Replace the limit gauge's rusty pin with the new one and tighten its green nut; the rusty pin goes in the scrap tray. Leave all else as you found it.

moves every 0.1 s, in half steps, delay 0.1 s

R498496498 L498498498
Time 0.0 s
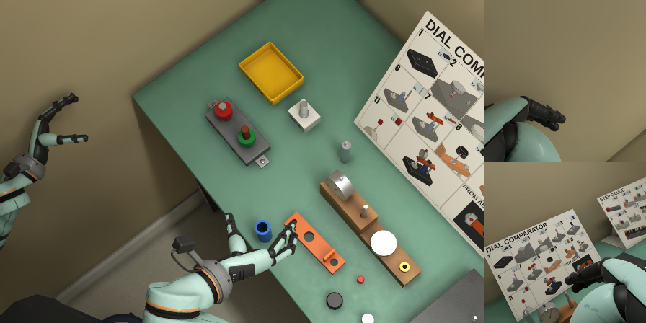C568 R486740317510549586598512482080t513490603i518589604m503590605e506737232 L395771381593498537537491407080t513510603i518411604m503411605e320818307

B501496500
B505487500
L502496498 B511475500
B515463500
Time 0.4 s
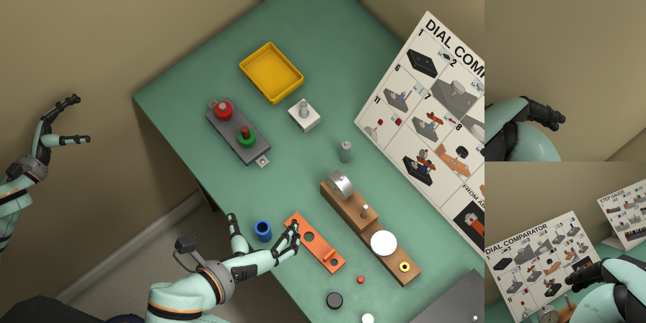C568 R489739316510549586598511482080t513490603i518589604m503590605e509737232 L398771380593498537536491407080t513510603i518411604m503411605e322818306

R514504497 B518454501
B521448501
B522445500
B521446500
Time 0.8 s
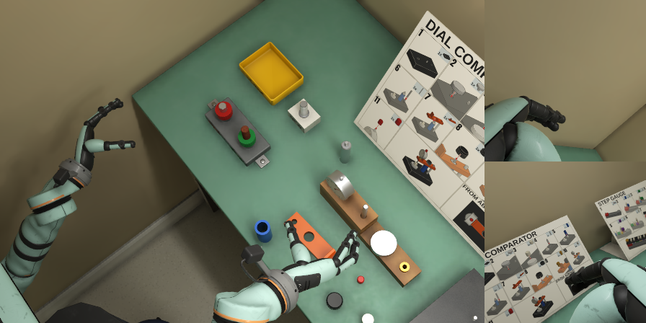C568 R517740312510549586598512482080t513490603i518589604m503590605e536737227 L425771375593499537537491407080t513510603i518411604m503411605e350818302

B520450501
B517457501
B513467500
B508479500
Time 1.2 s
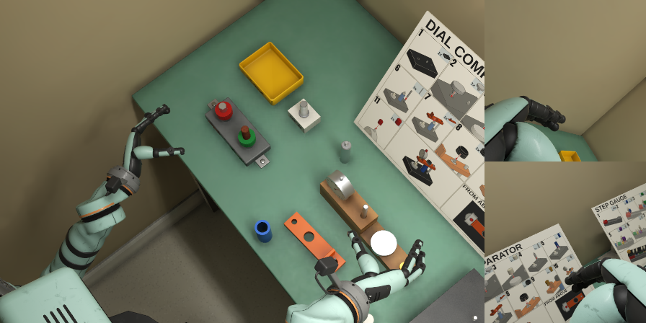C568 R536740308509549587598512483080t513490603i518589604m503590605e553737224 L444771372593499537537491407080t513510603i518411604m503411605e366818298

B503491500
hold
hold
hold
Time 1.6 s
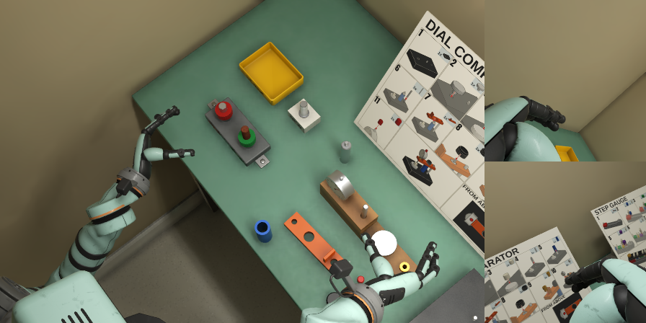C568 R538740308509549587598511483080t513490603i518589604m503590605e559736224 L447770371593498537537491407080t513510603i518411604m503411605e371818297

hold
hold
hold
hold
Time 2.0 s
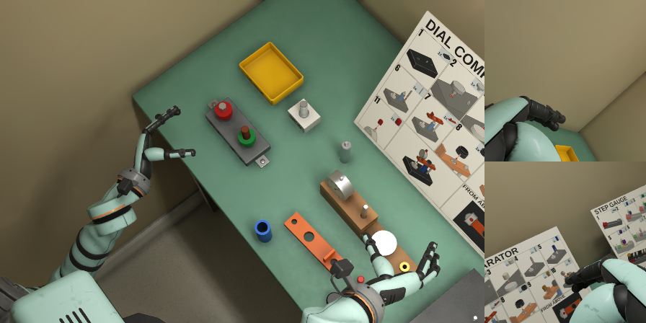C568 R539740308509549586598512483080t513490603i518589604m503590605e559737223 L448771371593499537537491407080t513510603i518411604m503411605e372818297

hold
hold
L508504502500504506500t500498501i500502501m500503500
L520514507499508512500t500492501i500508501m500508500
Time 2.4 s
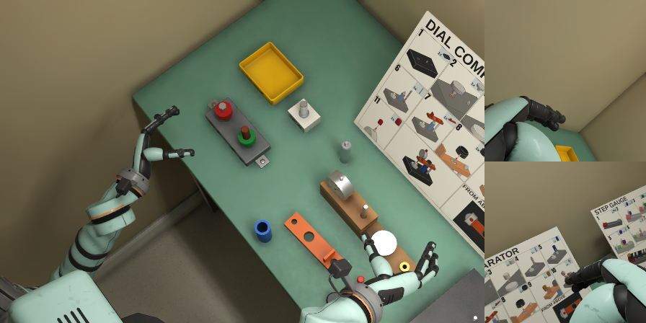C568 R539740308509549586598512483080t513490603i518589604m503590605e559737223 L448771371593500536536492407080t513510603i518411604m503411605e372817298

L537528514497514524500t500489501i500511501m500512500
L553542519496522536500t500488500i500512500m500512500
L561552524497530546500t500491500m500507500
L563556524499536550500t500488501i500506501m500504500e485452607
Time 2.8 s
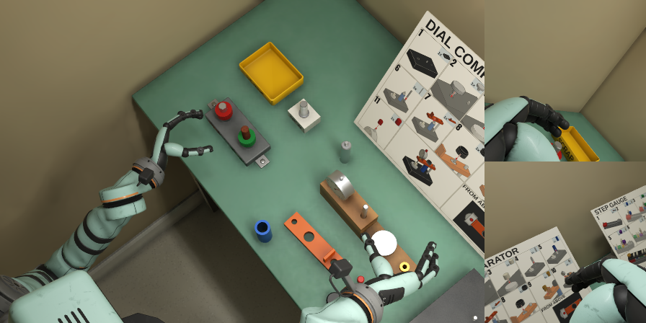C568 R539740308509549586598512483080t513490603i518589604m503590605e559737223 L458780375595520524525496403062t513498604i518424605m503423605e371815308

L557552521501540552500t500497500i500502500e487438611
L549544521501542552500t500493500i500504500m500502500
L539534520503544548500t501480497i500513499m500507499
L529524518503548546500t500501500i500501500m500503500
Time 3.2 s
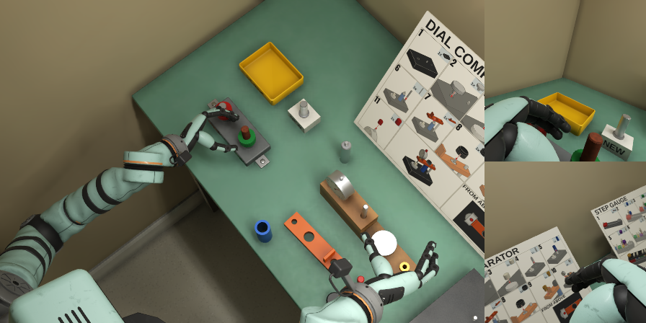C568 R539740308509549586598512483080t513490603i518589604m503590605e559737223 L471794379580559493491501400046t513488605i518430605m503427605e369799335

L521514519505552542500
L515502521506554538500t499512500
L509488521508556533500t499507500
L501474520508558527500t500504500
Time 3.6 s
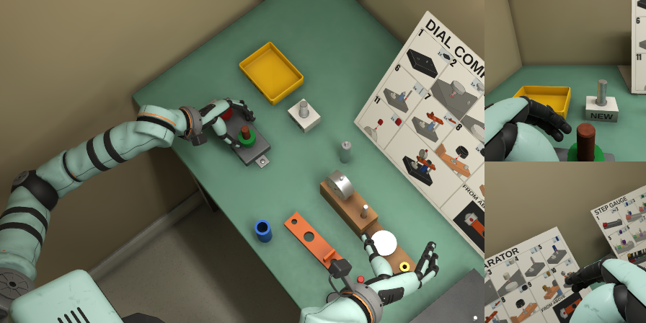C568 R539740308509549586598512483080t513490603i518589604m503590605e559737223 L474796383556578472457498410052t513493605i518429606m503428605e371785348

L495456520509560521500t500502500e536438536
L489442519509562513500t500499500e540446528
L487436515510558505500t500498500
L487436513510548499500
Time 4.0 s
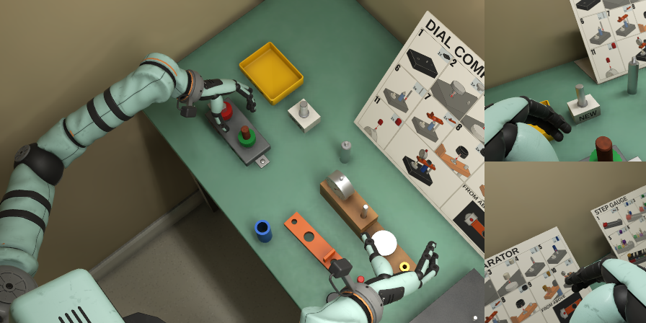C568 R539740308509549586598512483080t513490603i518589604m503590605e559737223 L472787387528586459422496438054t513495605i518429606m503428605e378771356

L489450509508534498500
L492468504504520498500t500499500
L494482502502510498500
hold
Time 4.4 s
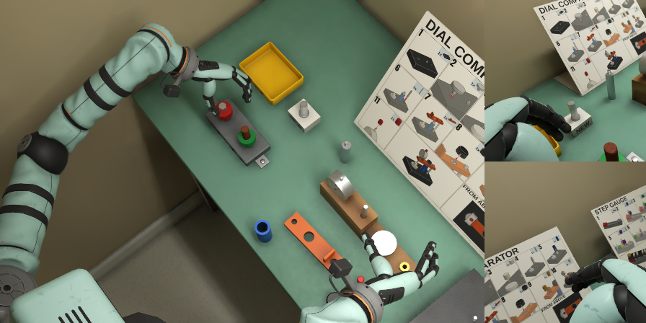C568 R539740308509549586598512483080t513490603i518589604m503590605e559737223 L470778389520588457409500458052t513494605i518429606m503428605e382764359

hold
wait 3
L498496496
hold
hold
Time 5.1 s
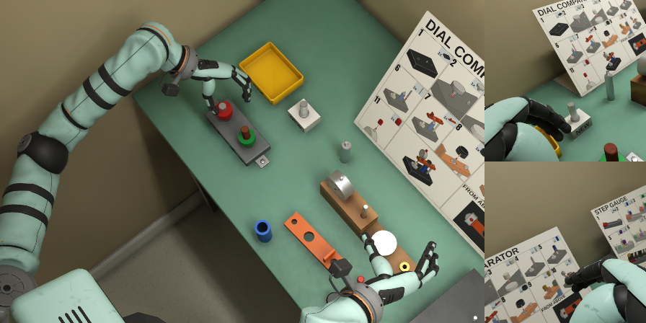C568 R539740308509549586598512483080t513490603i518589604m503590605e559737223 L470778389520588457409500458052t513494605i518429606m503428605e382764359

L503500490506518498500t500498500i500502500m500503500
L509502481512536495500t500495500m500502500
L516504473514552493500t501481498i500512499m500506499
L516504471518562493500t500499500i500501500m500501500
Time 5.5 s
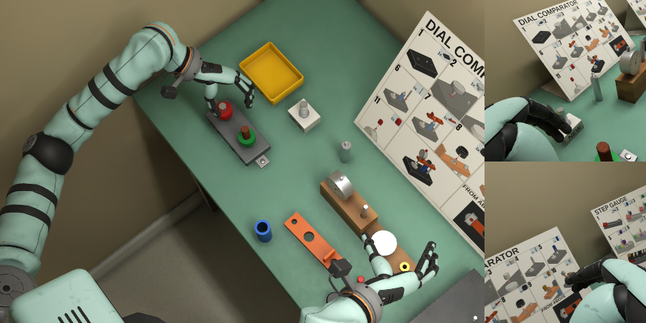C568 R539740308509549586598512483080t513490603i518589604m503590605e559737223 L471779385512591460402506482044t513488605i518432606m503431605e388764359

L514506473521566491500t500502500
L512508475521568491500
L509510479521566491500i500498500
L507514482523566491500
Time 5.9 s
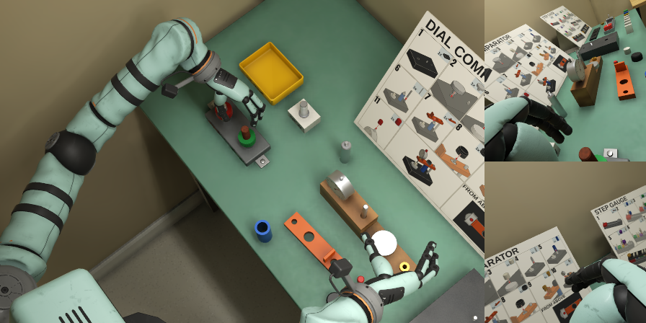C568 R539740308509549586598512483080t513490603i518589604m503590605e559737223 L474782381501596472407511535045t513489605i518431606m503431605e399761358

L505518486523566491500
L503520488521566491500
L501522490520566493500
L498526494520566493500
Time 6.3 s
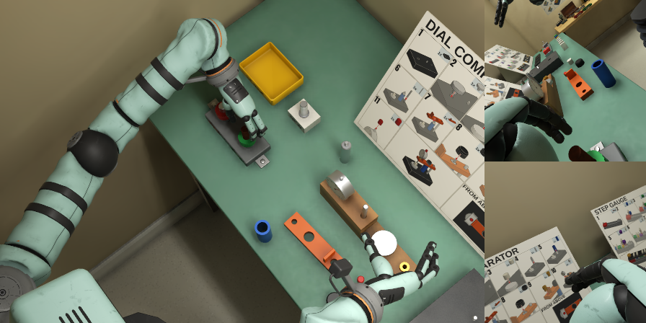C568 R539740308509549586598512483080t513490603i518589604m503590605e559737223 L475787379498599488437508578046t513490605i518431606m503431605e411757355

L498532496518558493500
L496536496516544495500t500497500i500503500m500503500
L496532496510524497500t500491500i500508500m500508500
L496526496t500488500i500512500m500512500
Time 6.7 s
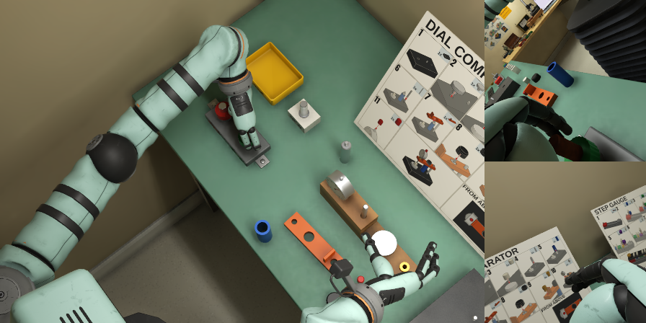C568 R539740308509549586598512483080t513490603i518589604m503590605e559737223 L475796379500600500467500594041t513488605i518434606m503434605e419756352

Lt500496500i500503500m500501500
L494502498t501484496i500510497m500504498
Lt503470489i499520494m500508497
L496498498500500500500t505461481i499527489m500513495
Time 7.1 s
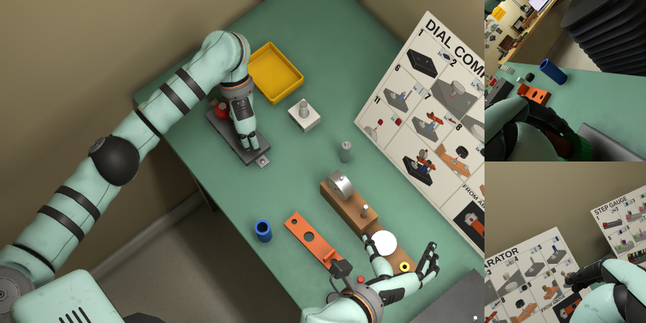C568 R539740308509549586598512483080t513490603i518589604m503590605e559737223 L475798379500600500467500594028t513480604i518439605m503439604e419757352

Lt505464482i499526490
Lt505462481i499530489m501515495
L498496496500498500500i498529489
L498496496500482500500
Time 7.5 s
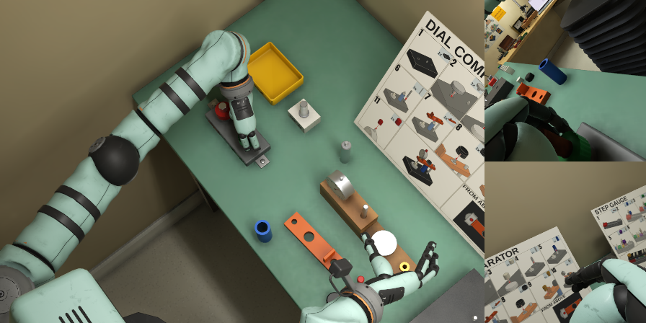C568 R539740308509549586598512483080t513490603i518589604m503590605e559737223 L475798379500600500467500594027t514479604i516439605m502440604e419757352

L498496498500460500500t503463482
L496496500500428500500t503464483i499526490m501512496
L496498500500398500500t503466485i498524491
L496498500500386498500t502468487i498523493m501511497e406570498
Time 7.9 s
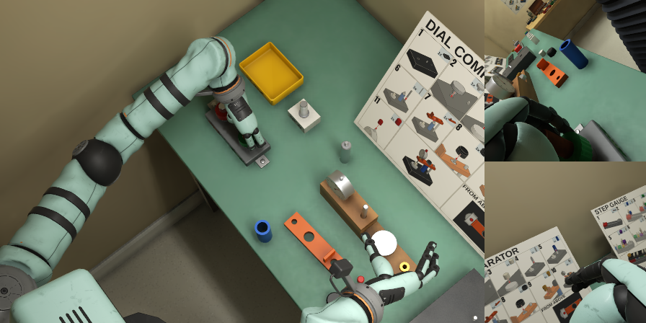C568 R539740308509549586598512483080t513490603i518589604m503590605e559737223 L475798379499600500431499573027t513479604i519440605m503440605e408765354

L496496500500384498500t502470488i498522493m501510497
L498498500500384498500t502471488i498521493e437542488
L498498500500384498500t502478493i498516496m500508498
L498498502500384498500t501492498i499505499m500503499e483520491
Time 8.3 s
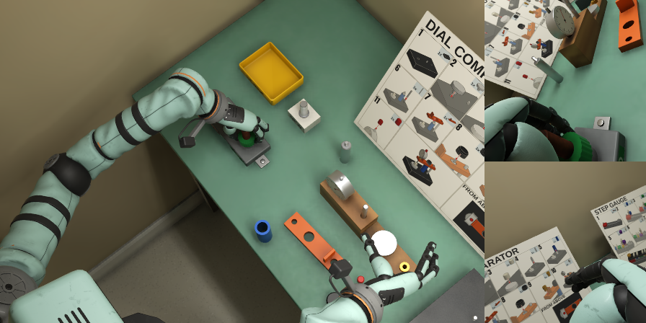C568 R539740308509549587598512483080t513490603i518589604m503590605e559737223 L475798379499600500400499492027t512480604i519439605m503440605e390777353

L498498502500384500500t500499500i501500500m500501500
L498498500500382500500
L498498500500384500500t499500500i500499500m500499500e563514482
L498496500500388498500m500498500
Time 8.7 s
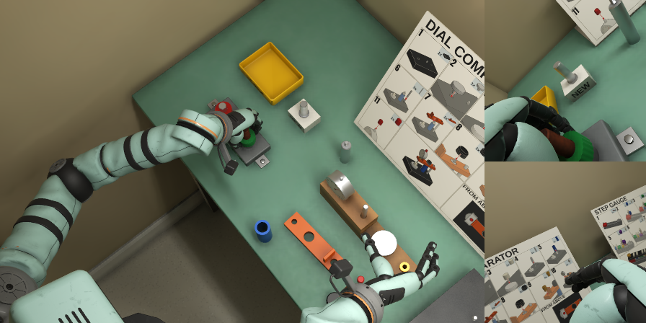C568 R539740308509549586598512483080t513490603i518589604m503590605e559737223 L475798379500600499444499417030t512482604i520438606m503440605e391780351

L500496498502404500500t502503500i500495500m500494500
L502496496502464502500t503505500i499495500m500495500
L502496496502530502500t504504500i499498500m500498500
L496498498500578500500t502502500i498501500
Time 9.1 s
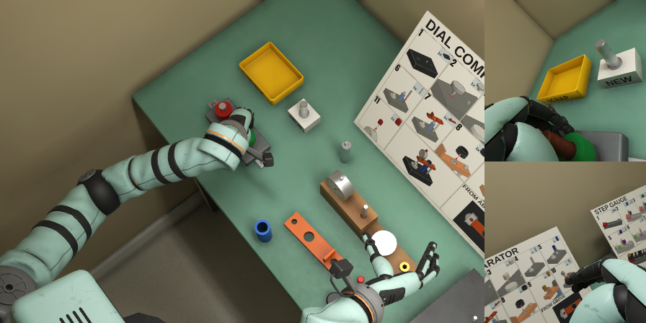C568 R539740308509549587598512483080t513490603i518589604m503590605e559737223 L475797379500600500486500401039t512486605i519434606m503435605e404783346

L494498500498606500500t500499500i499502500
L496496500498618500500
L498496500498618500500
L498496500498618498500
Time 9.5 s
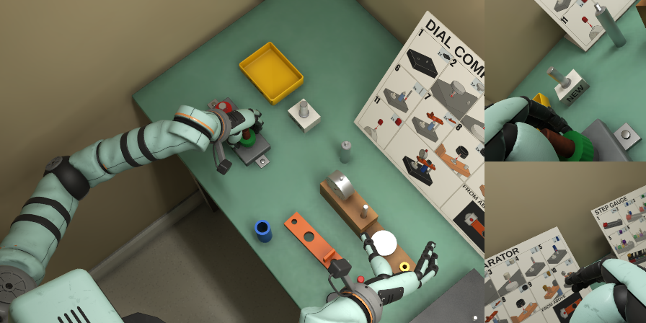C568 R538740308509549586598512483080t513490603i518589604m503590605e559737223 L475798379498600500420499441038t513486605i518435606m503436605e390779352

L498496500498618498500e512486507
L500496500498618498500
L500496498498616498500
L498494498498616498500
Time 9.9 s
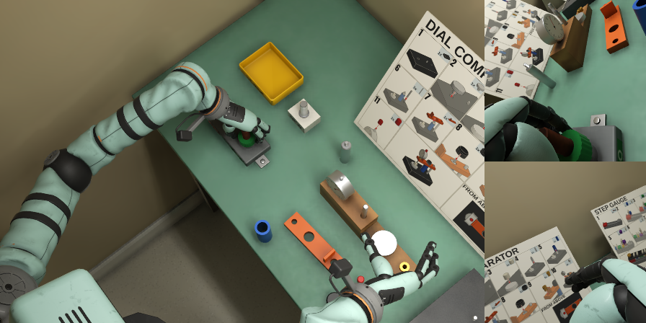C568 R539740308509549586598512483080t513490603i518589604m503590605e559737223 L475798379499600501404498526038t513486605i518435606m503436605e391775354

L498494498498614498500t500497500i500503500m500503500
L500494498498604500500t500495500i500501500m500505500
L500494496500584500500
L498494496502532500500t500495500m501500500
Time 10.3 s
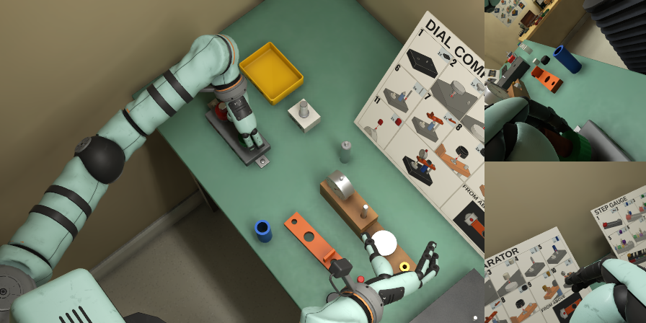C568 R539740308509549586598512483080t513490603i518589604m503590605e559737223 L475798379501600499460501592032t513482605i518436606m503439605e415759353

L496496498502478502500t500496499i500505499m500501499
L492498500500430502500t501481495i499514497m500506498
L494498498500398500500t503469488i499522494m500511497e403572508
L494496498500384500500t506461481i499528490m501514495
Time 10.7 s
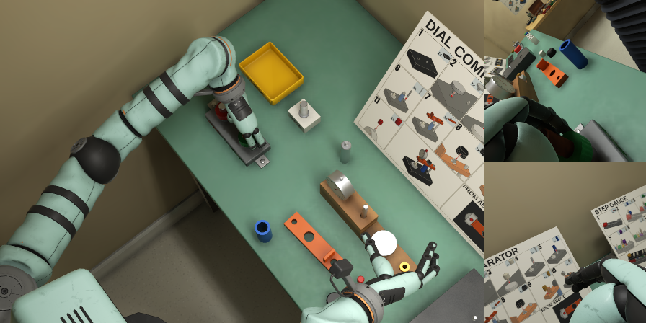C568 R539740308509549586598512483080t513490603i518589604m503590605e559737223 L475798379499600500432499573028t511480604i518438605m503439605e407764355

L496496498500382498500i499527490
L498496498500382498500i499528490m501515495e432536492
L498496498500382498500t507466484i498525491m500514495
L498496498500384498500t506471488i498522493m500511497e482516493
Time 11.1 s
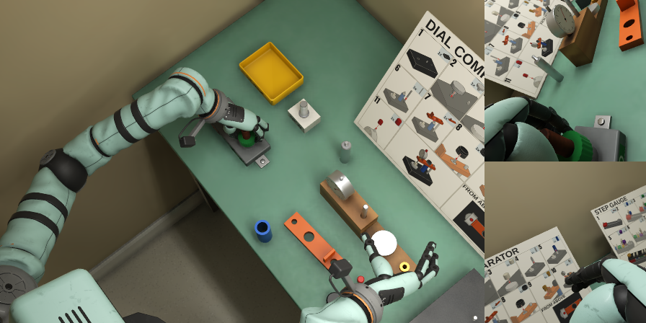C568 R539740308509549586598512483080t513490603i518589604m503590605e559737223 L475798379499600500400499492026t510478604i522440605m504440605e389775354

L498496496500384498500t508477492i494517495m500508498
L500496498500382498500t507483495i497513497m501506499
L500496498500384498500t504488497i498509498m501504499
L500496500502388500500t500495499i499503499m500501499
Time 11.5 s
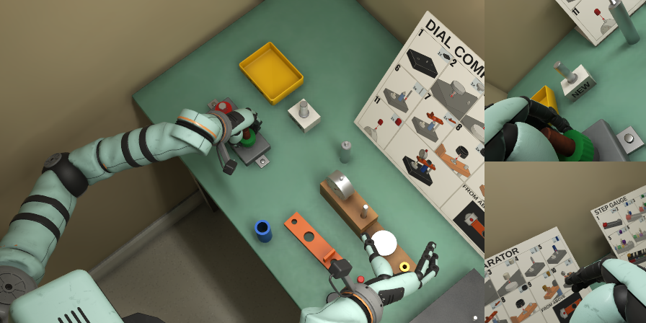C568 R539740308509549586598512483080t513490603i518589604m503590605e559737223 L475798379500600499444499417027t513480604i519439605m503442605e389777353

L502496500502398500500t498499500i501500500m500499500
L502496500502438500500t498499499i501498500m500497500
L500496500502478502500t500499499i501497500m500497500
Lt502500499i500497500m500497500
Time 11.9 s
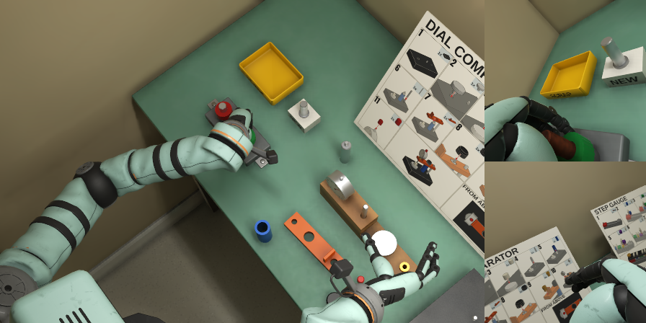C568 R539740308509549586598512483080t513490603i518589604m503590605e559737223 L475798379500600499499499400031t509483604i520438605m503440605e404779349

Lt503504500i500495500m500495500
L498496498502504498500t504504500i499498500m500497500
L498496498500524498500t504503501i498500500
L498496500500550500500t502501500m501499500
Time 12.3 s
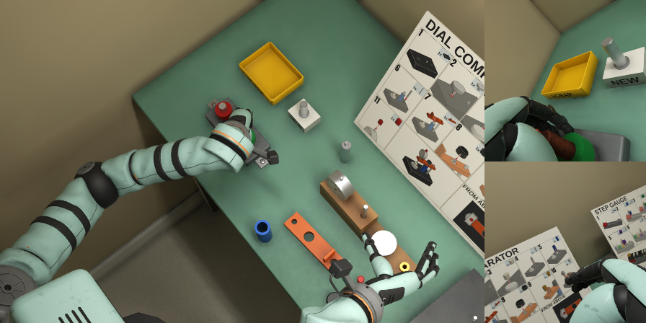C568 R539740308509549586598512483080t513490603i518589604m503590605e559737223 L475797379500600500492500400039t512487604i519434605m503436605e403779349

L498496500500582500500t501499500
L496496500498606500500t500499500
L496496500498616500500
L498494500500618498500
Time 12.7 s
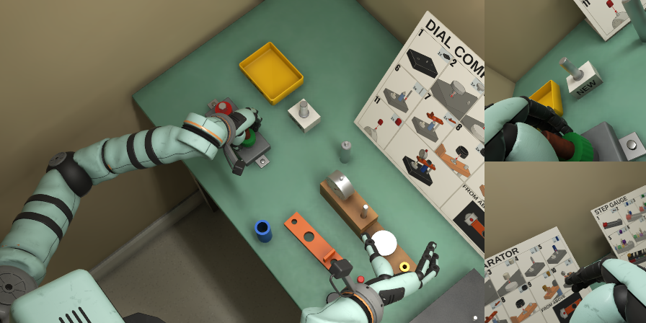C568 R539740308509549587598512483080t513490603i518589604m503590605e559737223 L475798379498600500435499424038t513486604i518435605m504435605e391777353

L498496500500616498500e484496503
L500496502498616498500
L500496500498616498500t500499500
L498496500498616498500
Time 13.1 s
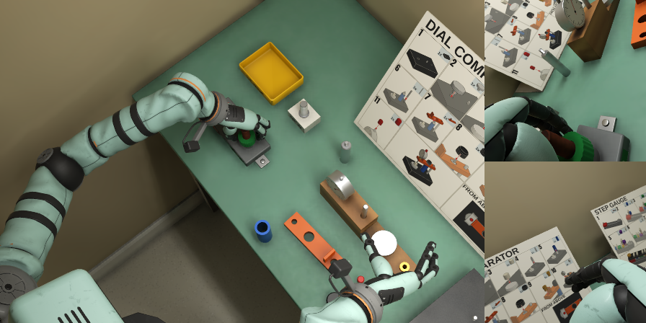C568 R539740308509549586598512483080t513490603i518589604m503590605e559737223 L475797379499600501401499515038t513486604i518435605m504435605e390773355

L500496498498616500500
L500494498498616500500t500498500i500502500m500502500
L500494496498606500500t500496500i500500501m500504500
L498494496500584500500i500499500
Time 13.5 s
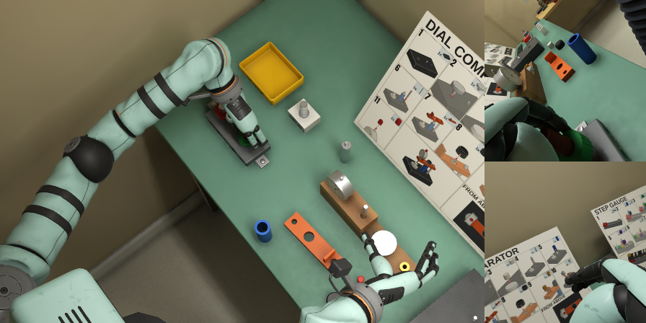C568 R539740308509549586598512483080t513490603i518589604m503590605e559737223 L475797380500600500439500579037t513485604i518435605m504436605e404764356

L496496496502534500500t500496500i500499500m500504500
L496496496502480502500t500497500m500499500
L494496498500430502500t500495499i500505499m500501500
L494498500500398500500t502480495i500515497m500506498e399568512
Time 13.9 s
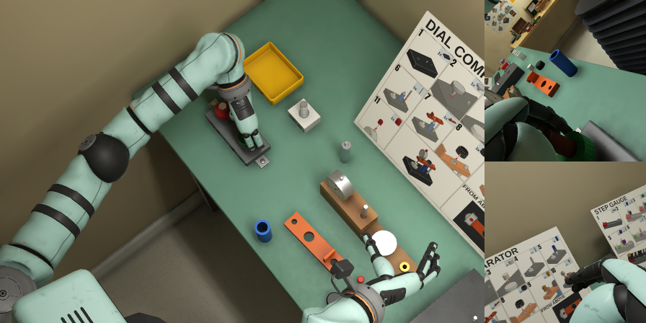C568 R539740308509549586598512483080t513490603i518589604m503590605e559737223 L476797379499600500439499579033t512482604i518435605m504439605e407762355

L494496498500386498500t504466486i499524493m500512496
L496496498500382498500t506462482i499526491m500514495
L500496498500382498500i499526491e432532494
L500496498500384496500t506462481i499528490m501515495
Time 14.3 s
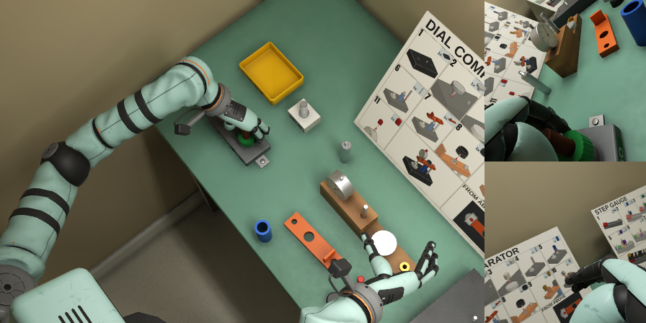C568 R538740308509549587598512483080t513490603i518589604m503590605e559737223 L475797379498600501400498503026t512479604i518439605m503441604e388772356

L500496496500384496500t506463482i499526491m501513496
L502496496500384498500t506468486i498522493m501510497e512508495
L502496498500384498500t506474491i498517496m501508498
L502496498500384498500t506483495i497511497m500505498
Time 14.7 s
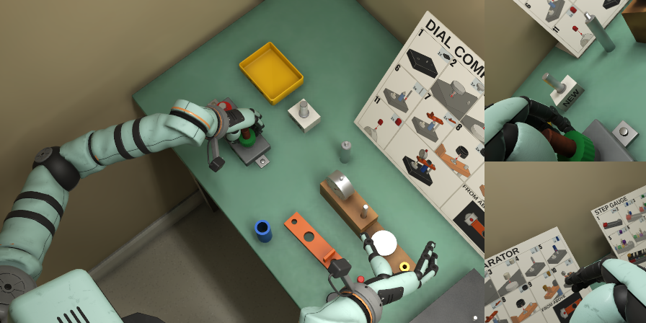C568 R538740308509549586598512483080t513490603i518589604m503590605e559737223 L475797379500600500435499424026t509479604i520440605m503442605e388774355

L502496500500386500500t502494499i499504499m500502499
L502496500502402500500t500499500i501500500m500499500
L502496500502464500500t500499500i501498500m500498500
L502496500502530502500t501500500i501497500m500497500
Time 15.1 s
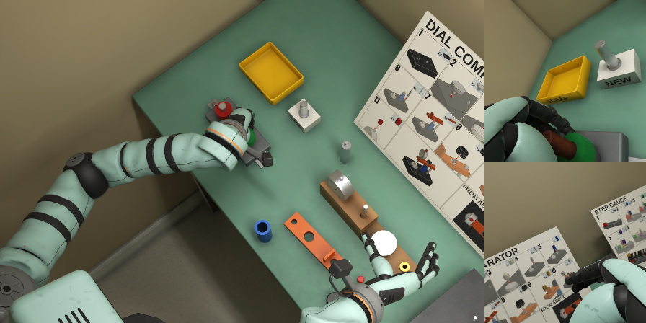C568 R539740308509549586598512483080t513490603i518589604m503590605e559737223 L475797379501600499490500401030t507483604i520439605m503440605e401775352

L498496500500576502500t502500500i501497500m500497500
L496498500500604500500t503503499i500495500m500495500
L496498502500616498500t503504499i499497500
L496496502500618498500t504503500i498499500m501498500
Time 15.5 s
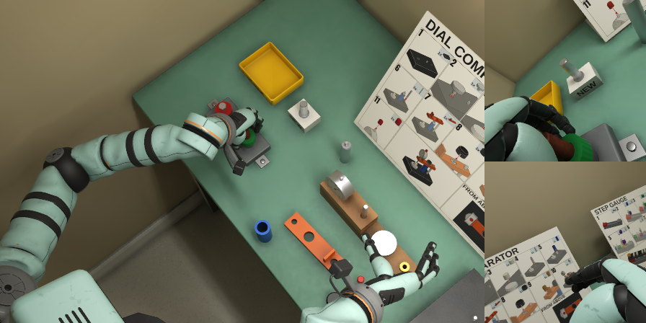C568 R539740308509549586598512483080t513490603i518589604m503590605e559737223 L476797379499600500435499424036t510485604i521435605m503437605e391774355

L496496502500618498500t502501500i498501500
L498496502500616498500t501500501e514492503
L500494500498616500500i499501500
L500496498498618500500
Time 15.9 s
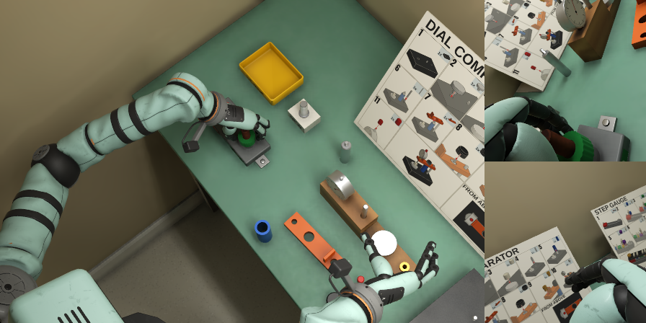C568 R539740308509549586598512483080t513490603i518589604m503590605e559737223 L475797379499600500401499515038t513487604i518436605m504436605e389771356

L500496498498616498500t500499500
L500496498498614498500t500497500i499502500m500502500
L500494498500606500500t500495500i500504500m500504500
L500494498502588500500t500495500i500504500
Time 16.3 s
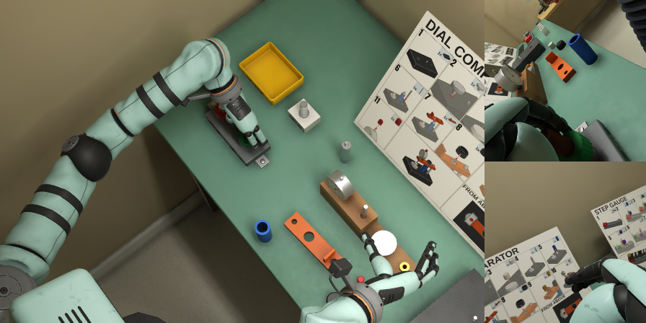C568 R539740308509549586598512483080t513490603i518589604m503590605e559737223 L476797380501600500447501585035t513485605i518436605m504437605e410760355

L496496496502552502500t500495500i500499500m500504500
L494496496502518502500t500500499i500501500m500499501
Lt501485496i499510498m500504499
L494496498t503470489i499521495m500509497
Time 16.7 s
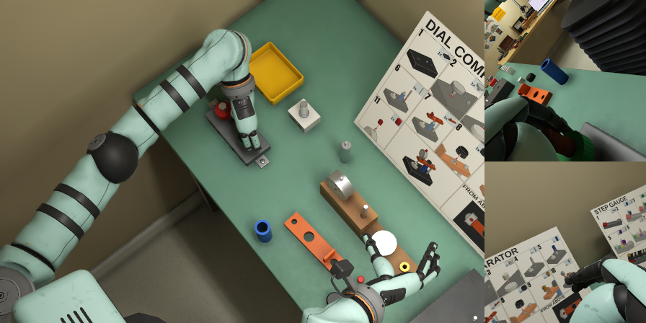C568 R539740308509549586598512483080t513490603i518589604m503590605e559737223 L476797379500600500468500595032t513482604i518436605m504439605e419755352

hold
Lt504471489i500521494m500512496
L496496496500490500500t504471489i499522493
L496496496500474500500
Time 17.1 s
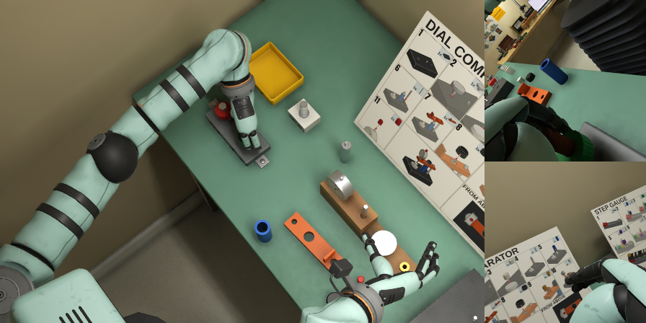C568 R539740308509549586598512483080t513490603i518589604m503590605e559737223 L476797379500600500465500594027t512479604i519439605m503441605e417755353

L494496498500446500500t504473490i498519494m501508497
L494496498500410500500t504475492i499517496m501507498
L496496498500390498500t504476492i500516496e393564512
L496496498500384498500t505477492i500515496m501506498
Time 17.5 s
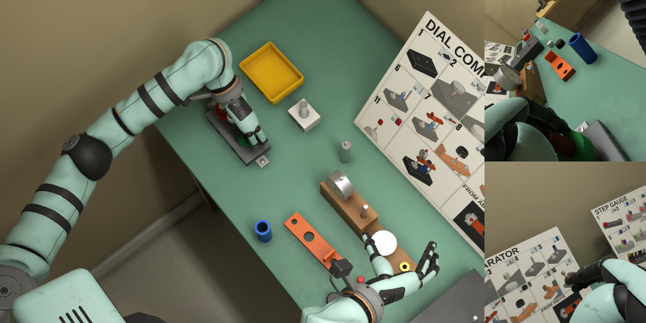C568 R539740308509549586598512483080t513490603i518589604m503590605e559737223 L476797379499600501417498556027t511480604i518439605m503441605e398766357

L496496498500382498500t504480494i499513497m501505498
L498496498500384498500t504482495i499512497e442520496
L498496496500384496500t504484496i498511498m500504499
L500496496500384496500
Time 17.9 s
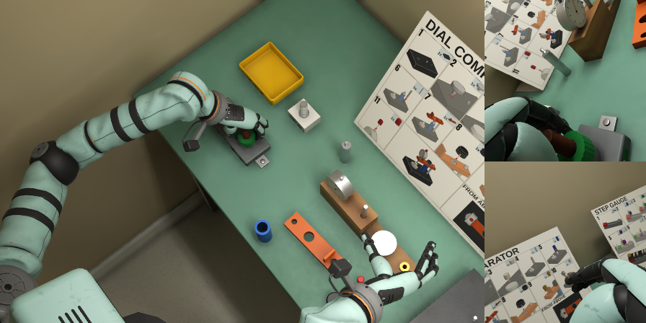C568 R539740308509549586598512483080t513490603i518589604m503590605e559737223 L475797379499600500405499470028t512480604i518439605m504441605e384771356

L500496498500384498500
L502496498500384500500t504480495i499513497m500505499e557504493
L502496498500384500500t502490498i500507499m500503499
L502496500502388500500t500499500i501500500m500499500
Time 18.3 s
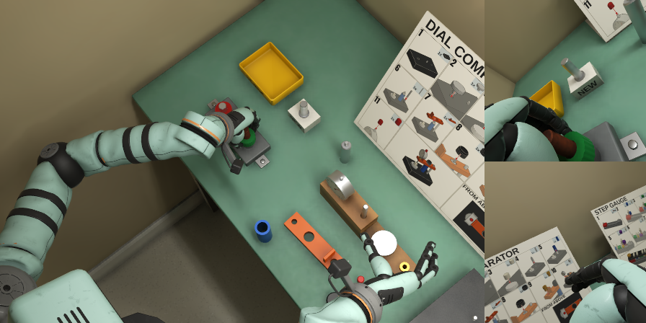C568 R538740308509549586598512483080t513490603i518589604m503590605e559737223 L475797379500600499453499412028t512481604i517439605m503441605e389771356

L502496500504430500500t500501500i500499500
L502496500504500502500t501501500i500497500m500497500
L498498500500556502500t502501500i500497500m500497500
L496498500500592500500t502501500i500496500m500497500
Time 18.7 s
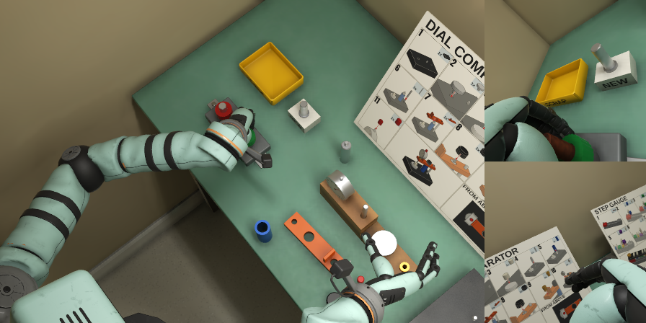C568 R539740308509549586598512483080t513490603i518589604m503590605e559737223 L476797379500600499472499404034t511484605i518437605m503439605e396772355

L496496500500612500500t501502500i500498500
L496496502500618500500
L496496502500618498500
L498496502500616498500i500501500
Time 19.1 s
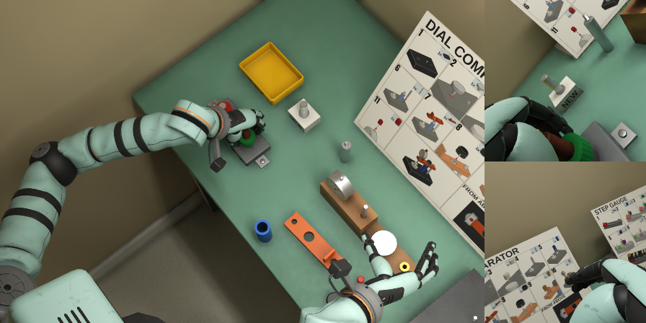C568 R539740308509549586598512483080t513490603i518589604m503590605e559737223 L475797379499600500413499451037t512486605i518435605m503437605e385771356

L500496502498616498500m501499500e530496502
L500496500498616500500
L498496500498616500500
L500494498498616500500t501500500
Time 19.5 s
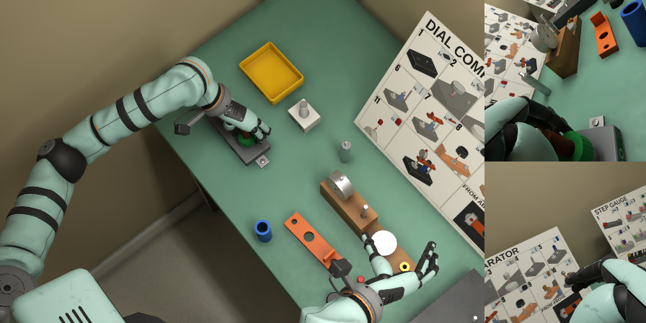C568 R539740308509549586598512483080t513490603i518589604m503590605e559737223 L475797380499600500412499547038t512486605i518436606m504436605e394767357

L500494496500610498500t501495500m500504500
L498494496500598500500
L498496496500562502500t500495500m500504500
L498494496502508502500t500499500i500501500m500499500
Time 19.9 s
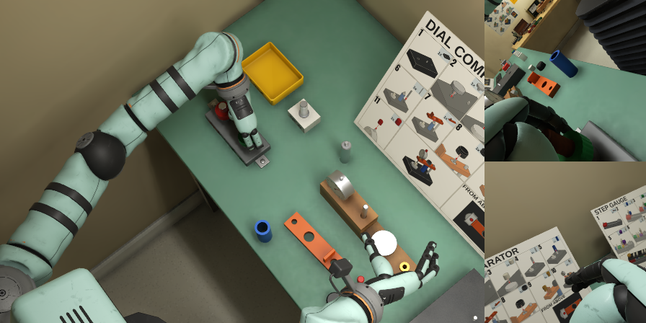C568 R539740308509549586598512483080t513490603i518589604m503590605e559737223 L476797379501600499459501591033t513483605i518436606m504439605e412758355

L494496498502454502500t501484496i499511498m500504499
L492498500500412500500t503471490i499519495m500508497
L494496500500390500500t504466486i499522493m500511496
L496496498500382498500t506465484i499524492m500511496e404546502
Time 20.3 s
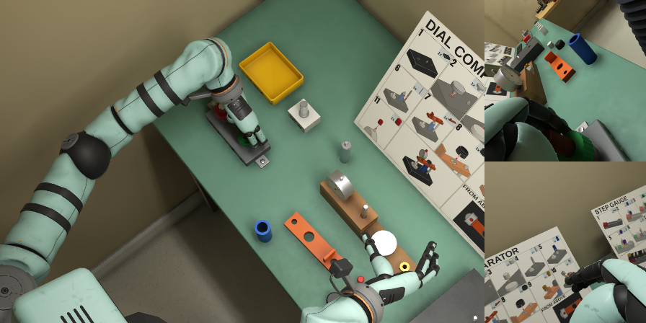C568 R539740308509549586598512483080t513490603i518589604m503590605e559737223 L475797380499600501424499565028t511480604i518438605m503440604e403762357

L498496496500382498500t507463483i499526491m500512496
L500494498500384498500t507465484i499525491m501511496
L500496498500384498500t506468486i500522493m501509497e468506500
L500496496500384498500t505473490i500517495m501506498
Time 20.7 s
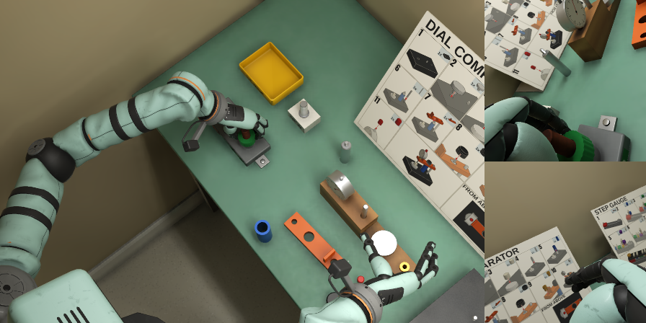C568 R538740308509549586598512483080t513490603i518589604m503590605e559737223 L475797379498600500402498481027t512479604i517439605m503442604e385768357

L502496498500382498500t504478493i500514497m500504499
L502496498500382498500t504482495i499511497m500504499
L502496498502386498500t502490498i500506499m500502500
L502496500502390500500t500499500i501500500m500501500
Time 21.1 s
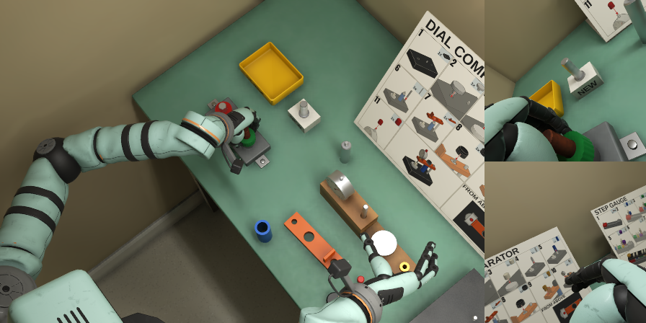C568 R538740308509549586598512483080t513490603i518589604m503590605e559737223 L475797379500600499453499412028t510480604i518439605m503441604e388768357

L502494500502416502500t501500500i500499500m500499500
L502494500504460502500t501500500i500498500m500498500
Lt502500500i500497500m500497500
Lt502501500i500496500m500497500
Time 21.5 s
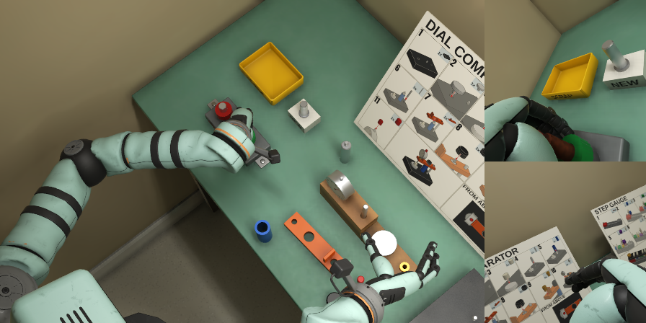C568 R539740308509549586598512483080t513490603i518589604m503590605e559737223 L476797379500600500500500400032t509483604i518438605m503439605e401767355

Lt502502499
L498498500500514500500t502502499i500499500m500499500
L498498500500538500500i500502500
L496498500498566500500i500502500
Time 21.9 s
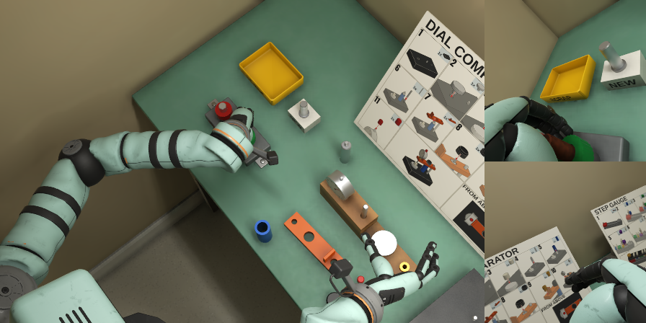C568 R539740308509549586598512483080t513490603i518589604m503590605e559737223 L476797379500600500486500401037t511486604i518435605m503437605e398768356

L494498500498594500500
L494496500500610500500t501501501
L496496500500616498500m500499500
L498498500498618498500t501500501i500499500
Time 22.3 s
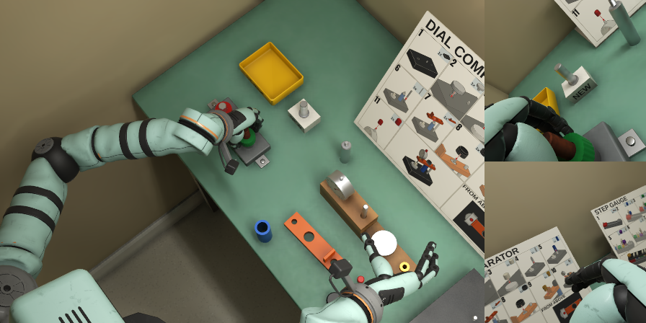C568 R539740308509549587598512483080t513490603i518589604m503590605e559737223 L475797379499600500420499441038t512487604i518436605m503437605e385768358

L498496502498618498500
L498496500498616498500e528502498
L500496498498616498500
L500496498498616498500
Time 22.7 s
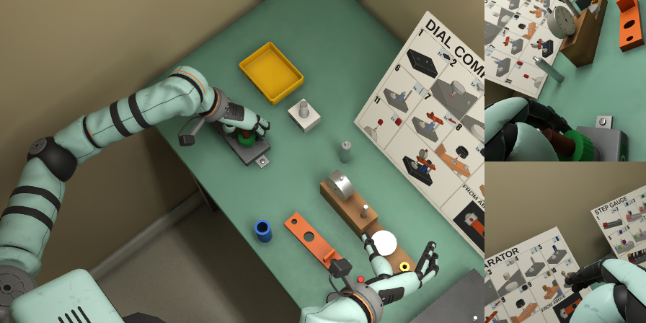C568 R539740308509549586598512483080t513490603i518589604m503590605e559737223 L475797379499600500401499515038t512486605i518435605m503436605e386768358

L500496498498616500500
L500494498500610500500t500495500m500504500
L498494496500598500500
L496496496502562502500t500495500m500504500
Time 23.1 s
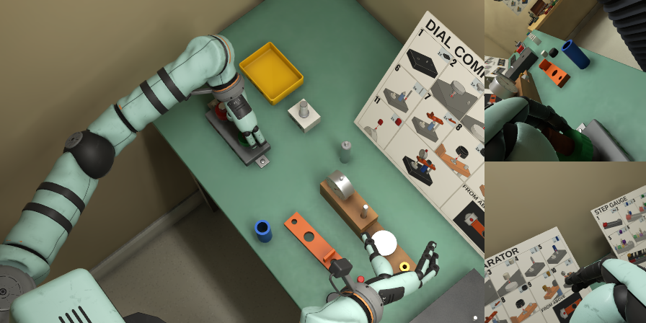C568 R539740308509549586598512483080t513490603i518589604m503590605e559737223 L475797380501600499454501589034t512483605i518435605m503438605e412757355

L496496496502506502500t500499500m501500500
L496496498502452502500t501489497i499508499m500503499
L494496500500412500500t503476492i499517497m500507498
L494496500500390500500t505463483i499525492m500513495
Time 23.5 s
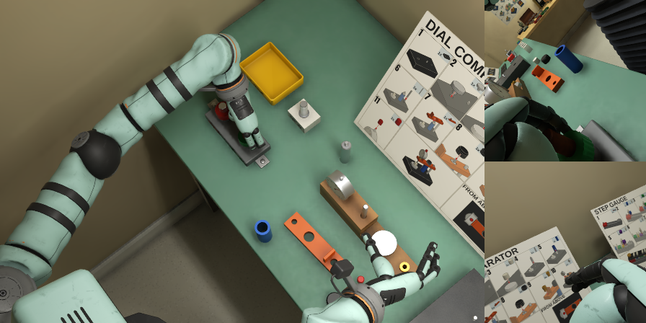C568 R539740308509549586598512483080t513490603i518589604m503590605e559737223 L476797380499600501432499573028t511480604i518437605m503440605e403762357

L496496498500384500500t506462481i499527491m501514495
L496496496500382498500t506462481i499529490m501514495e416526501
L498496496500382496500t507463482i498528490
L500496496500384498500t507467485i497524492m500512496
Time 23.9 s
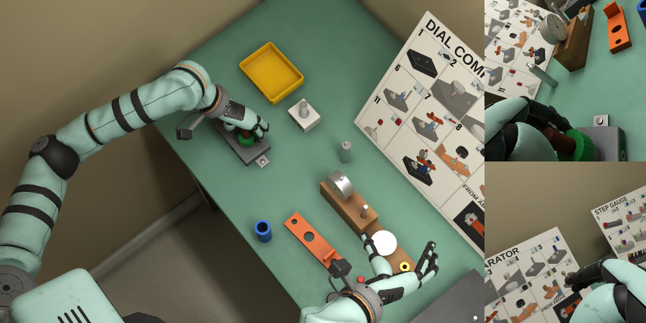C568 R539740308509549586598512483080t513490603i518589604m503590605e559737223 L475797380499600500400499492024t508478603i522439605m504442604e384767358

L500496496500384498500t509472489i495519494m500508498e498498502
L500496496500382498500t508479493i499514497m501505499
L502496496500382498500t508484496i499510498m501502500
L504496498500386498500t504492498i499505499m500501499
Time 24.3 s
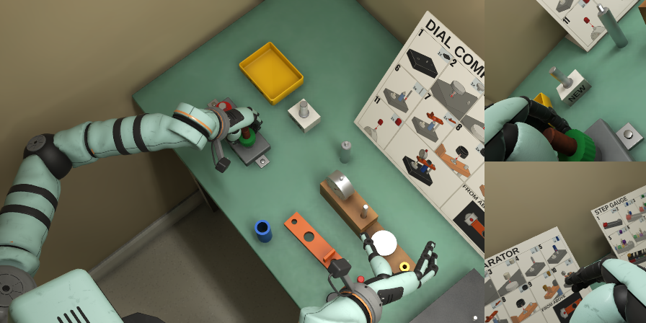C568 R538740308509549586598512483080t513490603i518589604m503590605e559737223 L474797379499600499435499424025t510479604i518439605m503443604e385766358

L504496498502390500500t499499500i500501500m499500500
L504494498504430500500t499499500i500499500m499499500
L504494500504498500500t500499500i500498500m500498500
L500496500500554500500t502500500i500497500m500498500
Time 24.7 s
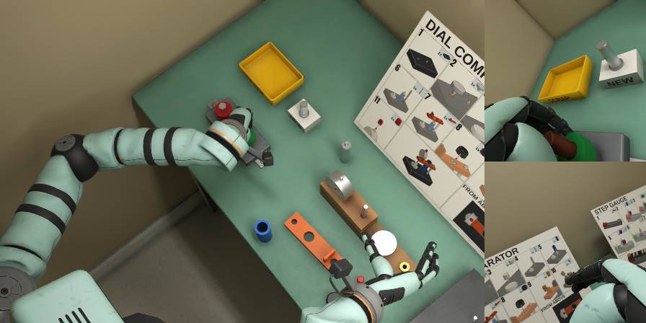C568 R539740308509549586598512483080t513490603i518589604m503590605e559737223 L475797379500600500489500401030t506483604i518438605m502442604e398765357

L496496500500592500500i500496500m500497500
L496498500500612500500t504504499i500496500m500494500
L498496500500618500500t504504499i500498500m501495500
L498496502500618498500t505504500i500501500m501497501
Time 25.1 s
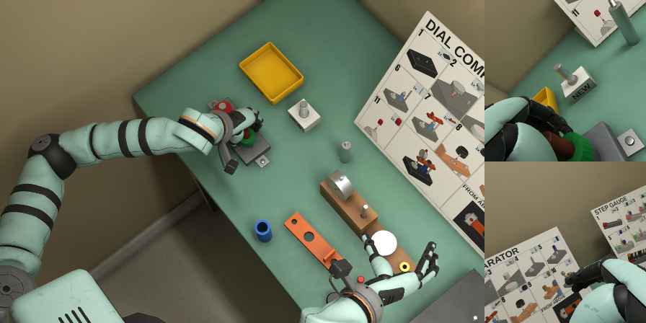C568 R539740308509549586598512483080t513490603i518589604m503590605e559737223 L475797379498600499427498432036t510485604i518434605m503437605e387766358

L498496502500616498500t502501500
L498496502498616498500t501499501
L500496500498616498500
L500496498498616498500
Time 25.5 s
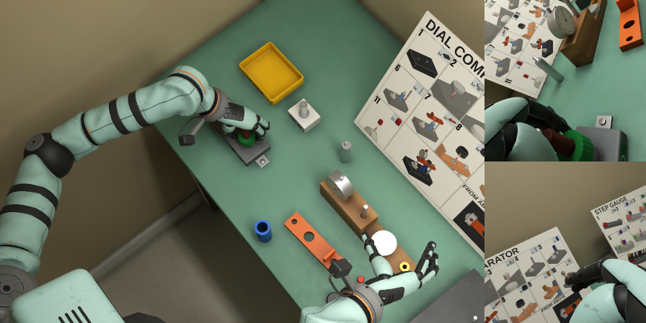C568 R539740308509549586598512483080t513490603i518589604m503590605e559737223 L475797380499600501403499526038t513486604i518435605m504436605e388765359

L500496498498616498500
L500494498500610500500t500495500i500500501m500505500
L500494496500598500500i500500501
L498496496500570502500i499500500m500506500
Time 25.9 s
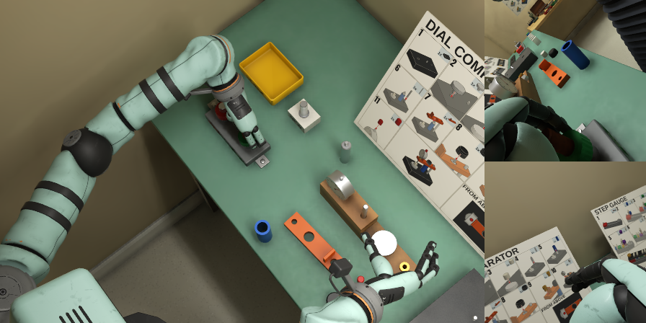C568 R539740308509549586598512483080t513490603i518589604m503590605e559737223 L475797380501600500447501585035t513484605i518435606m503437606e405759357

L496496496502532502500t499500500i500502500m500501500
Lt500489497i500510498m500504498
Lt502476492i500518496m500508497
Lt503470489i499520494m500510496
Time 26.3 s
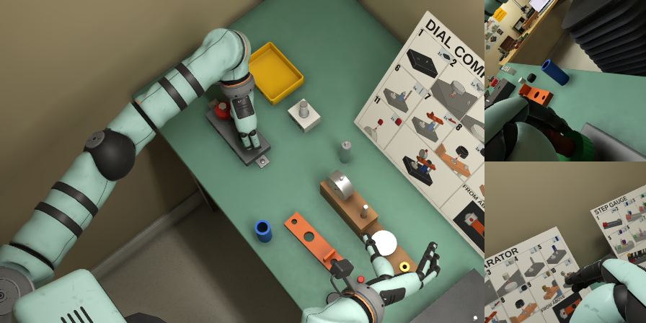C568 R539740308509549586598512483080t513490603i518589604m503590605e559737223 L476797379501600500467501595030t513481604i518437605m503440605e418753353

L494496498500490500500t503468487i499522493m501511496
L496496498500474500500t503471488
L496496498502446500500t503473490i500520495m501510497
L494496498502412500500t503475491i500518495m500509497
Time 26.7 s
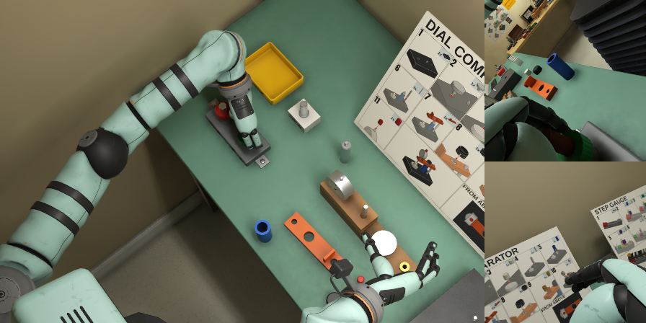C568 R539740308509549586598512483080t513490603i518589604m503590605e559737223 L476797379500600501447499585027t512479604i518438605m504441605e409758356

L494496498500390500500t503478492i499516496m500508497
L496496500498384498500t504478493i499515496m500507498e399538506
L496496500500382498500t505479494i499514497
L498496498500382498500t504480494i499513497m501506498
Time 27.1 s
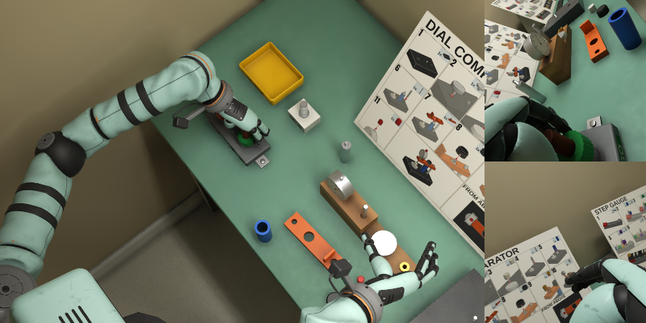C568 R539740308509549586598512483080t513490603i518589604m503590605e559737223 L475797379498600500403498525027t512480604i518438605m503441605e391764359

L498496498500384496500t503482494i499512497m501505498e468498500
L500496498500384498500t503483495i499511498m501504499
L500496498500384498500m500504499
L500496498500382498500t504477492i499514496m500506498
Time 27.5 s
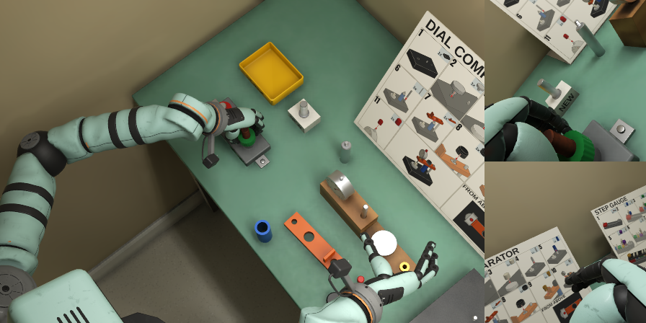C568 R538740308509549586598512483080t513490603i518589604m503590605e559737223 L475797379499600499420499441028t512480604i518438605m504441605e382764359

L502496500502384500500t502488497i499507498m500503499
L502496500502390502500t500500501i500499500m501500500
L502494502502430500500t500501500m500499500
L500494502504498500500t501501500i500497500m500498500
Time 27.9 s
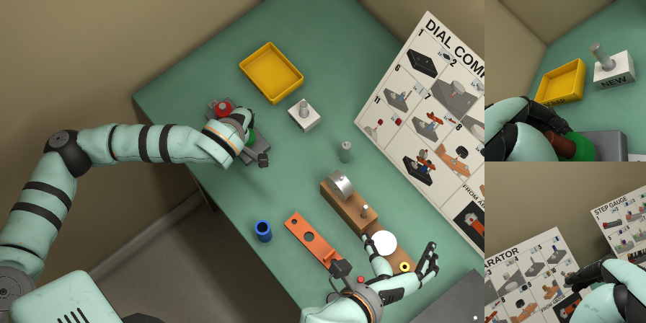C568 R539740308509549586598512483080t513490603i518589604m503590605e559737223 L475797379500600499488499401030t511483604i518439605m504441605e396762358

L498496500502556502500t502500499i500497500m500497500
L496498500500594502500t501501499i500496500m500496500
L496498500500612500500i500499500
L496496500500616498500i500501500
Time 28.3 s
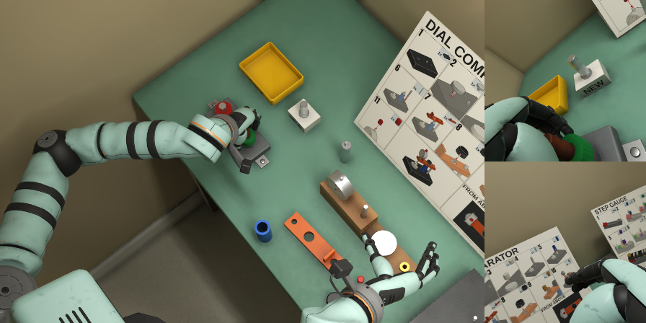C568 R539740308509549586598512483080t513490603i518589604m503590605e559737223 L475797379499600500435499424036t513485604i518435605m504437605e386763359

L496496502500618498500t500501500i500501500
L498498502500618498500
L498498502498616498500t500500501m500499500
L498496502498616500500e560504498
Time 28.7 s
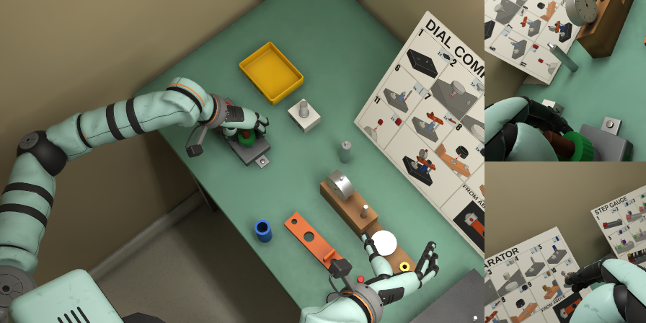C568 R539740308509549586598512483080t513490603i518589604m503590605e559737223 L475797379499600500400499504037t512486604i518436605m504436605e384764359

L500494500498616500500
L500496498498616500500i499501500
L500496496500610498500t500495500i499500500m500504500
L500496496500598500500
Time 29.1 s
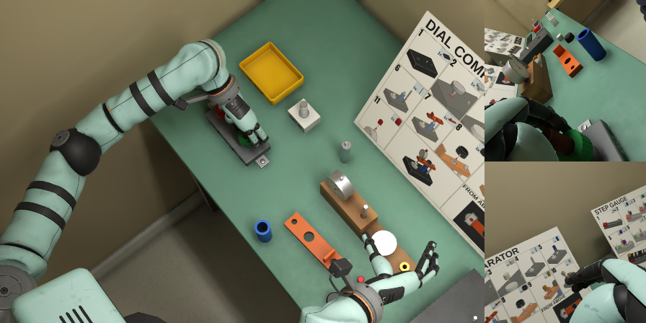C568 R539740308509549586598512483080t513490603i518589604m503590605e559737223 L475797380501600500439501579037t512485605i518435605m504436605e405759357

L496494496500562502500t500495500m500504500
L496494496502510502500i500502500m500501500
L496496498502458502500t502484496i500512498m500504499
L494498500502414502500t502476492i500517497m500507498
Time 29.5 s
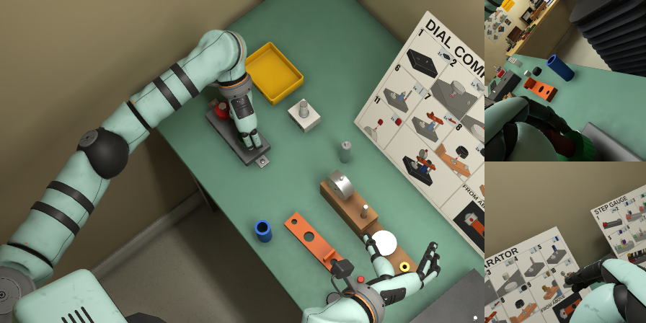C568 R539740308509549587598512483080t513490603i518589604m503590605e559737223 L476796379500600500449500586030t512481605i517437605m504439605e409757356

L494498500500390500500t504472490i500518496m500509497
L494496498500382498500t505470488i499520495m500510497
L496496498500382498500t506468486i499522493m501511496
L498496496500384498500t506467485i498524492
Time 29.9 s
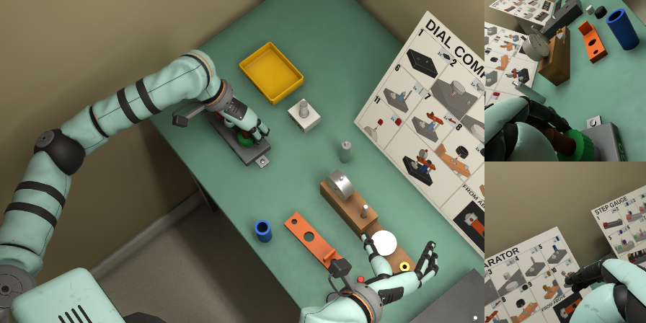C568 R538740308509549586598512483080t513490603i518589604m503590605e559737223 L475797380499600501401499517026t511478604i519438605m503441604e386763359

L500496496500384498500t506469486i498522493m501509497
L500496496500384498500t506473489i498518494m500507497e496494502
L502496496500382498500t506477492i499515496m500506498
L502494498500382498500t505481494i499513497m500504499
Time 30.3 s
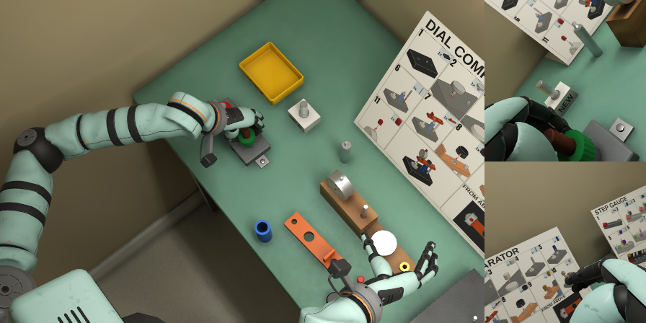C568 R538740308509549586598512483080t513490603i518589604m503590605e559737223 L475797379499600499425499434026t511479604i518438605m503442604e384761360

L502494500500382498500t505482495i499511498
L504494500502382500500t505484495i498510498m501502499
L504494500504388500500t505484496i499508499m501501500
L504494502504400500500t505485496
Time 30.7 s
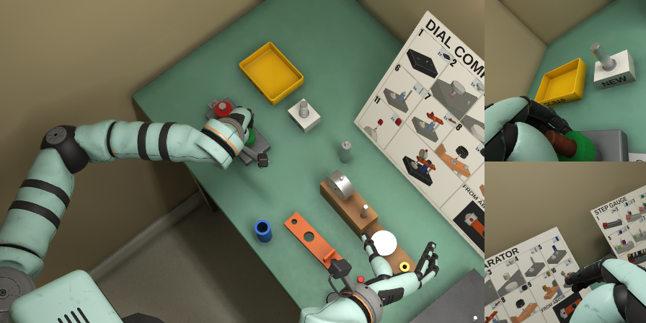C568 R539740308509549586598512483080t513490603i518589604m503590605e559737223 L475796379500600498493498400028t511481604i518439605m503442604e396759359

L502492502502428502500t506480494i499510498m500503499e565456490
L500492502502466502500t507474492i499512497m500505499
Lt506473491i499514496m500506498
L500494504502498500500t506470489i500516495m501507498
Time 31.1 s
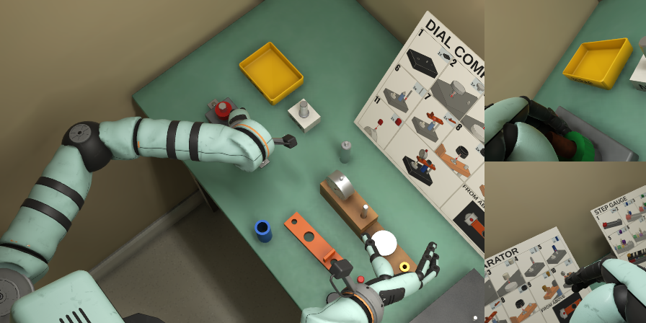C568 R539740307509549587598512483080t513490603i518589604m503590605e559737223 L475796379500600499535500406028t511480604i517439605m503441605e408752358

Lt506471489
Lt506473490i500515496m501506498
L500492504t506474491i499513496m500505498
L500486504500506498500t506477492i499512497
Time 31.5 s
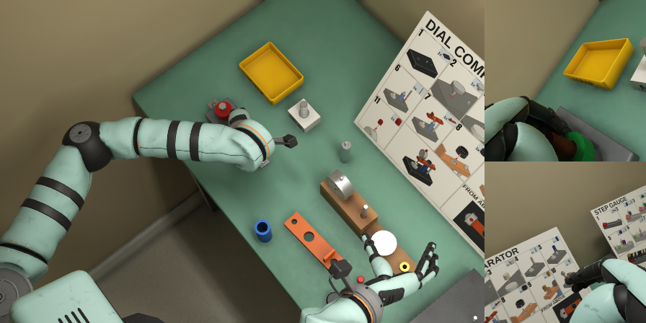C568 R539740307509549587598512483080t513490603i518589604m503590605e559737223 L475796379500600500535500406027t511480604i517440605m504441604e409752358

L500472502500518498500t506479494i500511498m500504499
L498456502502532500500t505480494i500510498m501503499
L498448502502542500500
L498444502500548500500t503482495
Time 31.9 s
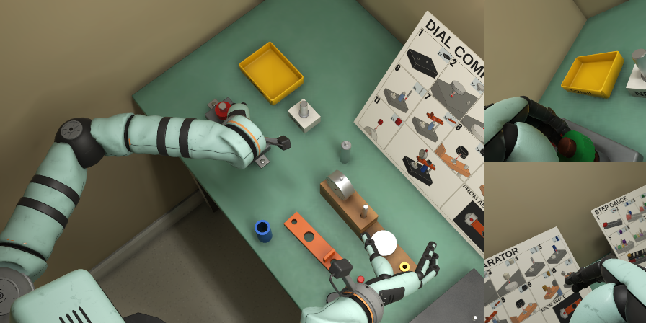C568 R539740308509549587598512483080t513490603i518589604m503590605e559737223 L475790379500600500518500402028t513480604i517438605m503441605e405751359

L504448494500542500500t503481495
L513462481500526500500t502476492i500516496m500506498
L525478459500518500500t502474490i500518495m500507497
L540492438500522500500t501474490i500519495m500508497
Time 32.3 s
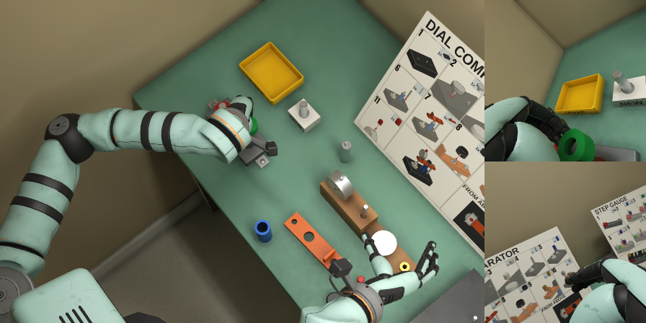C568 R539740308509549586598512483080t513490603i518589604m503590605e559737223 L478781376500600500491500400027t515479604i517437605m504441605e401749360

L546508431500526498500t501472489i499521494m500510497
L544524433500528498500e535534482
L535542446500528500500e523548481
L520564467500528500500t501474491i500520495m501509498
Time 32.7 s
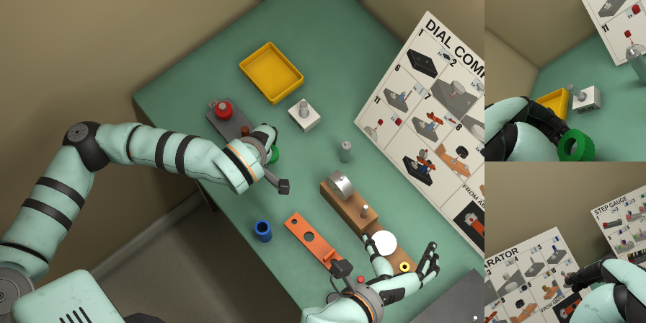C568 R539740308509549586598512483080t513490603i518589604m503590605e559737223 L488785362500600500471500404027t514479604i517438605m503441604e408752357

L509578483500522498500t501476492i501518496m501508498
L500578494500514498500t500478493i501516496m501507498
L496564500500508500500t500481494i500514496m500506498
L496544500t500484495i499512497m500505498
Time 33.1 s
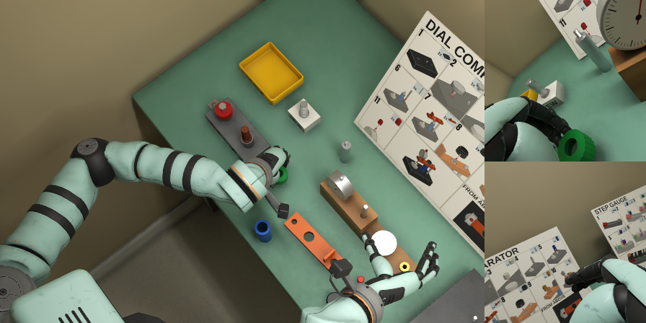C568 R539740308509549586598512483080t513490603i518589604m503590605e559737223 L490802359500600500457500410027t513479604i518438605m504441605e408764354

L498524498t501491498i499506499m500503499
L498508500500500498500t501500500i500500501m501500500
L496502500t501500500i500499500m500499500
Lt501501500i500498500m500498500
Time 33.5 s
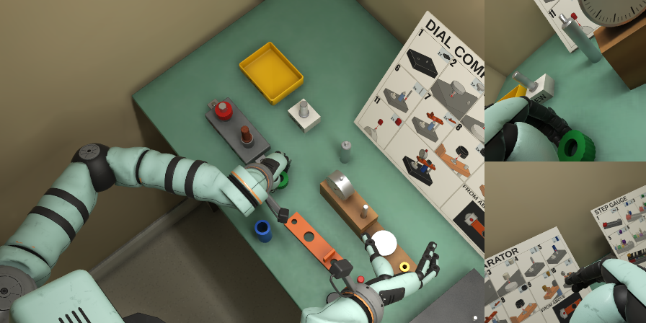C568 R539740308509549586598512483080t513490603i518589604m503590605e559737223 L490807359500600500457500410030t513481604i518437606m504440605e407768353

Lt500501500i500498500m500498500
Lt500502500i500497500m500497500
Lt500508500i500494500m500494500
Lt499507500i500496500m500495500
Lt499505500i500499500
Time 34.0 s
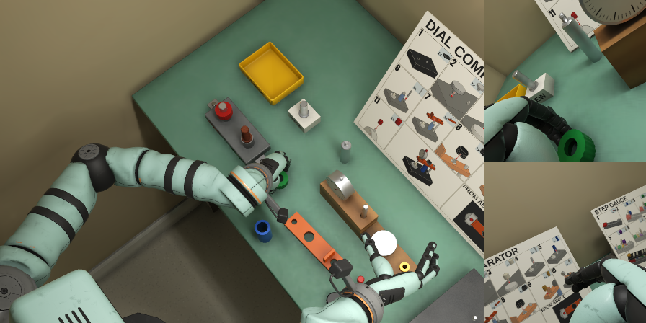C568 R539740308509549586598512483080t513490603i518589604m503590605e559737223 L490807359500600500457500410036t513484604i518433606m503437605e406768353

L496496500i500502500
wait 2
Lt500499500
hold
L498494500
L498486500
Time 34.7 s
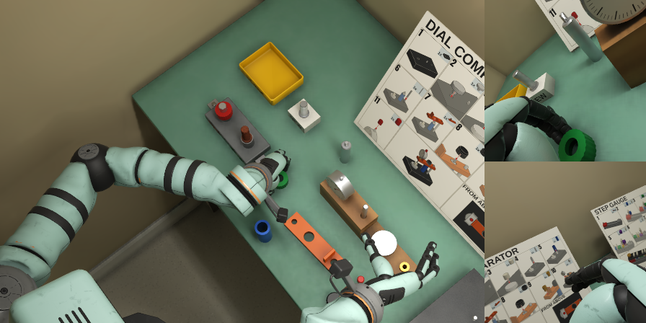C568 R539740308509549586598512483080t513490603i518589604m503590605e559737223 L490807359500600500457500410042t513488604i518433606m503433605e406768353

L496472498
L496450498496498494500
L496430500495496486500t500497500i500503500m500503500
L494416502491492475500t500495500i500505500m500505500
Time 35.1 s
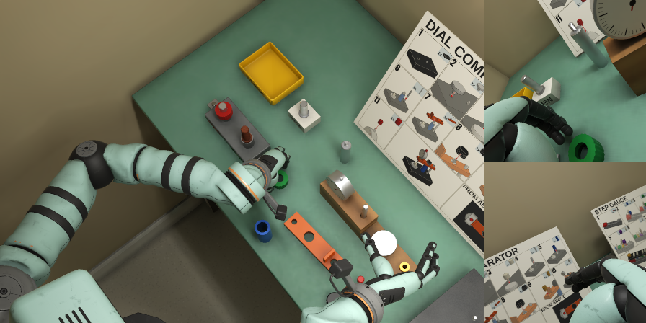C568 R539740308509549586598512483080t513490603i518589604m503590605e559737223 L490801359502600499457500410042t513488604i518433606m503433605e406766355

L488414505488488467500i500505500
L479430517488488465500t500495500i500506500m500505500
L468450532488488465500t500499500i500502500m500501500
L453472551486486463500t500495499i500505499m500502500
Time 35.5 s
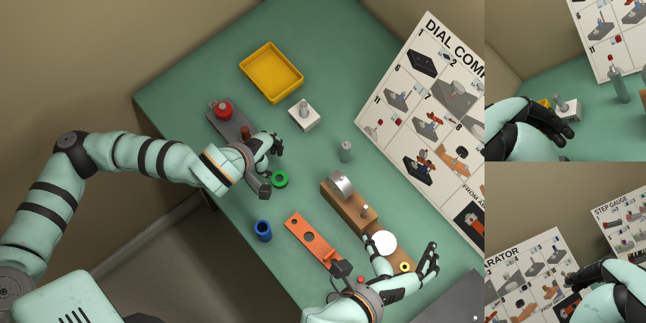C568 R539740308509549587598512483080t513490603i518589604m503590605e559737223 L488783361528596492466502406031t513483605i518439606m503439605e395763358

L442492567484486461500t500499500i500501500
L442506567488488463500t500496499i500504499
L450518557492490471500t501491498i500506498m500503499
L468536538495494484500t500500501i500499500m500501500
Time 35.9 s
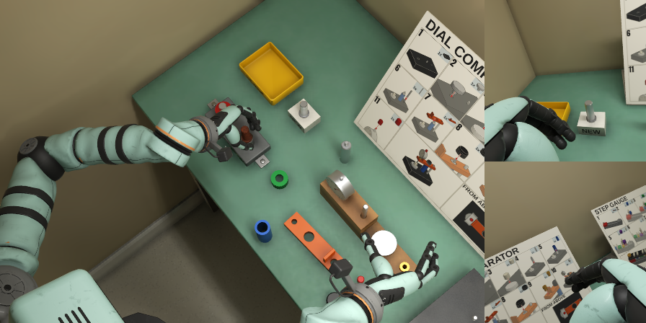C568 R539740308509549586598512483080t513490603i518589604m503590605e559737223 L477781375554583487475501403026t513480604i518443605m503440605e375770356

L483548519498496492500t500501501i500500501m500502500
L492540508t499500501i500501501m500507500
L496524502500500500500t500496500m500509500
L498512498t500495500i500505500m500504500
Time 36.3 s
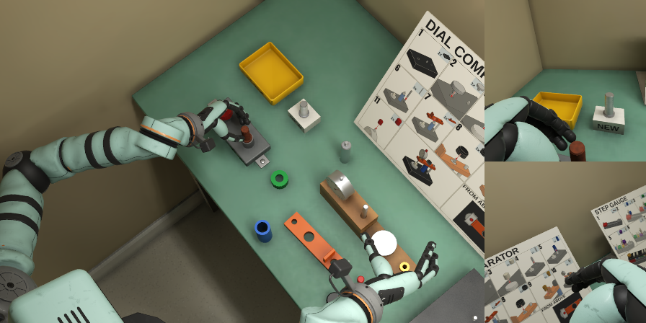C568 R539740308509549586598512483080t513490603i518589604m503590605e559737223 L474790380559580487478500403021t513478605i518444605m503445605e370775353

Lt500495500i500505500m500504500
Lt500496500
L500498498t500499500i500501500m500501500
Lt500494498i500503498m500501499
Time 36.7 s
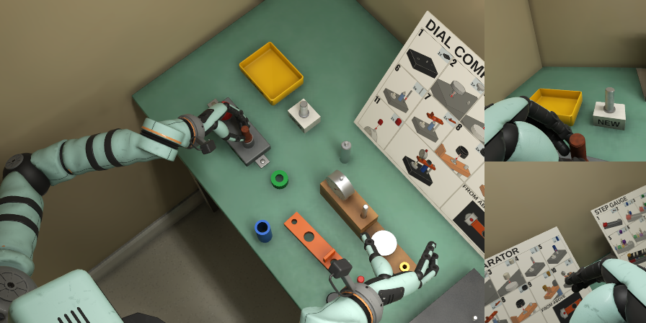C568 R539740308509549586598512483080t513490603i518589604m503590605e559737223 L474792379559580487478500403012t513474605i518448606m504450605e371776353

Lt501489496i499507497m500502499
Lt501487495i499508497m500503498
Lt502487496i499509497m500503499
Li500510497
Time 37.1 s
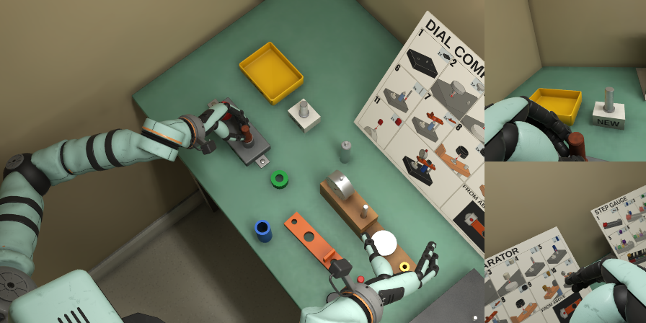C568 R539740308509549586598512483080t513490603i518589604m503590605e559737223 L474792379559580487477500403008t513471604i517448605m504452604e371776353

hold
Lt502487496i500511497m500502500
Li499512496m500502499
L500498498t502486495m500503499
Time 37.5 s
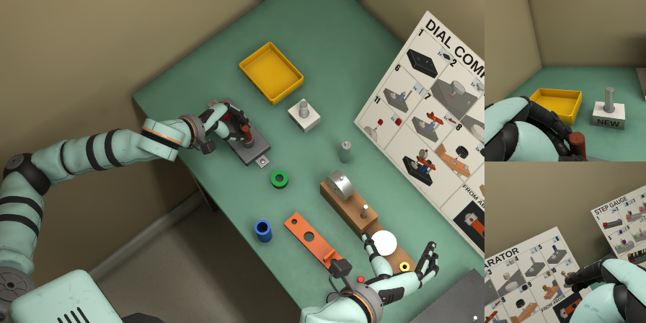C568 R539740308509549586598512483080t513490603i518589604m503590605e559737223 L474792379559580487477500403007t513471604i518449605m503453604e371776353

Li499512496
L500494498
L500490498
L498480498
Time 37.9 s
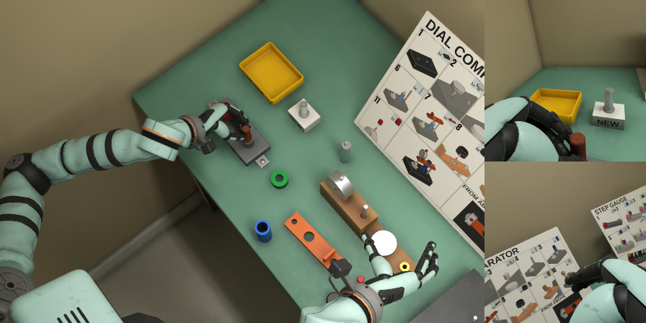C568 R539740308509549586598512483080t513490603i518589604m503590605e559737223 L474791379559580487477500403007t512471604i518449605m503453604e371776353

L498466498
L502462504500498498500
L507466516500494496500
L518476537500490494500
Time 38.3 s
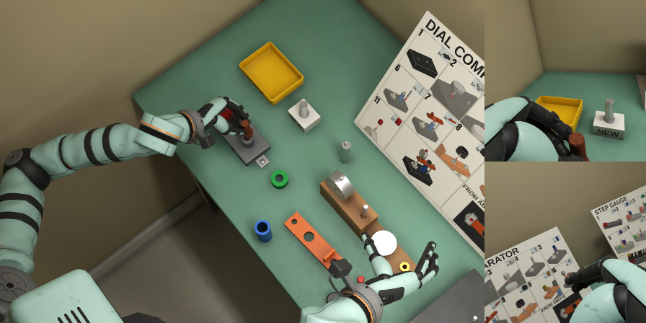C568 R539740308509549586598512483080t513490603i518589604m503590605e559737223 L475784381560579488479500402006t512471604i519449606m503454603e373772355

L531488558499484490500
L538496572499480486500
L541500579501476484500
L541500581501472484500e562502500
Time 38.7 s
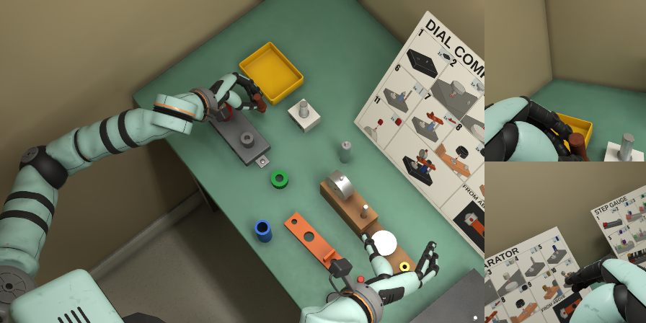C568 R539740308509549586598512483080t513490603i518589604m503590605e559737223 L484783397568573496494500400006t512471604i519449606m503454603e383773355

L541500579501472484500e566496500
L538506570501476486500e564496496
L531514558503482488500
L518518539502486492500t504487496i498513495
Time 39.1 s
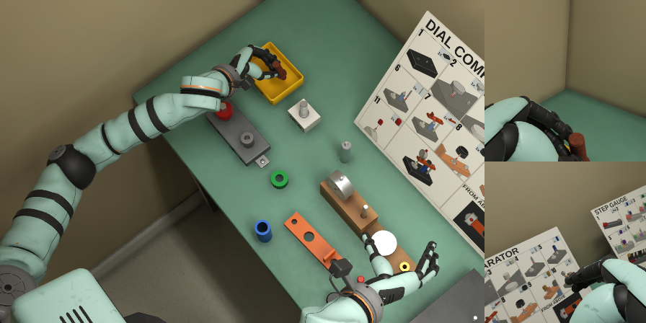C568 R539740308509549586598512483080t513490603i518589604m503590605e559737223 L493785413575566508511500401006t512471604i519449606m503454603e396772355

L507520518502492494500
L500514504502496496500
L498506498
L498498498500498500500t503488496i500512496m501500500
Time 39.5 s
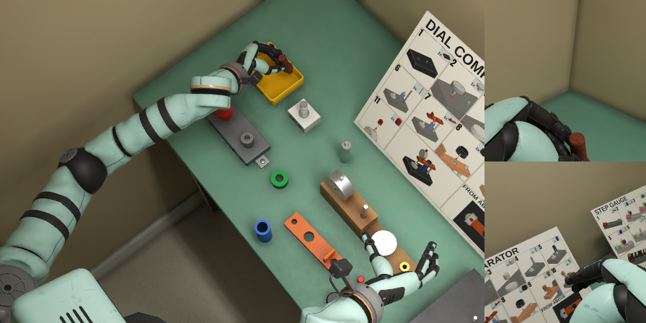C568 R539740308509549586598512483080t513490603i518589604m503590605e559737223 L494789416576564511514500401006t513471604i517449605m503455603e398774353

Lt503489496i500511496
Lm500499500
L496500502t503490497
L494504506
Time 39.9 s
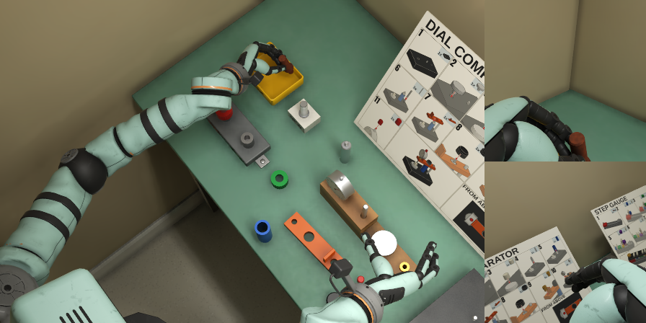C568 R539740308509549586598512483080t513490603i518589604m503590605e559737223 L494789416576564512515500401007t513471604i518449606m504455603e399774353

L494514506t503488496i499512495m500501500
L496528504t503487495
L496532502500502500500t503486495i499512495m500502500
L496528500t503485495
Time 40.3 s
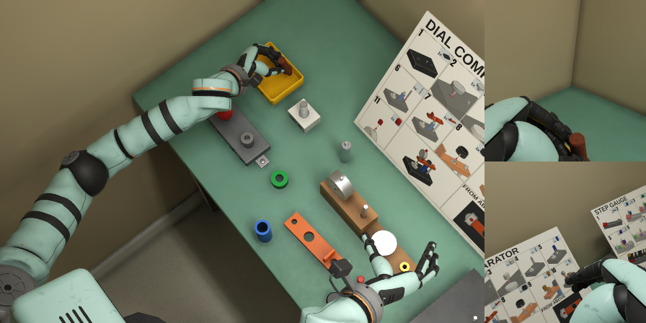C568 R539740308509549586598512483080t513490603i518589604m503590605e559737223 L493794418576564511515500401007t513471604i517449605m504455603e399775353

L492518498500500502500i500513496
L484508495500500508500
L476504495497500514500
L472508494497500518500t502489497i499511496m500499500
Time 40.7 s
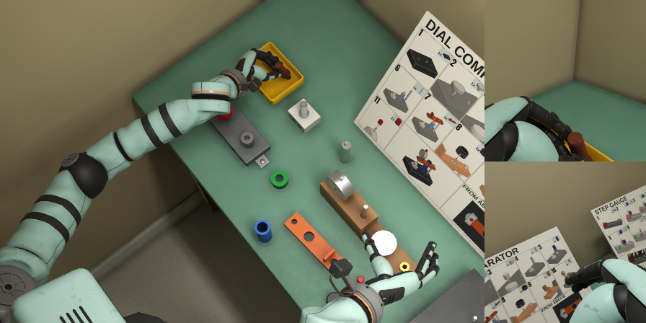C568 R539740308509549586598512483080t513490603i518589604m503590605e559737223 L490799417572569510514500401005t513470604i518449606m504456603e397776352

L472514496497500520500t502492498i499510497
L476516497497500520500t501497499i499506497m500497501
L482516497497500518500t498506502i500495502m500496502
L488514497497500514500m500496502e506490502
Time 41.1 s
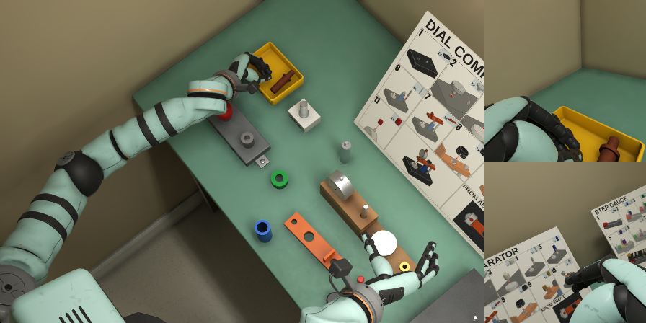C568 R539740308509549586598512483080t513490603i518589604m503590605e559737223 L485803417561579509514500401000t514466603i517455604m504453604e396776353

L492510498499500510500t499510501i500490501m500492501
L494504498500500506500t500511500i500489500m500489500
L496500498t500510500m500491500
Lt500508500
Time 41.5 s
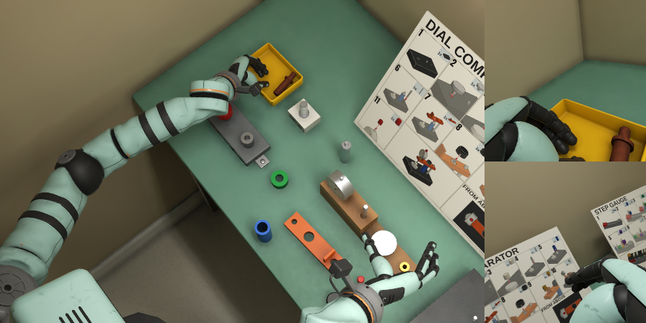C568 R539740308509549586598512483080t513490603i518589604m503590605e559737223 L484805417557582508514500401018t513475604i517445605m504445605e396775353

L498498498t499506500
hold
hold
L498486498t499505501i500498501m500495501
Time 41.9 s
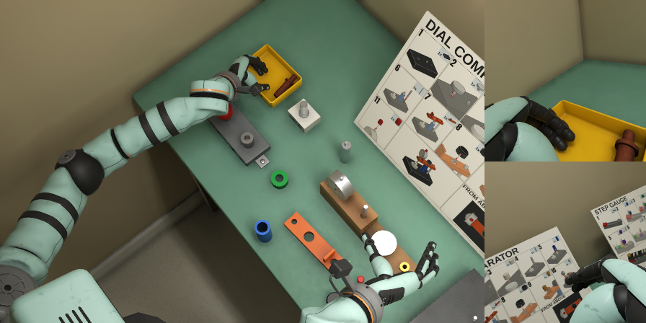C568 R539740308509549586598512483080t513490603i518589604m503590605e559737223 L484805416557582508514500401026t513481604i517441605m504442605e396775353

L498470498500502500500t499505500i500498500
L498444500502508504500t500502500m500497500
L498426500504518508500t500499500
L502424494505530512500
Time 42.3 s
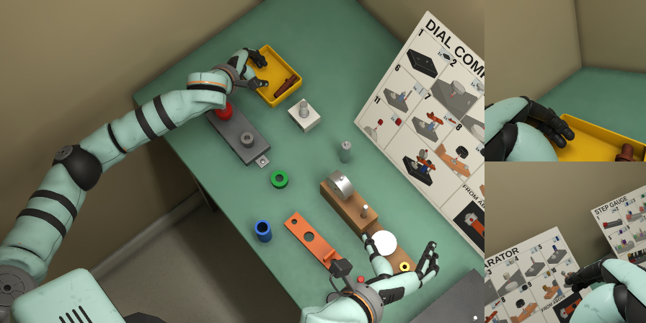C568 R539740308509549586598512483080t513490603i518589604m503590605e559737223 L484795416555584505507502400033t513485604i517439605m504438605e396770356

L509430491507540516500t500498500
L519450479507544518500
L528470468507544520500
L532484460507544520500
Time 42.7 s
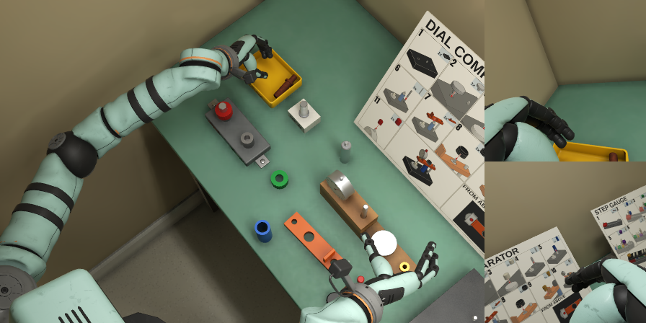C568 R539740308509549586598512483080t513490603i518589604m503590605e559737223 L487785413544590496479505402032t513483604i517439605m504438605e397763358

L535492458507544518500
L537496456507544518500
L539496454507544518500
L541496450505542518500
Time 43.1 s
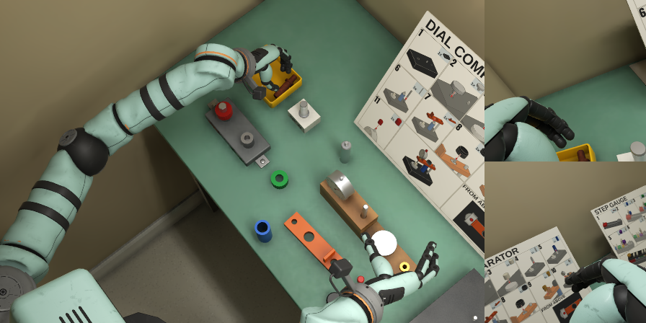C568 R539740308509549586598512483080t513490603i518589604m503590605e559737223 L495784404527596488447505416031t513483604i517439605m504438605e403759358

L541496450505540516500
L530496460505530512500
L520496471504516508500
L507498484502508504500
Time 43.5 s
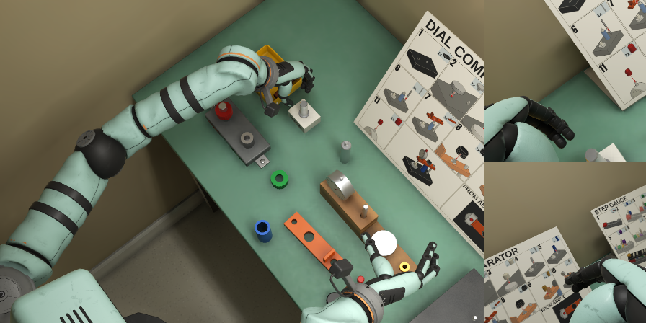C568 R539740308509549586598512483080t513490603i518589604m503590605e559737223 L504784394512598487426500433031t513483604i517439605m504438605e414756355

L498498496500502500500
hold
hold
hold
hold
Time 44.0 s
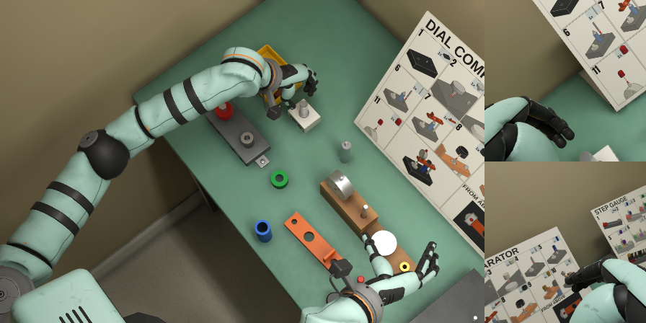C568 R539740308509549586598512483080t513490603i518589604m503590605e559737223 L504785393511598487425500434031t513483604i517439605m504438605e414756354

L496496498
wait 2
L496504500504500502500t500498500i500502500m500502500
L498512502508500504500t500497500i500501500m500501500
L502524502513500511500t501492499i500505500m500502500
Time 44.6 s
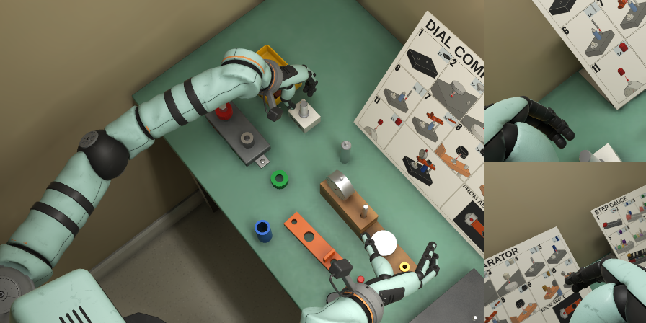C568 R539740308509549586598512483080t513490603i518589604m503590605e559737223 L504786394510599490425500434029t513482604i517440605m504439605e414756354

L502538500517500515500t500499500i501500500m500500501
L500544498513500513500t500494499i500504500m500503500
L498544498509500509500t499501500i500501500m500502500
L496530500t500495500i500504500m500507499
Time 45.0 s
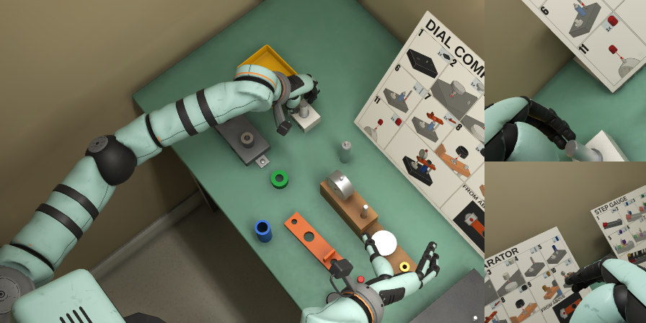C568 R539740308509549586598512483080t513490603i518589604m503590605e559737223 L504795394501600499425500434023t513477604i518443605m504441605e417758353

L496516498t500498501i500504500m500505500
L498506498i500504500m500505500
L498502498t500497500i500504500m500504500
Lt500496500i500505500m500505500
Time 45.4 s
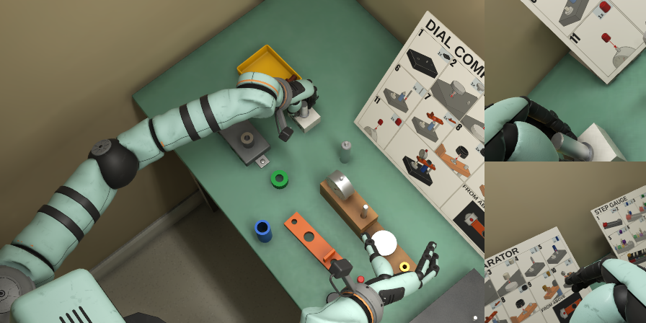C568 R539740308509549586598512483080t513490603i518589604m503590605e559737223 L504799394500600500425500434016t513475605i518447605m504447605e418760352

Lt500497499i500501499m500500499
Lt501492497i500504498m500501499
Lt501487495i499508496m500502498
Lt501486495i499509497
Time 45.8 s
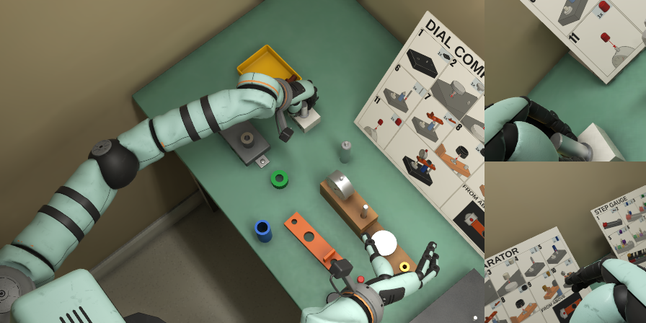C568 R539740308509549586598512483080t513490603i518589604m503590605e559737223 L504799394500600500425500434011t513472604i518448605m504449604e418760352

L496490498i499510497m500503499e502490502
L496482498t502489497
L496472500i500512496
L494462500t502495499i500509498m500499501
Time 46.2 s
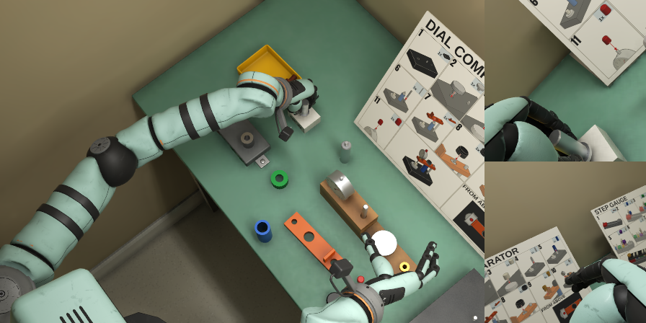C568 R539740308509549586598512483080t513490603i518589604m503590605e559737223 L504796394500600500425500434007t512470603i518447605m504452603e417758352

L490452495500498500500t502499499i500506498m500498501
L483446489500496500500t502496499i499507498
L461458480500492500500t502493498
L438474470498490500500t502490497i499507498m500501500
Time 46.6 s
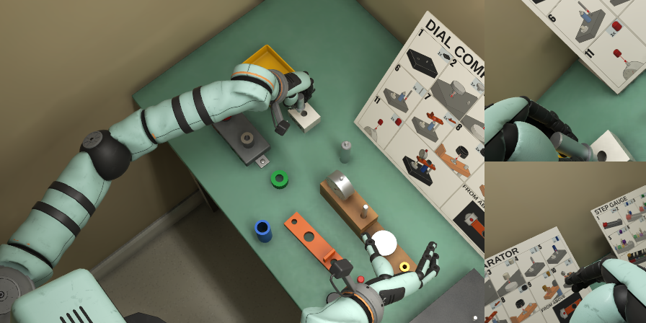C568 R539740308509549587598512483080t513490603i518589604m503590605e559737223 L500787392500600501427500431010t512472604i518448605m504450604e412756355

L418488461498490500500t503489496i500508497
L408496456500488500500t503488496i500510496m500502499
L412502457498488500500i500511496
L424504461498490502500t502488496i499512496m500502499
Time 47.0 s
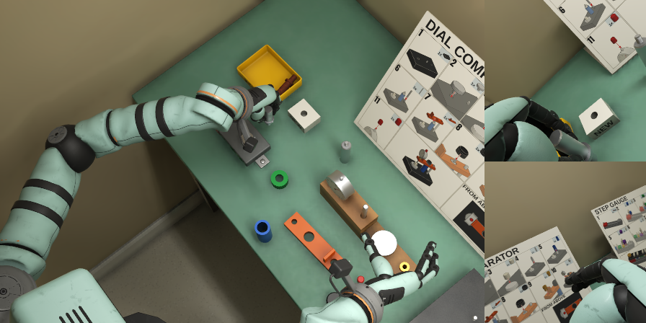C568 R539740308509549586598512483080t513490603i518589604m503590605e559737223 L484786384501600501433502426008t513470603i518448605m504452604e398759359

L448508473
L471512484498498502500t503488496
L488508493
hold
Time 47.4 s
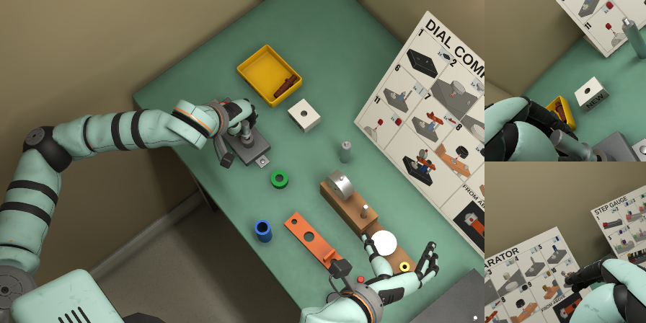C568 R539740308509549586598512483080t513490603i518589604m503590605e559737223 L475788379500600501436501423007t512470603i518448605m504453603e386761360

hold
hold
L496496498
L494500498502500492500
L494502498505500486500
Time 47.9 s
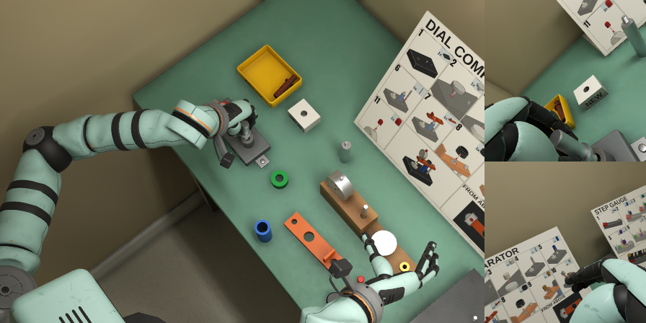C568 R539740308509549586598512483080t513490603i518589604m503590605e559737223 L474788379500600500436500424007t512470603i518448605m504453603e386761360

L496504498503500490500
L498506498
L498508498
L498508498
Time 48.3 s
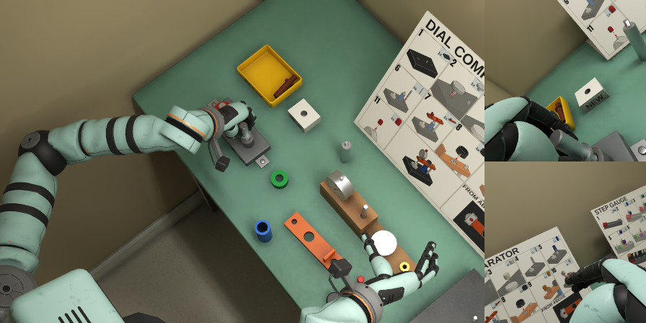C568 R539740308509549586598512483080t513490603i518589604m503590605e559737223 L474790379507600502436506424007t512470603i518448605m504453603e383764359

L498508498
L498508498
L498506500t504488496i499513495
L498506500
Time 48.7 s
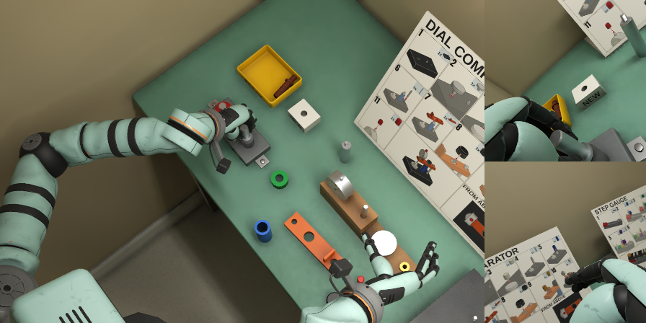C568 R539740308509549586598512483080t513490603i518589604m503590605e559737223 L474793379507600502436506424007t512470603i518448605m504453603e383765359

L498504498
L498502498
L498500498
hold
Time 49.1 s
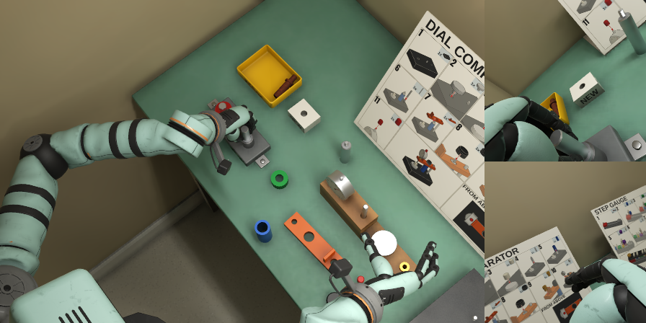C568 R539740308509549586598512483080t513490603i518589604m503590605e559737223 L474794379506600502436506424007t513470603i518448605m504453603e383766358

hold
Lt502494498i499507498
Lt500501500i500501500
L498488498i500499500m500499500
L498474498t500502500i500498500m500498500
L498452498500498500500t500502500i500498500m500497500
L500436494t500503500i500497500m500496500
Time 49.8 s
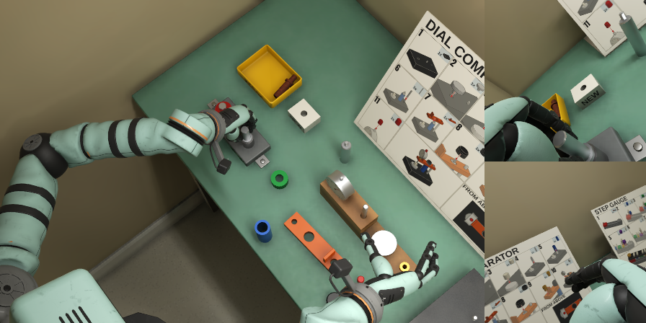C568 R539740308509549586598512483080t513490603i518589604m503590605e559737223 L474792379507600502436506424010t512472604i518446605m504453603e383765359

L511442483500496502500t500509501i500492500m500489502
L524460467500492502500t500514501i500487500m500483502
L543482449498490504500t500514501m500484502
L554496435498490506500t500510500m500489501
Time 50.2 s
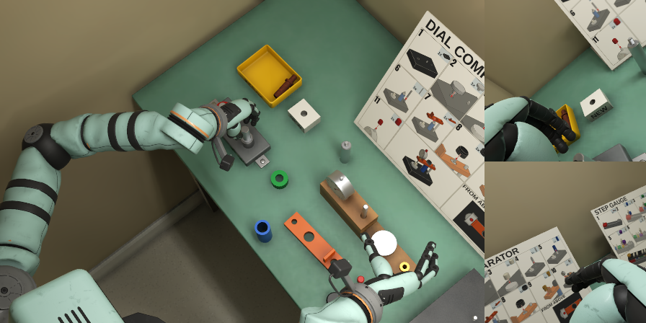C568 R539740308509549586598512483080t513490603i518589604m503590605e559737223 L478781374505600502440505421031t512482605i518436606m504439605e392757360

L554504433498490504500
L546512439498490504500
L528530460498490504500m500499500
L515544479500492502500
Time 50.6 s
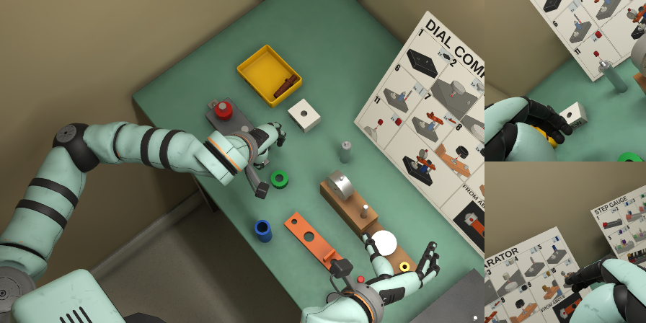C568 R539740308509549586598512483080t513490603i518589604m503590605e559737223 L490784361501600501446501416044t512489604i518432605m504432605e406757357

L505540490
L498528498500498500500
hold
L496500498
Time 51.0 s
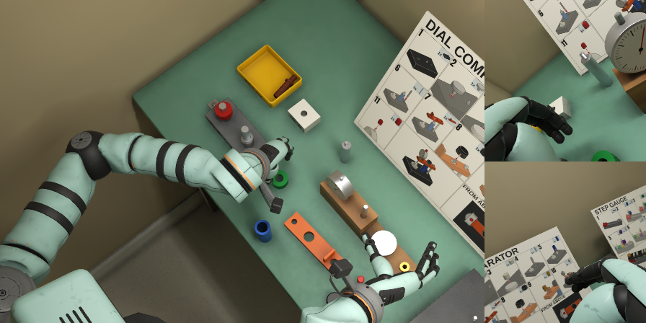C568 R539740308509549586598512483080t513490603i518589604m503590605e559737223 L491792359500600500449500414045t512489604i518432605m504432605e407761356

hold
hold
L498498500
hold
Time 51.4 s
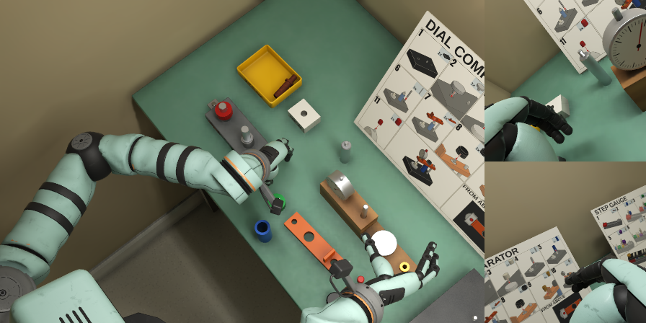C568 R539740308509549586598512483080t513490603i518589604m503590605e559737223 L491792359500600501449500414045t512489604i518432605m504432605e407761356

L496496492500502500500
L495494482500506500500
L495494476500518500500
L494496474500534500500
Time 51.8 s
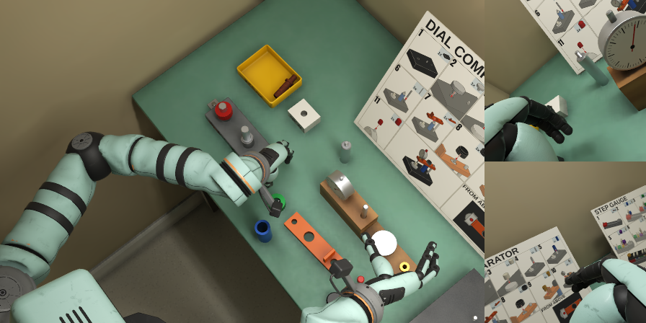C568 R539740308509549586598512483080t513490603i518589604m503590605e559737223 L491792356500600501445500416045t512489604i518432605m504432605e406761356

L493496476498540500500
L493498478498542500500
L495498476500542500500
L495498476500540500500
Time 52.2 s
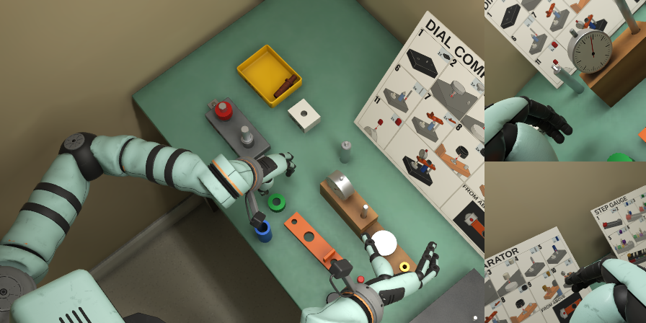C568 R539740308509549586598512483080t513490603i518589604m503590605e559737223 L490792351500600500422500437045t512489604i518432605m504432605e401763357

L495498478500534500500
L495498482500526498500
L495498488498516500500
L496498496498506500500
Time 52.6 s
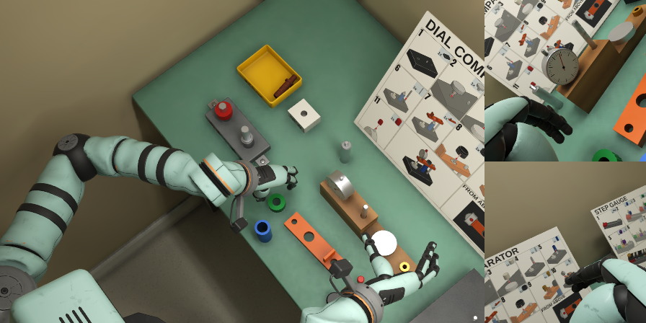C568 R539740308509549586598512483080t513490603i518589604m503590605e559737223 L490792347500600501410500457045t512489604i518432605m504432605e399765357

hold
hold
L498504498m500501500
L498512498
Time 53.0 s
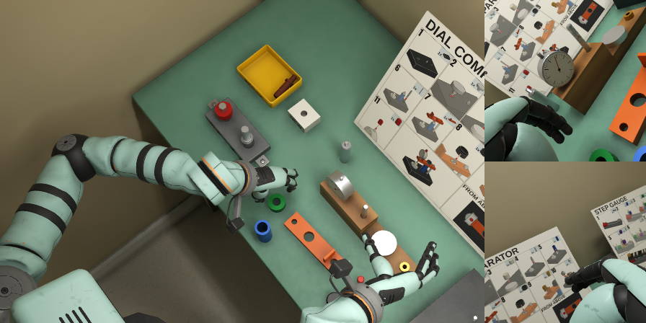C568 R539740308509549586598512483080t513490603i518589604m503590605e559737223 L490792347500600500409500458045t512489604i518432605m504432605e398765357

L496526498
L496540498
L498546500
L498544500t500497500i500503500m500503500
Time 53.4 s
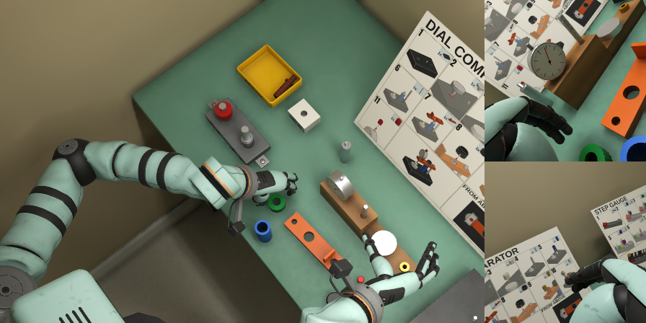C568 R539740308509549586598512483080t513490603i518589604m503590605e559737223 L490798346500600500409500458045t512489604i518432605m504432605e397769356

L496532500t500491500i499508500m500505500
L496518498t500490500i500510500m500505500
L498506498t500496500i500506500m500505500
Lt500501500i500501500m500505500
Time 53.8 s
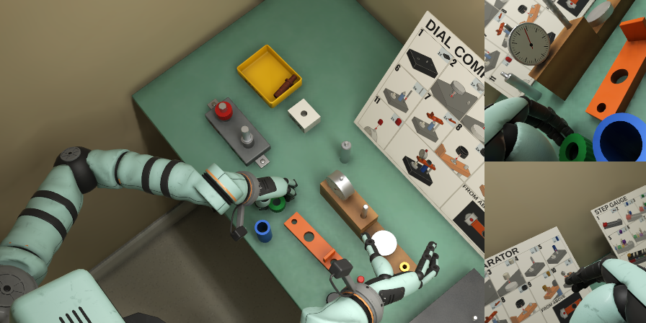C568 R539740308509549586598512483080t513490603i518589604m503590605e559737223 L489806346500600500409500458033t512483605i518438606m504437605e396773354

Lt501499500i500502500m500501500
Lt501491498i499507498m500501499
Lt502484497i499511498m500502499
L498488500t502480495i499514496m500504498
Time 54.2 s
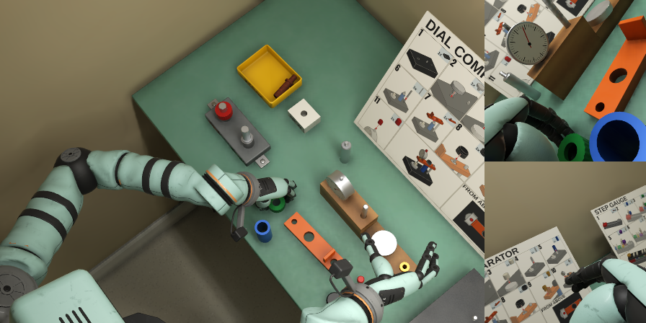C568 R539740308509549586598512483080t513490603i518589604m503590605e559737223 L490807346500600500409500458031t512483604i518440605m504440605e396774354

L498472500500498500500
L498448498500492500500t502481495i500515496m500505499
L498430498500486500500
L498422500500478500500
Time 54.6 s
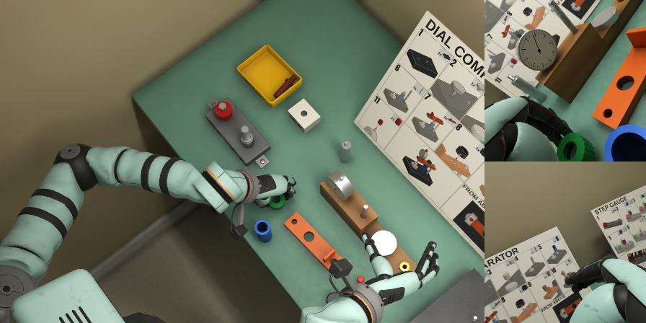C568 R539740308509549586598512483080t513490603i518589604m503590605e559737223 L490801346500600500410500456028t512481604i518440605m504441604e397770355

L496422502500470500500
L491430513500466500500
L486444525500466500500
L482466539500466500500
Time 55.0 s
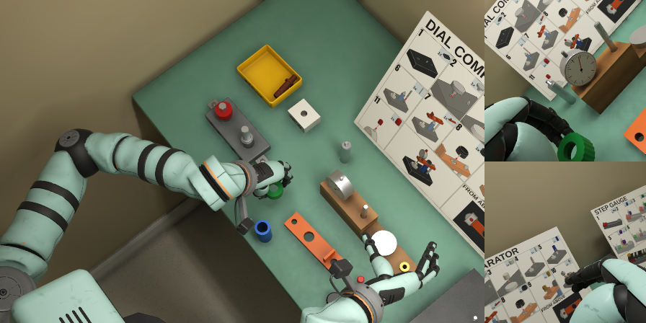C568 R539740308509549587598512483080t513490603i518589604m503590605e559737223 L489785348500600500422500438028t512481604i518440605m503441605e402759358

L475484553500464502500
L473494556500464502500
L473496556502466500500
L472496558502466500500
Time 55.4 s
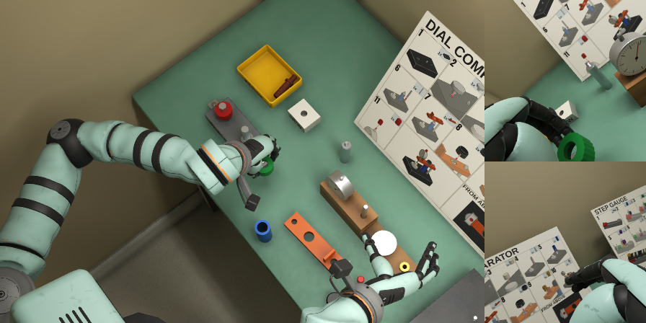C568 R539740308509549586598512483080t513490603i518589604m503590605e559737223 L484781359500600499442499419028t512481604i518440605m503441605e400753360

L470498560500466500500
L470500562500468500500
L472502560502472500500
L477504543502480500500
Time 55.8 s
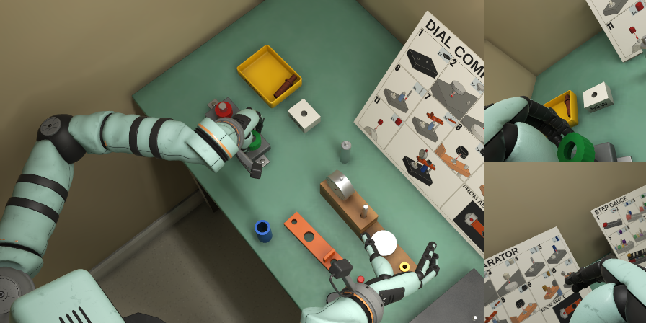C568 R539740308509549586598512483080t513490603i518589604m503590605e559737223 L478781374500600499467499406028t512481604i518440605m503441605e396750361

L487506523502490500500
L493504510502496500500
hold
hold
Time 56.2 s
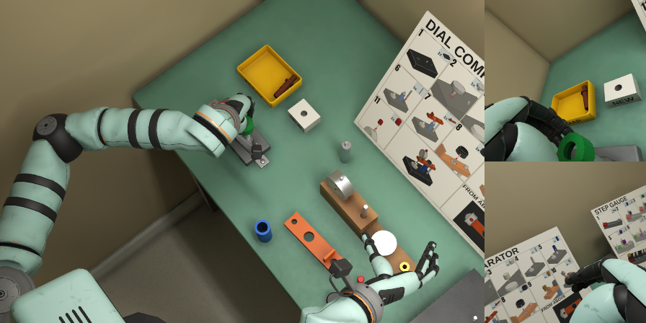C568 R539740308509549586598512483080t513490603i518589604m503590605e559737223 L475783379500600500474500403028t512481604i518440605m503441605e395751361

hold
L496498498
L496504496
L496506496
L496508498
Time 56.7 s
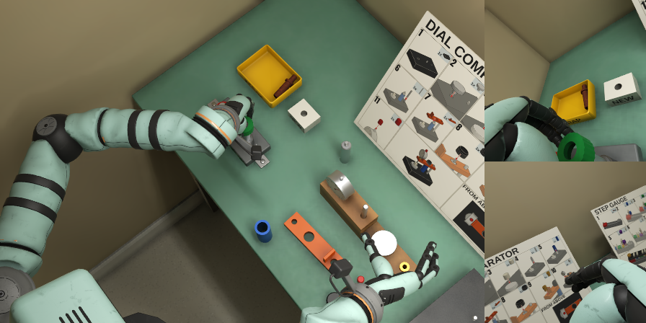C568 R539740308509549586598512483080t513490603i518589604m503590605e559737223 L475784379500600500474500403028t512481604i518440605m503441605e395752361

L498508498
L498508498
L498508498
L498508498
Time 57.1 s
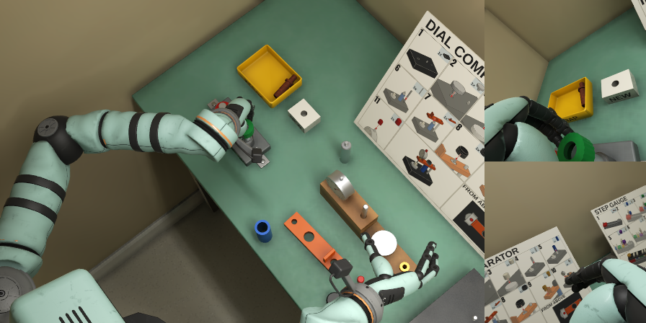C568 R539740308509549586598512483080t513490603i518589604m503590605e559737223 L475786379500600500474500403028t512481604i518440605m503441605e395753361

L498508500
hold
hold
hold
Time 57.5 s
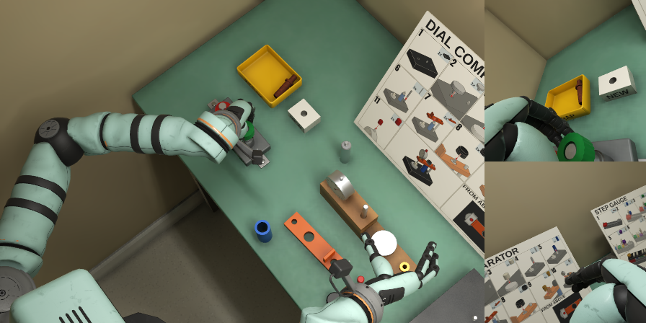C568 R539740308509549586598512483080t513490603i518589604m503590605e559737223 L475788379500600500474500403028t512481604i518440605m503441605e394754361

L498502498500488500500
L498508498500474500500
L498514498500454500500t504481495
L498520498500436500500
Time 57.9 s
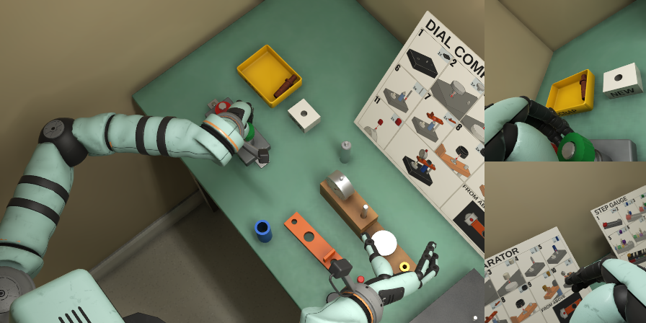C568 R539740308509549586598512483080t513490603i518589604m503590605e559737223 L475790379500600500494500400028t512481604i518440605m503441605e399753360

L500522498500428500500
L500520498500432500500
L498514498502456500500e539472490
L496510498502480500500e520480495
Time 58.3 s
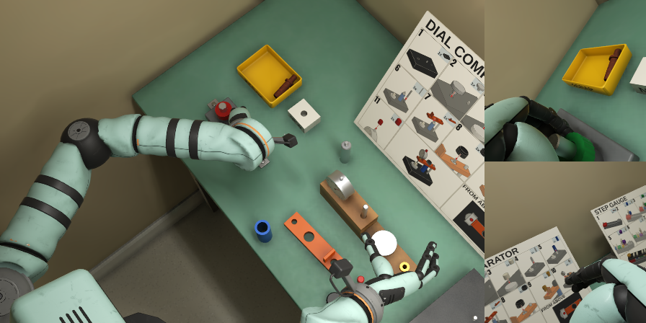C568 R539740308509549586598512483080t513490603i518589604m503590605e559737223 L475795379500600500540500408028t513481604i518440605m503441605e410748358

Le508494496
hold
hold
hold
L500498500498518500500t504478494i498517496m500506498
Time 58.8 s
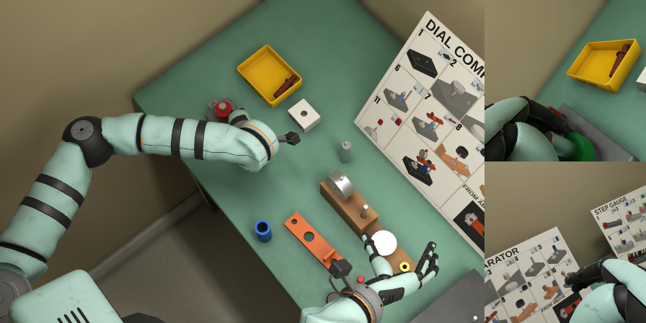C568 R539740308509549586598512483080t513490603i518589604m503590605e559737223 L475796379500600501542501409028t512481604i518440605m503441605e410747357

L500498500498540500500t504474491i498520494m501507497
L498500500500572498500i499520494
L498500500500602498500
L498498500500614500500
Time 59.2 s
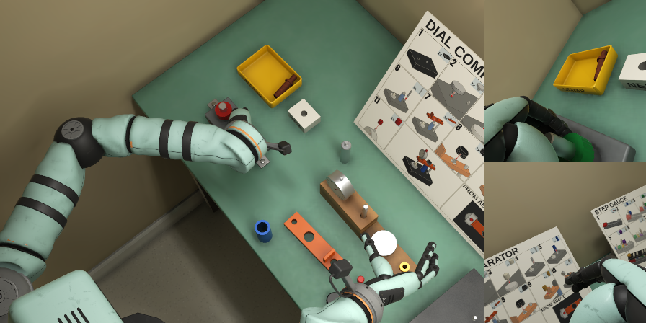C568 R539740308509549587598512483080t513490603i518589604m503590605e559737223 L475796379500600499502499400028t512481604i517440606m504441604e398754360

L500498500500618500500
L500500500500618498500t503476492i499518494m500506498
L500500500500618498500t503478493i499517495
L500498500500618498500t503479494i500516496m500505499
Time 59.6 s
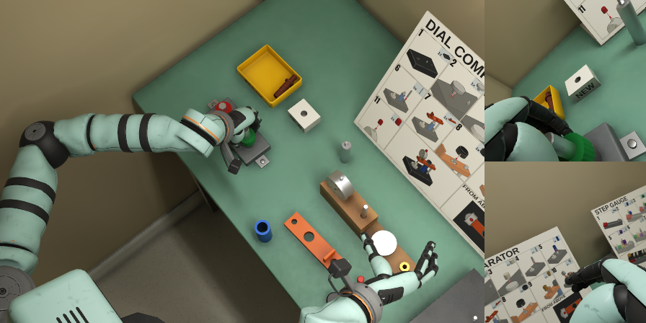C568 R538740308509549586598512483080t513490603i518589604m503590605e559737223 L475796379499600500431499428028t513481604i517440605m504442604e385757361

L498498500500616498500i500516496
L498498500500616498500t502478494
L498500500498616500500t501483496i499513497m500504499
L498500498498612500500t500494499i500505499m500501499
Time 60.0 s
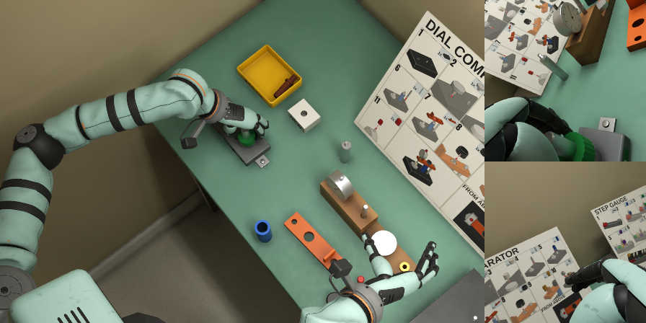C568 R539740308509549586598512483080t513490603i518589604m503590605e559737223 L475796379499600501400499509028t514481604i518440606m504442604e384759360

L498498498500598498500t500501500i501500500m500499500
L498498498500538498500t500502500i500499500m500499500
L498498498500470500500t500502500i500499500m500498500
L494498500502422502500t499502500i500498500m500497500
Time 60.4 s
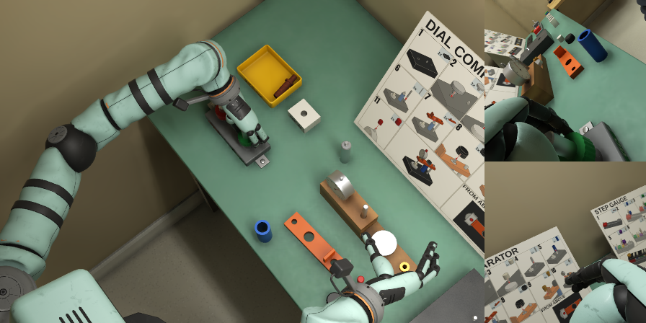C568 R539740308509549586598512483080t513490603i518589604m503590605e559737223 L476796379500600500423500564031t514483604i518438606m503441604e397758359

L494498500502396500500t500503500i500497500m500497500
L496496498500386498500i500497500
L498496498500384498500e464486504
L500496498500386498500t500501500i500500499
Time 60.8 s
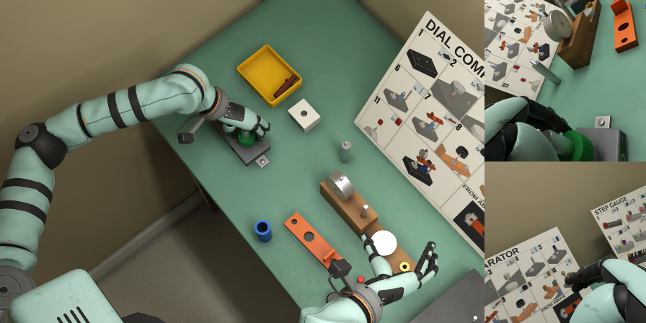C568 R538740308509549586598512483080t513490603i518589604m503590605e559737223 L475797379499600500400499497037t513486604i518435606m503438604e382757361

L502496498500384498500i500501500m500499501
L500496498500382498500t499500500i500501500
L500496498502384500500
L500496498502384502500t500499500m500499500
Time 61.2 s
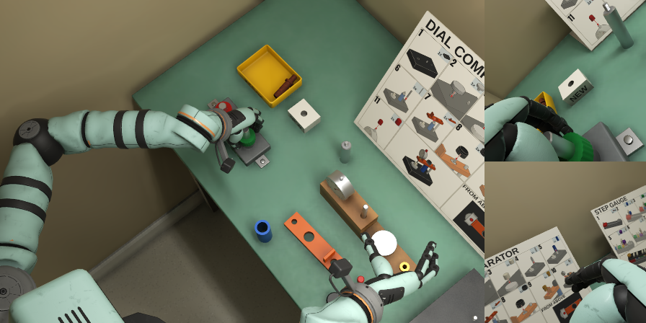C568 R539740308509549586598512483080t513490603i518589604m503590605e559737223 L475797379500600498449499414038t513487604i518435606m503436605e390754361

L500494500502386502500t500497500i500503500m500503500
L498494500504396502500t500495500i500505500m500505500
L498494498504414504500t500495500i500506500
L498494500502466502500t500495500i500505500m500504500
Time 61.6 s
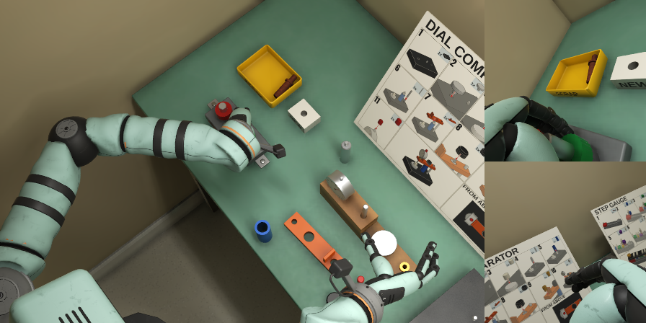C568 R539740308509549586598512483080t513490603i518589604m503590605e559737223 L476797379501600500528499404033t513484605i518439606m503439605e408748358

L498494500500522502500t501489498i500507498m500503499
L494496498500568502500t503474492i499517495m501509497
L496498498500602500500t504461483i499525490m501513494
L496496500500614500500t502465485i499522492e409528513
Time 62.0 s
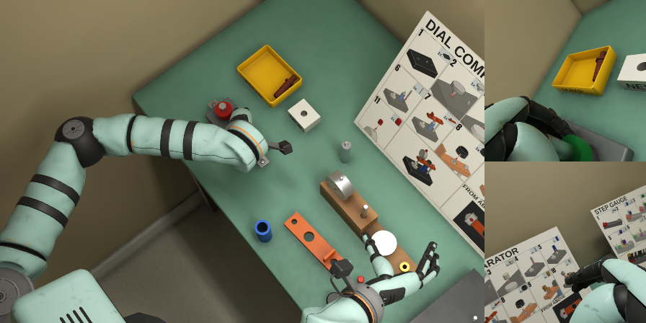C568 R539740308509549586598512483080t513490603i518589604m503590605e559737223 L476797379500600500512500401029t514482604i518441605m503440605e403751359

L494496500500616500500i499523492m500514495
L496496500500618498500t501469488i498521493m500513496
L496496502500618498500t500474491i498518494m501510497
L496496502500618498500t499480494i498514496m501508498
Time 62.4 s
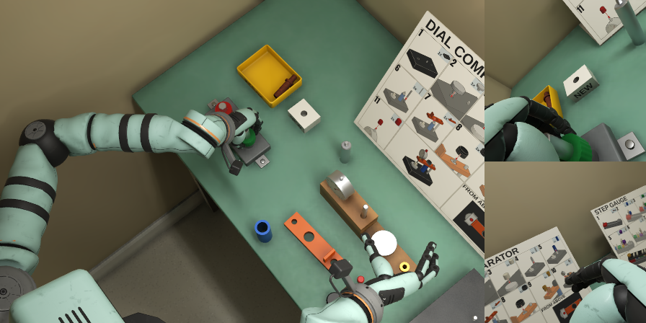C568 R539740308509549587598512483080t513490603i518589604m503590605e559737223 L476797379499600499423499436027t514481604i519441605m502441605e382756361

L496496504500616498500t498485496i498510497m501506498
L498496504500616500500t498489498i498508499m501505499
L498496504498616500500t498493499i499505499m500503499
L498496504498612498500t499497500i500502500m500501500
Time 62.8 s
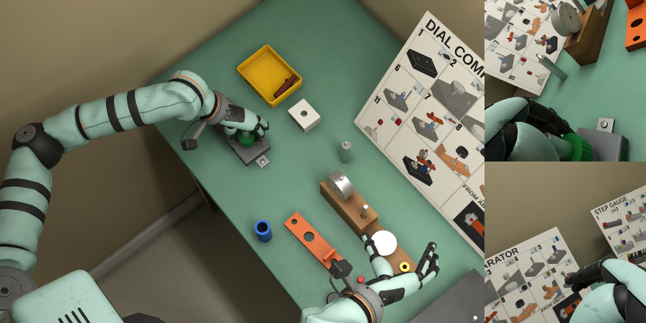C568 R539740307509549587598512483080t513490603i518589604m503590605e559737223 L475797379499600501402498520029t515482605i518440606m503440606e388759360

L498496502498602498500t499500500i501501500m499500500
L500496500500562500500t499501500i501500500m500499500
L500496498500522500500t499502499i500500499m500498499
L496496498t499502499i500499499
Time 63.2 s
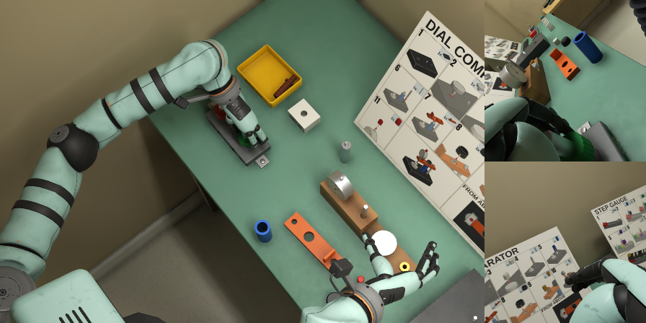C568 R539740308509549586598512483080t513490603i518589604m503590605e559737223 L476797379500600500430500571032t515483605i519438606m503439606e400757359

Lt499506499i500496499m500495500
L496496498500496500500t499504500i499496500m500497500
L498498498500474500500t499502500
L498498498500448500500t499499500i499500500
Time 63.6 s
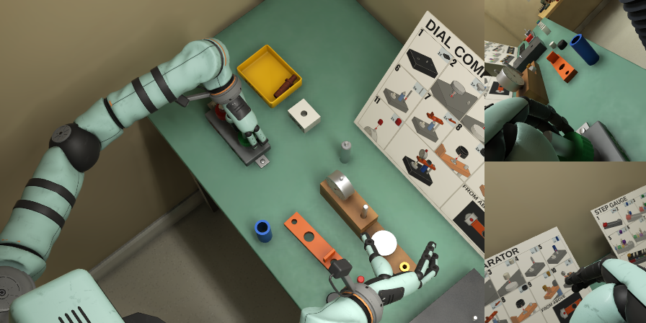C568 R539740308509549586598512483080t513490603i518589604m503590605e559737223 L475797379500600500430500571039t514487604i519435605m503435605e400757359

L496498500500418500500
L496496500500396500500i500502500
L496496498500386498500
L496498496500384498500
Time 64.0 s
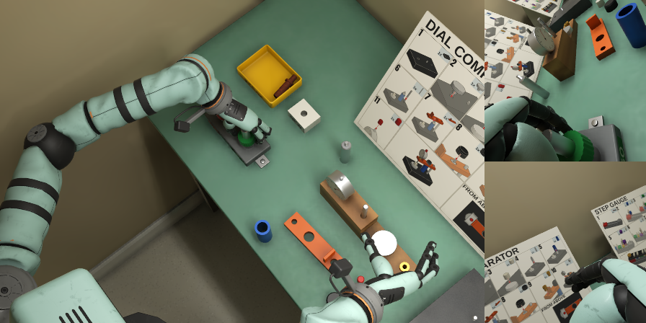C568 R539740308509549586598512483080t513490603i518589604m503590605e559737223 L475797379499600500402499520039t513487604i518435605m503435605e386758361

L500496496500384498500e494486504
L500496496500384498500
L500496498502384498500
L500496500502384500500
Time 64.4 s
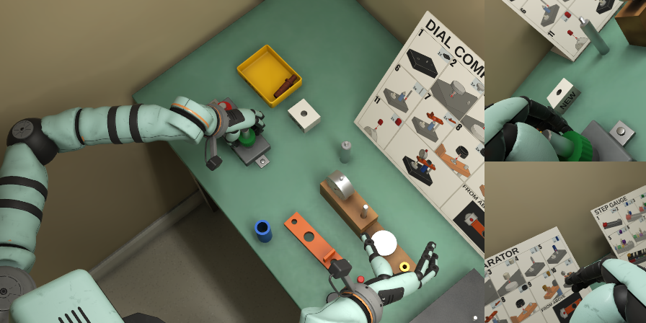C568 R539740308509549586598512483080t513490603i518589604m503590605e559737223 L475797379500600499431499428038t513486604i518436605m503435605e385754362

L500496500502384502500
L500496498502384502500t499498500i500503500m501503500
L500494498502394502500t499496500i500505500m501505500
L498494498502416502500
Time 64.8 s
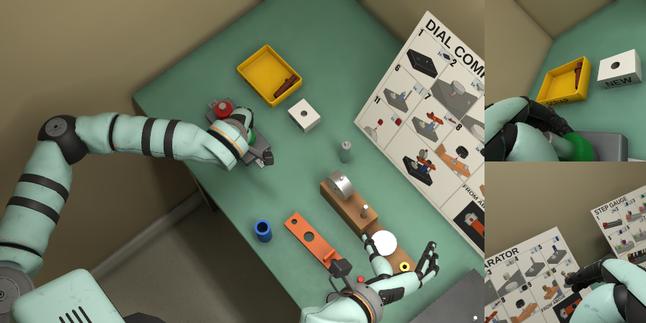C568 R539740308509549586598512483080t513490603i518589604m503590605e559737223 L475797379501600499512499401036t513486604i518437605m503436605e404749359

L498494498502466502500t500496500i500504500m500505500
L496494500502522502500t501493499i499505499m500501499
L494496500500570502500t502477494i499516496m500507498
L496498500500602500500t504463485i499524491m500512496
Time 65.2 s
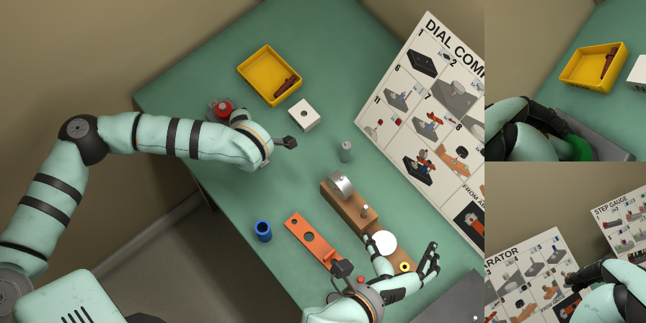C568 R539740308509549586598512483080t513490603i518589604m503590605e559737223 L476797379500600500528500404031t513484604i518440605m504440605e407748359

L496498500500614500500t503461482i499527489m500513495e409528513
L494496500500616500500t503460481i499528488m500514495
L496496500500618500500t502463483i498526489
L496498502500618498500t501467487i498523492m501512496
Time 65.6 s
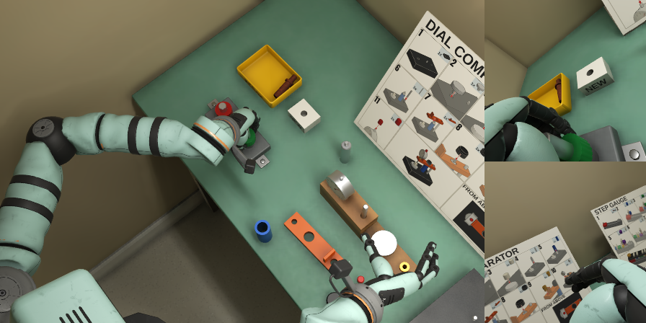C568 R539740308509549586598512483080t513490603i518589604m503590605e559737223 L476797379499600499439499420027t514481604i518441605m503441605e385755361

L494496502500618498500t500472490i501520494m501509497
L494496504500618498500t498479494i502515496m502506498
L496498504498616498500t497486497i500511498m501505499
L498498504498614498500t497491498i500508498m501503499
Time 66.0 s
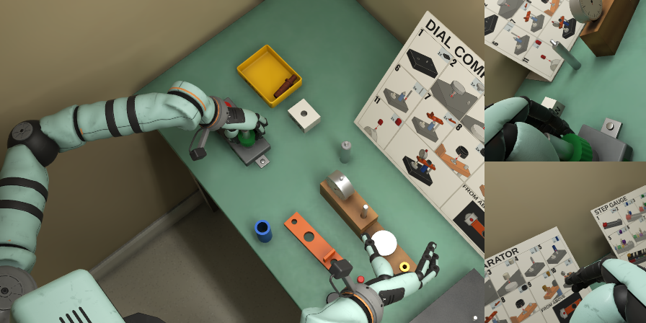C568 R539740308509549587598512483080t513490603i518589604m503590605e559737223 L475797379499600500400499498028t515481604i518440605m503441605e383757361

L498498502500612498500t499497500i500503500m500502500
L498498502500598498500t501500500i499500500m499500500
L498496502500538500500t500501500i499499500m499499500
L498496500500470500500t500501499i500499499m499499499
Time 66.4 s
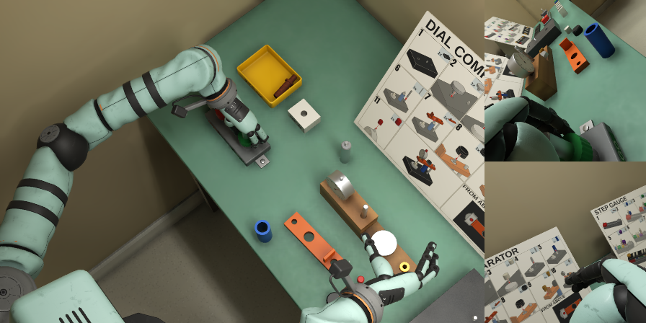C568 R539740308509549586598512483080t513490603i518589604m503590605e559737223 L475797379500600500425500566031t515483605i518439606m503440605e397758360

L496498500500422500500t499502499i500499499m500498499
L496496500500396500500t499505500i500496500m500495500
L496496498500386500500t499504500i500496500m501496500
L498496496500384498500t499502500m501498500
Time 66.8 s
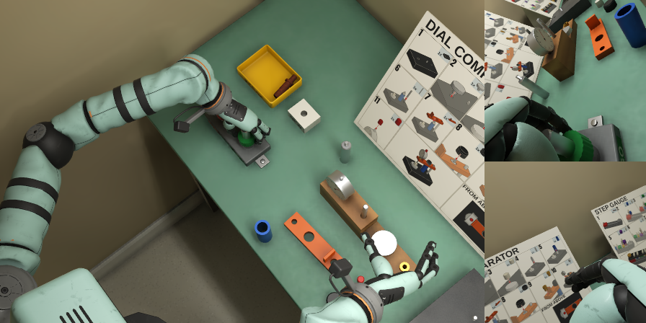C568 R539740308509549586598512483080t513490603i518589604m503590605e559737223 L475797379499600501402499520035t515485604i518436605m503437605e385757361

L500496496500384498500t499499500i500499500
L500496498500384498500t499499500i500502500e524492501
L500496498502382498500
L500496498502382500500
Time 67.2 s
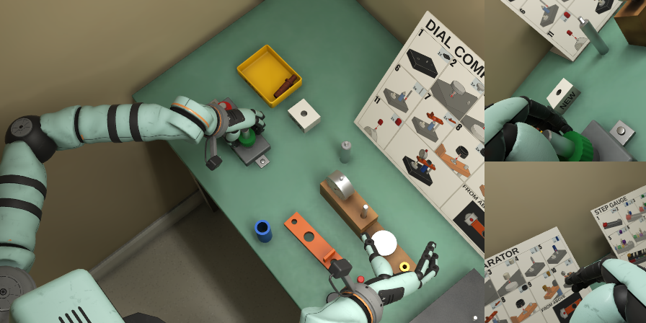C568 R539740308509549586598512483080t513490603i518589604m503590605e559737223 L475797379499600499423499436039t514486604i518434605m504435605e382753362

L500496500502382500500
L500496500502386500500t499498501i500503500m500502501
L500496498502396502500t499496501i500505500m500504501
L500494498502412504500t500495500i500505500m500504500
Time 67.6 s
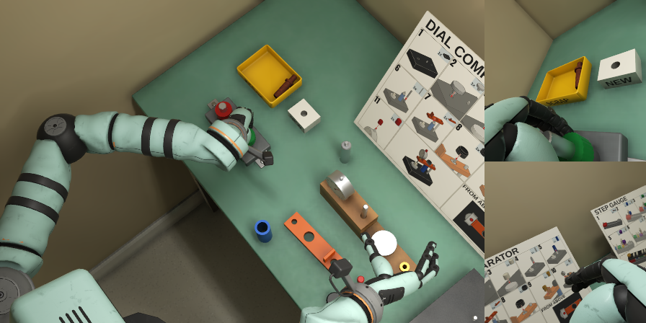C568 R539740308509549586598512483080t513490603i518589604m503590605e559737223 L475797379501600499501499400038t513486604i518436605m504436605e400750360

L498492498502448502500t500494500i500505500m500505500
Lt501491498i499505499m500502499
Lt502475492i499516495m500507497
L496496500t504462483i499525490m500512495
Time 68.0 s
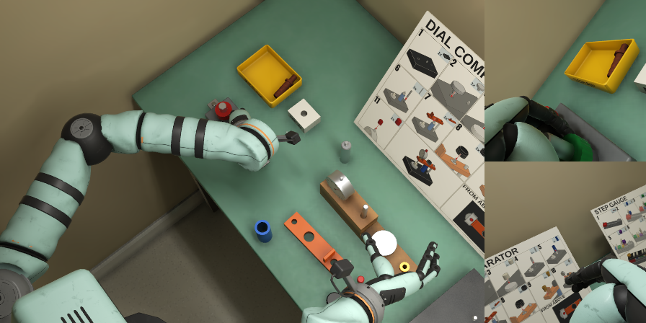C568 R539740308509549586598512483080t513490603i518589604m503590605e559737223 L476797379501600500542500409030t512483605i518440606m504439605e410745358

L496496500500502502500t504464484i499524491
L496496500500516502500t504464485i498524491m500512496
L496496500500538500500t503466486i498523492
L494496500500572500500t502470489i499520493m501510497
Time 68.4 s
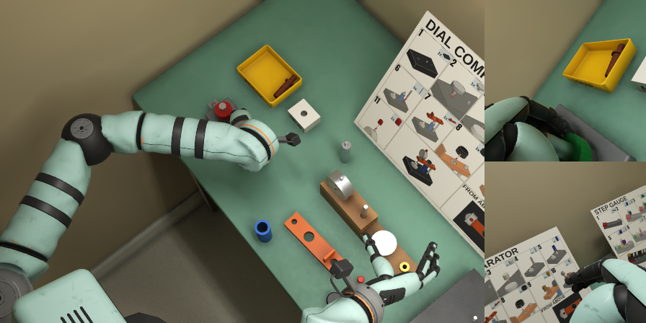C568 R539740307509549587598512483080t513490603i518589604m503590605e559737223 L476797379500600500533500406027t514481604i517441605m503441604e407747359

L494496500500602500500t500476492i501516495m501507498e415534517
L494496500500616498500t499482495i499512497m501505499
L496498500500618498500t499487497i499509498m500504499
L496498500500618500500t498490498i499507499m500503500
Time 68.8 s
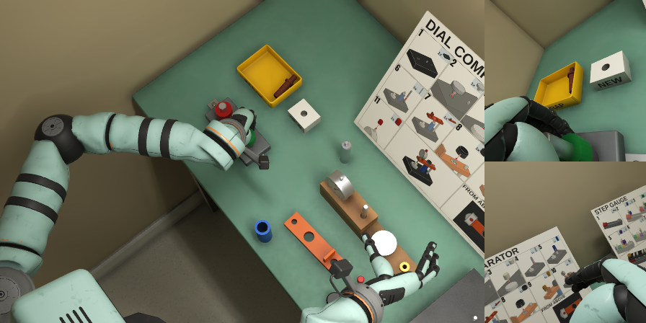C568 R539740308509549586598512483080t513490603i518589604m503590605e559737223 L476797379500600499458499409028t514481604i518440605m503440605e388753361

L496496502500618500500t498491498
L496498502500618498500t499488497i499509498m501504499
L496498502500616498500t500481495i499514496m501507498
L496496504500616498500t500478493i499516495m501508497
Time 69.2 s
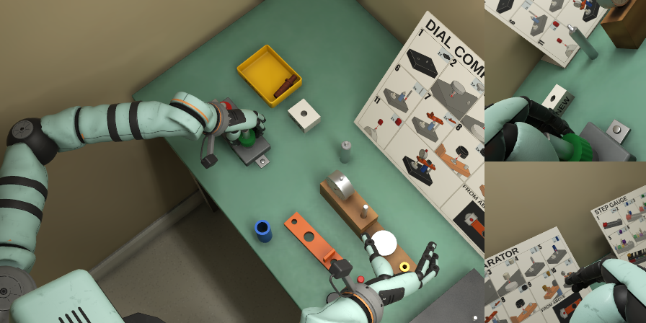C568 R539740308509549586598512483080t513490603i518589604m503590605e559737223 L475797379498600500406498466029t513482604i518440606m503440605e381755361

L498498504498616498500t500482495i500513497m500506498
L498498502498612498500t499494499i500504499m500502499
L498496502498598498500t499501500i500499500m500499500
L500496500500538498500t499502500i499499500m500499500
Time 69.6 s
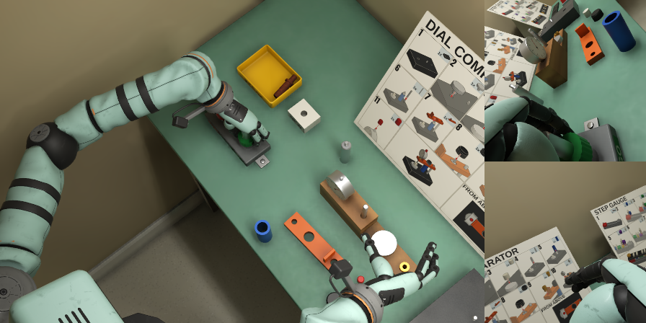C568 R539740308509549586598512483080t513490603i518589604m503590605e559737223 L475797379500600500418500557030t514481604i518439606m504439605e396757360

L498496498500470500500t499503500i500499500m500498500
L496496500500422502500t499502500i500498500m500497500
L496496500502396500500t500503500i500497500m500497500
L496496498502386498500t500502500
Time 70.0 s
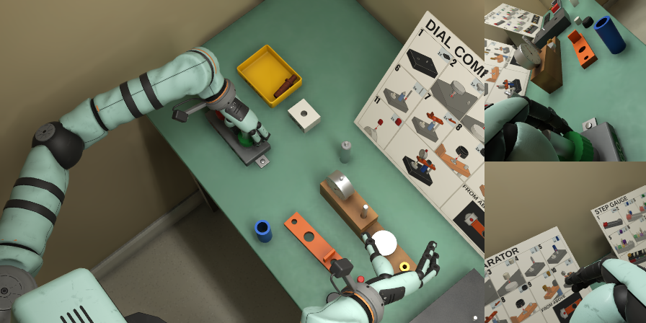C568 R539740308509549586598512483080t513490603i518589604m503590605e559737223 L475797379499600500408499540034t513484604i518437606m504437605e389757360

L498496496500384498500
L500496496500384498500
L500498498500384498500
L500496500500384498500
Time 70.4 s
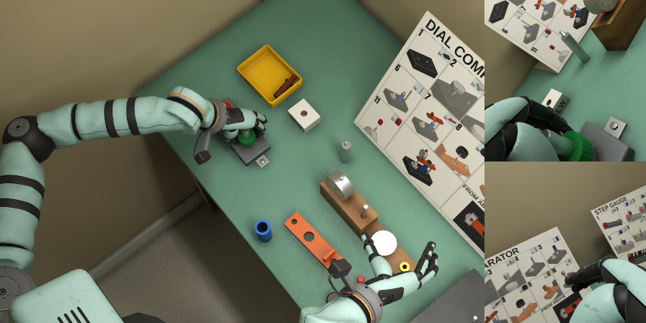C568 R539740308509549586598512483080t513490603i518589604m503590605e559737223 L475797379499600499417499445038t513486604i518435606m504436605e382751362

L500494500502384500500i500501500
L500496498502384502500
L500496498502384502500t499497500i500503500m500503500
L500494498504394502500t499495500i500506500m500505500
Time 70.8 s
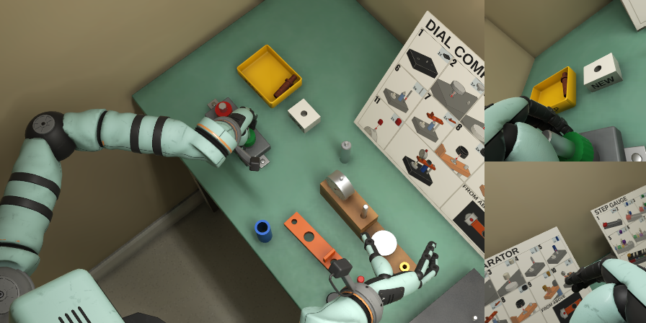C568 R539740308509549586598512483080t513490603i518589604m503590605e559737223 L475797379501600498491498400038t513486604i518435606m504436605e400748361

L500494498504416502500i500506500
L498494500502468502500t500499500i500503500m500502500
L496494500500522502500t502484497i499510498m500504499
L496496500500568502500t504469489i499520493m500509496
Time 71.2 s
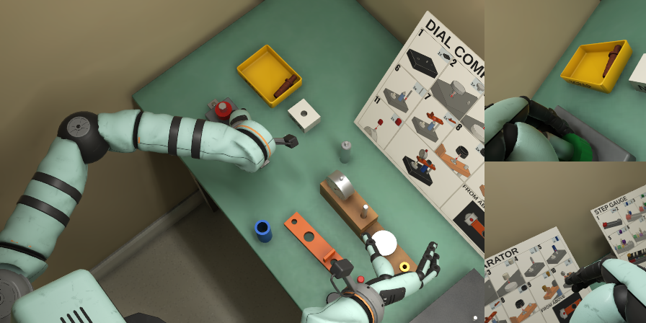C568 R539740308509549586598512483080t513490603i518589604m503590605e559737223 L476797379500600500532500405032t512484605i518439606m504439605e407745359

L496498500500600500500t505459481i499527489m500513495
L496496500500614498500t504463483i499525490m500511495
L496496500500618500500t504464484m500512496
L498496500500618500500t503467487i501523492m501511497
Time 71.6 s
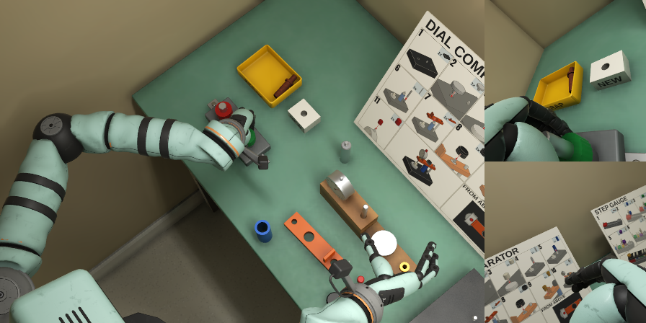C568 R539740308509549586598512483080t513490603i518589604m503590605e559737223 L475797379499600499458499409027t514480604i515440605m503441604e388752362

L496496500500618498500t500473490i503520494m501509498
L496496500500616498500t498479494i503516496m502506499
L498496500500616498500t498485496i500513497m501505499
L498496502498616498500t498489497i500510498m501504499
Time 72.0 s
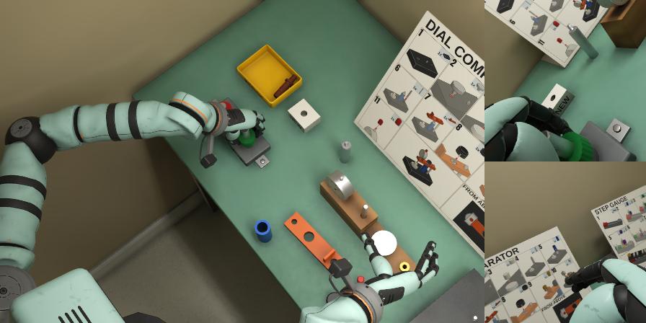C568 R539740308509549586598512483080t513490603i518589604m503590605e559737223 L475797379498600500403498476028t513480604i518439606m503441605e381755361

L498496502498616498500t499493499i500507499m500502500
L498496500498612498500t500497500i500502500m500501500
L498496500498602498500t501500500i499500500m499500500
L498496498500562500500t500501500i499499500m500499500
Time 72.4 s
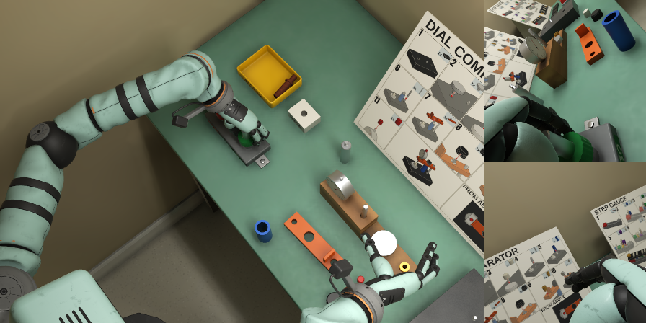C568 R539740308509549586598512483080t513490603i518589604m503590605e559737223 L475797379500600500419500558030t513482605i518438606m504440606e397757360

L498496496500520500500t500502500i500499500m500499500
L496496498500504500500t499502500i500498500m500497500
Lt499506499i500495499m500495499
L498498498t499504499
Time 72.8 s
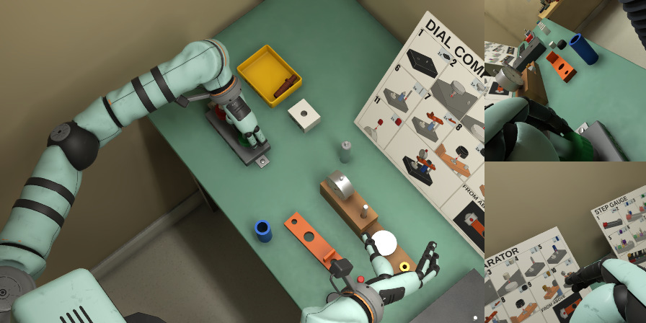C568 R539740308509549586598512483080t513490603i518589604m503590605e559737223 L475797379500600500431500572033t514483605i518436606m503438606e400756359

Lt499502500i500498500m500498500
Li500502500m500501500
Li500503500m500501500
L500498498t500499500
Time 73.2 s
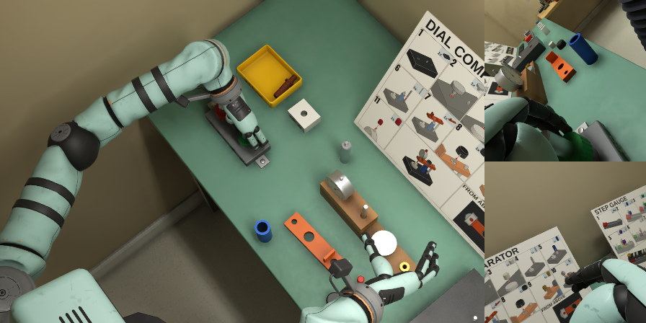C568 R539740308509549586598512483080t513490603i518589604m503590605e559737223 L475797379500600500431500572039t513487605i518434605m503435605e400756359

hold
L498496498
hold
hold
L496496500500474500500
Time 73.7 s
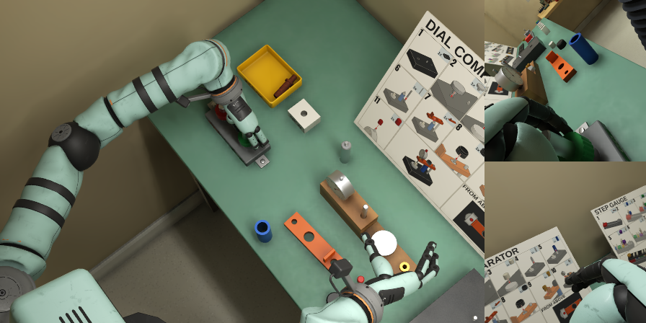C568 R539740308509549586598512483080t513490603i518589604m503590605e559737223 L476797379500600500431500572038t513486604i518435605m503436605e400756359

L496496500500444500500
L496496498500418500500
L496498498500396500500
L496498498500386498500
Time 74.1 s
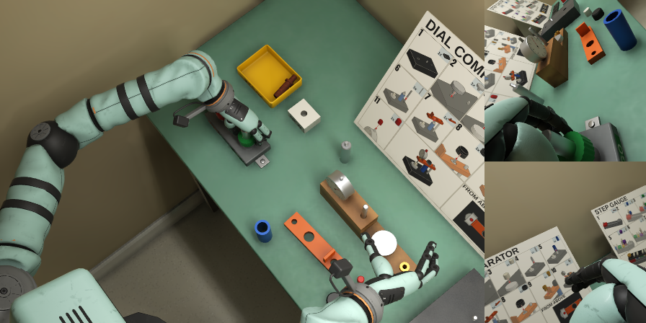C568 R539740308509549586598512483080t513490603i518589604m503590605e559737223 L475797379499600500405499530038t513486604i518435605m503435605e389757361

L498496498500384498500
L500496496500384498500
L500496496500384498500
L500496498502384498500
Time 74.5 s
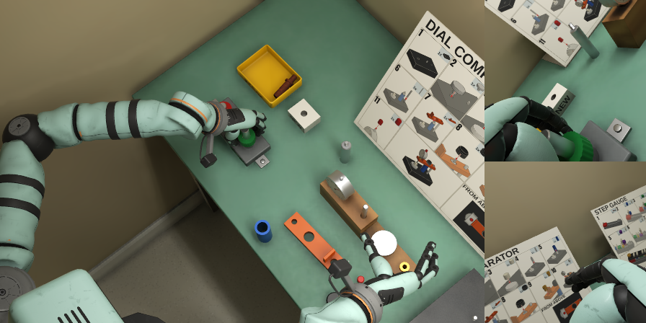C568 R539740308509549586598512483080t513490603i518589604m503590605e559737223 L475797379499600499423499436038t513486604i518435605m503435605e383750362

L500496500502384500500
L500496500502382502500
L500494500502384502500t500498500i500503500m500503500
L498494498504396502500t500496500i500505500m500505500
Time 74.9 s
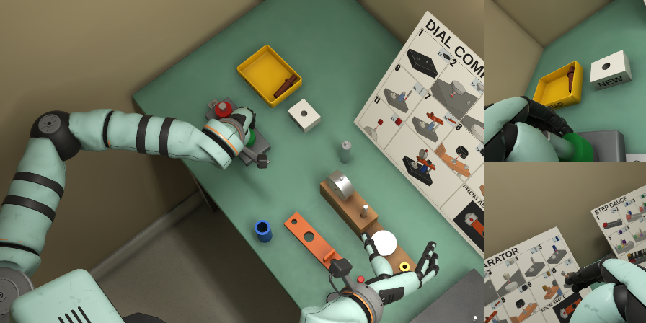C568 R539740308509549586598512483080t513490603i518589604m503590605e559737223 L475798379501600498502498400037t513486604i518436605m503436605e400747361

L498494498504416502500
L498494498502466502500t500496500i500505500m500505500
L496496500500522502500t501493499i500504499m500502499
L496496500500570502500t502477494i499515496m500507498
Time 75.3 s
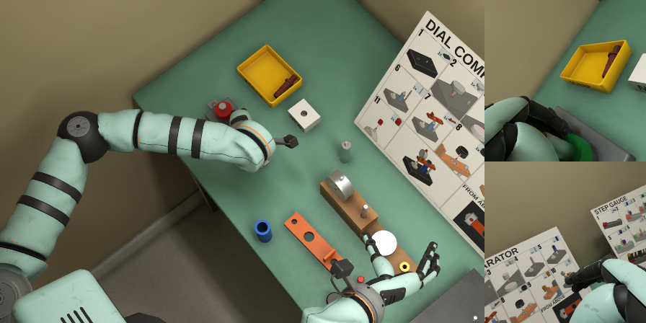C568 R539740308509549586598512483080t513490603i518589604m503590605e559737223 L476797379500600500528500404031t513483605i518439605m503440605e407745359

L496498498500600500500t504463484i499524491m501512495e419532517
L496498500500614500500t504460481i499527489m501513495
L496496500500618500500t503461481i499528489m501514495
L496496502500618498500t502463483i499526490
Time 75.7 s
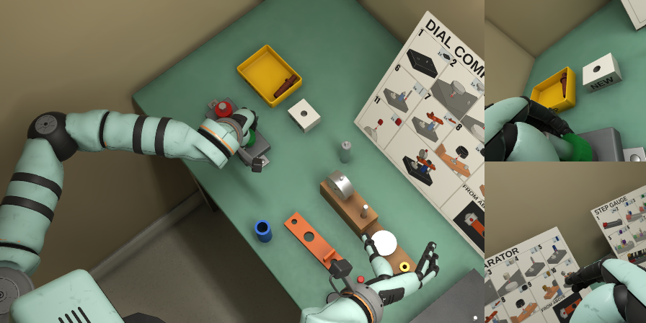C568 R539740307509549586598512483080t513490603i518589604m503590605e559737223 L476797379499600499458499409027t514480604i518441605m503441605e393749361

L496496502500618498500t501467486i498523492m501513496
L496496502500618498500t501472490i497518494m501510497
L498496502500616498500t500480494i497513496m501507498
L498496504500614498500t499486497i499510498m501505499
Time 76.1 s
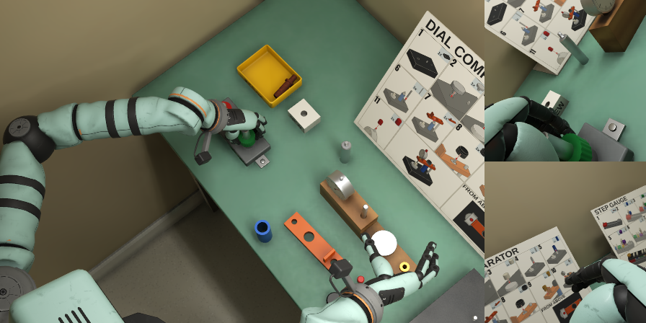C568 R539740308509549586598512483080t513490603i518589604m503590605e559737223 L475797379499600500403499476027t514480604i519441605m503441605e381752362

L498498504498616500500t498491498i499507499m500503499
L498498502498614500500t499497500i499503500m500501500
L500496500498598498500t499500500i500501500m499500500
L500496500500536498500t499501500i500500499m500499500
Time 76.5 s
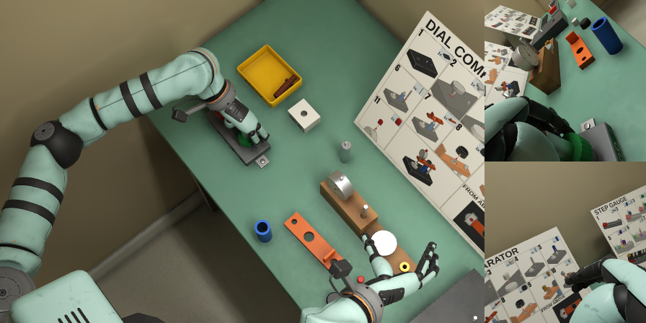C568 R539740308509549586598512483080t513490603i518589604m503590605e559737223 L475797379500600500423500564030t515482605i519439606m503440605e397756360

L498498500500470500500t499501499i500499499m500498499
L494496500500422502500t499501500i500498500m500497500
L496496500500394500500t500505499i499496500m500495500
L498496498500386498500t499504500i499496500m501497500
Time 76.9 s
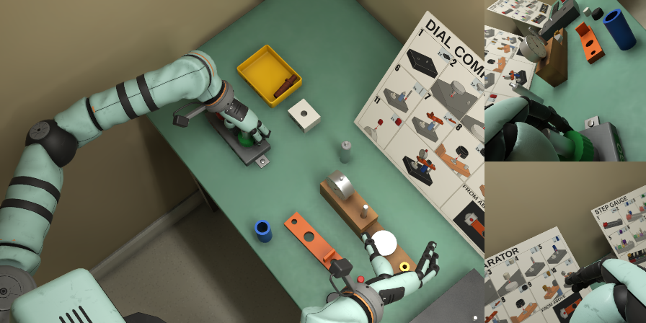C568 R539740308509549586598512483080t513490603i518589604m503590605e559737223 L475797380499600500402499519035t514484604i519436605m503437605e385755361

L498498496500384498500t499502500
L500498496500384498500i499500500
L500496496500384498500i500502500
L500494498502384500500i500502500
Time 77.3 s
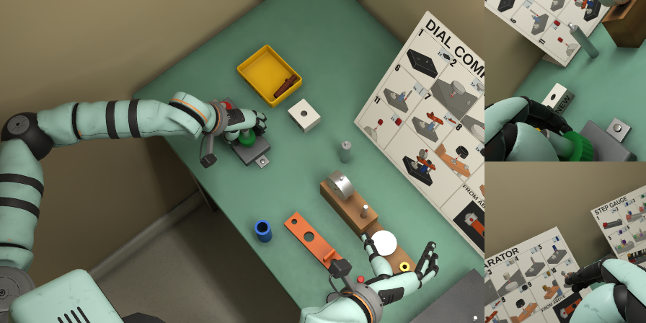C568 R539740308509549586598512483080t513490603i518589604m503590605e559737223 L475798379499600499423499436039t513486604i518434605m504435605e383749362

L500496500502382500500
L500496500502382500500
L500496498502386502500t500497500i500503500m500502500
L500494498502396502500t500495500i500505500m500504500
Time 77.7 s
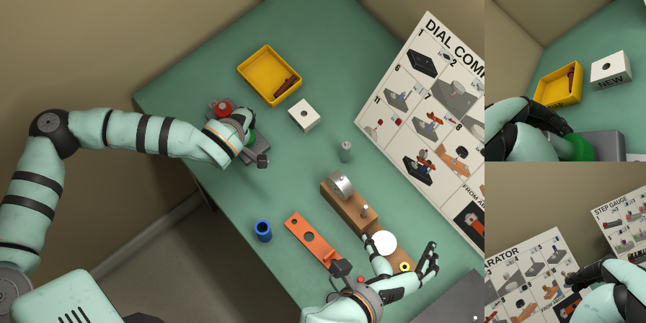C568 R539740308509549586598512483080t513490603i518589604m503590605e559737223 L475798379501600498491499400038t513486604i518435605m504435605e395747361

L498494498502412502500m500504500
L498494498502448502500t499500500i500505500m500504500
L498494500502482502500t500494499m500501500
Lt502477494i499514496m500507498
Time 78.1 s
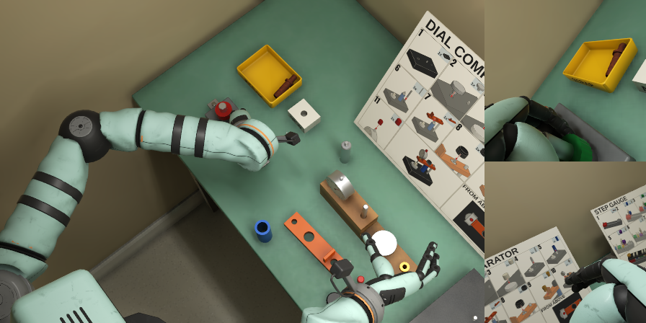C568 R539740308509549586598512483080t513490603i518589604m503590605e559737223 L476797379501600500542500409032t512484604i518440606m504439605e411742358

Lt504463485i499523492m500512496
Lt505459481i499526489m500514495
Li498527489m500515495
L496496500500510500500t504464484i496523491m501514495
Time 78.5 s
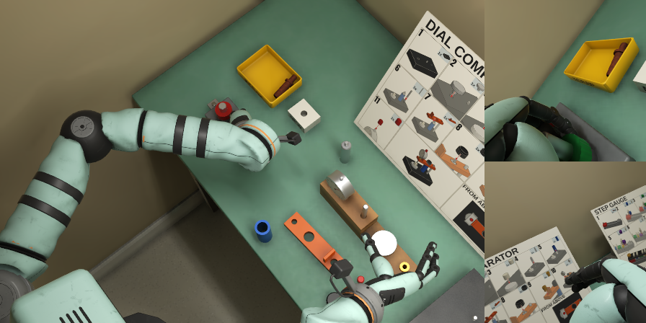C568 R539740307509549587598512483080t513490603i518589604m503590605e559737223 L476797379500600500542500409025t511480604i526445604m503440605e411742357

L496496500500526500500t506468488i491516494m501512496
L494496500500554500500t506475492i492513496m501509498
L494498500500590500500t506482495i494509497m501506498
L494498500500610500500t504487497i496507498m501504499
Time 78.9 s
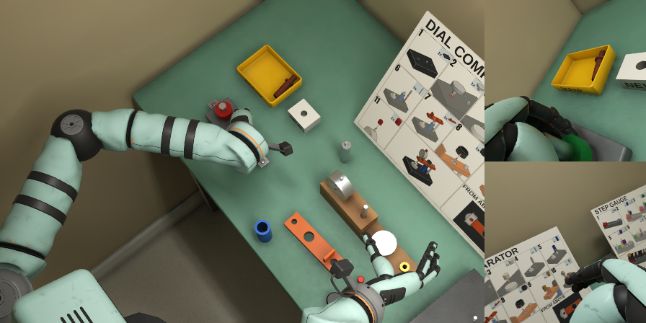C568 R539740308509549587598512483080t513490603i518589604m503590605e559737223 L476797379500600500512500401027t513481604i520442605m503441605e406744359

L494498500500616500500t501490498i497506499m501503499e407524512
L494498500500618500500t497493499i499505499m500502499
L494498500500618498500t495491498i499507498m500503499
L494498502498618498500t496485496i500511497m501505498
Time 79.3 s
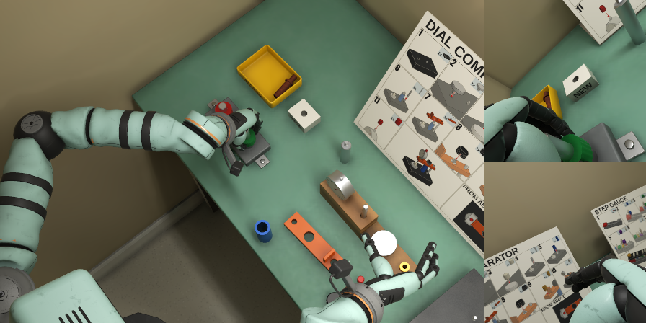C568 R539740308509549587598512483080t513490603i518589604m503590605e559737223 L476797379499600500423499436028t517481605i518440605m503440605e383750362

L494498504500618498500t497478493i499516495m501508497
L496498504500616498500t498473491i499519494m501510497
L496498506500616498500t498471490i499520494
L498496506498616498500t498485497i500510498m500505499
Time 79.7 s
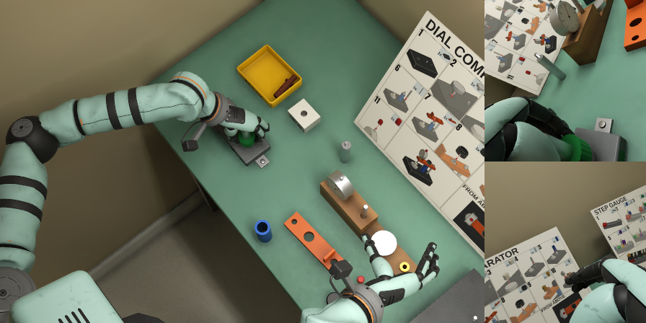C568 R539740307509549587598512483080t513490603i518589604m503590605e559737223 L475798378498600500400498509027t517480604i517441605m504441605e382752362

L498498504498610498500t500501500i501500500m500499500
L500498502500570498500t499502500i500499500
L500496502500502500500t499503500i500499500m500499500
L498496500500444500500t498502500i499499500m500498500
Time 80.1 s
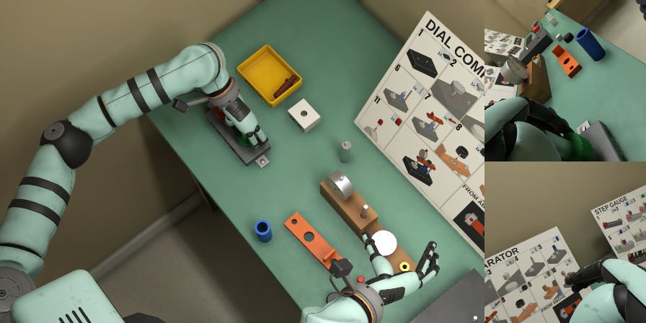C568 R539740308509549586598512483080t513490603i518589604m503590605e559737223 L476798379500600500424500564031t518483605i518438605m504439605e397755360

L496496500502406500500t499502500i500498500m500497500
L494496498502390500500
L496496496500388498500
L500496496500390498500
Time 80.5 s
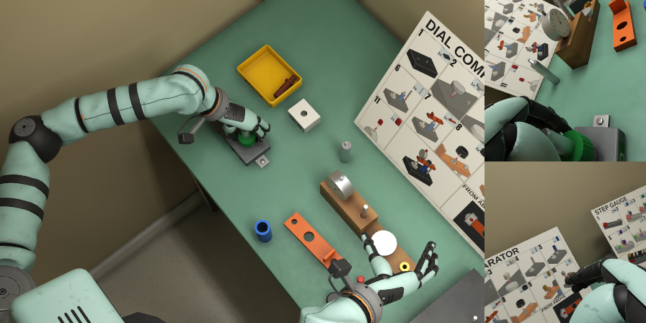C568 R538740308509549587598512483080t513490603i518589604m503590605e559737223 L475798379498600500400498498036t517484605i518436606m504437605e383753362

L500498498500390498500
L500498498500388498500t499501500
L500496498502386498500t497501500
L500494500502384500500
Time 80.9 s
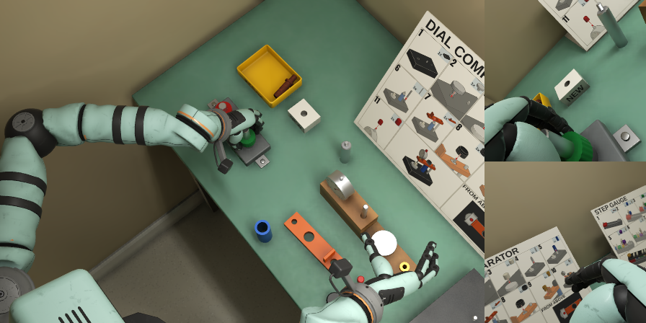C568 R539740308509549586598512483080t513490603i518589604m503590605e559737223 L475798379500600498436499423036t517485605i518436606m504436605e384747362

L500494500502384502500t497501500
L500494498502388502500t498495500i499505500m500504500
L500494498504400502500t499499500i499506500m500505500
L498494498502430502500
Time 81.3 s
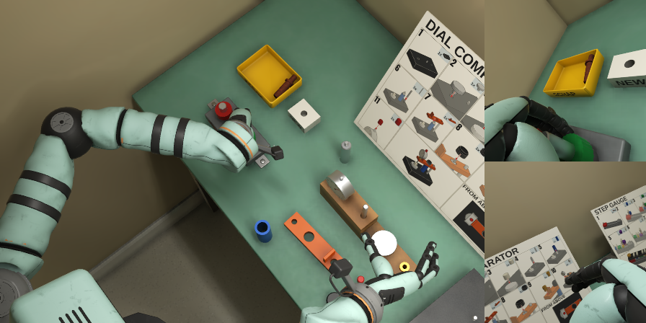C568 R539740308509549586598512483080t513490603i518589604m503590605e559737223 L475798379501600499517499401034t513484605i518438606m504438605e402744360

L498494498502482502500i500503500m500505500
L496496498502536502500t501486497i500509498m500503499
L496498498500580502500t503470491i500519494m500509497
L496498498500606500500t504458481i499528488m500513494
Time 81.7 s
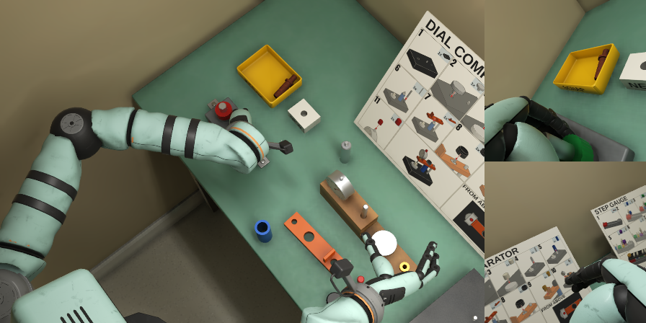C568 R539740308509549586598512483080t513490603i518589604m503590605e559737223 L476798379500600500516500401030t513483604i518441606m503441605e406742359

L496498500500616500500t504459481i499529488
L498496500500618500500t504459480i498530487m501515494
L496496500500618500500t504460481i496528488m501514495
L496496502500616498500t504462483i498526489m502513495
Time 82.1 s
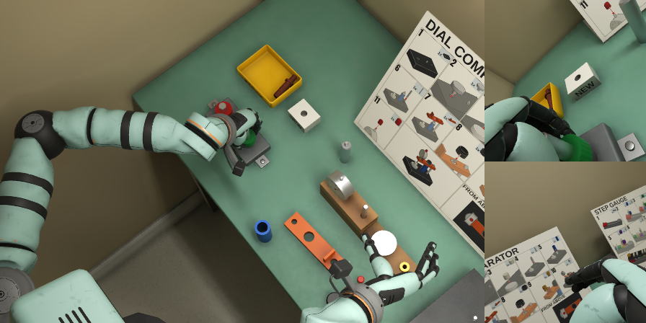C568 R539740308509549587598512483080t513490603i518589604m503590605e559737223 L476798379499600500434499425027t513481604i518441605m502442605e387749362

L496496502498614498500t503467486i498523491m501512496
L496496502498612498500t502473491i495518494m501509498
L498496504500612498500t502478494i492514496m501508498
L498496504500614498500t500481495i497514496m502507498
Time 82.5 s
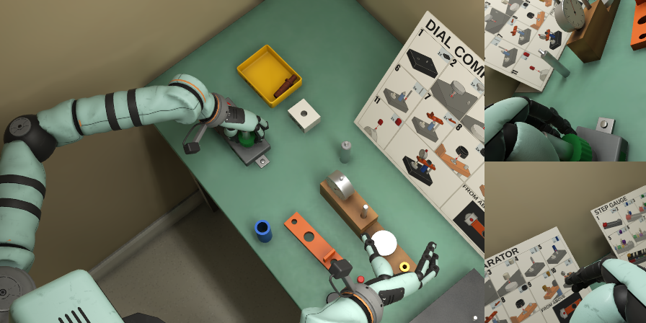C568 R539740307509549587598512483080t513490603i518589604m503590605e559737223 L475798379499600500400499502026t515481604i520442605m502442605e381752362

L498496502498612500500t497484496i497514496m502506498
L500496502498596500500t495487496i498512496m502505498
L498496500500554498500t492487497i498514497m501506498
L498496500t491482495i500518495m501508497
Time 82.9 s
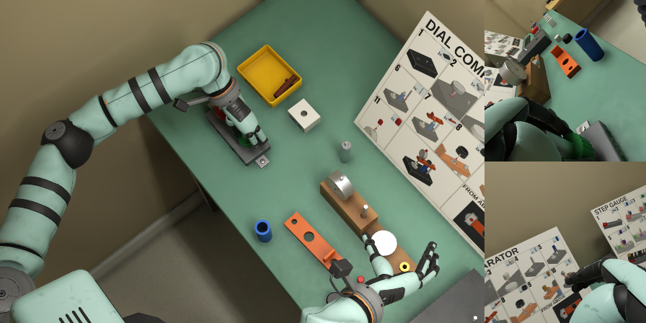C568 R539740308509549586598512483080t513490603i518589604m503590605e559737223 L475798379501600500430500571027t521480604i517440606m504442605e399755360

Lt492472490i500523492m501511496
Lt492468487i500526490m501512496
Lt496479493i499517494m500508497
L498494502500496500500t498495499i499504499m500502499
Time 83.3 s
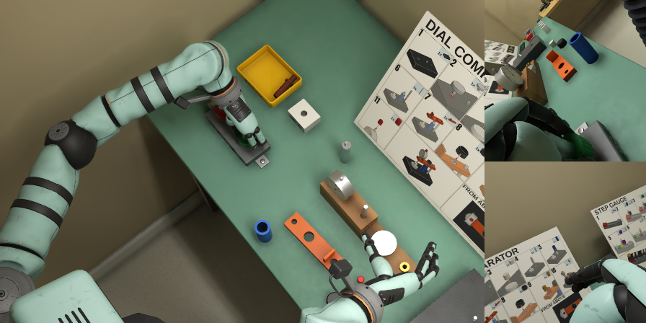C568 R539740308509549586598512483080t513490603i518589604m503590605e559737223 L476798379500600500430500571026t521480604i518441606m504442605e399755360

L498490502500490500500t500501500i499499500m500499500
L498482500500488500500t499502500i500499500m500499500
L498468500500486500500t499502500i499499500m500499500
L496450498498476500500t499502500i499498500m500498500
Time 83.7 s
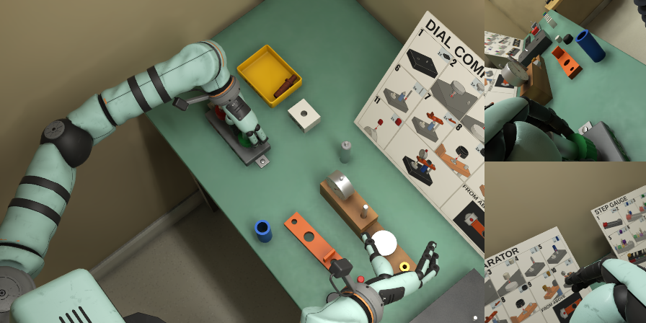C568 R539740308509549586598512483080t513490603i518589604m503590605e559737223 L476795379500600501425500566031t521482604i518438606m504440605e397754360

L496432498492462504500t498506500i500494500m500494500
L494418498475444513500t496511500i500489500m500488500
L488412493461434516500t494515500i501487499m500485500
L475420480451432513500t494511500e454452505
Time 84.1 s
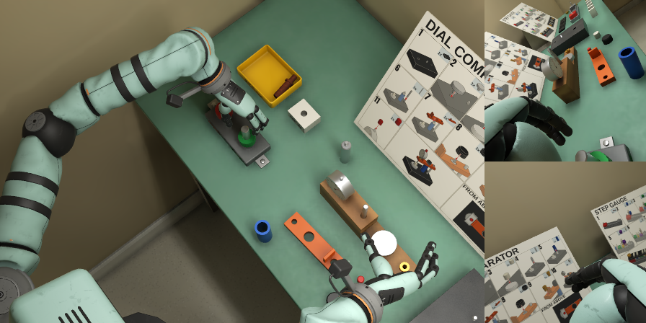C568 R539740308509549587598512483080t513490603i518589604m503590605e559737223 L474778378495598483404500529050t518491605i517428606m504429606e390744362

L462434470451436507500
L454452463462448502500i500498500
L456468463472462498500
L468480472480476499500
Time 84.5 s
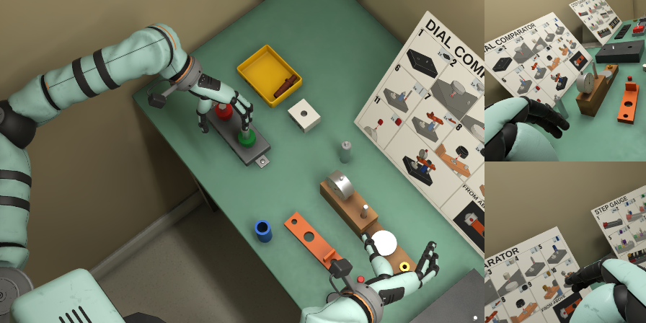C568 R538740308509549587598512483080t513490603i518589604m503590605e559737223 L466766370506589455401500488062t514498605i518423605m504423605e373738362

L481488483488488499500t499500500
L492494492
hold
L500498498500500500500
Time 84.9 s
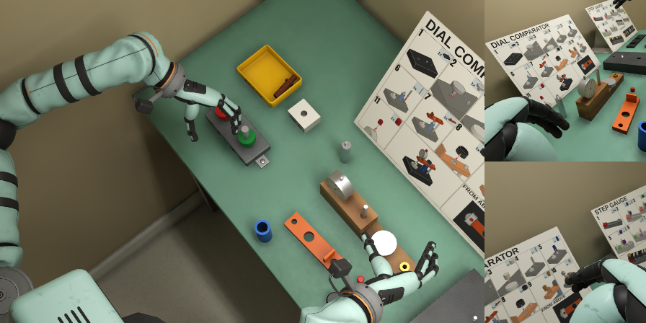C568 R539740308509549586598512483080t513490603i518589604m503590605e559737223 L464765368509587451402500483062t513498605i518423605m504423605e369737361

hold
hold
hold
hold
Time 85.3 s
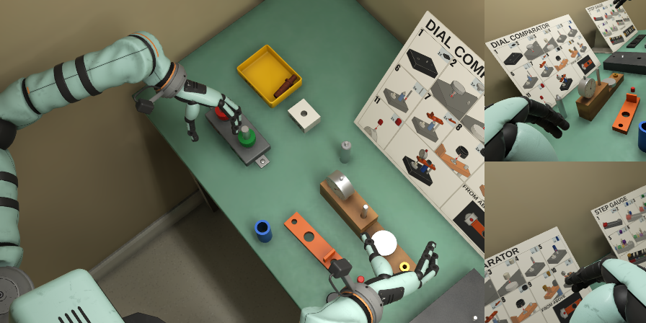C568 R539740308509549586598512483080t513490603i518589604m503590605e559737223 L464765368509587451402500483062t513498605i518423605m504423605e369737361

hold
hold
hold
hold
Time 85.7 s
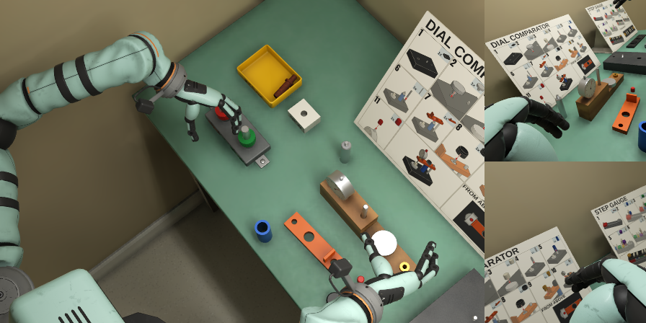C568 R539740308509549586598512483080t513490603i518589604m503590605e559737223 L464765368509587451402500483062t513498605i518423605m504423605e369737361

done
